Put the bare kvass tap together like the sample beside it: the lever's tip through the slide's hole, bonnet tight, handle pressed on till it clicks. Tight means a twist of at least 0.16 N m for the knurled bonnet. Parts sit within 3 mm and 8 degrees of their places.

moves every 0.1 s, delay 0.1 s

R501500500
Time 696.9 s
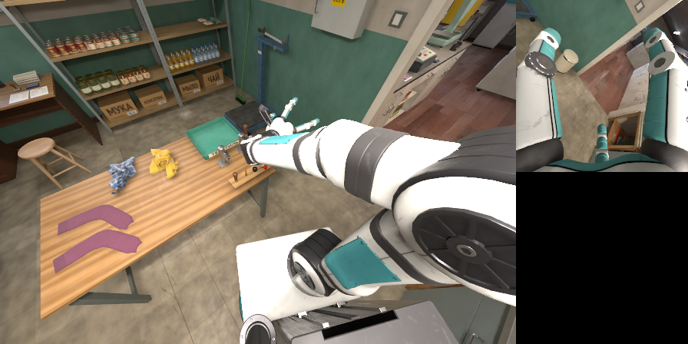C553 R531603383555529578580508441158t500410647i585472647m553573647r447573647l415472647e543528264

B502498505
B506492517
B512485534
B517478549
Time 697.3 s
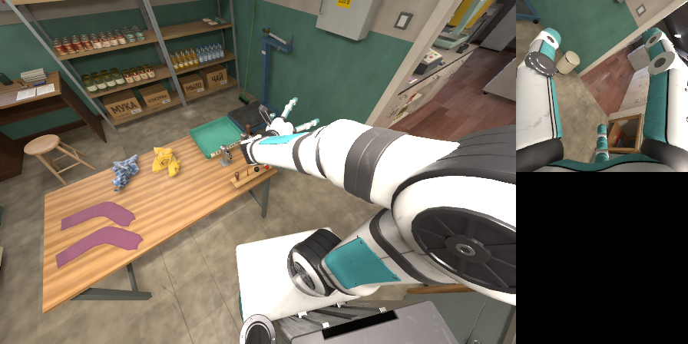C553 R531603383555529578580508441158t500410647i585472647m553573647r447573647l415472647e543528264

R503500502 B521474560
B524471567
B525471568
B523473565
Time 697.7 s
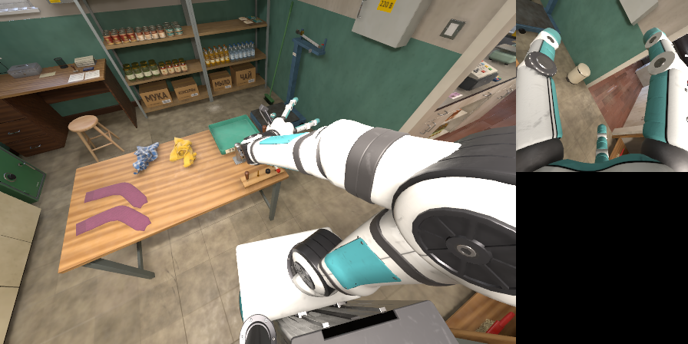C553 R531603383555529578580508441158t500410647i585472647m553573647r447573647l415472647e543528264

B520476556
B515481544
B509488528
B504496512
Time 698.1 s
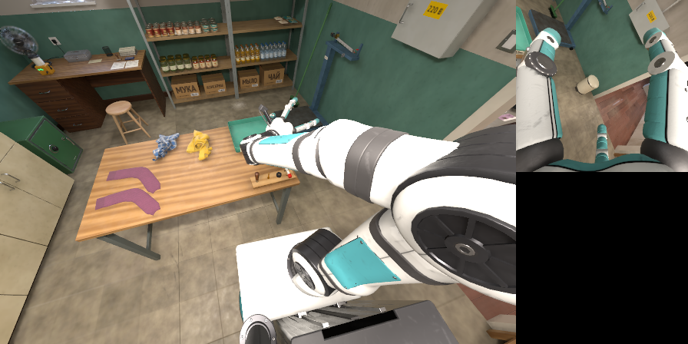C554 R530604383555529578580508441158t500410647i585472647m553573647r447573647l415472647e542528263

hold
hold
hold
hold
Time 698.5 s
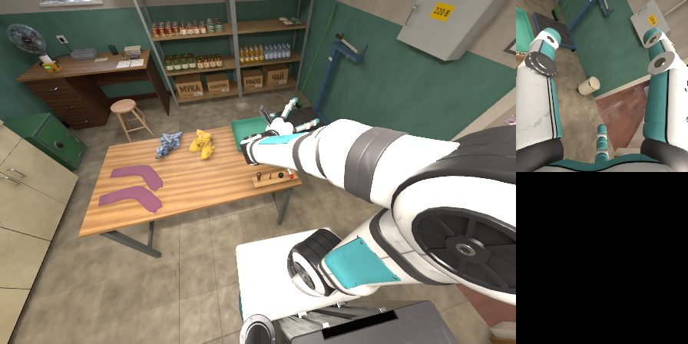C553 R531603383555529578580508441158t500410647i585472647m553573647r447573647l415472647e543528264

hold
hold
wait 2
Ri505498498l495498498
Ri514496493l486496493
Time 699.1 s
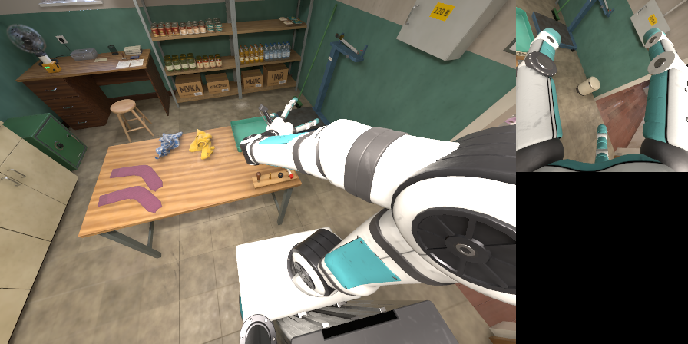C553 R531603383555529578580508441158t500410647i586472647m553573647r447573647l414472647e543528264

Ri518494490l482494490
Ri521493486l479493486
Ri517495487l483495487
hold
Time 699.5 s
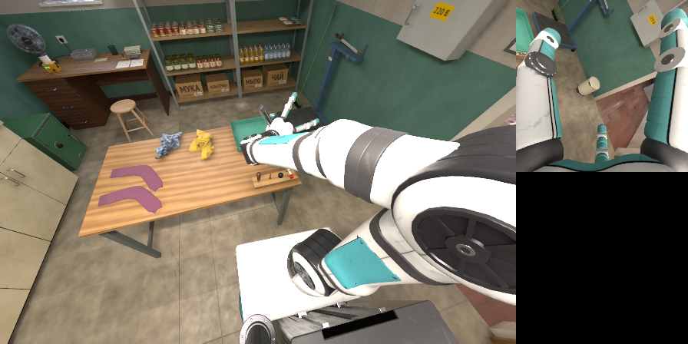C553 R531603383555529578580508441158t500410647i605466636m553573647r447573647l395466636e543528264

hold
hold
R502503500500502503500t500502500m499498500r501498500
R504507500501505506500t500505500m497496500r503496500
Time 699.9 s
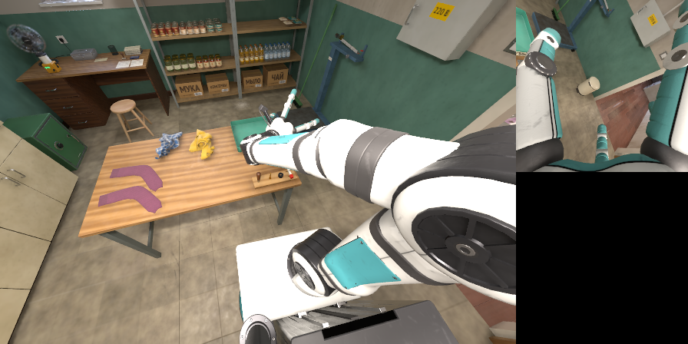C553 R531603383555529578580508440158t500410647i613464629m553573647r447573647l387464629e543528264

R507513501502509511500t500509500m495493500r505493500
R511519502502513516500t500510500m494492500r506492500
R513525502503517521500t500510500m493491500r506491500
R514530502504520524500t500508500m493491500r507491500
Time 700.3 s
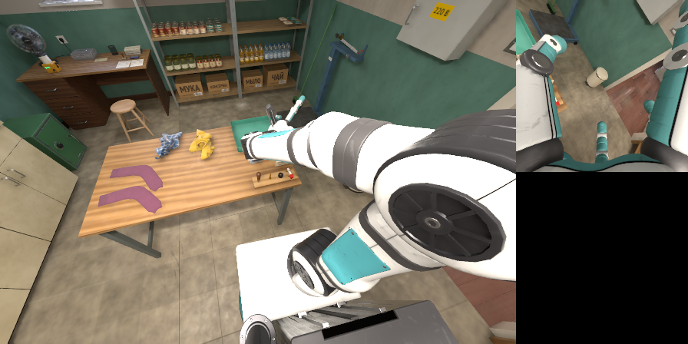C553 R534610383560538570566524429143t500420647i613464629m547564647r453564647l387464629e540527268

R512531502504521524500t500506500m494491500r506491500
R511530502505522523500t500505500m494491500r507491500
R509529502506523523500t500506500m494491500r507491500
R508529501506524522500t500507500m493491500r507491500
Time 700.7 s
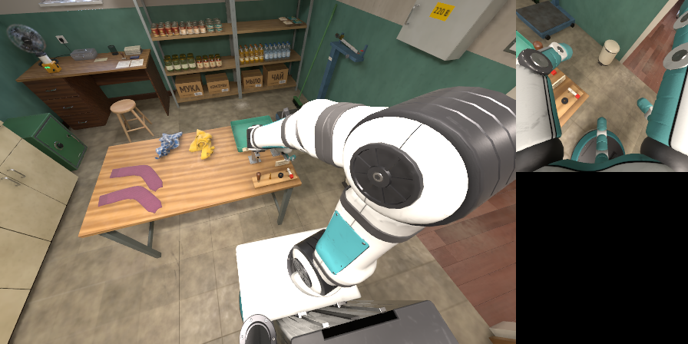C553 R539625384564556553528547416121t500429647i613464629m540554647r461554647l387464629e535528276

R507529500506525521500t500508500m493491500r507491500
R506528500506525520500t500508500m493491500r507491500
R505527501506525519500t500508500m493491500r507491500
R504527500507526518500t500508500m493490500r507490500
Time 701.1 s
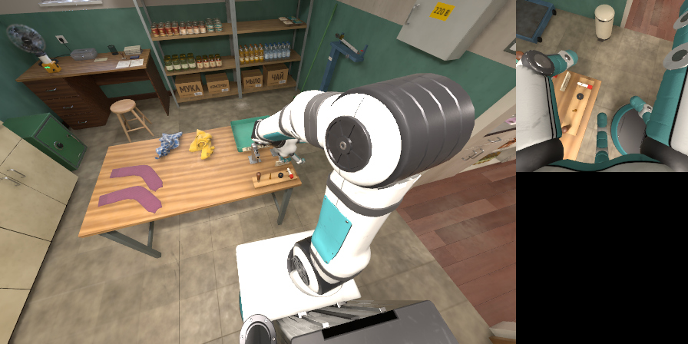C553 R541638384560571535480557420097t500438647i613464629m532544647r469544647l387464629e532529286

R503527500507527517500t500508500m493490500r507490500
R503526501507527516500t500509500m493490500r507490500
R503525502507527516500t500510500m493490500r507490500
R502524502507528515500t500511500m493490500r507490500
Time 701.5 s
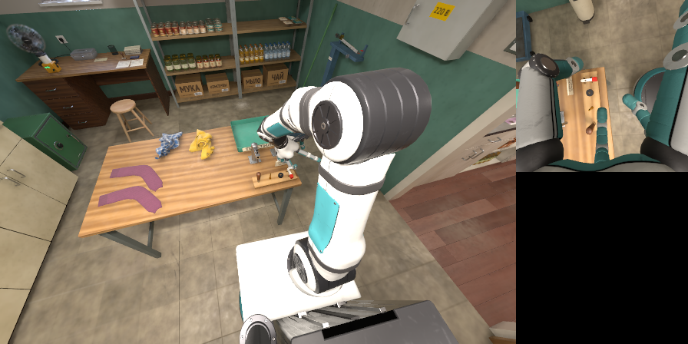C553 R542650384552583521438554443072t500448647i613464629m524533647r477532647l387464629e531531295

R501523503507528514500t500511500m496495500r504495500
R501523503507528513500t500511499m497495499r503496499
R501521505506529513500t500511499
R501520506506529513500t500509500m499499500
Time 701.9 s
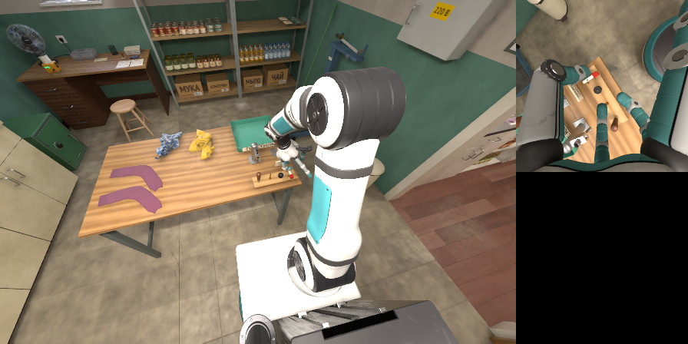C554 R541659385542590511413544476053t500460647i613464629m519526647r481526647l387464629e531535304

R502520507506529512500t500507497i498500502m494493497r505492497l502500502
R503520507506530511500t500500501i499500500m499500500r500499500l501500500
R503520508506530511500t500501500
R503519509505530510500t500505499i499500501m498497499r502498499l501500501
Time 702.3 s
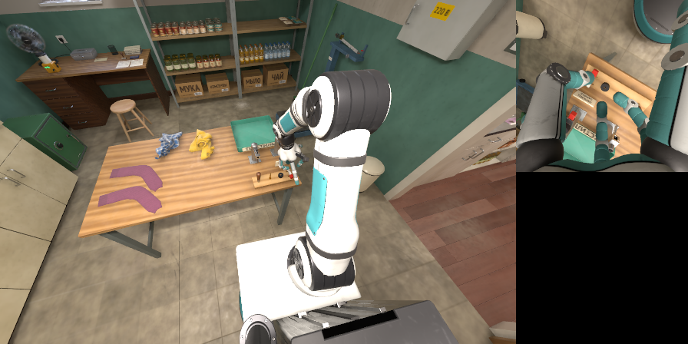C554 R541670388527596502407525527041t500468646i612464630m515522646r484521645l388464630e533539313

R504518510505531510500t500518492i498501502m492488494r509488494l502501502
R504518511505531509500t500501501i501500500m501501501r499501501l499500500
R507520511504531509500
R511522511504530509500
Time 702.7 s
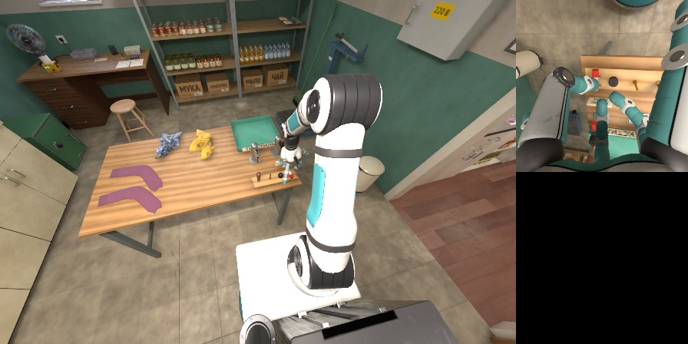C554 R542678393513599500427510568029t500477644i612464630m513518644r487518644l388464630e536543320

R517526513503530508500m503504501
R521530514502529507500
R517535518501523505500r500501500
R509537518501516503500
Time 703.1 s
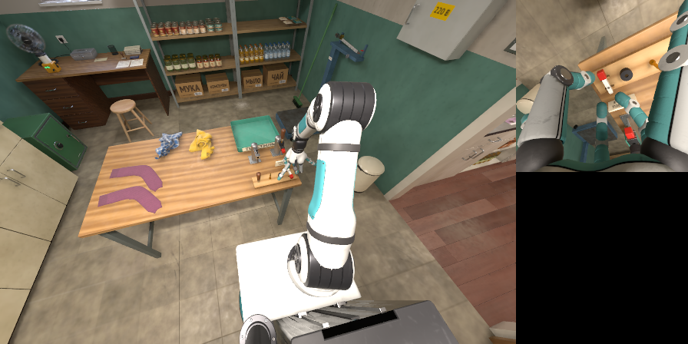C554 R549691399502600499463501593043t500470647i613464629m517523646r483523647l387464629e542551330

R503529515501508502500
R500517510
R499507504
hold
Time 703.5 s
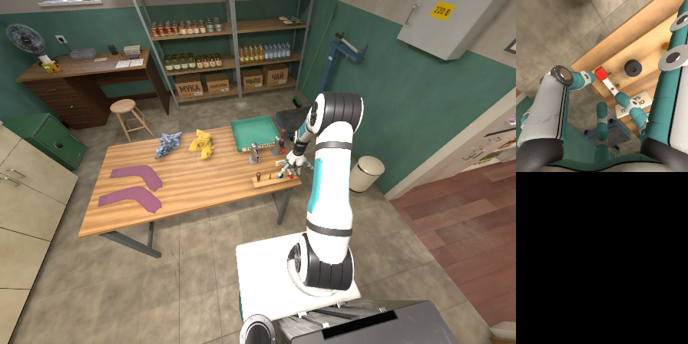C554 R550702405499600500472500596043t500470647i613464629m517524646r483524647l387464629e544561339

hold
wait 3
R501499499
R501498498
hold
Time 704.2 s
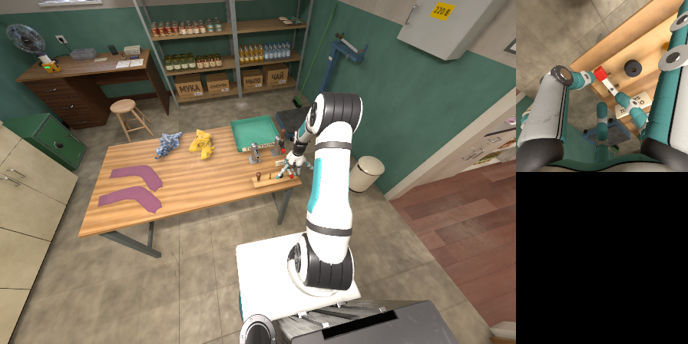C554 R550702405500600500472500596043t500470647i613464629m517524646r483524647l387464629e544562339

hold
hold
R501504500
R501509499
R501517498500501500500
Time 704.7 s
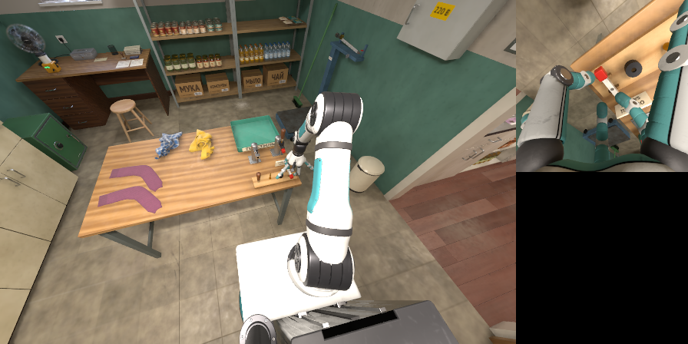C554 R550703405500600500472500596043t500470647i613464629m517524646r483524647l387464629e544562340

R501522499
R502524500
R502521501
R501516500
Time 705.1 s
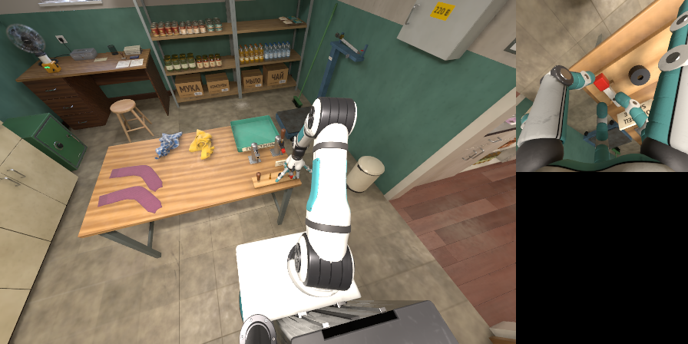C554 R550710405500600500473500596043t500470647i613464629m517524646r483524647l387464629e545568344

R500511499
R500505499
R500501499
hold
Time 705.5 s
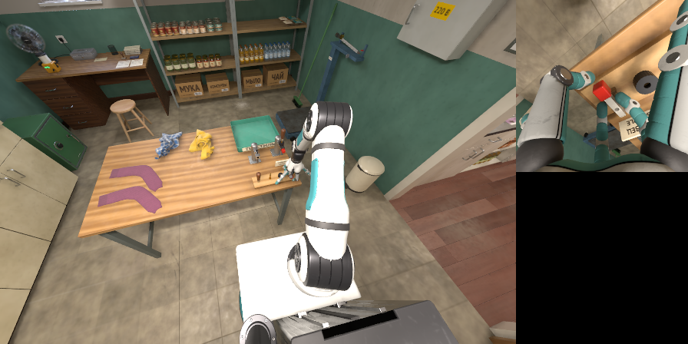C554 R550717405500600500473500596043t500470647i613464629m517524646r483524647l387464629e545572346

Rt500503500m499499500r501498500
Rt500506500m497496500r503496500
Rt500509500m495493500r505493500
Rt500511500m494491500r506491500
Rt500507500m498497500r505492500
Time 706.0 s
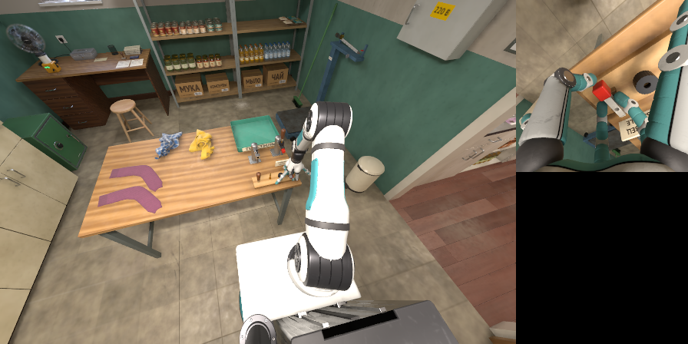C554 R550717406500600500473500596035t500475647i613464629m515521647r485521647l387464629e545572346

Rt500502498i499500501m498497498r502498498l501500501
Rt500505495i497501503m495495495r504495495l503501503
Rt500509492i493502506m493491493r506492492l507502506
R500500498i492502506l508502506
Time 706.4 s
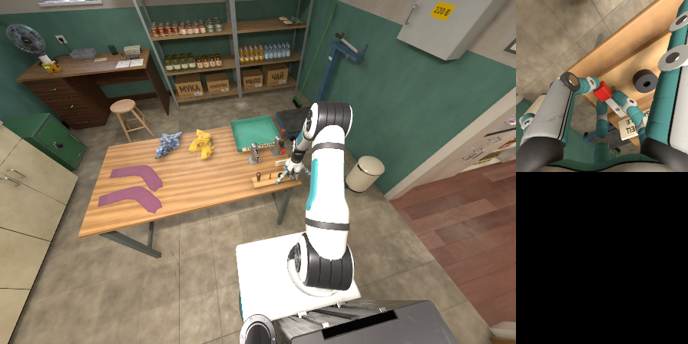C554 R550717406500600500473500596029t500481647i613464630m515520648r486518648l387464630e545571346

Ri493502506r507492494l507502506
Rt500507497i494502505l506502505
Ri494502504l506502504
hold
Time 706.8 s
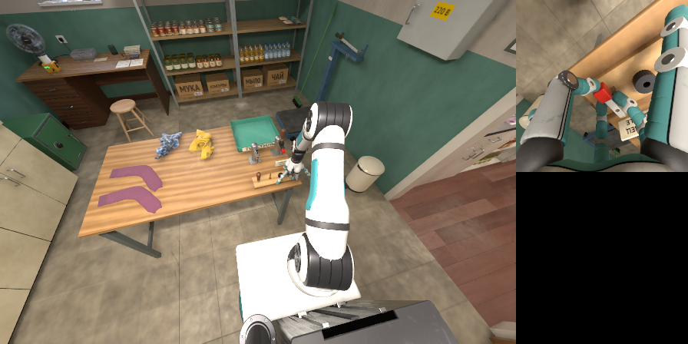C554 R550717406499600500473500596028t500483644i604466637m515520646r486519646l396466637e545572346

R501498498
R501494498t500507496i495502503l505502503
R500487498i493502504l507502504
R493475499t500507496m494493496r505493496
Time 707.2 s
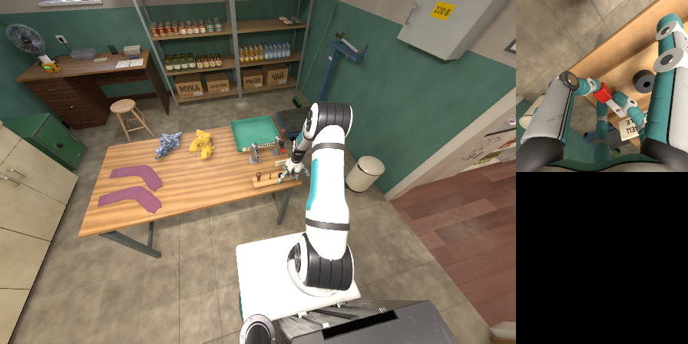C554 R550717406499600500473500596028t500483644i599468640m515520647r486519646l401468640e545571345

R483467500t500504498i495501503m497497499r503496499l505502503
R472464501i497501502l503501502
R464467501l503501501
R455478499t500505498i499500500m496495498l501500500
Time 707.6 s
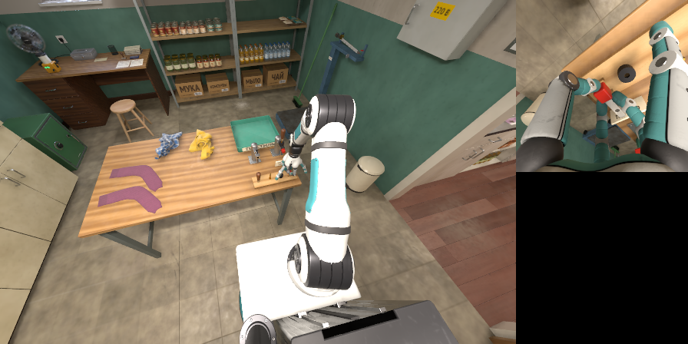C554 R543704406500600500473500596025t500483644i592470644m514518646r487517646l408470644e541563340

R448489496
R445493495499500500500r503495498l501500500
R446493496i499501500r503495497
R451495500500500500500
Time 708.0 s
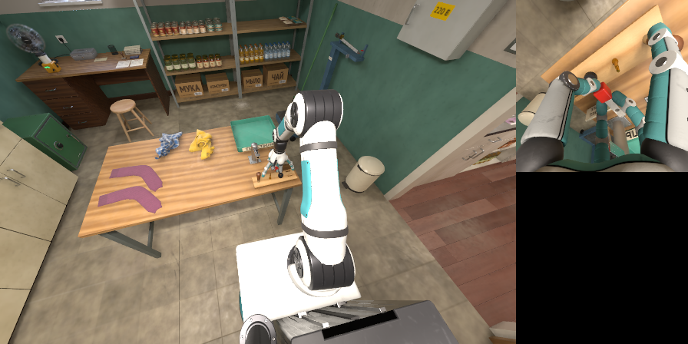C554 R525698405500600500473500596025t500483644i590470645m514518646r487517646l410471645e530559337

R459498504t500506497m497496498
R474499508
R487500508
hold
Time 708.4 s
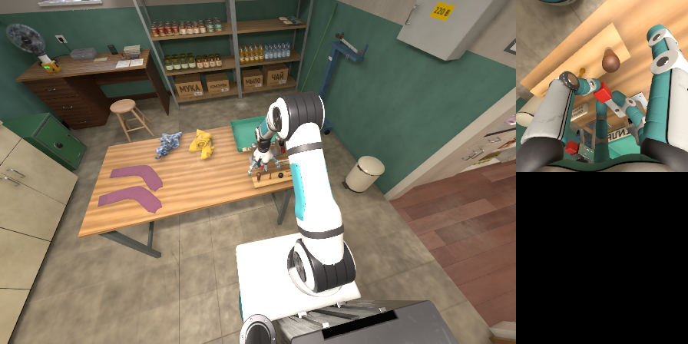C554 R505696407501600499473501596025t500483645i589471645m514518646r487516646l411471645e522561337

R500499501
hold
hold
hold
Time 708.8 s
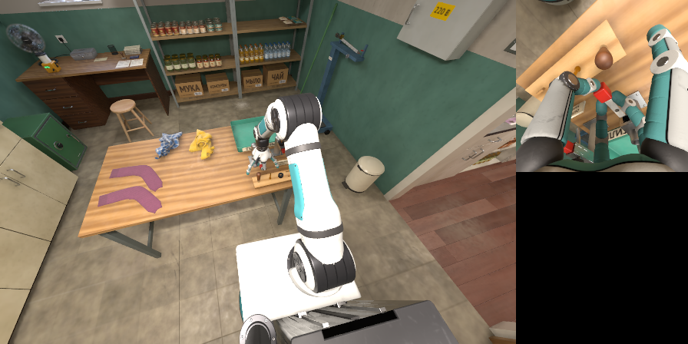C554 R503697408500600499473501596025t500483645i589471645m514518646r487516646l411471645e521562338

hold
R502499499
hold
R502499500
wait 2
R501499499
R500499499502500500500m498495498r502495498
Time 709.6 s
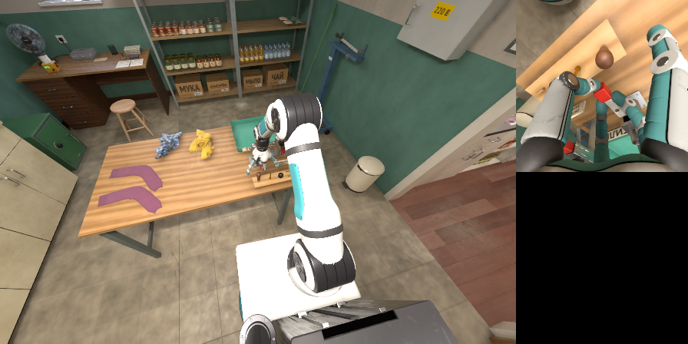C554 R503697408500600499473501596025t500483645i589471645m514518646r487516646l411471645e521562338

R499498499505499501500
R499497501505498501500
R499497503
R499498505
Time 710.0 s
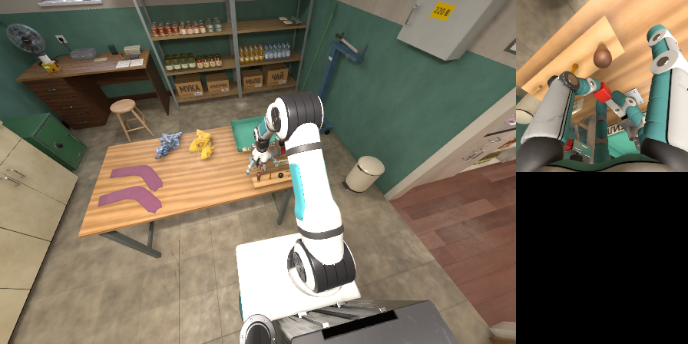C554 R503696409500600505471495596025t500483645i589471645m514518646r487516646l411471645e521561337

R499499505
R500499504t500507497r503495498
R500499504
R500499505
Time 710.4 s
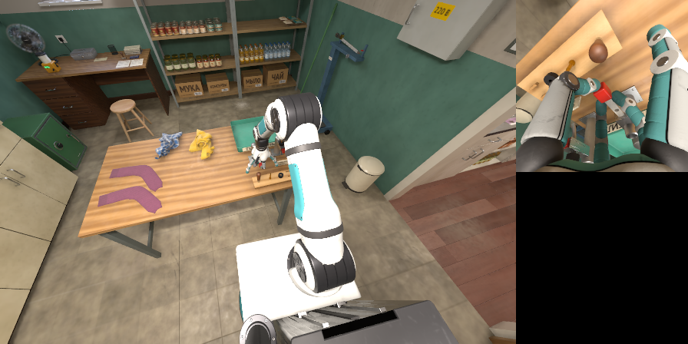C554 R502696411500600505471495596025t500483645i589471645m514518646r487516646l411471645e521562337

R499499505
R499498505
R499498505501500501500
R500498504
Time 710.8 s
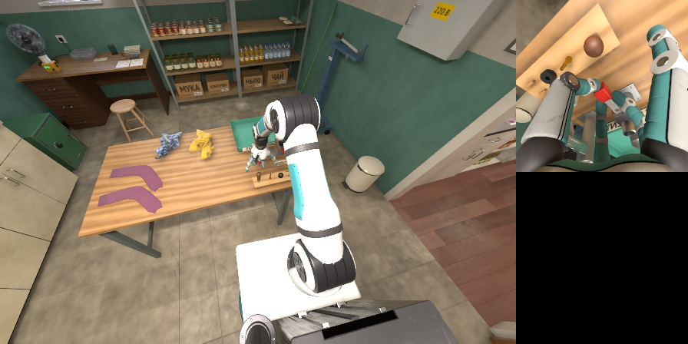C554 R501696413500600505471495596025t500483645i589471645m514518646r487516646l411471645e521563338

R500498504
R500498505
R500498505
R500499504
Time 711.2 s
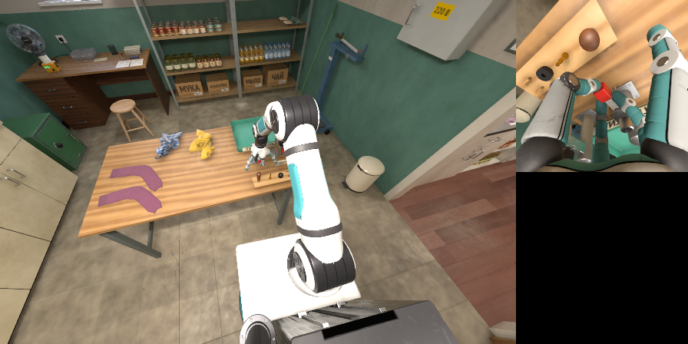C554 R501696416499600505471495596025t500483645i589471645m514518646r487517646l411471645e521564339

R500499505
R500499505t499507496
hold
Rt499507496
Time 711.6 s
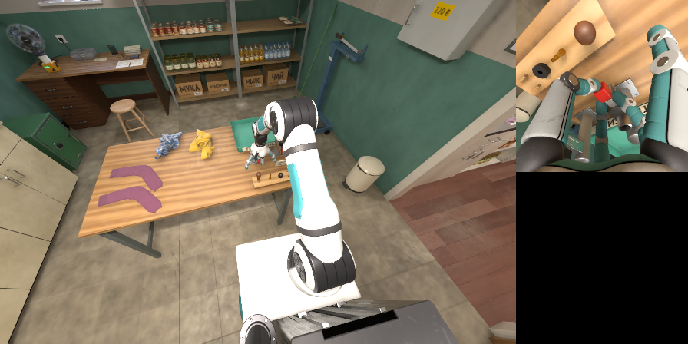C554 R500696418499600505471495596025t500483645i589471645m514518646r487517646l411471645e520566340

Rt499508495m497494497r504493496
Rt499509495m496493497r505492496
Rt500505498m498496499r503496498
R501499498t500500501m500500501r500500501
R502499498t500499500m500501500r499501500
R502499497m501501500
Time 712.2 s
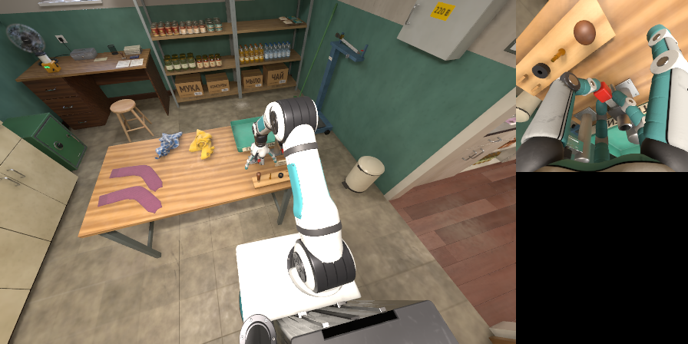C554 R500696418499600505471494596025t500483645i589471645m514518647r487517647l411471645e520565340

R502499497499500500500t500499499m501501499r499501499
R501499496m501501499
R501499496498501499500t500494500i502499499m503504499r497504500l498500499
R501499496497501499500t500489501i511496494m504507500r496507500l488496494
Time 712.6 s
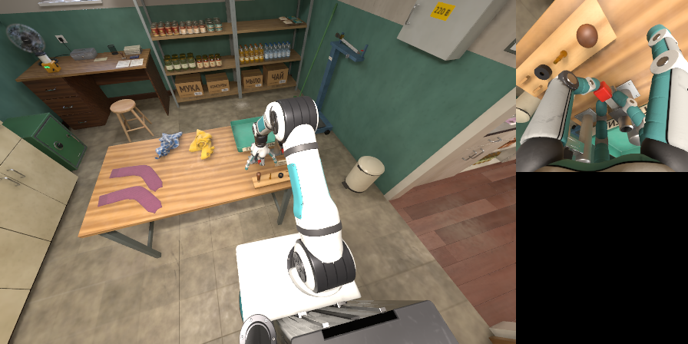C554 R501696416499600504472496596029t500481645i589471645m515520646r485518646l411471645e520565340

R501499498497501500500t500486501i516495491m506509500r494509500l484495491
R501499500498501500500t500486501i515495490m507510500r493510500
R501499502498501500500t500487501i512496491m507510500r493511500l488496491
R500500504499500500500t500490501i509497492l490497492
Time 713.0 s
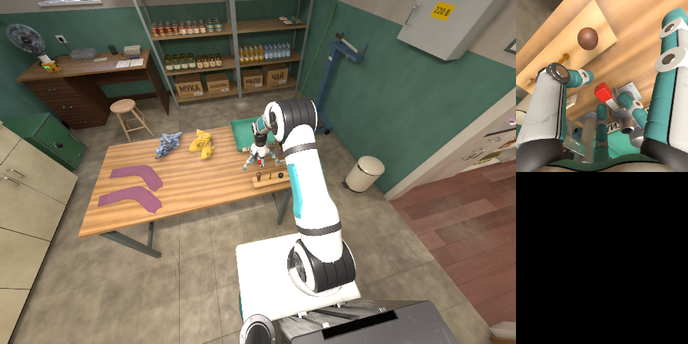C554 R501696416500600500473500596054t500466646i604466636m522529646r479528646l397466637e520566341

R498499509i507498494
R497498513t500497500r498503500
R496499515l498499498
R496500516
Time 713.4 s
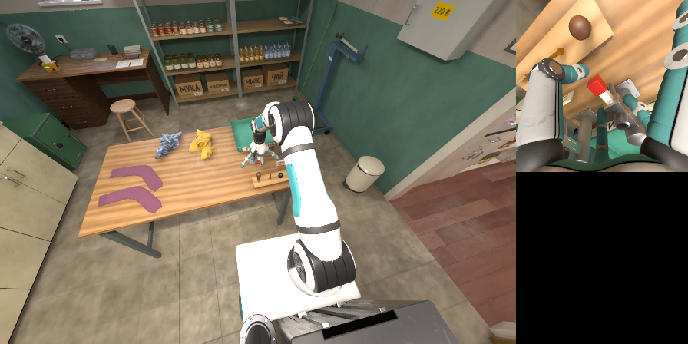C554 R499696421500600500473500596069t500458647i612464630m525534646r475534646l388464630e520569343

R497499515
R498498513
R498498509
R498498507
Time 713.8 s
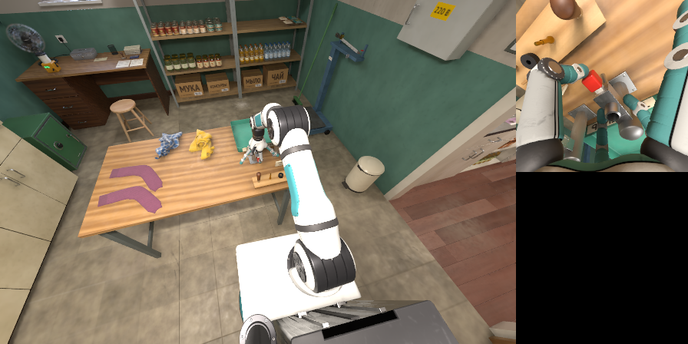C554 R498696427500600500473500596070t500457646i612464630m525535646r475535646l387463629e519575345

R499498505
R500499503
R500499502
hold
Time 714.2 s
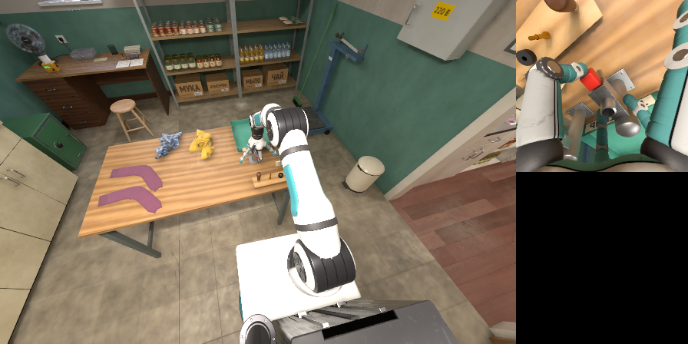C554 R497696429500600500473500596072t500455647i612464630m525535646r475535646l387463629e519577346

hold
Rt500504499
Rt500505499
R501497498
R502494495t500506499
R503487492t500501500m498498500r502498500
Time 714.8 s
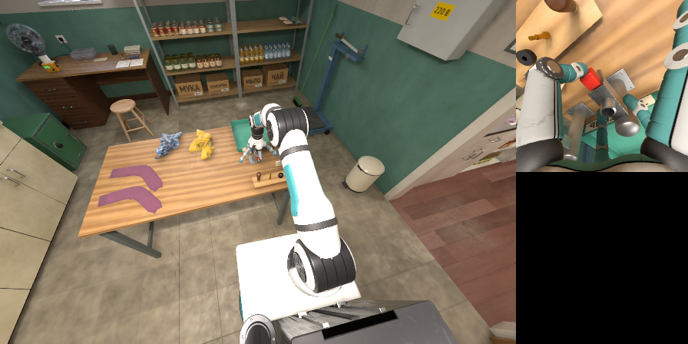C554 R497695429500600500473500596071t500456647i612464630m525535646r475535646l387463629e519577346

R505477489500499500500t500499500m496495500r504495500
R510473485500497500500t500497500m494492500r506492500
R516475481500494500500m493491500r506491500
R520486477500491500500t500499500m493491500r506491500
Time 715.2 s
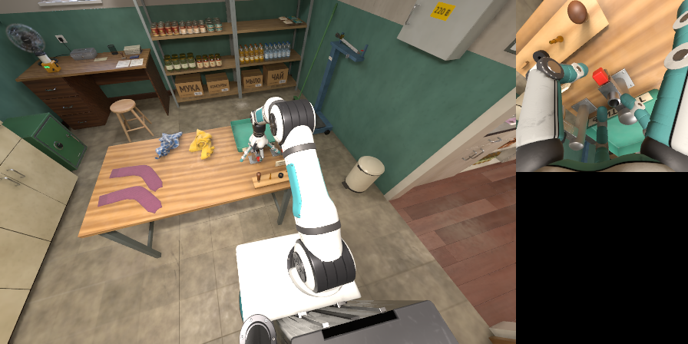C554 R500686424500600500470500595063t500456646i612464630m521529647r479530646l387463629e520568342

R522501473499489500500m493490500r507490500
R524514470499487500500t500503500m500499500r500499500
R525521468500486500500t500509498i498500502m498497498r502497498l502501502
R524525470500488500500t500502500i501499500m499498500r501499500l500500499
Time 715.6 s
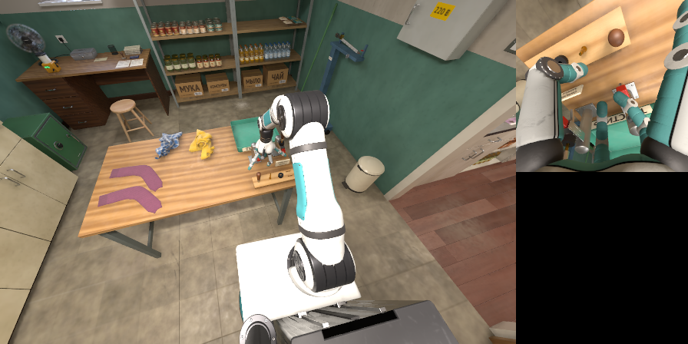C554 R508687414500600500456500590049t500456646i612464630m515521647r484522647l387463629e524560337

R520527475500490500500t500503500m497497500r502497500
R514524484500493500500t500504501
R509516491t500509500r502497500l498500499
R504509496500499500500t500511500l499500500
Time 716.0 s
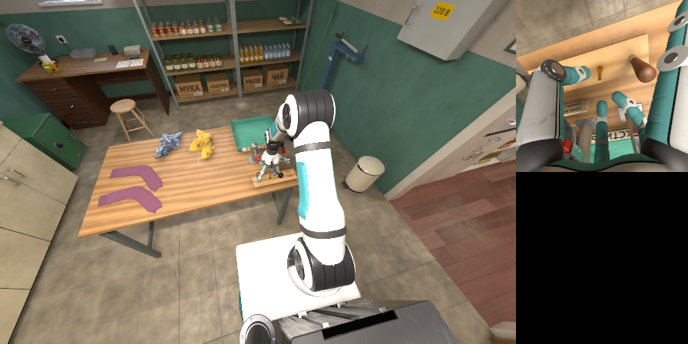C554 R516698404500600500443500582043t500461646i612463630m514520646r485520646l388464629e527559337

R502503498t500511500
Rt500502500m499498500
Rt500504498i500501500m496494498r504495498l502501502
Rt500501500i501500499m500500501r500500501l501500500
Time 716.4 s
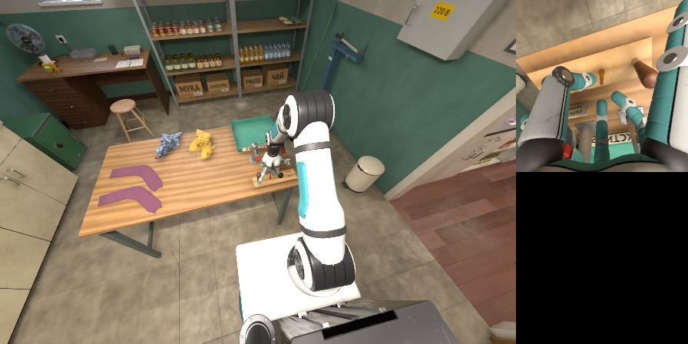C554 R517701403500600500442500581033t500472646i611464631m513518646r487518646l387463629e528560338

R500501499t500504501m501501501
R500505500i503499497m502503501l499499499
R501510500499499500500t500499500m501501500r500501500
R501516499t500502500i504499496r500501500
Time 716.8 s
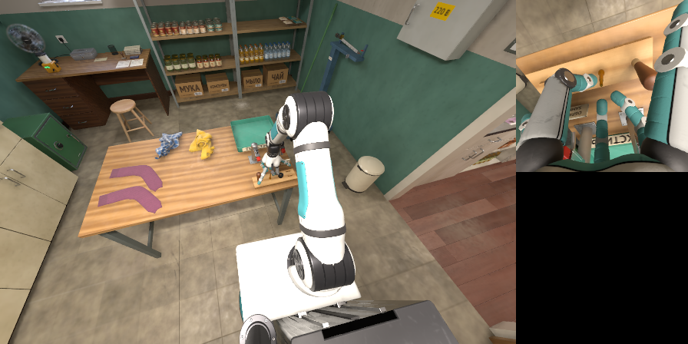C554 R517702403500600500442500581030t500475647i610464632m513518647r487518647l387463629e527561338

R501519499
R501517499
R501514500
R501510500
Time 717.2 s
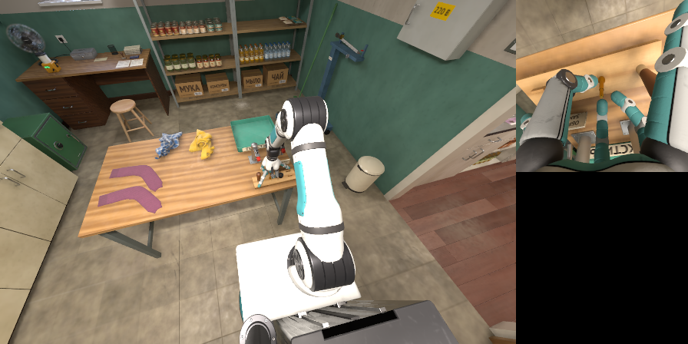C554 R517709403500600499441501581030t500477647i611464631m513518647r487519647l387463629e527566342

R500507500
hold
hold
Rt500502500i502499498m499499500r501498500
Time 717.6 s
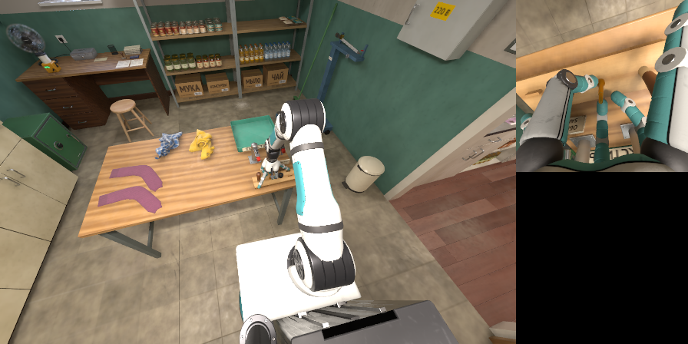C554 R517713403500600499441501581029t500477647i611464631m513518647r487519647l387463629e527568343

Rt500505500m497496500r503495500
Rt500505500
Rt500505500m497496500r503495500
Rt500505500m497496500r503495500
Rt500505500m497496500r503495500
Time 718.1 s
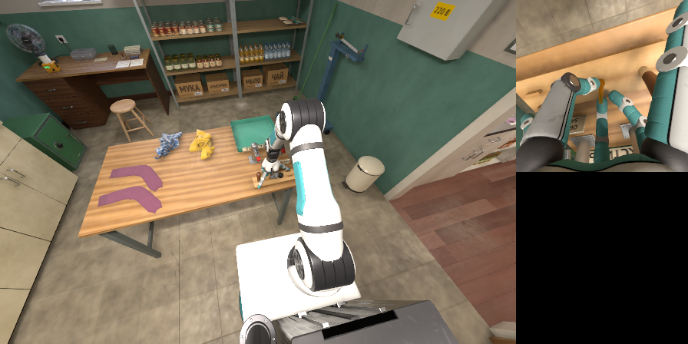C554 R517713403500600499441501581021t500482647i611464631m511515647r489515647l387463629e527568343

Rt500505500m497496500r504495500
Rt500505500m497495500r504495500
Rt500505500m497495500r504495499
Rt500506500m496495500r505493502
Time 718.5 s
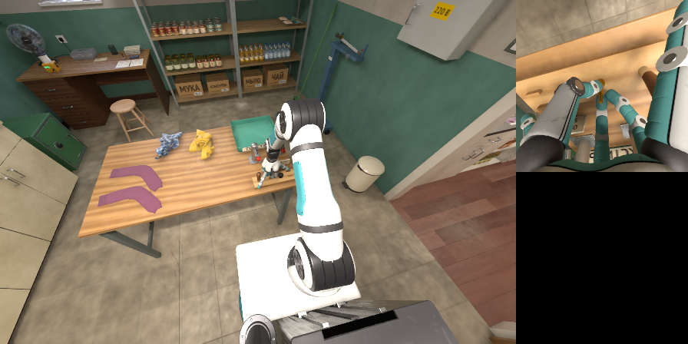C554 R517713403500600499441501581009t500488647i611464631m508511647r493509648l387463629e527568343

Rt500500499m495494501r501499498
Rt500503498m495494501r504495496
Rt500507496i500500499m496496496r507491492l501501501
Rt500513494i497501502m495493492r507490493l504502504
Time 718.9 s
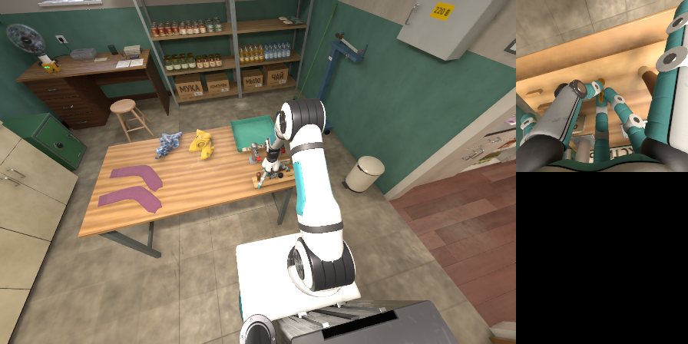C554 R517713403500600499441501581005t500488648i611464631m506507650r494508649l387463629e527568343

Rt500511494i494502505m496495492r506491494l507502506
Ri494502505l506502505
Rt500509495i496501503l506502505
Ri498501502r505490494l506502505
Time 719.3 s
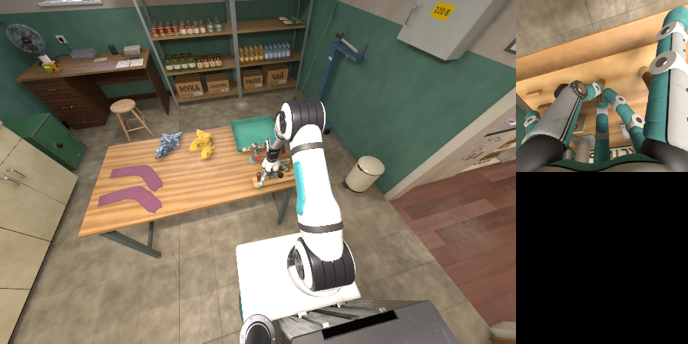C554 R517713403500600499441501581003t500490647i603467638m506507647r495508648l393465634e527568343

Ri499500501l506502505
Rl506502504
Rt500507496m497496497r504492495l502501502
Rt500503498m499498499r502497498l498499499
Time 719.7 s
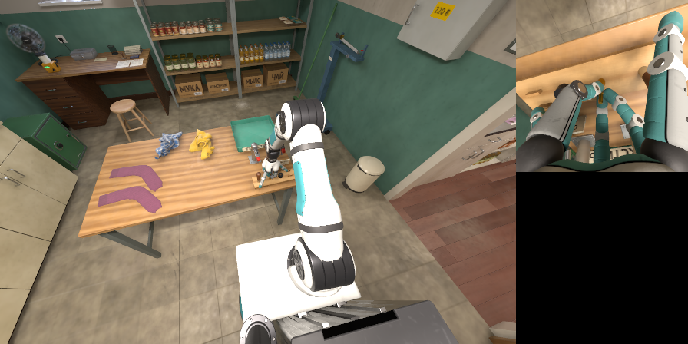C554 R517713403500600499441501581003t500490647i601467640m506507646r494508648l398467639e527568343

R501498500t500499500m500501500r500501500l496499497
Rm500501500l497499498
R501498499t500499500m500501500r499501500
R501498499m501501500
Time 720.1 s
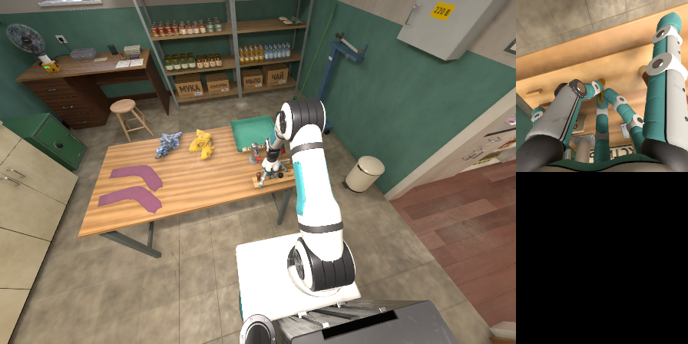C554 R517713403500600499441501581005t500489648i599468640m506507647r494509649l399467639e527568343

R501497499t500498499m502502499r498502499
R501494499t500495500i504499497m504505500r496505499l497499497
R501489499t500492500i509497493m505508500r495507499l495498496
R501480500t500490500i507498494m506510501r494508499l493498494
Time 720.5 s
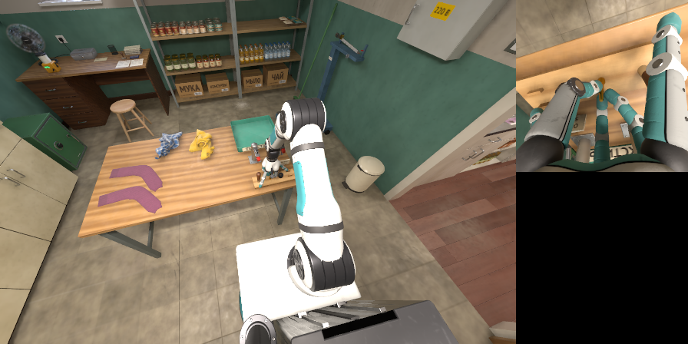C554 R517711403500600499441501581010t500486647i600468640m508509646r492511648l397466637e527567343

R501473500m504507500l492497493
R501475500i505498495l493498494
R502483499i507498494l496499497
R502491500l496499496
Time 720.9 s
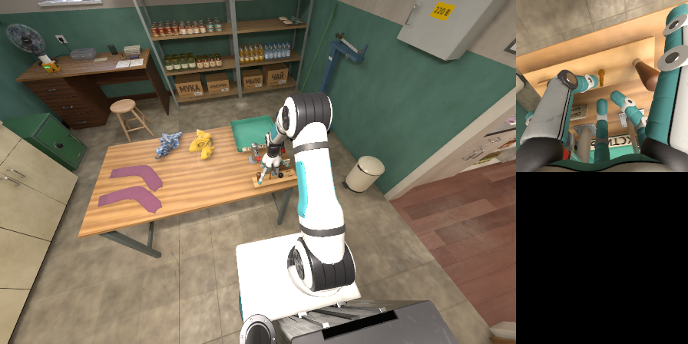C554 R517702404500600499441500581029t500477647i606466635m513518646r487518647l391465633e527562339

R501496500
Ri502499498
hold
R501500499
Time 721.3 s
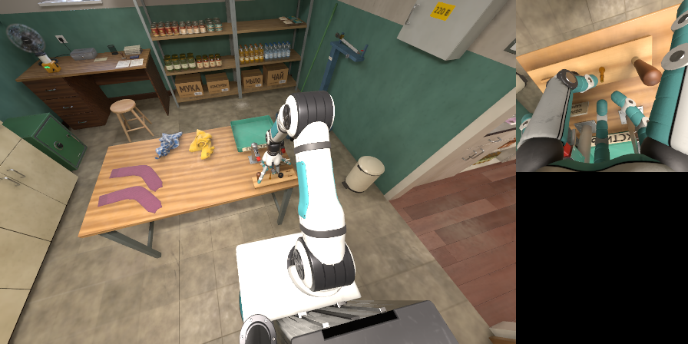C554 R517700404500600499441501581030t500477647i612464630m513518646r486519647l388464629e528560338

R501503499
R501507499
R500513498
R500519497
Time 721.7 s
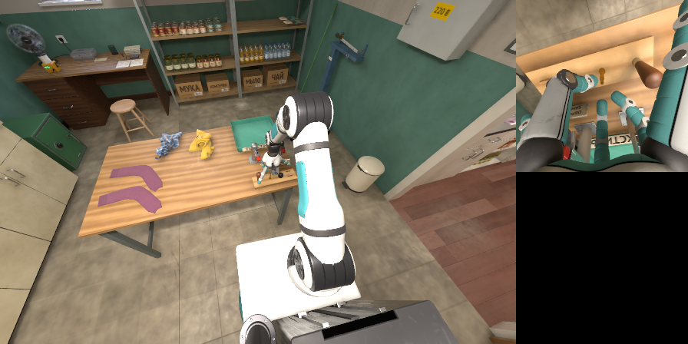C554 R517702404500600499441501581030t500477647i613463629m513518646r486519647l387464629e528561339

R500521498
R501518499
R501514499
R501511499
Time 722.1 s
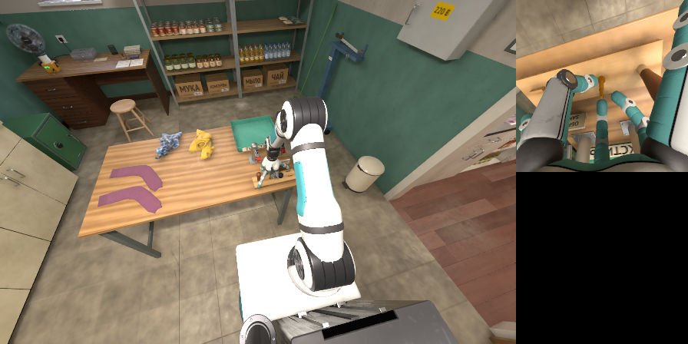C554 R517710403500600499441501581030t500477647i613463629m513518646r486519647l387464629e527566342

hold
R501501500
Rt500502500m500499501r501498500
Rt500506500m497497501r503495500
Rm497496500
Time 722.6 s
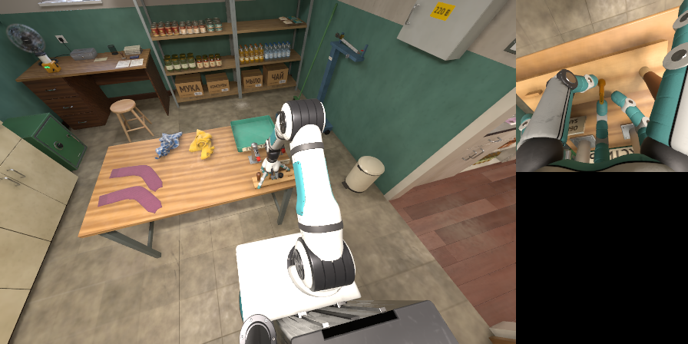C554 R517713403500600499441501581030t500477647i613463629m513518646r486519647l387464629e527569344

Rt500506499m496495499r504495499
Rt500506499m496495499r504495499
Rt500506500m497495500r504496500
Rm497496500r503496500
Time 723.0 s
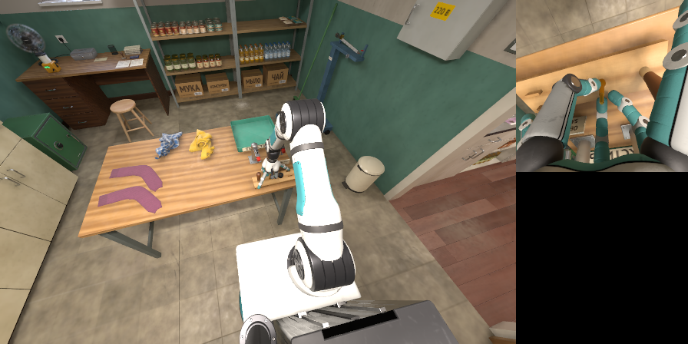C554 R517713403500600499441501581017t500484646i613463629m510514647r490513646l387464629e527569344

Rt500505500m497496500r503496500
Rt500505500m497495500r503495500
Rt500505500m497495500r503495500
Rt500500499m496495500r501499499
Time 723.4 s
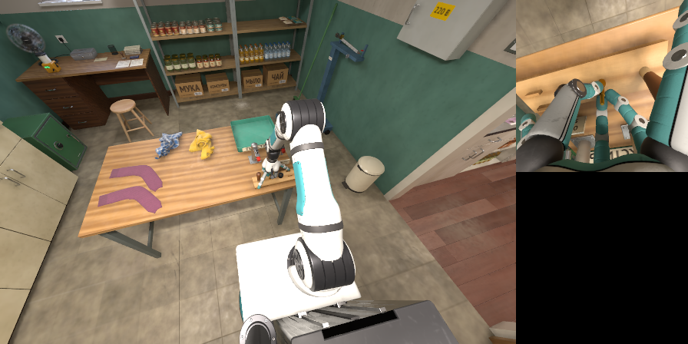C554 R517713403500600499441501581007t500490647i613463629m507510647r493509647l387464629e527569344

Rt500504497i499500501m497497497r503496497l501500501
Rt500509494i495502504m495495495r505494495l504501504
Ri494502505m496495495l506502505
R501499499i494502505l506502505
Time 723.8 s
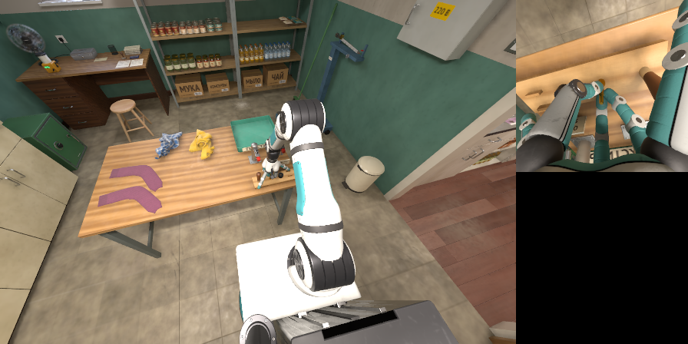C554 R517713403500600499441501581004t500490647i612463630m506508647r494508647l388464630e527569344

Ri494502505r504493496l506502505
R501494499i494502505l506502505
R500487499i494502504l506502505
R500478500i494502504l506502504
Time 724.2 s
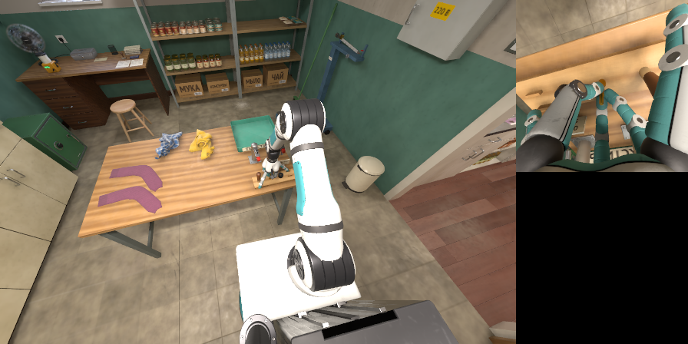C554 R517713403500600499441501581004t500491647i605466635m506508647r494508647l394466635e527568343

R499469502500499499500i494502504l506502504
R498458504500498499500i493502504
R496449505500497500500i493502504l505502503
R495446508500496500500t500509495i493502504r505493495
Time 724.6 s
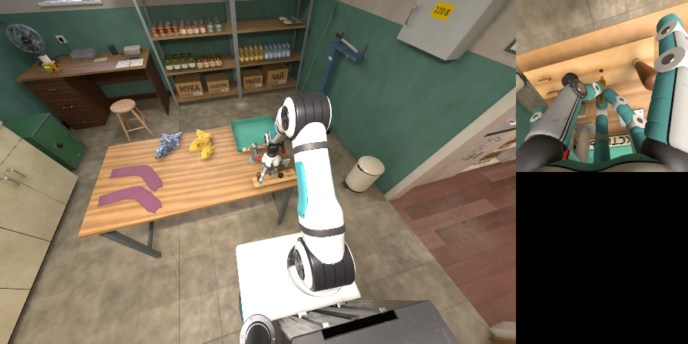C554 R516700404501600500440501580004t500491647i597468641m506508647r494508647l402468641e527561338

R493448511500495500500t500510495i494502503m496493495r505492495l504501502
R487453520499492500500t500511494m495492494r506491494l503501502
R481460529499489500500l503501502
R475474537500486500500t500511493l503501501
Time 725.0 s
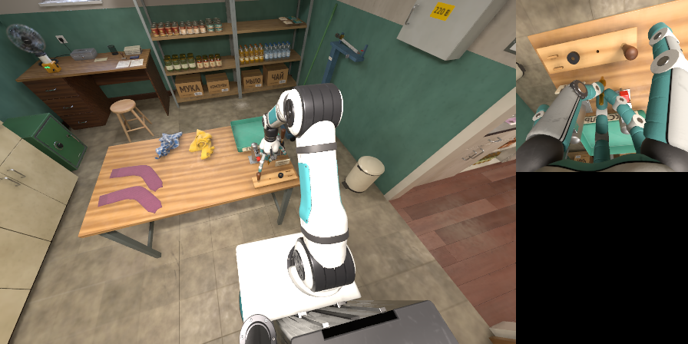C553 R512678410501600500434501575003t500491647i590471644m506508647r494508647l406470643e527553331

R472487540500484500500t500510494m496494496r505492495l501500500
R473496539500485500500t500511493m495493495r505491494
R477499534500487500500m495492495r506491494l502501501
R485503522501490501500t500510494m495493495r505491494
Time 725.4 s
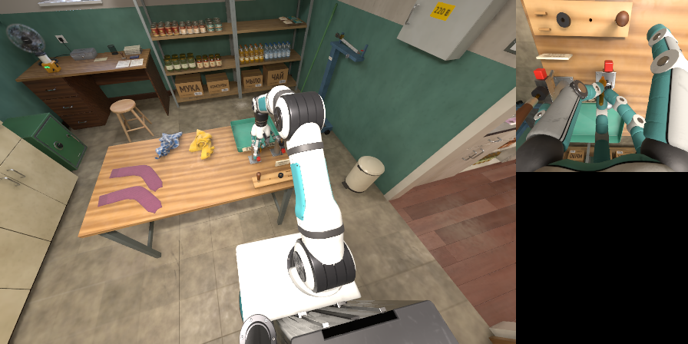C554 R502671425501600499420502561003t500491647i589471645m506508646r494508647l409470644e522563338

R492507511501493501500t500509495m496494496r505492495
R497505504501496500500t500508496r504493496
Rm497495497
hold
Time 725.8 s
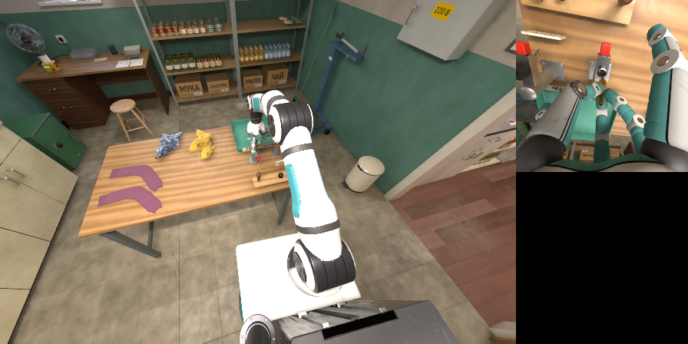C554 R495673433501600499413502549004t500491647i589471645m506508647r494508647l411471645e519570343

R502499499
R502500499
R502503497501500500500
R502508495503500498500
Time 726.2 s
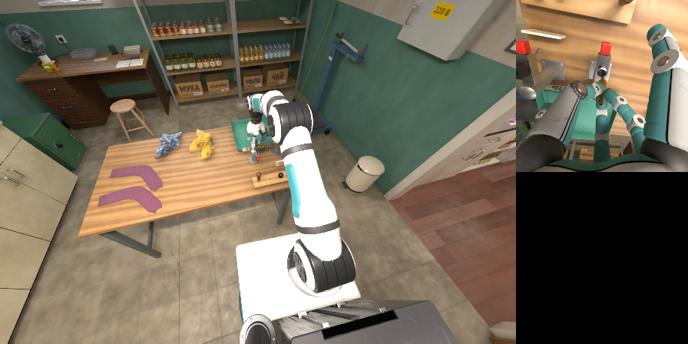C554 R496673433501600500413501549004t500491647i589471645m506508647r494508647l411471645e519570343

R501514495
R501518496502500499500
R502517498
R501512498
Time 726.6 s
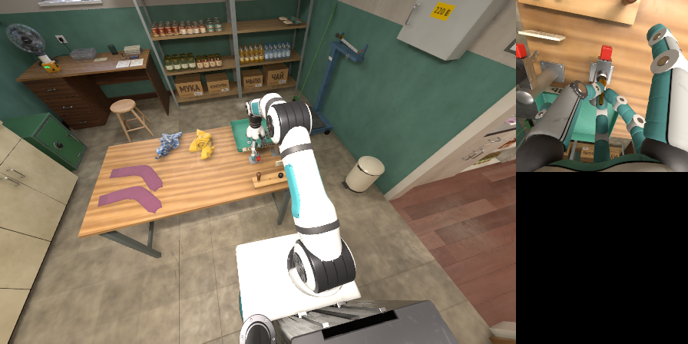C554 R496679432504600503413502549004t500491647i589471645m506508647r494508647l411471645e518570343

R501509498
R502508499
R502505499
hold
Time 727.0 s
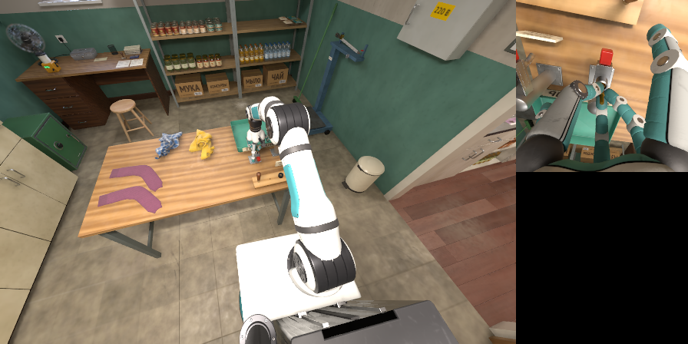C554 R496684432504600503413502549004t500491647i589471645m506508647r494508647l411471645e518572344

hold
R501500499499499500500t500505497m498497498r502496497
R501500499499497500500t500501500m500499500r500499500
R502500499500496500500t500499500m500501500r500501500
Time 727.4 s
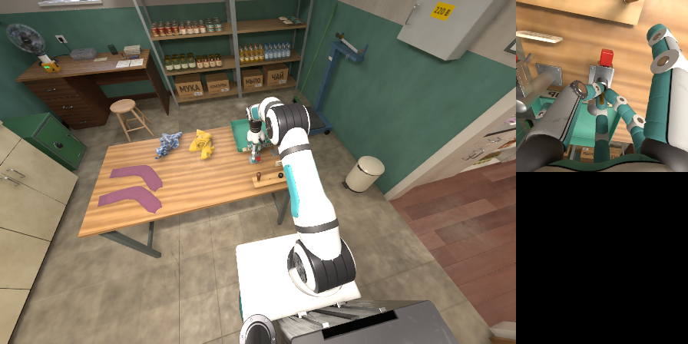C554 R496685432504600503412502548004t500491647i589471645m506508647r493508647l411471645e518572344

R502499499500496500500m501501500r500501500
R502499499500497500500t500499500r500501500
R502499499500497500500t500499500m501501500r499501500
R501494499t500495500m503504500r497504500
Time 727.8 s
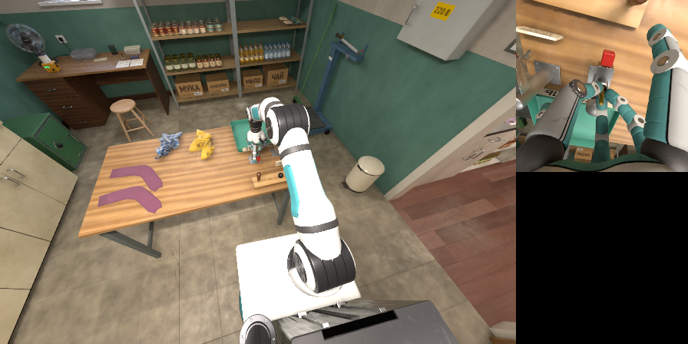C554 R496685432504600503410502544007t500489647i589471645m507509647r493510648l411471645e518572344

R501487499t500492500i511497494m504506500r495507499l489496493
R502478499t500490500i513496492m506509500r494508499l484495490
R505474497500501500500t500489499i517495490m507510500r494509499l484494489
R513477492500505500500t500489499i514495490m507510500r494509500l488496492
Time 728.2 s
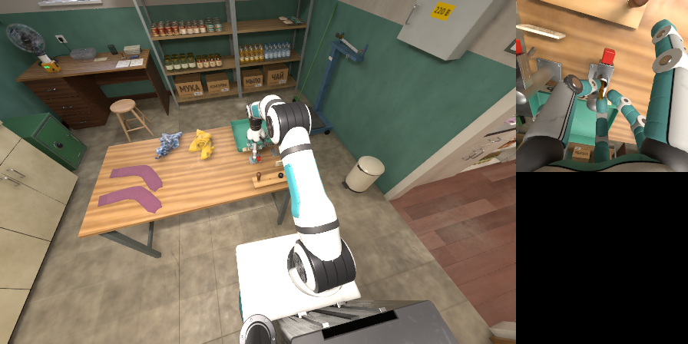C554 R496680432504600503409502542020t500482647i596469641m510514647r489515647l403469641e518570342

R520486488500509501500t500489499i511496492m507510500r494509500l492497494
R525500484499511501500t500491500m506508500r495508500l494498495
R528512482499512501500t500494500l496499496
R532522479499512501500i504499496m502503500l497499497
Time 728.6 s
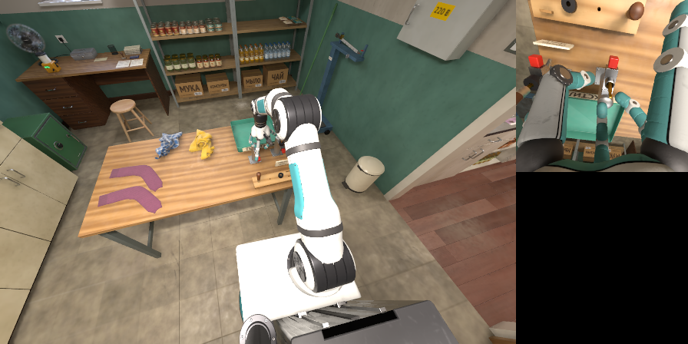C554 R503675427503600502415502552046t500469646i609464632m518525646r482525646l391464632e522563339

R536526477499513501500
R538529476499513501500
R538529477500513501500i503499497
R536531477500512501500
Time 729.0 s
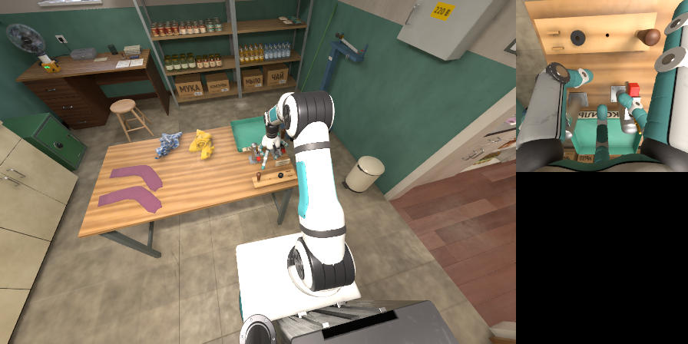C554 R516684419502600500425501566052t500466646i611464631m520527647r480528646l388464629e529560338

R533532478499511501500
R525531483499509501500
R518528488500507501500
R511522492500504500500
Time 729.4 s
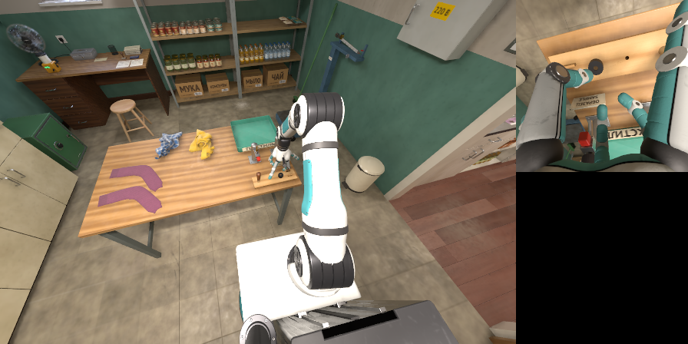C554 R531700410500600499438501578052t500466646i611464631m520528647r480528646l388464629e535563340

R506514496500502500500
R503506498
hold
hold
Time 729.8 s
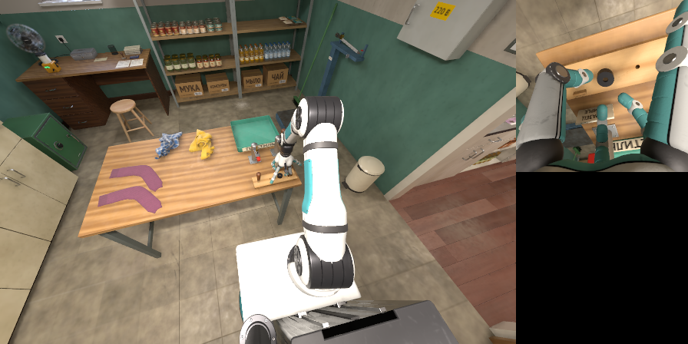C554 R534707408500600499441500581052t500466646i611464631m520528647r480528646l388464629e537566343

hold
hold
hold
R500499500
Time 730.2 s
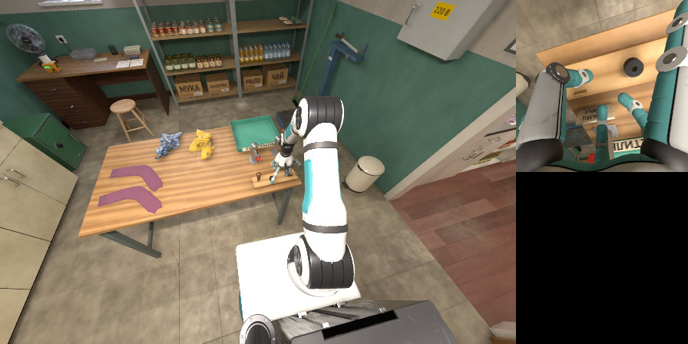C554 R534707408500600499441500581052t500466646i611464631m520528647r480528646l388464629e537566343

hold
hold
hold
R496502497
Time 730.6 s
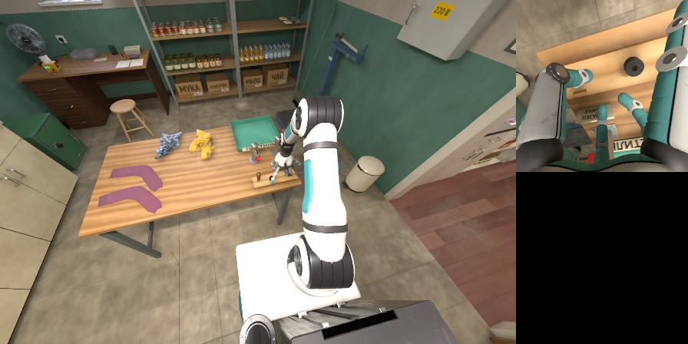C554 R534707408500600499441501581052t500466646i611464631m520528647r480528646l388464629e536566343

R490505495
R481510491
R474515488
R473518489
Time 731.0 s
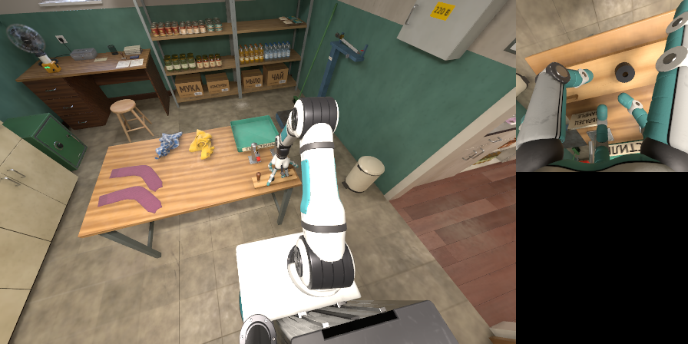C554 R528710405500600499441501581052t500466646i611464631m520528647r480528646l388464629e534567343

R477518492501500500500
R486516496
R495513498
R500506499500500500500
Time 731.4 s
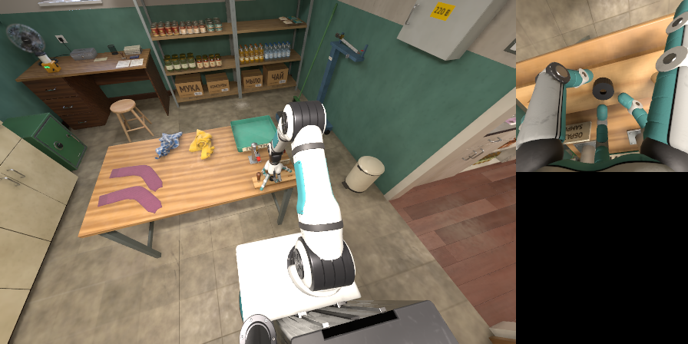C554 R520718403500600500441500581052t500466646i611464631m520528647r480528646l388464629e528571345

hold
R500499499
Rt500501500i501500499m499499500r500499500
Rt500505500m497496500r502496500
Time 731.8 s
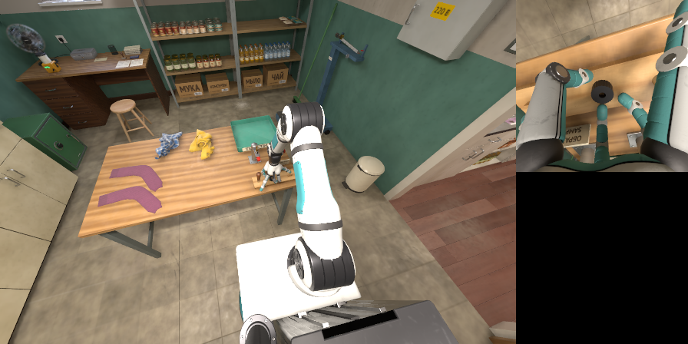C554 R520719403500600500441500581052t500466646i611464631m520528647r480528646l388464629e528572346

Rt500508500m495493500r504493500
Rt500510500i502499498m494491500r506491500
Rt500511500m493491500r507491500
Rt500502499m498498499r502498499
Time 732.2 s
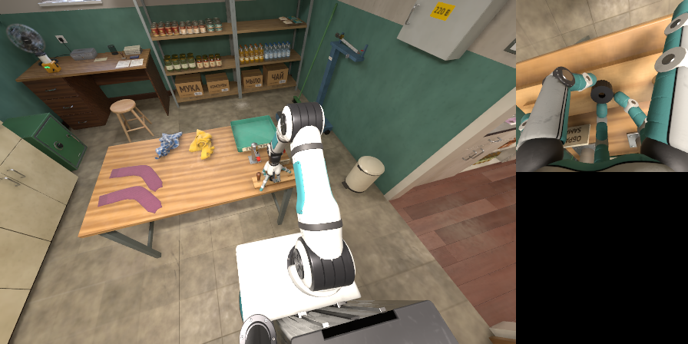C554 R520719403500600500441500581036t500475646i610464631m515521647r484521647l388464629e528572346

Rt500506497i499500500m496495497r504495497l503501503
Rt500510494i496501503m494492495r506493495l505502504
Rt500512494i494502506m493491495r506492495l506502505
Rt500511495i494502505l506502505
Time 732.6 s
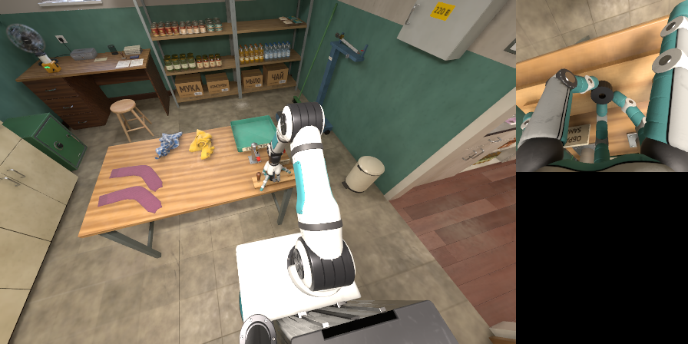C554 R520719403500600500441500581029t500479645i606465635m513518646r486518646l391465632e528572346

Ri496502503l506502505
Ri496502503r506493496l506502504
Rl506502504
R501498499t500506497i496501503m496494497r504496498l506502504
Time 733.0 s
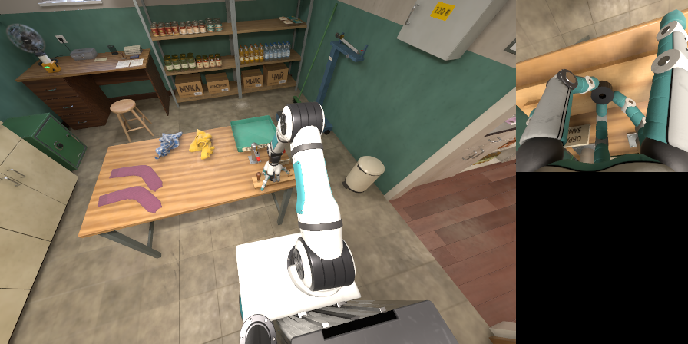C554 R520719403500600500441500581028t500479645i602467639m513518646r486518645l397467637e528572346

R501492500l507502504
R501485501500499500500l507502504
R499472501500496500500i500500499l507502504
R497460501500492500500
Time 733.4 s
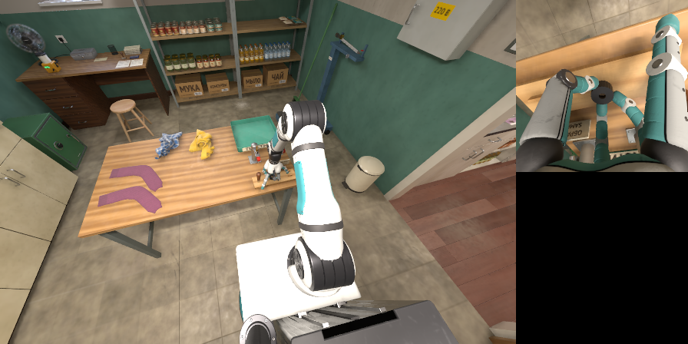C554 R520715403500600500440501580029t500479645i598468641m513518646r486518646l405469642e528570345

R496450502500490500500t500507497l505502503
R497447502500488500500t500508496m495493496r505494497
R495445505500486500500t500509496m494492496
R493446509499484500500t500510495m494491495r506493496
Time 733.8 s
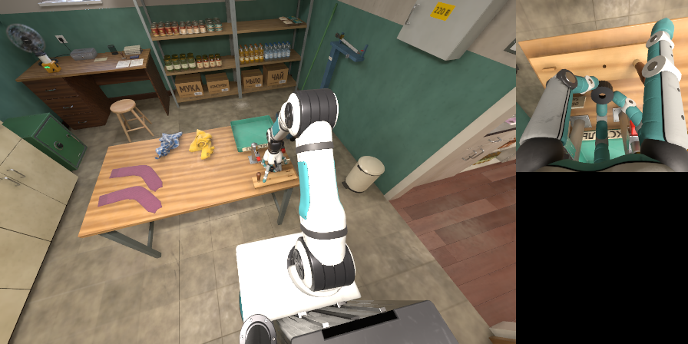C554 R518694404500600500428500570028t500479645i595469643m513518646r486518646l410471645e528558336

R489452513499478500500
R486461515500472500500t500510495
R484472519500469500500
R483481522500468500500
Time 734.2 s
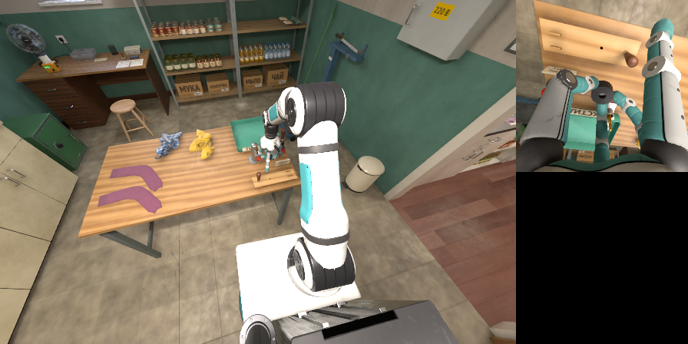C554 R512675410501600500408500540028t500479645i595469643m513518646r487518646l411471645e528551329

R481490524499467501500
R479495523500467501500
R479498522500467500500
R479497522500468500500
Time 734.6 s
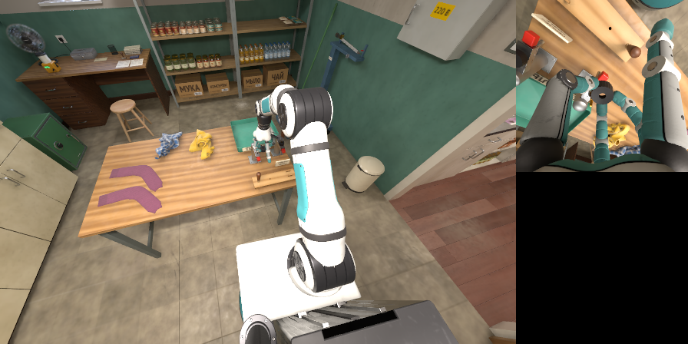C554 R504671420500600499400500492028t500479645i595469643m513518646r487518646l411471645e524556334

R479498522500469501500
R481498520501470501500
R486499515501472500500
R491501509501476500500
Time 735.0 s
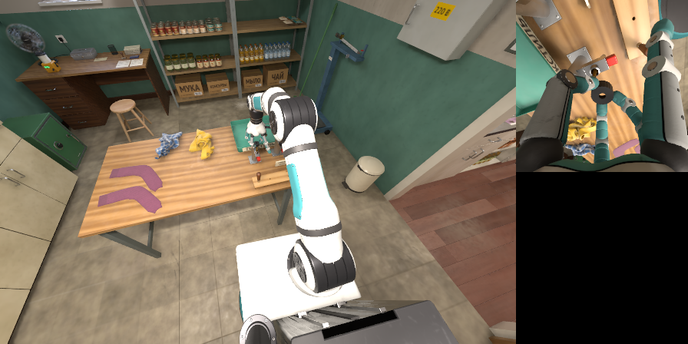C554 R495671430500600499415500448028t500479645i595469643m513518646r487518646l411471645e520565339

R496502504500483501500
R499501501500489501500
R501500500
R501500499501499500500
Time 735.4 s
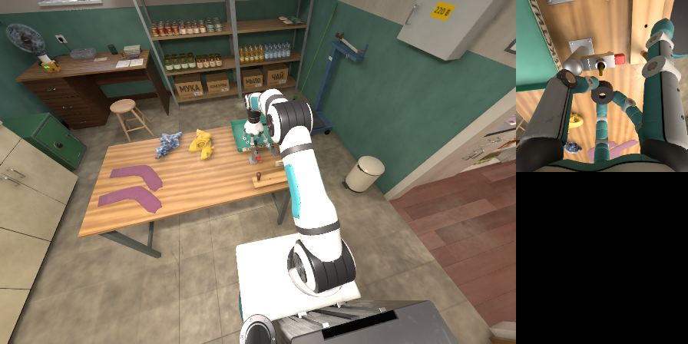C554 R492671432500600499429500430028t500479645i595469643m513518646r487518646l411471645e518568341

hold
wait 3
R502499499
R503499499
hold
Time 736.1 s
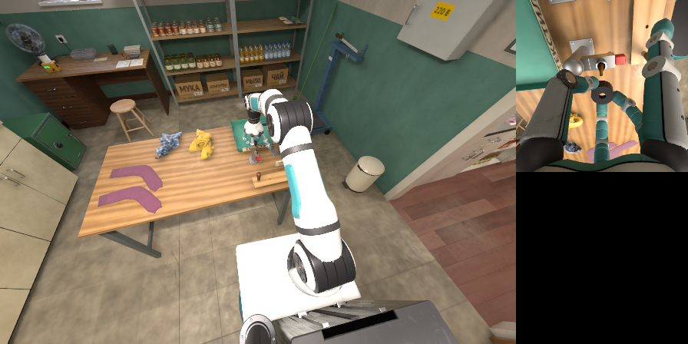C554 R492672432500600500429500430028t500479645i595469643m513518646r487518646l411471645e518568341

hold
Rm493492495r506493496
hold
R503500500
R508503502500500499500
R510508502500500498500
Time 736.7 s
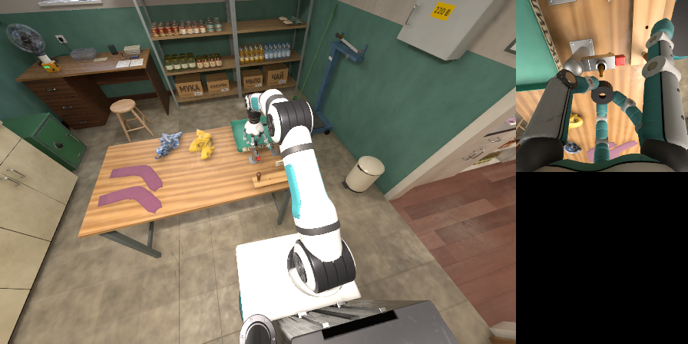C554 R493672432500600500429500430028t500479645i595469643m513518646r487518646l411471645e519568341

R508512501
R505514500
R503514499
R502514499
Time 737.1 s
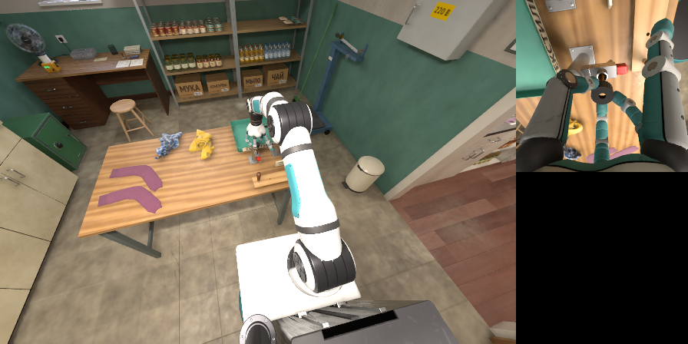C554 R496677433502600500429501430028t500479645i595469643m513518646r487518646l411471645e519571343

R502514499
R502513499500498500500
R502512499500496500500
R502510499500490500500
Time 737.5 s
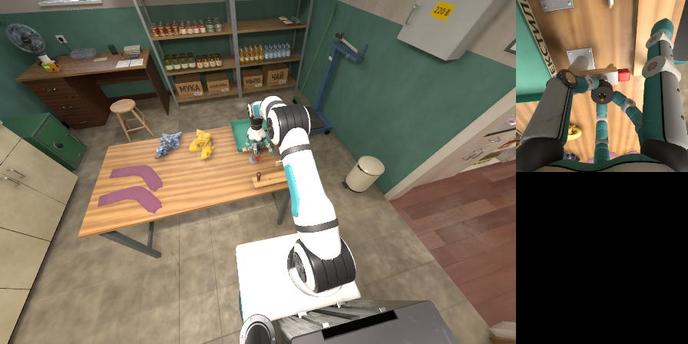C554 R496683433502600500430501429028t500479645i595469643m513518646r487518646l411471645e519574345

R502507498500482501500
R501504498500476501500
R501502499500472500500
R500502499500470500500
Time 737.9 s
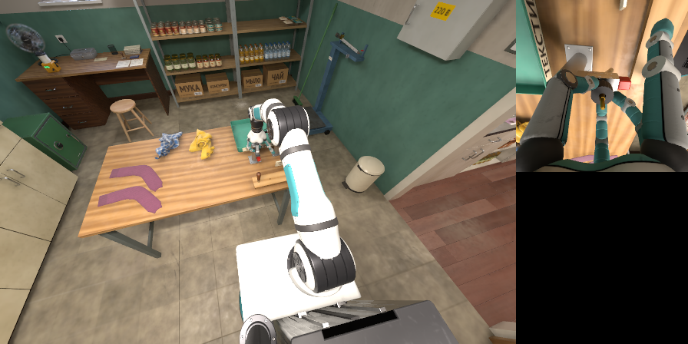C554 R497687433501600500449501414028t500479645i595469643m513518646r486518646l411471645e519575346

R501503499500470500500
R501503499500473500500
R502502499500476500500r508494496
R502500499500483500500
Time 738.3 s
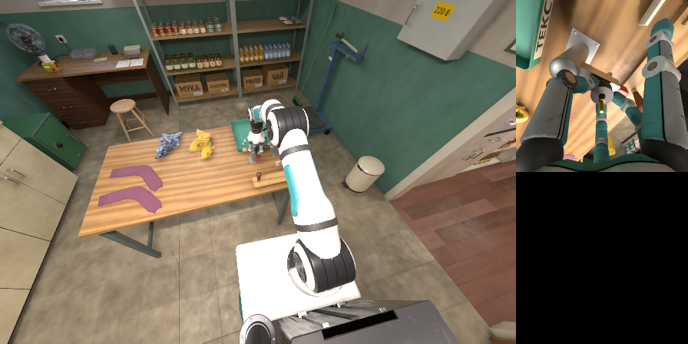C554 R496688433502600500490501401028t500479645i595469643m513518646r486518646l411471645e519576346

hold
Rm496491496
hold
hold
R501499499500522500500
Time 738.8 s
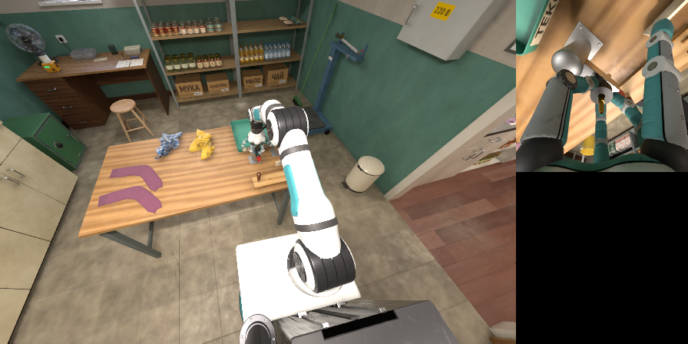C554 R496688433501600501504501400028t500479645i595469643m511518646r485517646l411471645e519576346

R501499499501544501500
R501499499501553501500
R501499498501553500500
R501500499500553500500
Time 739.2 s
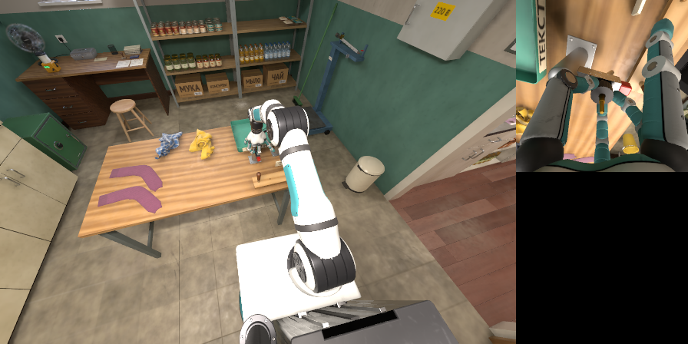C554 R496688433501600501455501411028t500479645i595469643m514517646r487519646l411471645e519576346

R500500499500553500500
R500500499501554500500
R501500499501554500500
R501500499501553501500
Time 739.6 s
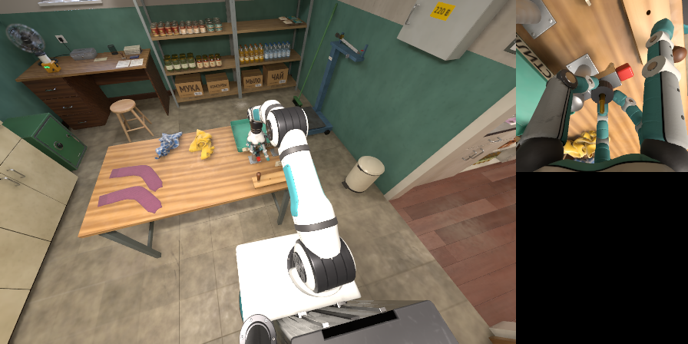C554 R496689433502600500408502460028t500479645i595469643m514517646r488519646l411471645e518576346

R501500500501553501500m492494495r505493496
R501499500501553500500
R500499500501553500500
R500499500501553501500
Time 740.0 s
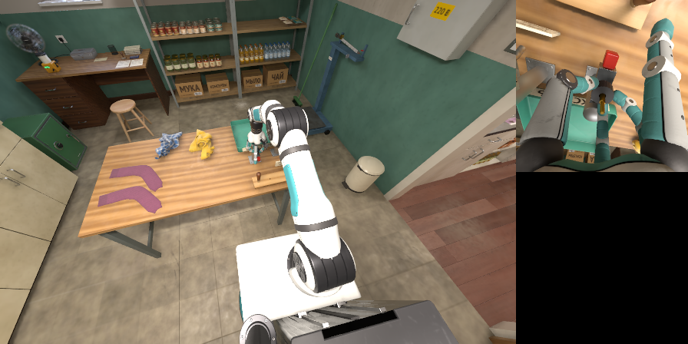C554 R496689433501600500412501547028t500479645i595469643m514517646r488518646l411471645e518576346

R501499500501554501500
R501499500501554500500
R501499500501553500500
R501499500501553501500
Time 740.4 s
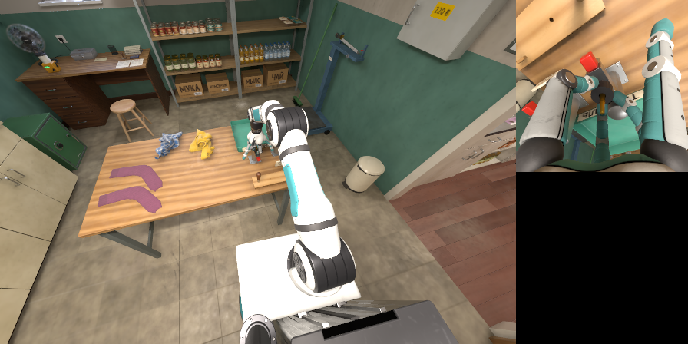C554 R496689433501600500463500593028t500478645i595469643m514517645r488518646l411471645e518576346

R502499500501553501500
R502499500501553500500m492494496r505492496
R502499500501554500500
R502499500501554501500
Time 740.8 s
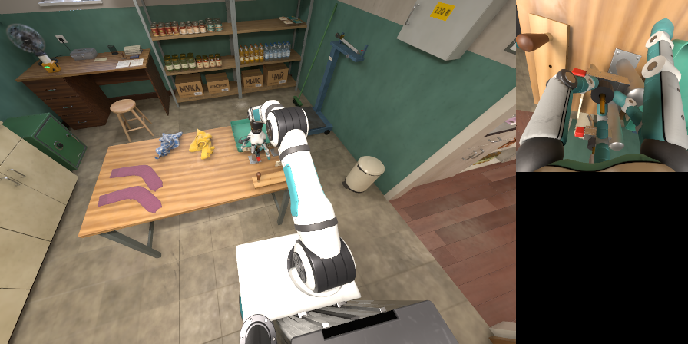C554 R496689433501600500540499592028t500478645i595469643m514517645r488518646l411471645e518576346

R502499500501553501500
R502499499501553500500
R502499499501553500500
R502499499501554500500
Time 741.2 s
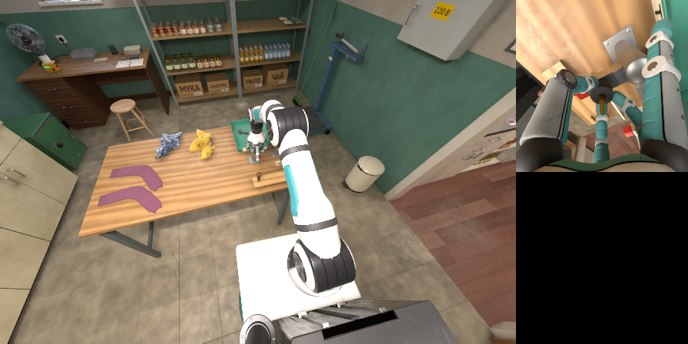C554 R496689433501600500596499526028t500478645i595469643m513517646r487518646l411471645e519576346

R502499499501554500500
R502499499501553500500
R502499499501553500500
R502499498501553500500
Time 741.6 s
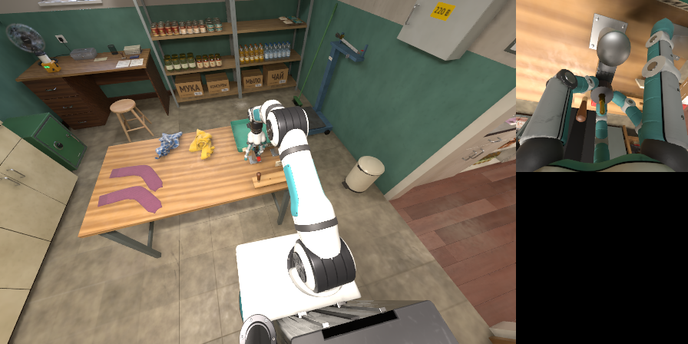C554 R496689432501600500591499458028t500478645i595469643m513518646r487518646l411471645e519576346

R501499498500540500500
R501499498500518500500
R502499498500504500500
hold
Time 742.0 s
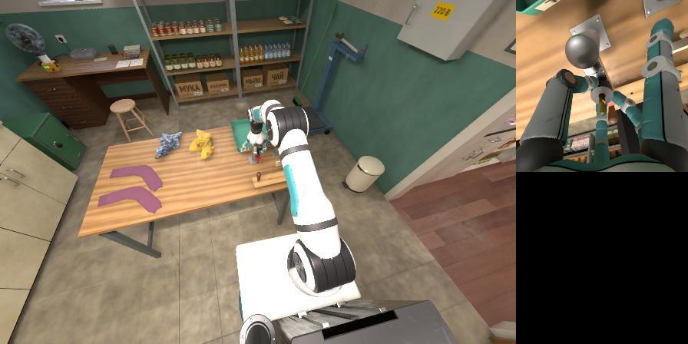C554 R496689432501600500546500411028t500478646i595469643m513518646r486517646l411471645e518576346

Rr506494496
R501499498500500500500t500505498i502499499m497497498r503497498
R501499498500501500500t500499500i501500500m500501500r500500501
Rr499500500
R501500499500499500500m500501500r499501500
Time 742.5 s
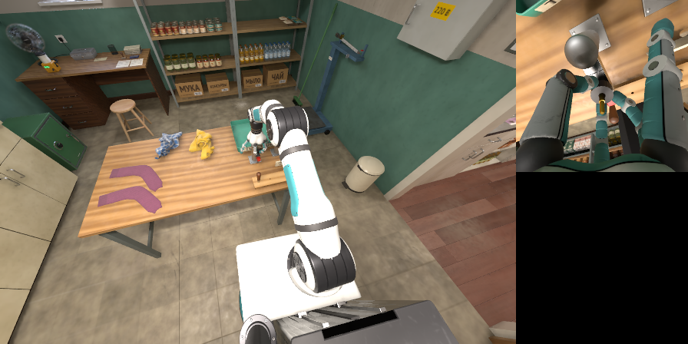C554 R496689432501600501545500411029t500477646i595469643m514518646r486518646l411471645e518576346

R501500499500494500500t500500499m500501500
R501500499500488500500t500499500i503499498m501502500r499502500l497499499
R502499500500475500500t500496500i504498497m502503500r498504500l496499498
R502499500499460500500t500496500r498503500l496499498
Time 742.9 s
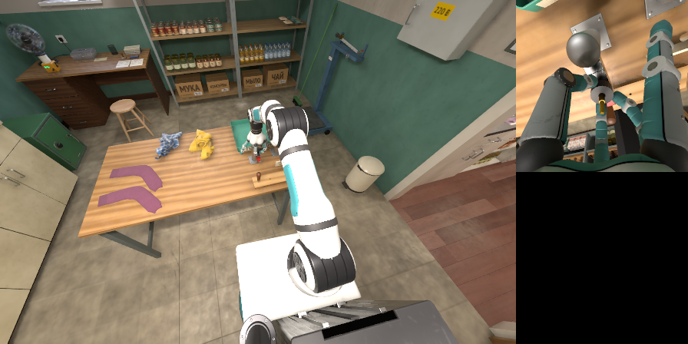C554 R496689432501600501553500415032t500476646i594470644m514519646r485519646l410471645e518576346

R502498500499452500500t500497500i507498495l493498496
R501499500500449500500i512496492m501502500r499502500l487495492
R501498500500448500500t500499501i516495488m501502501l487495492
R501498499499448500500r500502501l488496491
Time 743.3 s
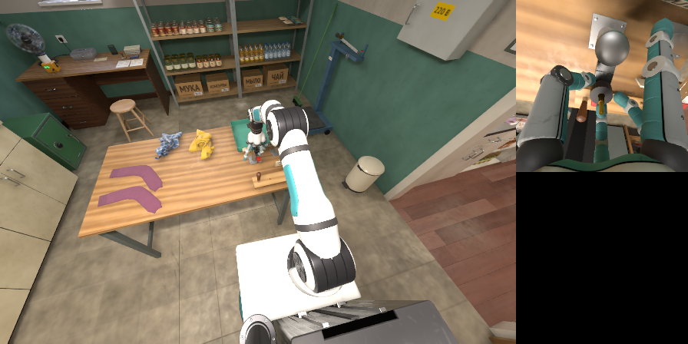C554 R496689433501600501594499465039t500472646i596469643m516522646r483522646l403469641e518576346

R502498500499449500500i508498494l493498494
R502499500499449500500i504499497
R502499499500448500500i504499497l497499497
R501499499500448500500i504499496
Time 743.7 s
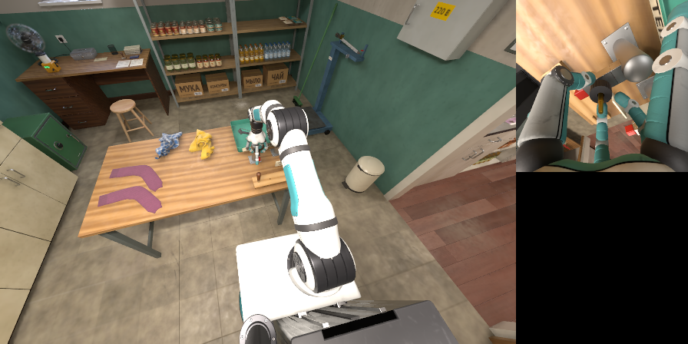C554 R496689433501600500595499532042t500471647i607465634m517523647r483524647l394466635e519576346

R500498499499449500500i504498496
R500499499499449500500l496498496
R501499499500448500500
R501498499500448500500i501500499
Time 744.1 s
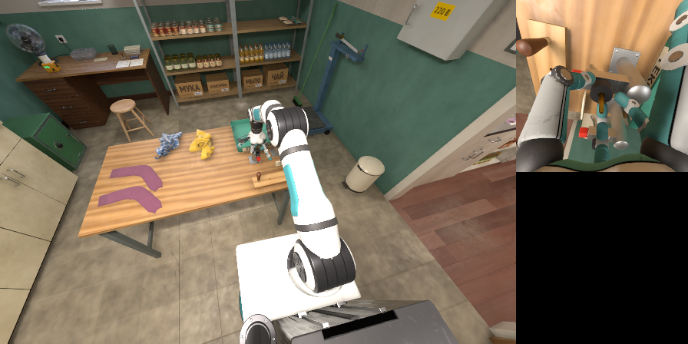C554 R496689433501600500537499593042t500471647i612464630m517523647r483524647l395466636e518576346

R501498499499449500500
R501499499499449499500l495499496
R501499499500448499500
R500499499500448500500
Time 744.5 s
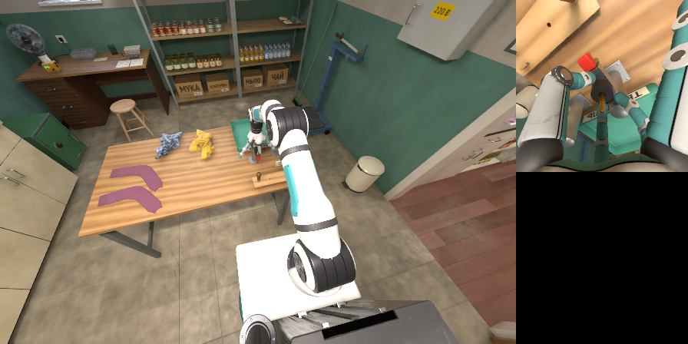C554 R496689433501600500462500592042t500471647i612464630m517523647r483524647l395465636e518576346

R501499499499449500500l496499497
R501499499499449500500l496499496
R501499499499448500500
R501499498499448500500
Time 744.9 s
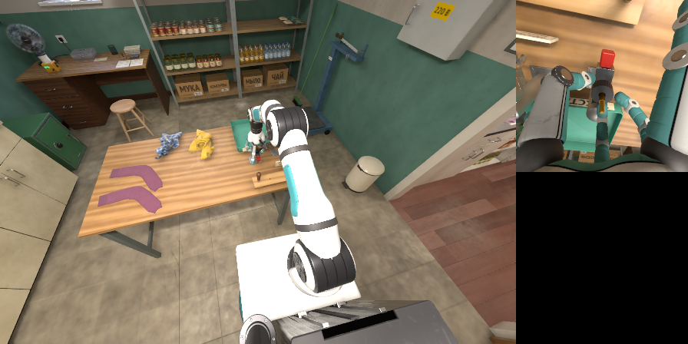C554 R496689433501600500408501540042t500471647i612464629m517523647r483524647l390464632e518576346

R501499498500449500500
R501499498500449500500
R502498499500448500500
R502499499499448500500
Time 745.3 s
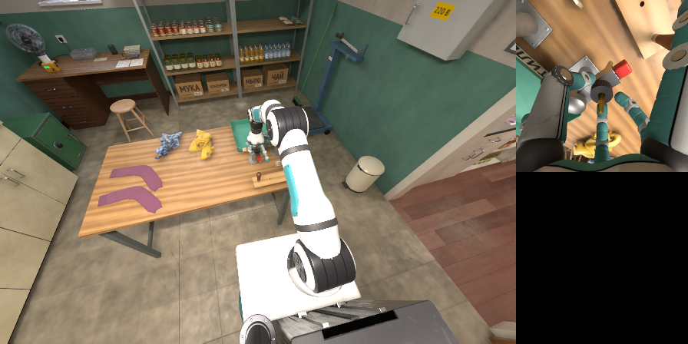C554 R496689432501600500407501464042t500471647i612464629m517523647r483524647l387464629e518576346

R502499499499449500500
R501499499500449500500t500503500m498497500r502497500
R501498499500448500500t500505500m497495500r503495500
R501498499500453500500t500505500
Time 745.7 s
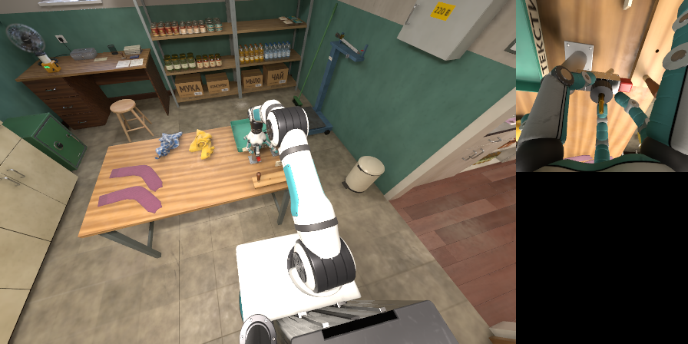C554 R496689432501600500449500414042t500471647i612464629m517523647r483524647l387464629e518576346

R501499499500470500500t500505500m497495500r503495500
R501499499500487500500t500505500m497496500r503495500
R501499499500500500500t500503499m499498499r502498499
R501499499500513500500t500506497i497501503m497496497r504496497l504501503
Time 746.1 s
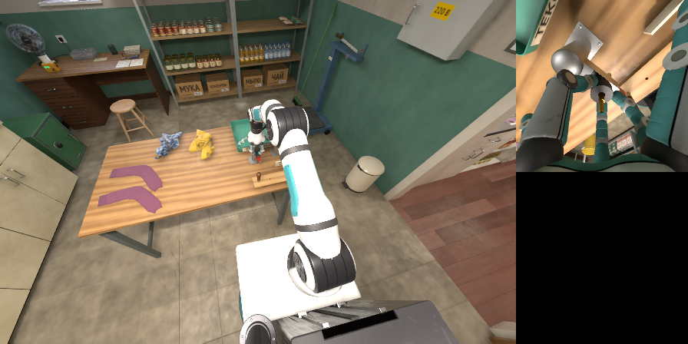C554 R496688432501600500504500400030t500477647i612464629m513518647r486518647l387464629e518576346

R501500499500532500500t500510494i494502505m495493495r506492495l506502505
R501499499501546500500t500512493m493492494r506491494l506502505
R501499499501552500500i494502505l506502505
R501499499501553500500t500512494i494502505r505491494l506502505
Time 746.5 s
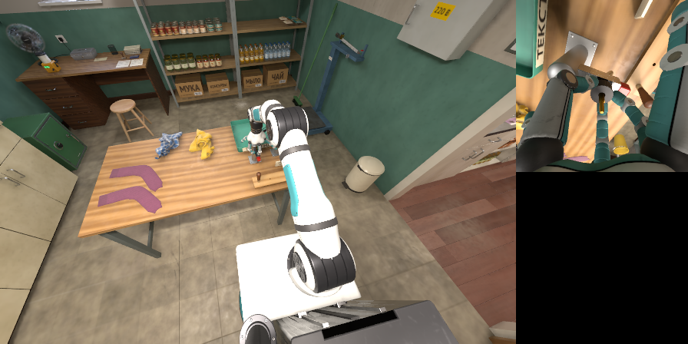C554 R496689432501600500472501404028t500478646i609465632m513517646r488518647l391465632e518576346

R501498500501553501500i494502505r505491495l506502504
R501498499501553501500i494502504l506502504
R501498499501553500500i494502504l507502504
R501498500500552500500i493502504l507502504
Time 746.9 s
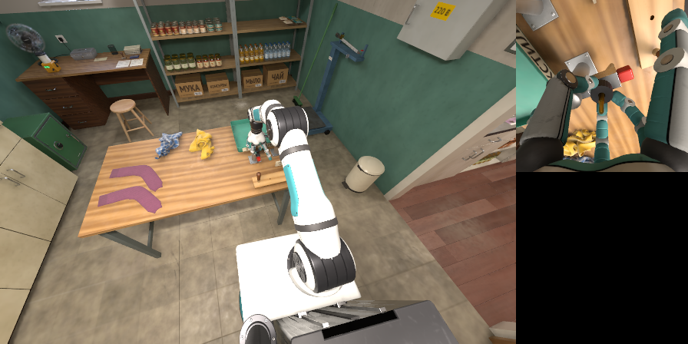C554 R496689432501600501412501452027t500478646i602467638m513517646r487518646l398467638e518576346

R502498500500552500500i493502504r506491495l506502504
R502498500501553500500l505501503
R502498500501553500500t500511494i495502503l505501503
R502498500501553501500i496501502l505502503
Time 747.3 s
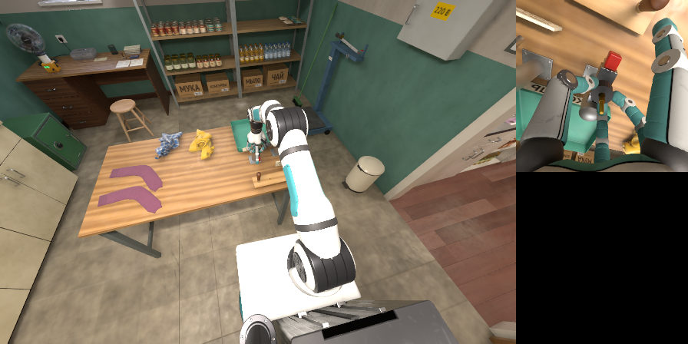C554 R496689433502600500407502537028t500478646i594469643m513517646r488518646l406470642e518576346

R502498500501553501500
R502498500501552500500
R502498500501552500500i498501501
R502498499501553500500
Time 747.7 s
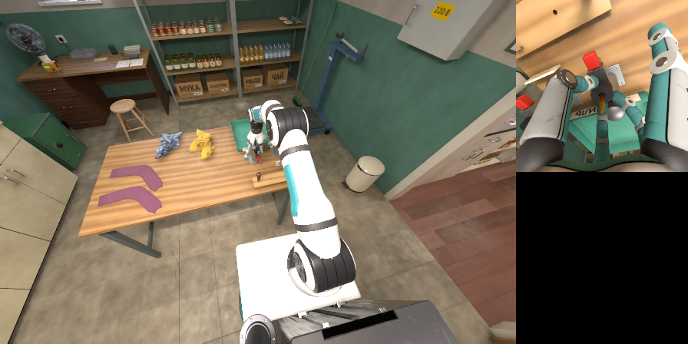C554 R496689433501600500461500592027t500478646i590470645m513517646r488518646l410471645e518576346

R502498499501553500500
R502498500501552500500
R502498500501552501500
R502499499501553501500
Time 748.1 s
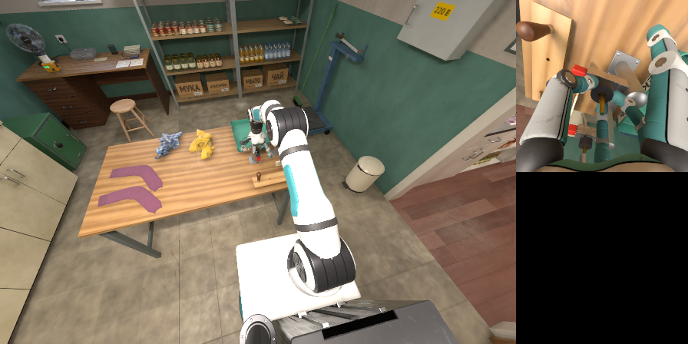C554 R496689433502600500537499593027t500478646i589471645m513517646r488518646l411471645e518576346

R502499499501553500500
R502499499501553500500
R503499499501553500500
R503498499501553500500
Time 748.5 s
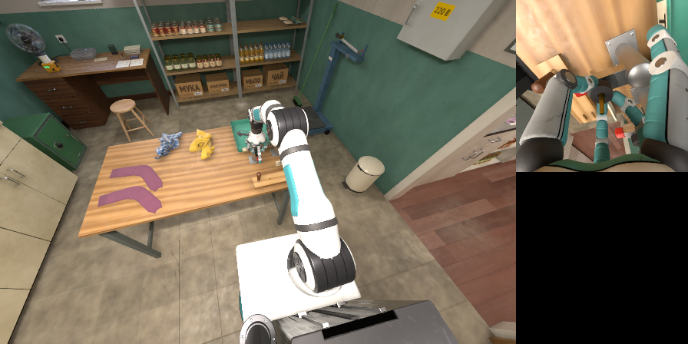C554 R496689433501600500592499539027t500478646i589471645m513517646r488517646l411471645e519576346

R502498499501552500500
R502498499501552500500t500512494m493494496r505491495
R502498499501553500500
R502498499501553500500
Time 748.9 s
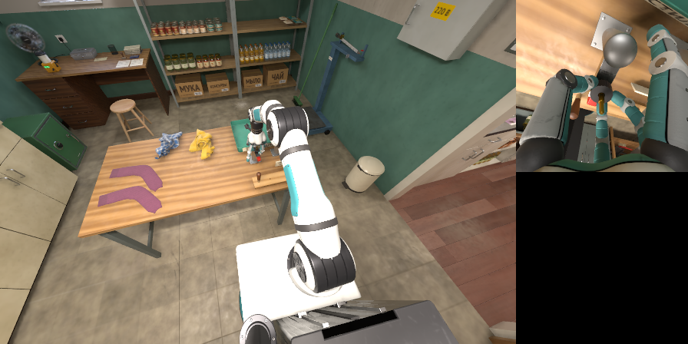C554 R496689432501600500593499463027t500477646i589471645m512517645r487517646l411471645e519576346

R502498499501551500500
R501498499500535500500m496493497
R501498499500514500500
hold
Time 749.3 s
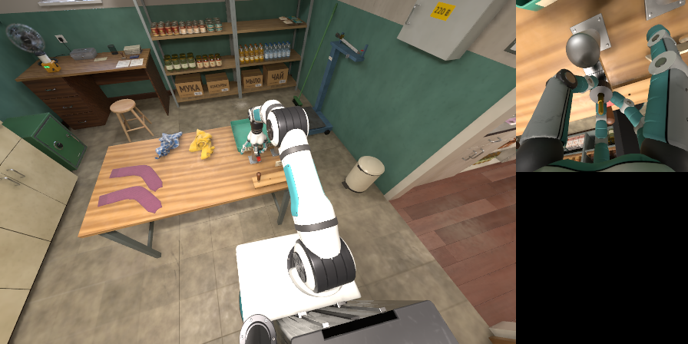C554 R496689432501600500548500412027t500478646i589471645m511517646r486517646l411471645e519576346

hold
R501498499500501500500t500507497m497496498r504495497
R501498500500502500500t500501500m500499500r501499500
Rt500499500m500501500r499500500
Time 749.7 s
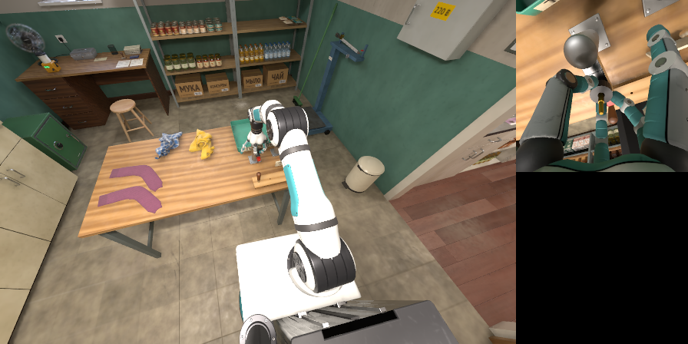C554 R496689432501600500546500411028t500478646i589471645m512517646r486517646l411471645e519576346

R501498499500498500500m500501500r499500500
R502499499500492500500t500499499m500501499r499500499
R502499498500484500500t500499499m501501499r500501499
R502499499500469500500t500496500m503503500r498503500
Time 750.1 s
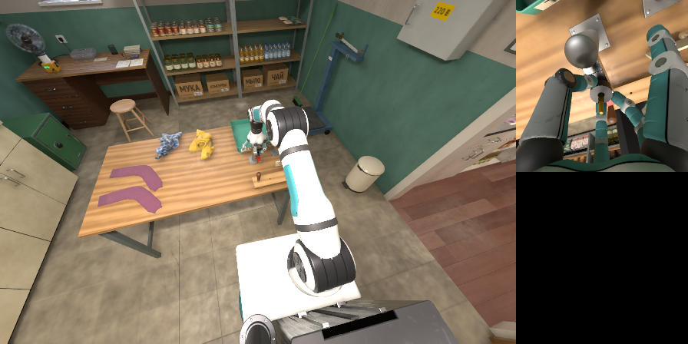C554 R496689432501600500549499413031t500476646i589471645m512519646r485518647l411471645e518576346

R501499499500456500500t500495500m503503500r498503500
R501499499499450500500t500497500i503499499m503503500r498503500l497499499
R501498499499448500500t500499500i513496492m502502500r499502500l487496493
R501499499499448500500i516495490r500502500l487495492
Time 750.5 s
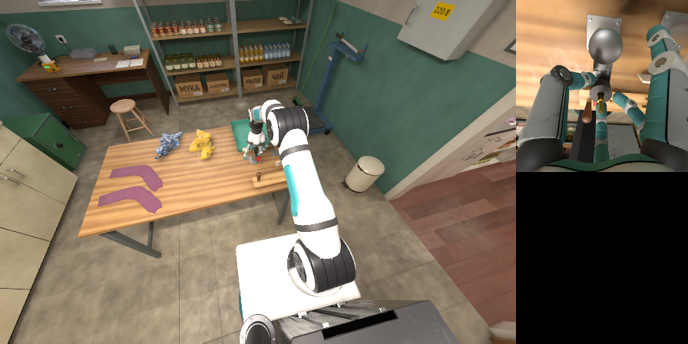C554 R496689432502600501584499446038t500472646i589471645m515521646r483521646l410471645e518576346

R501499500499449500500i516495489m501501501l488496492
R501499500499449500500i512496491l491497493
R501499499500448500500i509497493l490497492
R501499499500448500500l492497493
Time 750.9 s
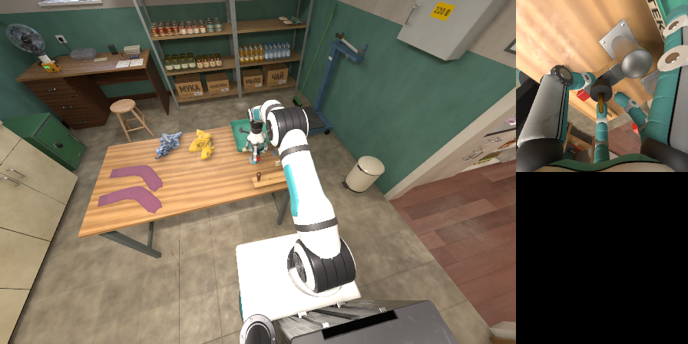C554 R496689433502600500598498520041t500472646i605466636m516523646r483523646l397467638e518576346

R501499499499449500500i503499497m501500500l494498495
R501499500499449500500
R501499500499448500500
R500499499499448500500i502499498
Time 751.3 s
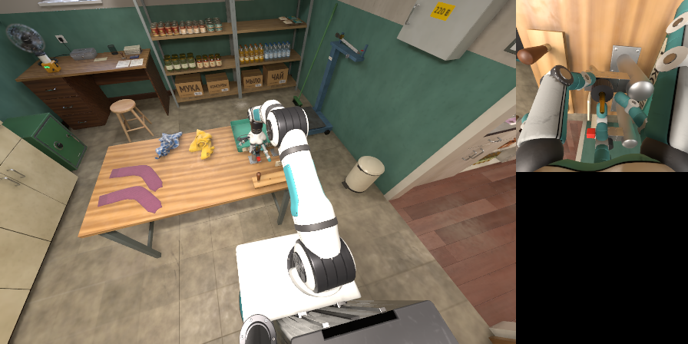C554 R496689433501600500548499588041t500472646i611464631m517523647r483523646l387464629e518576346

R500499499499449500500i502499498
R500499499500449500500
R501499499500448500500i504499496
R501499499499448500500
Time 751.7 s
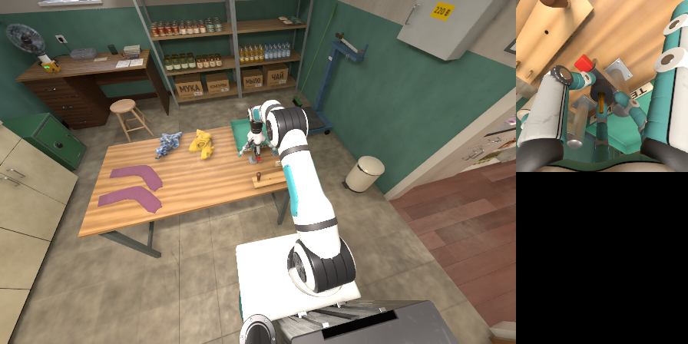C554 R496689433501600500482500598041t500472646i610465632m517523647r483523646l387464629e518576346

R501499499499449500500i504499496
R502499499500449500500
R502498498500448500500i502499498
R501498499499448500500
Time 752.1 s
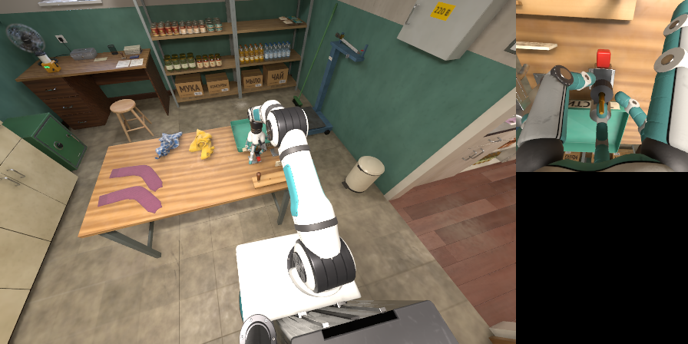C554 R496689433501600500413501550041t500472646i610465632m517523647r483523646l387464629e518576346

R500499499499449499500
R501499498500449500500i504499496
R501499498500449500500
R502498499500449500500
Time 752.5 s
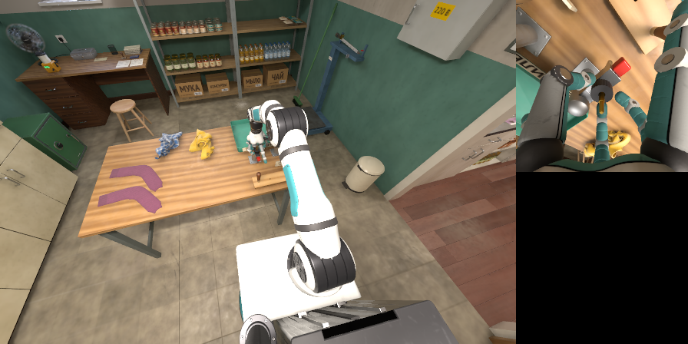C554 R496689432501600500403501476041t500472646i610464632m517523647r483523646l387464629e518576346

R501499499499448500500
R501499499499448500500t500499501i502499497m499499500
R501499499500448500500t500503501m497496500r502497501
R501498499500449500500t500507501m496496500r504494501
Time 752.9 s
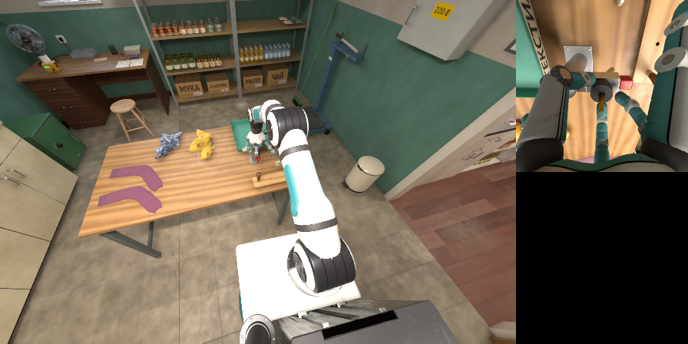C554 R496689432501600500448501415041t500471646i610465632m517523647r483523646l387464629e518576346

R501498499500460500500t500505500m496496500r503496500
R501499499500476500500t500506500m496495500r504495500
R502500500500493500500t500503499m499498499r502498499
R502500500500505500500t500507496i503499497m497496497r504495497l501500501
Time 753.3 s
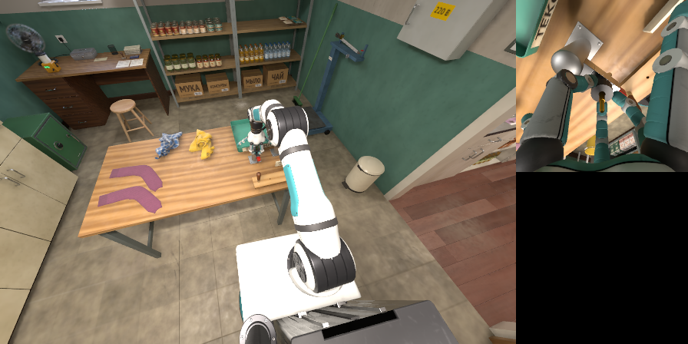C554 R496688432501600501503501400031t500476647i609465633m513519647r486519647l387464629e518576346

R502500500500521500500t500511494i499500500m495492495r506492495l505501504
R502499500501539500500t500513493i496501503m494490494r507490494l507502506
R502499499501550500500t500510495i495502504m495492496r505491495l507502506
R501499499501552500500t500511494i496501503m494491495r506490494l506502505
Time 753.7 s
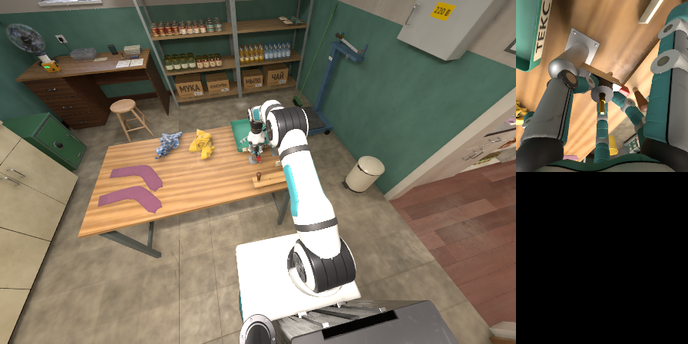C554 R496689433501600500483500402028t500479646i607465635m513518646r488518647l390464632e518576346

R501499499501552501500l506502505
R501499499501553501500l506502505
R501499500501553500500i501500499r505490495
R501499500500553500500
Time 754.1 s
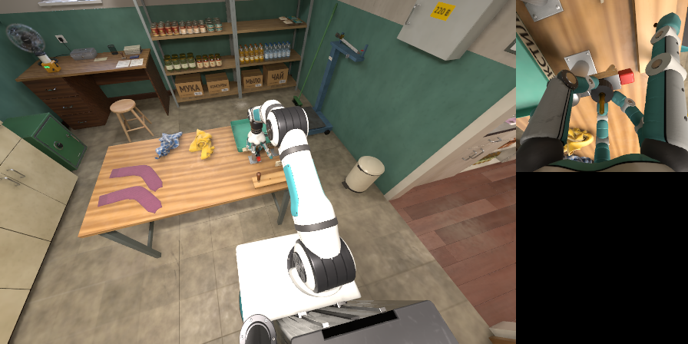C554 R496689433501600501413501450027t500479646i599468641m513518646r488518646l398467638e518576346

R501499499500552500500
R501499499501552500500
R501499499501553500500
R501500500501553501500
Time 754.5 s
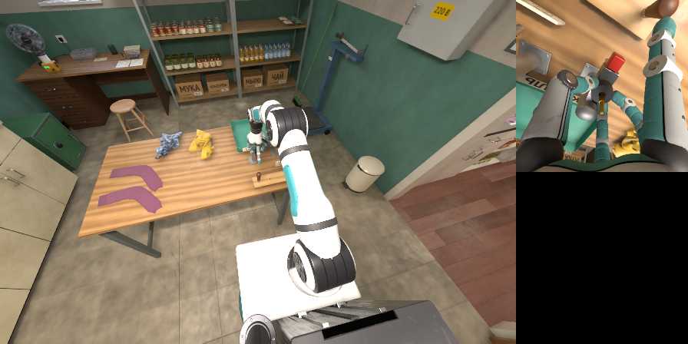C554 R496689433502600500401502516027t500479646i596469642m513517646r488518646l400467640e518576346

R501500500501553501500
R502499500501553500500
R502499500501552500500i504499498m493493495
R502499500501552500500
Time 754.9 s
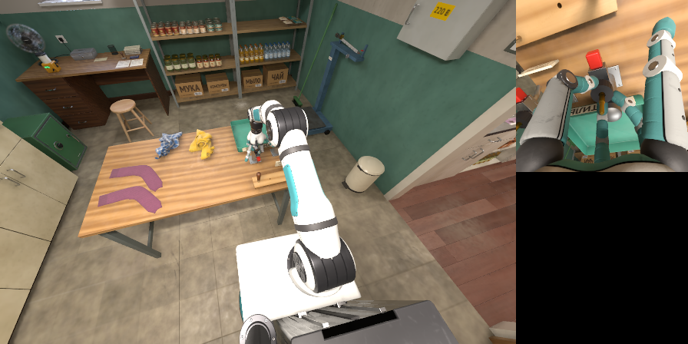C554 R496689433501600500451500587027t500478646i596469643m513517646r488517646l400468640e518576346

R502499500501553501500
R502499500501553501500
R502499500501553500500i499500500m494493496
R502499500501553500500
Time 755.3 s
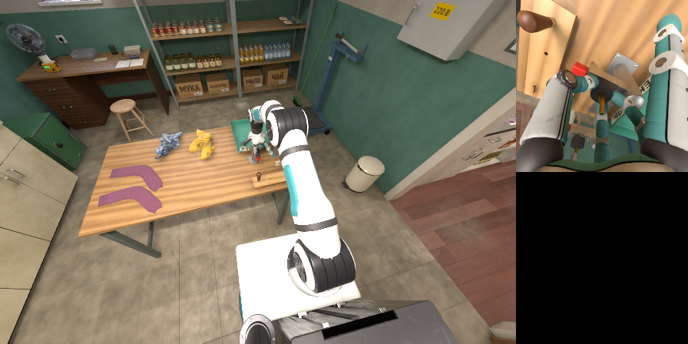C554 R496689433501600500527499596027t500478646i599468640m512517645r488517646l400468640e518577346

R502498500501552500500i498500501
R501498499501552500500i496501502
R501498499501553500500
R502498500501553500500
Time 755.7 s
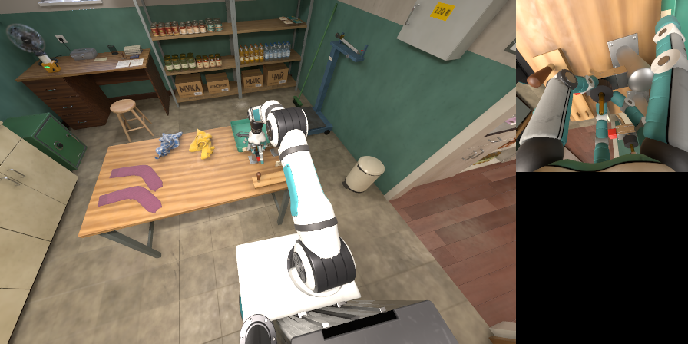C554 R496689433502600500587499550027t500478646i597468641m512517646r487517646l400468640e518577346

R502499500502553500500i496501502
R502499500502552500500
R502499499501552500500
R501499499501553501500i497501501m496493496
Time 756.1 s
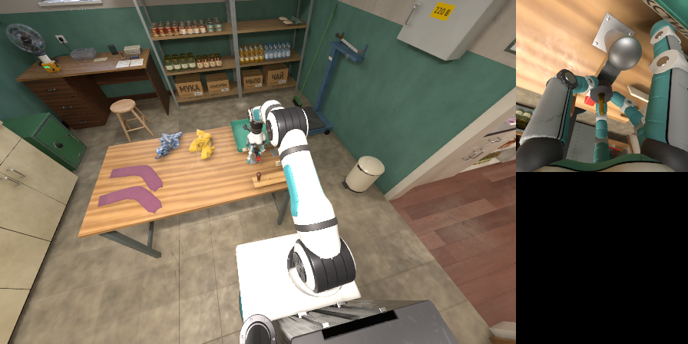C554 R496689433502600500596499474027t500478646i593470644m511517646r487517646l400468640e518576346

R501499499501553500500
R501499499501546500500
R501499500500527500500
hold
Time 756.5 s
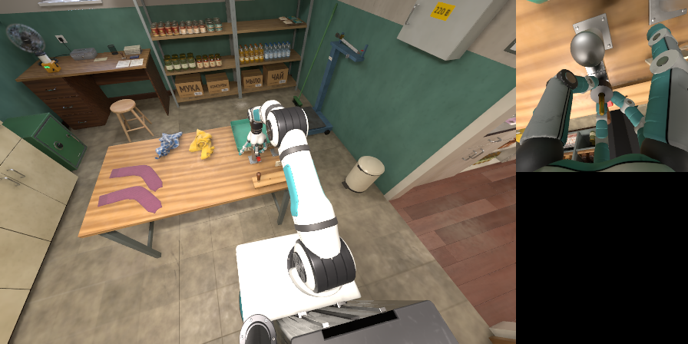C554 R496689432501600500552500415027t500478646i589471645m512518646r487517646l400468640e518576346

Rt500510496i499500500m496493497
Rt500511495m495492496r506490494
Rt500507496m497495497r504493496
R502499499501501500500t500502499i501500500m499499499r501498499
Rt500499500m501500500r500501500
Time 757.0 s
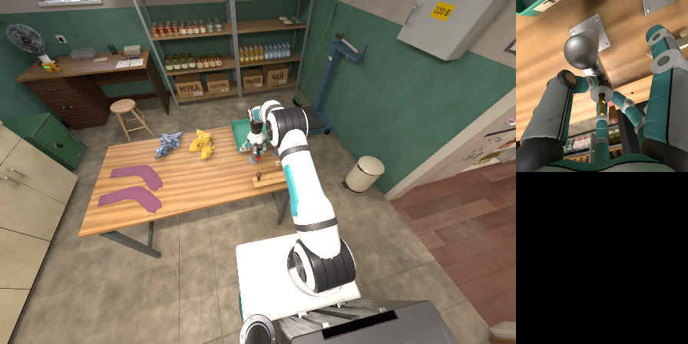C554 R496689433501600500545499411028t500478646i588471645m512518646r487518646l400468640e518577346

R501498499m501501500
R501499499500496500500t500499500r500501500
R501499499500490500500m501501500r499501500
R501499499500481500500t500496500m502503500r498503500
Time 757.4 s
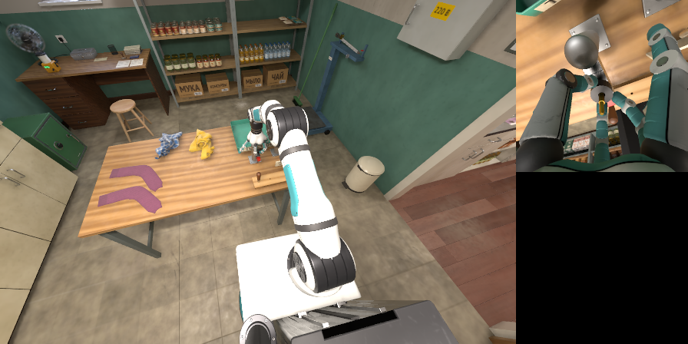C554 R496689432501600501548500412031t500476646i590471645m513519646r486519647l400468640e518576346

R502499499499466500500r497503500
R502499499499454500500i504499498m502503500r497503500l498499498
R501499499499450500500t500498500i513496493m502502500l493498494
R501498499500449500500i513496492l490497492
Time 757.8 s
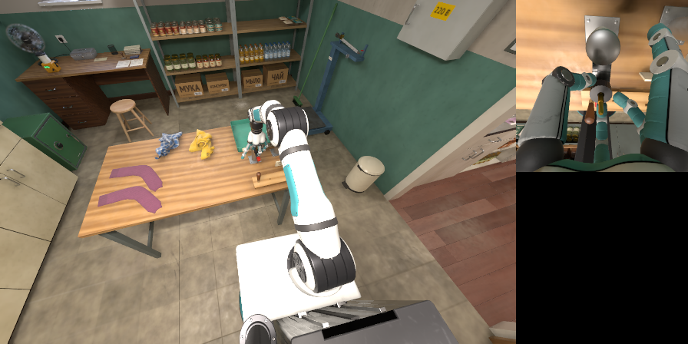C554 R496689432501600500586499450038t500473646i591470644m515522646r483522647l400467640e518576346

R501499500500448500500t500499500i513496492r500501500l490497492
R502499500499448500500t500499500i512496491m501501500l492498494
R502500500499448500500i510497492
R501499500499449500500i506498494l498499498
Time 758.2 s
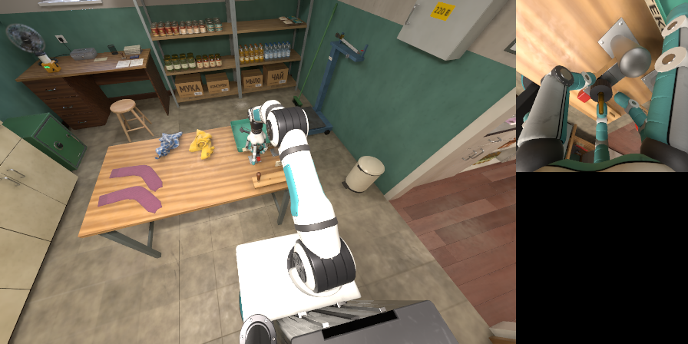C554 R496689433501600500599499515041t500472646i606466635m516523646r483523647l390464632e518576346

R500499499499449500500i503499497l499499499
R500499499500448500500i504499496
R501499499500448500500i504499496
R501498499499449500500
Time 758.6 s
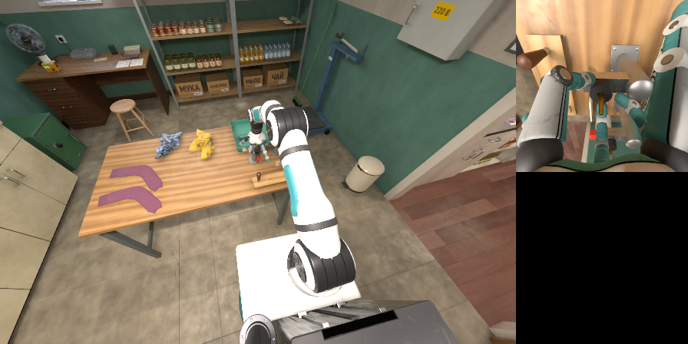C554 R496689433501600501552499585042t500471646i610465632m517524646r483523647l388463630e518576346

R501498499499449500500i504498496
R501498499499448500500
R501498499500448500500
R501499499500448500500i501500499
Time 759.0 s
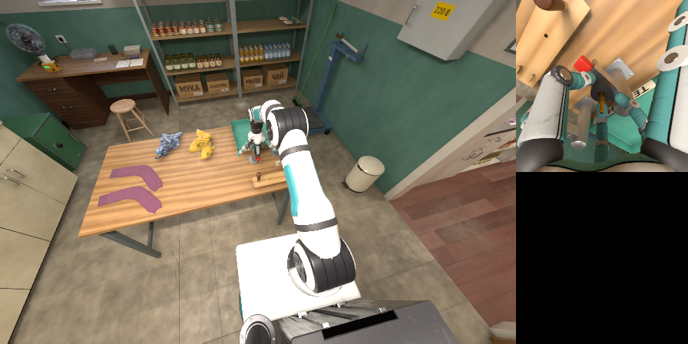C554 R496689433501600500488500599042t500471646i612464630m517524646r483523647l387463629e518576346

R501499499499449500500
R501499499499449499500
R501499499500448500500i501500499
R501499499500448500500i502499498
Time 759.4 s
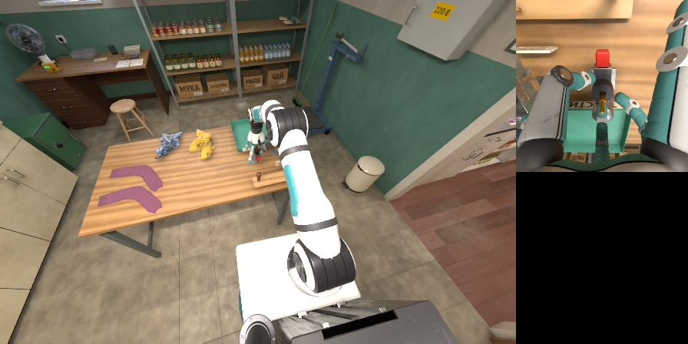C554 R496689433501600500422501563042t500471646i611464631m517524646r483523647l387463629e518576346

R501499499500449500500
R501499499499449500500
R501499499499448500500i501500499
R501499498500448500500
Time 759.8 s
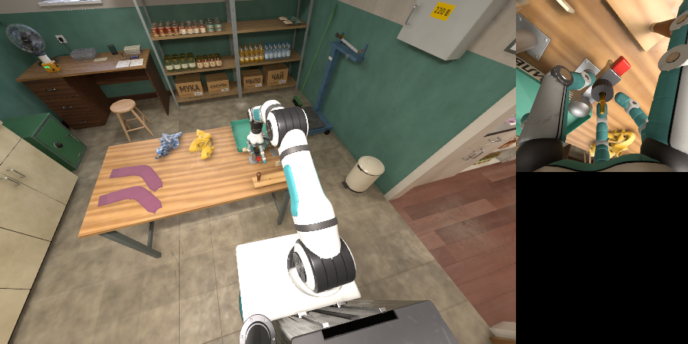C554 R496689433501600500402501481042t500471646i613463629m517524646r483523647l387463629e518576346

R501499498500449500500
R501498499500449499500
R501499499500448499500t500501500r501499500
R501499499499448500500t500504500m498497500r503496500
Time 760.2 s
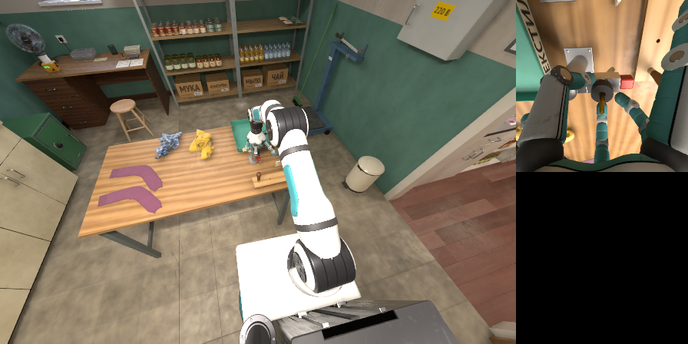C554 R496689433502600501443501418042t500471646i613464629m517524646r483523647l387463629e518576346

R502499499499450500500t500508500m496494500
R502499499500463500500t500504501m495492501r503496500
R502499499500480500500t500505500m498496500r503495500
R501499499500495500500t500499500m497496500r503496500
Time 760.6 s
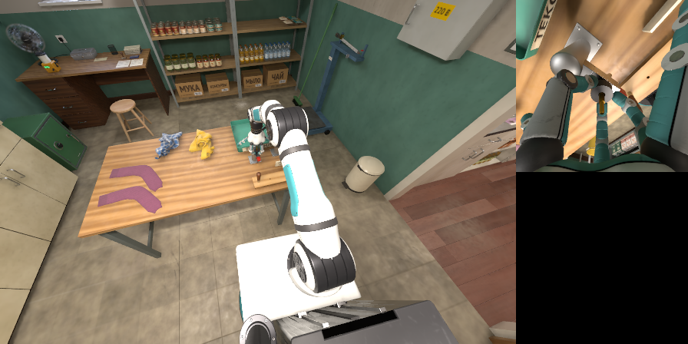C554 R496689432501600501502501400031t500477647i613464629m513519647r486519647l387463629e518576346

R501500500500507500500t500508496i498500502m497495497r504495497l501501501
R501500500500519500500t500515492i495501505m493490493r507490493l504502503
R501500500501529501500t500520489i494502505m491487491r509487491l507502506
R501499500501534501500t500520488i494502505m489486490r509485490l506502505
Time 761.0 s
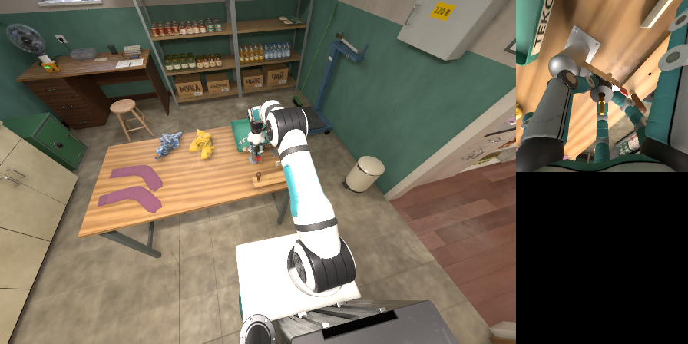C554 R496689433502600500491500400028t500478646i612464630m513517647r488518647l389464631e518576346

R501499499501534500500t500521487i494502505m488484489r510483489l506502505
R501499499500523500500i494502505l506502505
R501498499500509500500i494502505l506502504
Rt500520489i494502504m489485490r508484490l506502504
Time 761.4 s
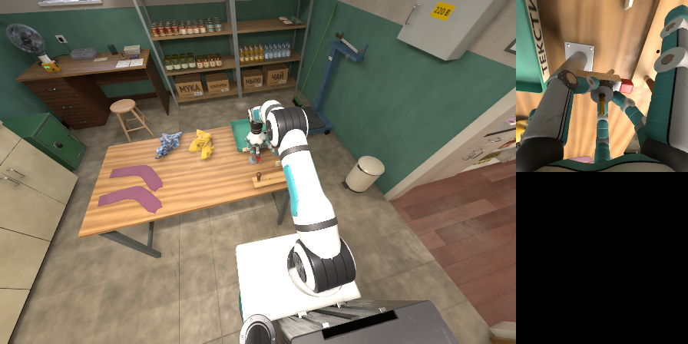C554 R496689433501600500449501414026t500480646i605466636m513517646r488518646l396466637e518576346

Rt500514492m492489493r505488493l506502504
Rl507502504
Ri496501502l507502504
R501499500500503500500i495502503
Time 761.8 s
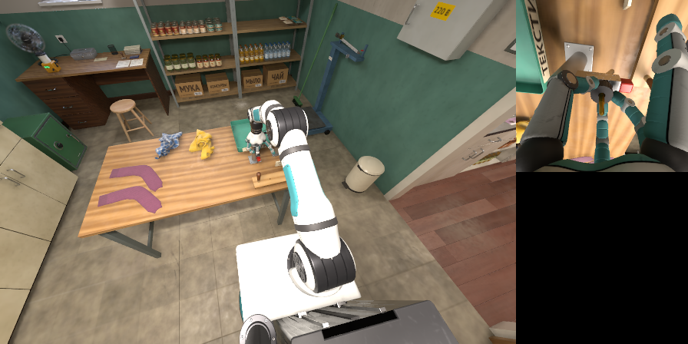C554 R496689432502600500448501415027t500479646i598468641m513517646r488518646l404469642e518576346

R501499500500511500500i495502503l504501502
R501498500501518500500t500516492i495502502m491488493r507487493l503501501
R501498500501521501500t500518490m490486491r508485492
R501498500501521501500t500520488i497501501m489485489r509483490l502501501
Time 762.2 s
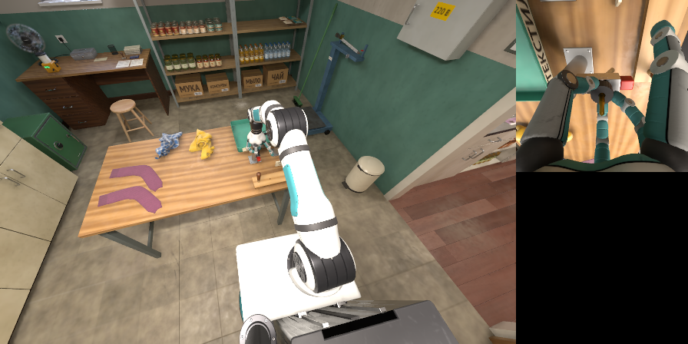C554 R496689433502600500433501425027t500479646i592470644m513517646r488518646l409470645e518576346

R501498500500521500500t500521488i498501501m488484489
R500498499500521500500
R500498500501521500500
R501498500501520500500
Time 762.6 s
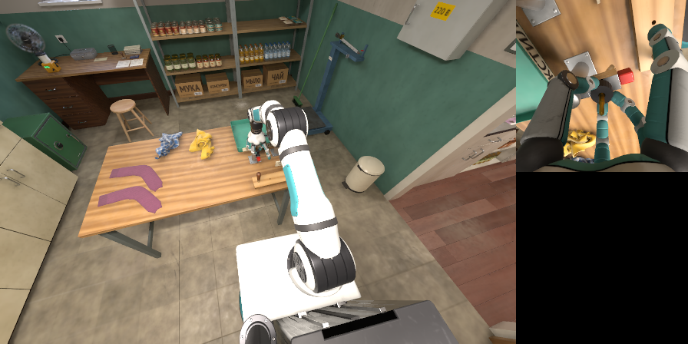C554 R496689432501600500414501449026t500479646i590471645m512517646r488518646l411471645e518576346

R501498500500520500500
R501498500500521501500
R501498500501521501500
R501498500501521500500t500521487m486486489r506482490
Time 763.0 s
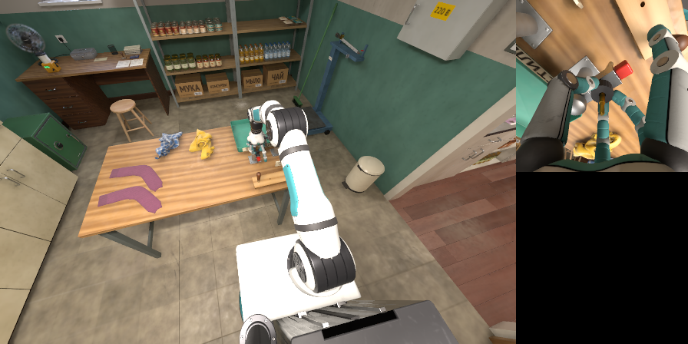C554 R496689433501600500403501477026t500479646i590471645m514516646r490519646l411471645e518577346

R500498500500521500500
R500498500500519500500
R501498500501514501500t501521487m483487489r504481490
R501498500501509501500
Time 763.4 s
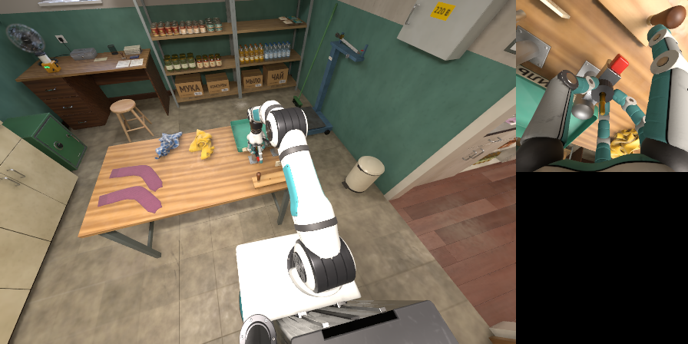C554 R496689433502600500400502503026t500479646i590471645m516515646r491519645l411471645e518577346

R501498499500508500500t501521487m482488489r502481491
R501499499500498500500
hold
hold
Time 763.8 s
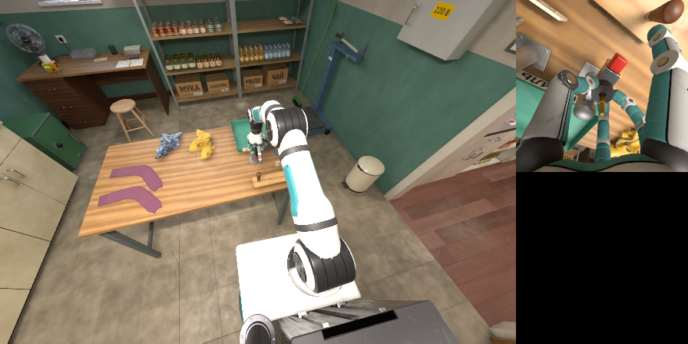C554 R496689433501600500400501508026t500479646i590471645m514516646r490518646l411471645e518577346

hold
Rt501521487r503480490
Rt501514492m489491493r504489494
R500498500t500503499m497498499r501497499
Rt500499500m500501500r500501500
R500497499m500501500
R501497499t500500499r499501500
R501497499t500500499m500501500r499501500
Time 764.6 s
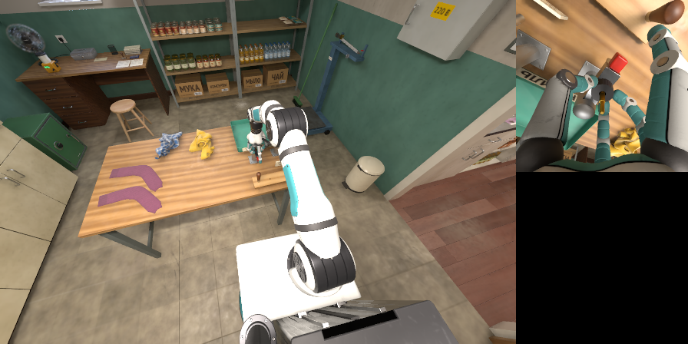C554 R496689433501600501400501508030t500476647i590471645m516517646r490519646l411471645e518576346

R502496499t500498499m502503500r497503500
R502491500500500501500t500493499i510497495m504508499r494506500l490497495
R502485500500500502500t500491500i515495491m504508500r493506501l485495491
R503475499500499502500t500493501i517494489r494505501l485495491
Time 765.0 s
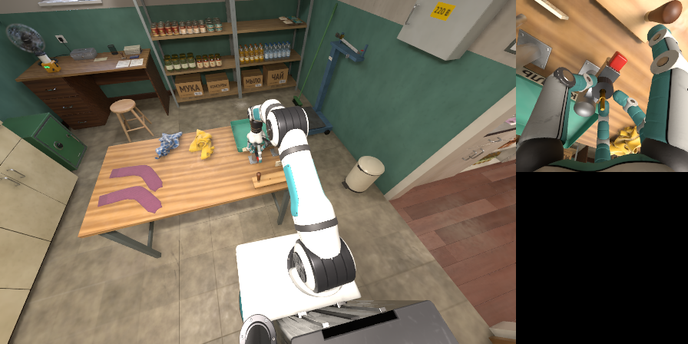C554 R496687433501600501400501508036t500474646i591471644m517520646r487522646l409471645e519575346

R504471494502497501500i512495491r496503501l489496492
R505475483508494501500i510496492l490497492
R505483474513492503500l495498495
R505491468516492503500i504499496r499500500l496499497
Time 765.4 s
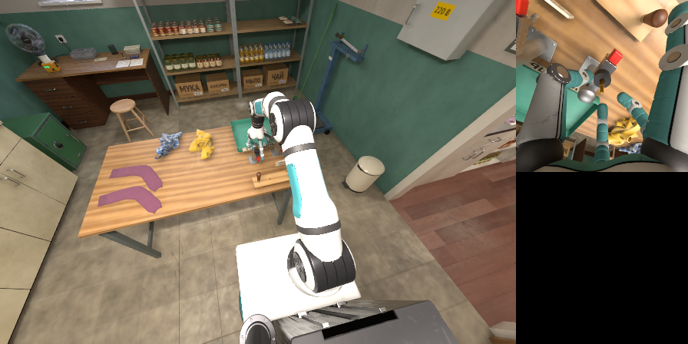C554 R497677430499600506400498503049t500467647i608465633m520526646r482527647l394465635e520565339

R505499467517492503500l496499496
R505504466519492503500i501500499m500501500
R506507465521492503500l496499496
R505508461522492502500
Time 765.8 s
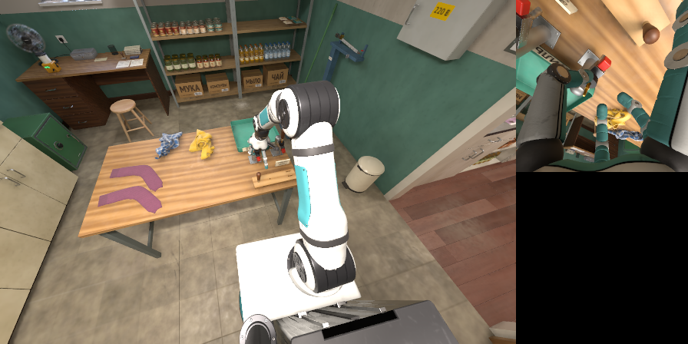C554 R498676418492595531401495490050t500467647i612464630m520526646r481527647l390464632e524548325

R505510460523492502500
R505515461522493502500
R507520463520495502500
R505525467517496502500
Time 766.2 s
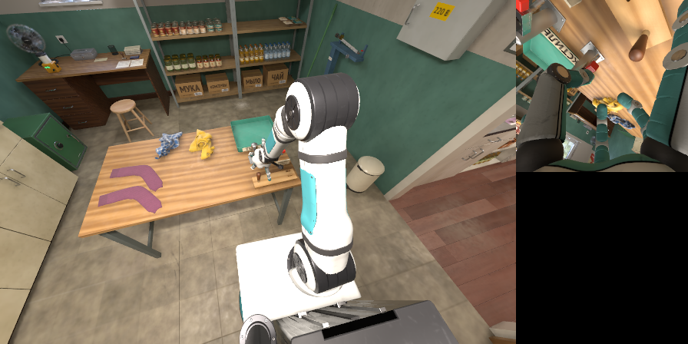C553 R500680403484580558403497477050t500467647i612464629m520527646r481527647l387464629e525542317

R504529472514497502500
R504527478510498502500
R504518485507499502500
R503509492
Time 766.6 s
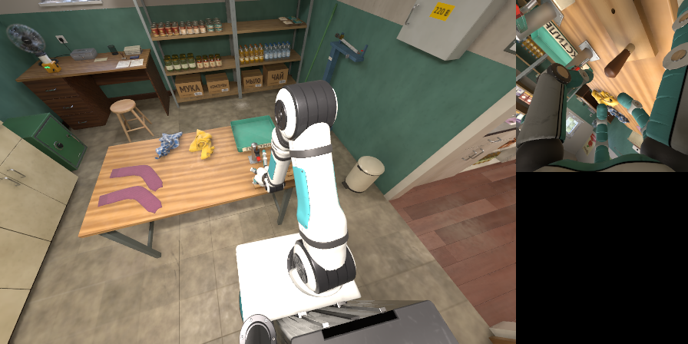C554 R502691391479566572404500472050t500467647i612464629m520527646r481527647l387464629e521550327

R502503496
hold
hold
hold
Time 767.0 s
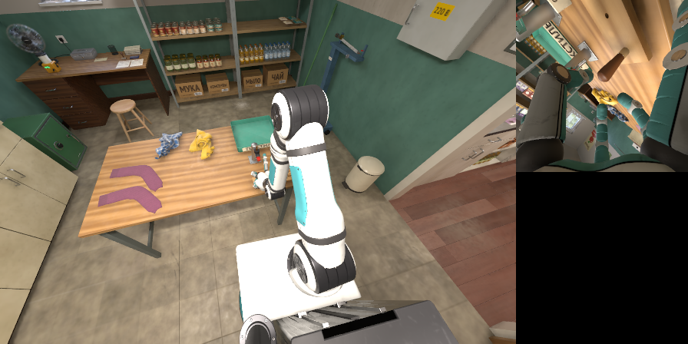C554 R502694389478563574404500472050t500467647i612464629m520527646r481527647l387464629e520553330

hold
R500502502
R500505505500499500500
R499512509
R498517513
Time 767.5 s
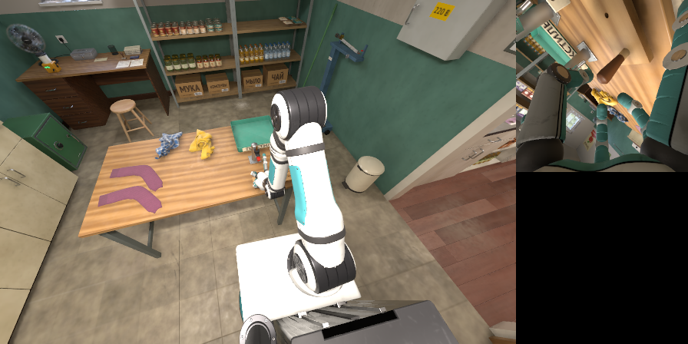C553 R502695390477563574404500471050t500467647i612464629m520527646r481527647l387464629e520555331

R497517513
R498513512
R499509509
R499506507
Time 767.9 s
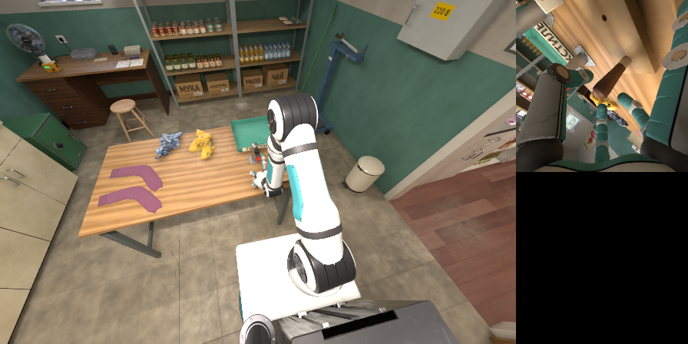C554 R500703396477563574404500471050t500467647i612464629m520527646r481527647l387464629e519562337

R500502504
hold
R501499499
Rt500502500m499499500r501498500
Rt500506500m497496500r503495500
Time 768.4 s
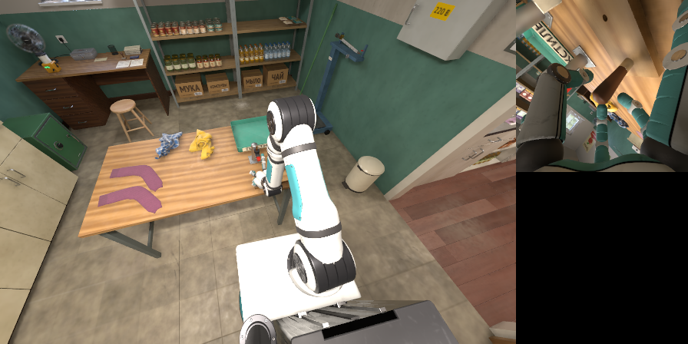C554 R500704398477563574404500471050t500467647i612464629m520527646r481527647l387464629e518564338

Rt500509500m495494500r505493500
Rt500511500m494492500r507491500
Rt500511500m493491500r507490500
Rt500506500m493490500r504495500
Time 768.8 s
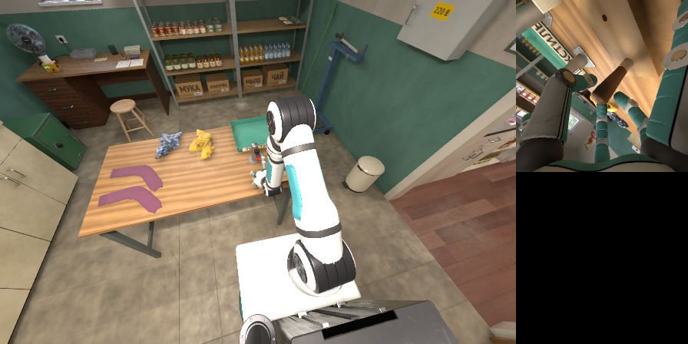C554 R500704398477563574404500471033t500477647i612464629m515521647r486519647l387464629e518564338

Rt500506500m497496500r504495499
Rt500505497m498497498r503496497
Rt500514492i496501504m495492494r507490493l504501504
Rt500521487i494502505m491486490r511484489l506502505
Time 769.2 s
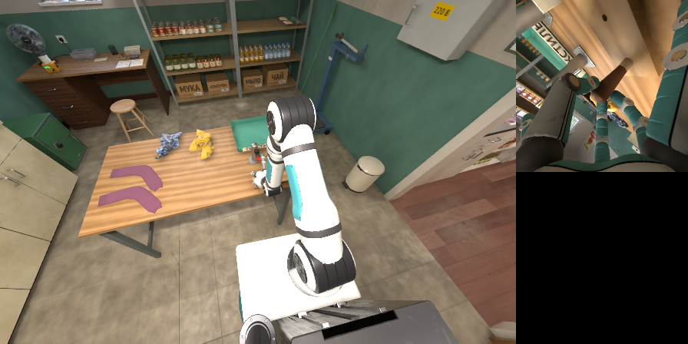C554 R500704398477563574404500471025t500480648i612464629m512517647r489516647l387464629e518564338

Rt500522486m489484489r511483489
Rt500521487i494502505l506502505
Ri494502505m490485490r510484490l506502505
Ri494502504l506502505
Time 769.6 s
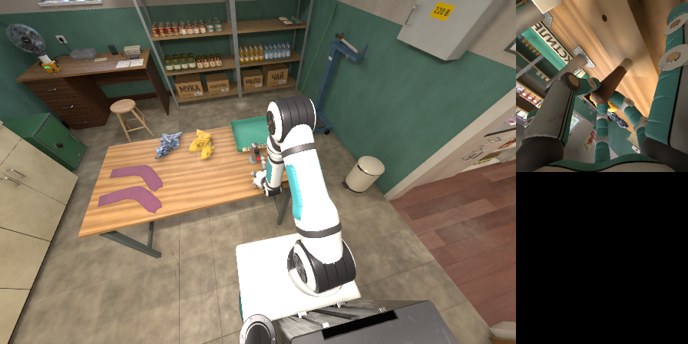C554 R500704398477563574404500471022t500482646i606466635m512517646r490515646l394466635e518564338

Ri494502504l506502504
R501498499i494502504l507502504
R501493499i493502504r509484490l507502504
R501486499i493502504l507502504
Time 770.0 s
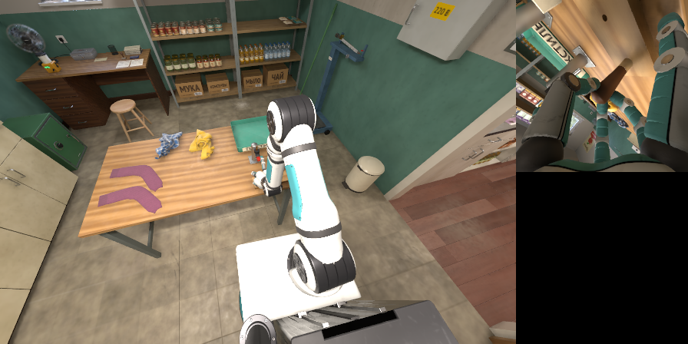C554 R500704397477563574404500471022t500482646i599468640m512517646r490515646l402468640e518563338

R500475500l507502504
R500464501i495502503
R501453503
R502445504
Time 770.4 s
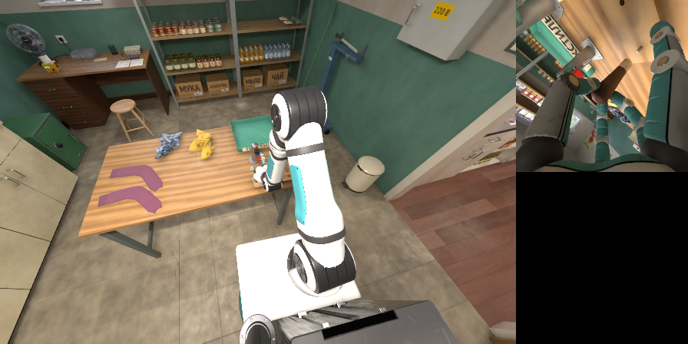C554 R499692398477563574404500471022t500482646i592470644m511517646r489515646l409470644e520555331

R501442505m491484490l502501501
R500445507
R499451516500501499500
R498458528499501499500
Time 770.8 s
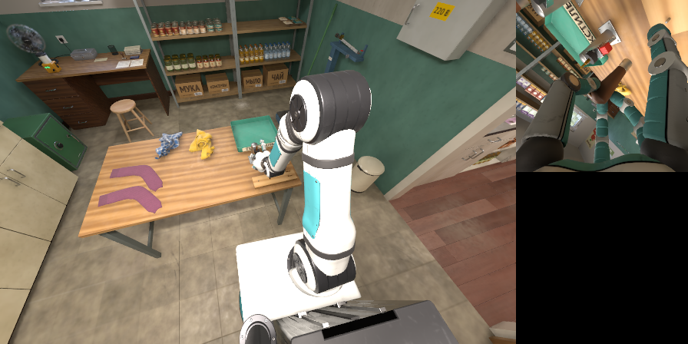C553 R499671401477563574404500471022t500482646i590471645m511517646r489515646l410471645e526539312

R496472541497501499500
R497486549496502499500
R497496549497502499500
R498499543498501500500
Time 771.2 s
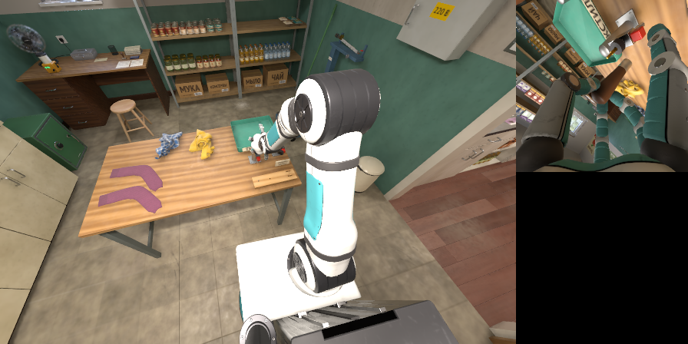C553 R497658419480567572404501473022t500482646i590471645m511517646r489515646l411471645e527538310

R499502530499501500500
R500503518m492484490r508483490
R500502507
hold
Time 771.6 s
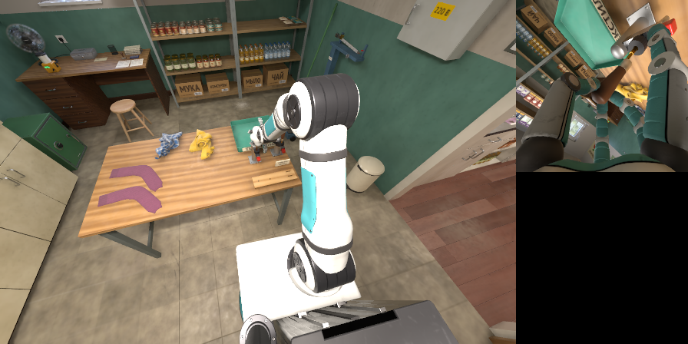C554 R496660431481568571403501474022t500482646i590471645m511517646r489515646l411471645e526543318

hold
hold
R501500500502499499500
R501501500502498498500
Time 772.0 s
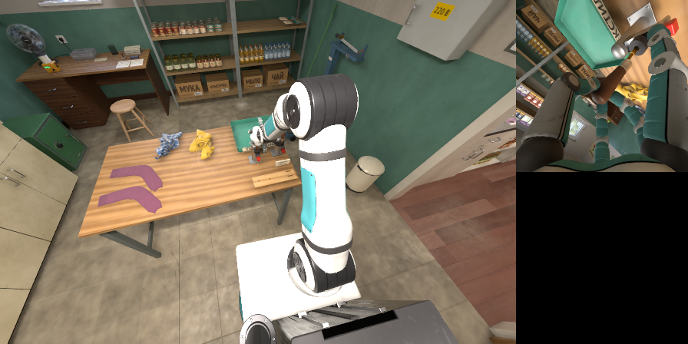C554 R496660431481568571403501474022t500482646i590471645m511517646r489515646l411471645e526543319

R501502500
R501501500501499500500
R501502499501500500500
R501504499
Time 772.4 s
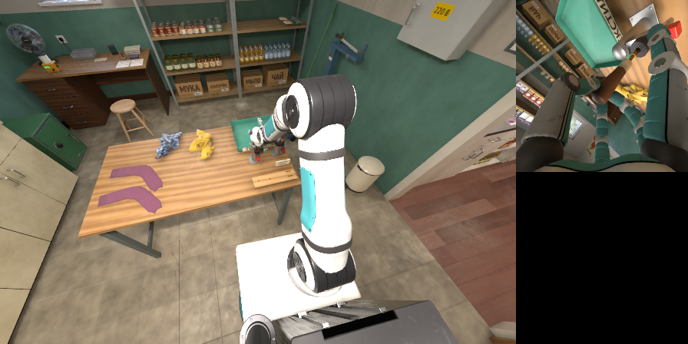C554 R496661432481567572404503472022t500482646i590471645m511517646r489515646l411471645e526544320

R500504500m493483490
R500504501
R500504500
R501504500
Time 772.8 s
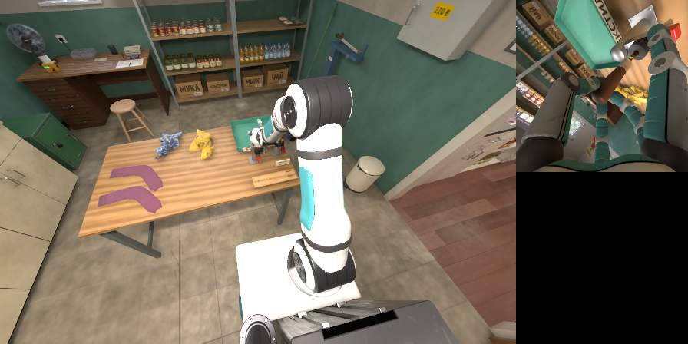C554 R496663432482567572404503472022t500482646i590471645m512516646r489515646l411471645e525545321

R501504499
R501504499
R501503499
R501502499
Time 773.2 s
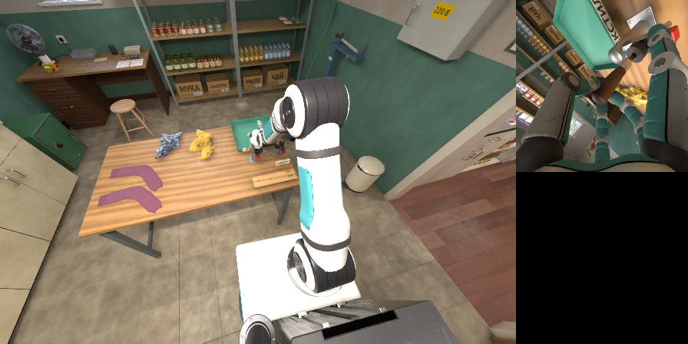C554 R496666432482567572404503472022t500482646i590471645m512516646r489515646l411471645e525546323

R502502499
R502502499
R501502499
hold
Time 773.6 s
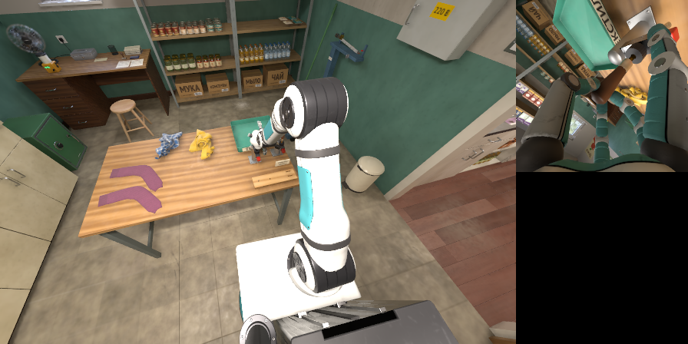C553 R496666432482566572404503472022t500482646i590471645m512516646r489515646l411471645e525547323

Rr507483490
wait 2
R501498499
R501495499
R501494499
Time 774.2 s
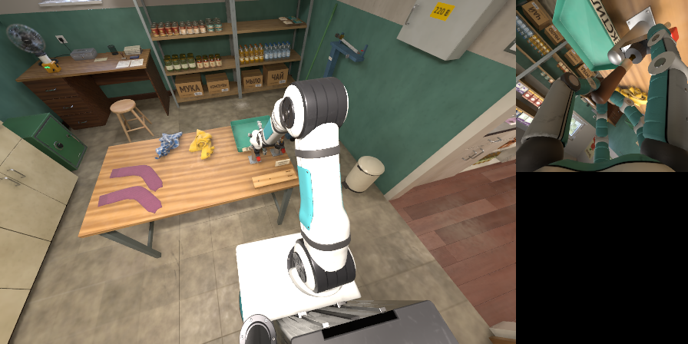C554 R496666432482567572404503472022t500482646i590471645m512516646r489515646l411471645e525546323

R501495499
R502496499
hold
hold
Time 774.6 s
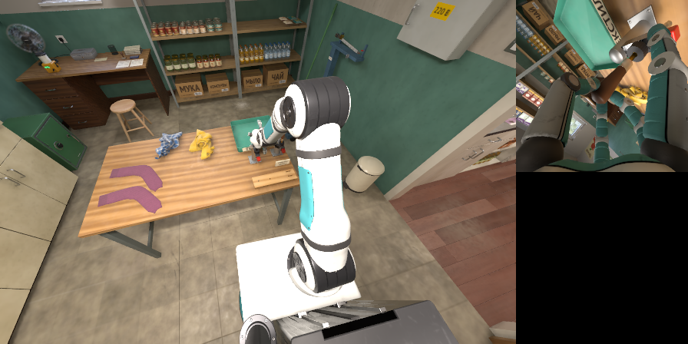C554 R496665432482567572404503472022t500482646i590471645m512516646r489515646l411471645e525546322

hold
R500499499
R500500499
R501501499
R501502500t500516491m494487493r505487493
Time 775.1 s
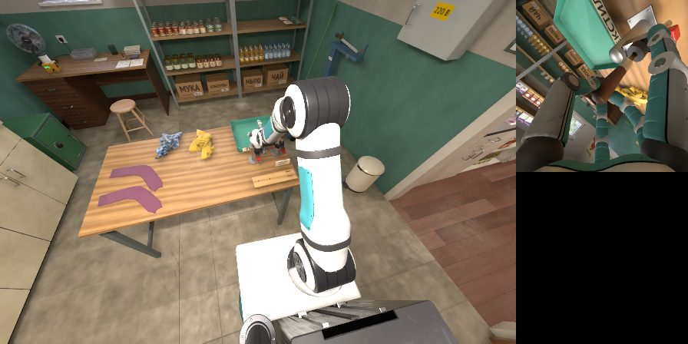C554 R496665432482567572404503472022t500482646i590471645m512516646r489515646l411471645e525546322

Rt500506497m498495498r502496498
R501499499t500499500m501500500r500501500
Rm501501500
Rr499500500
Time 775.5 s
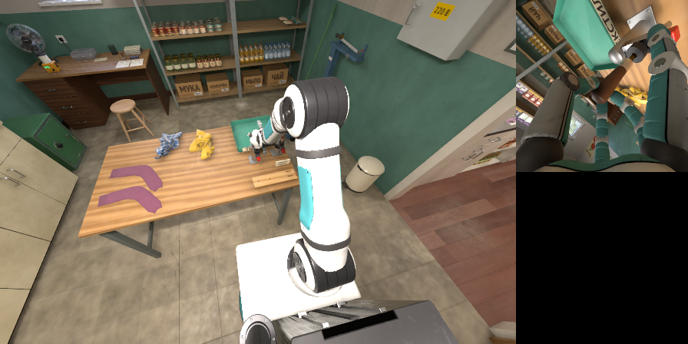C554 R496665432482567572404503472025t500480647i590471645m512517646r489516647l411471645e525546323

Rt500500499m500501499r499500499
Rt500498499m501502499r498502499
Rt500494500i508497496m504505500r495506500l492497496
Rt500493500i513496492m504505500r496506500l487496492
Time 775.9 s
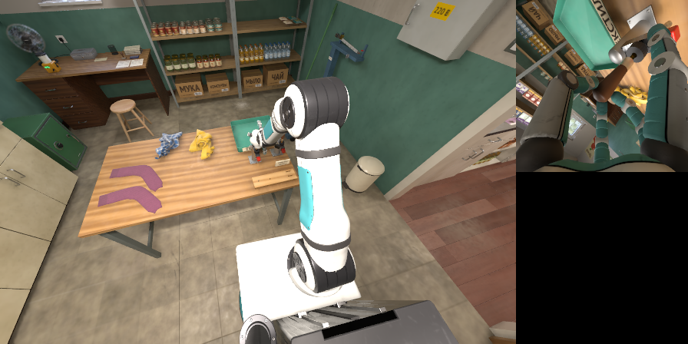C554 R496665432482567572404503472028t500478646i590471645m513519646r488517646l411471645e525546322

Rt500496500i516495489m503503501l484494489
Ri513496490m501501501l485495489
Rt500497500i511496492m502503500r498503500l489496492
R502497497t500493500i507497494m504506500r496506500l493498495
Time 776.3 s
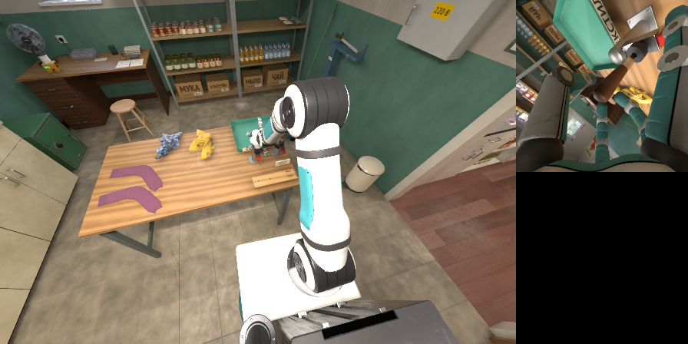C554 R496665432482567572404503472039t500473646i606466635m517523647r484522646l394465634e525546323

R503494493t500492500i504498496r496506500l496499496
R505490488t500495500
R508488475502500501500i503499497
R511488462505500502500l496499496
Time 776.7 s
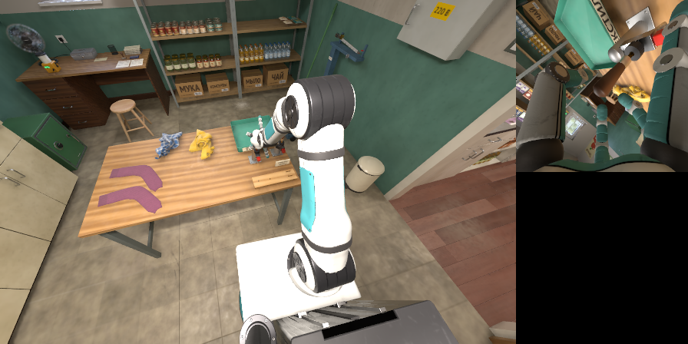C554 R497663430482567572404503472053t500466646i609464632m520528646r480527646l390464632e525544320

R511494456509500502500i504499496l496499496
R511501457511500503500i504499496l496499496
R509503467509500502500l496498496
R507502480505500501500
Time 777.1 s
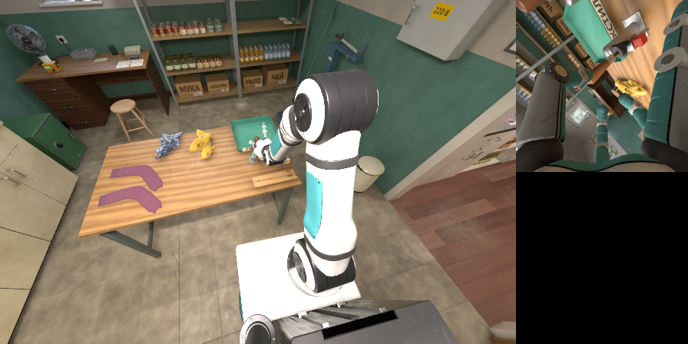C553 R501661411479556580404503473054t500465646i610464632m521528646r480528646l391465632e528538311

R504501491502500501500l496498496
Rl497499497
R501499499
hold
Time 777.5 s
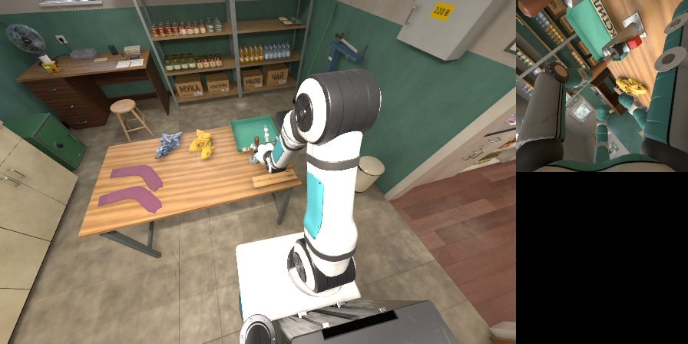C553 R502661408479553582404503473054t500465646i611464631m521528646r480528646l388464630e528538310

hold
hold
hold
hold
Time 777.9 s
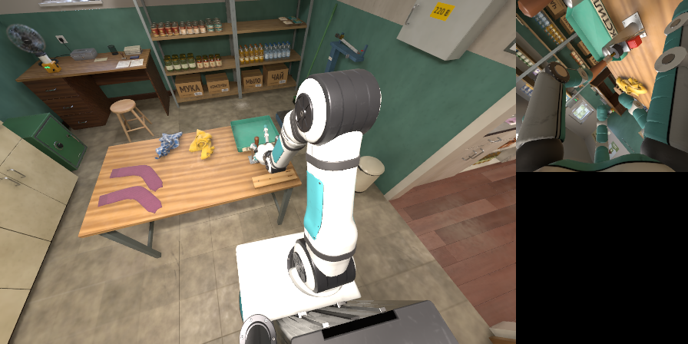C553 R502661408479553582404503473054t500465646i611464631m521528646r480528646l388464630e528538310

hold
hold
hold
hold
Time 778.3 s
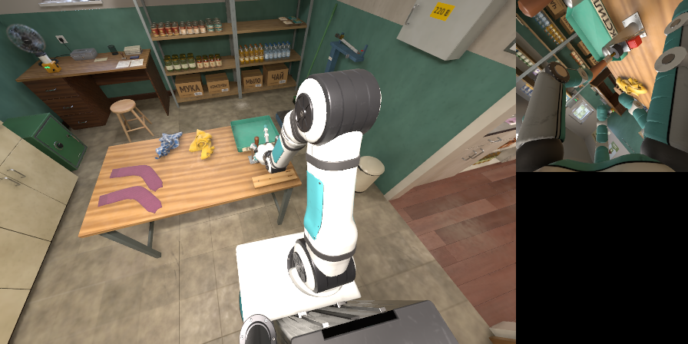C553 R502661408479553582404503473054t500465646i611464631m521528646r480528646l388464630e528538310

done
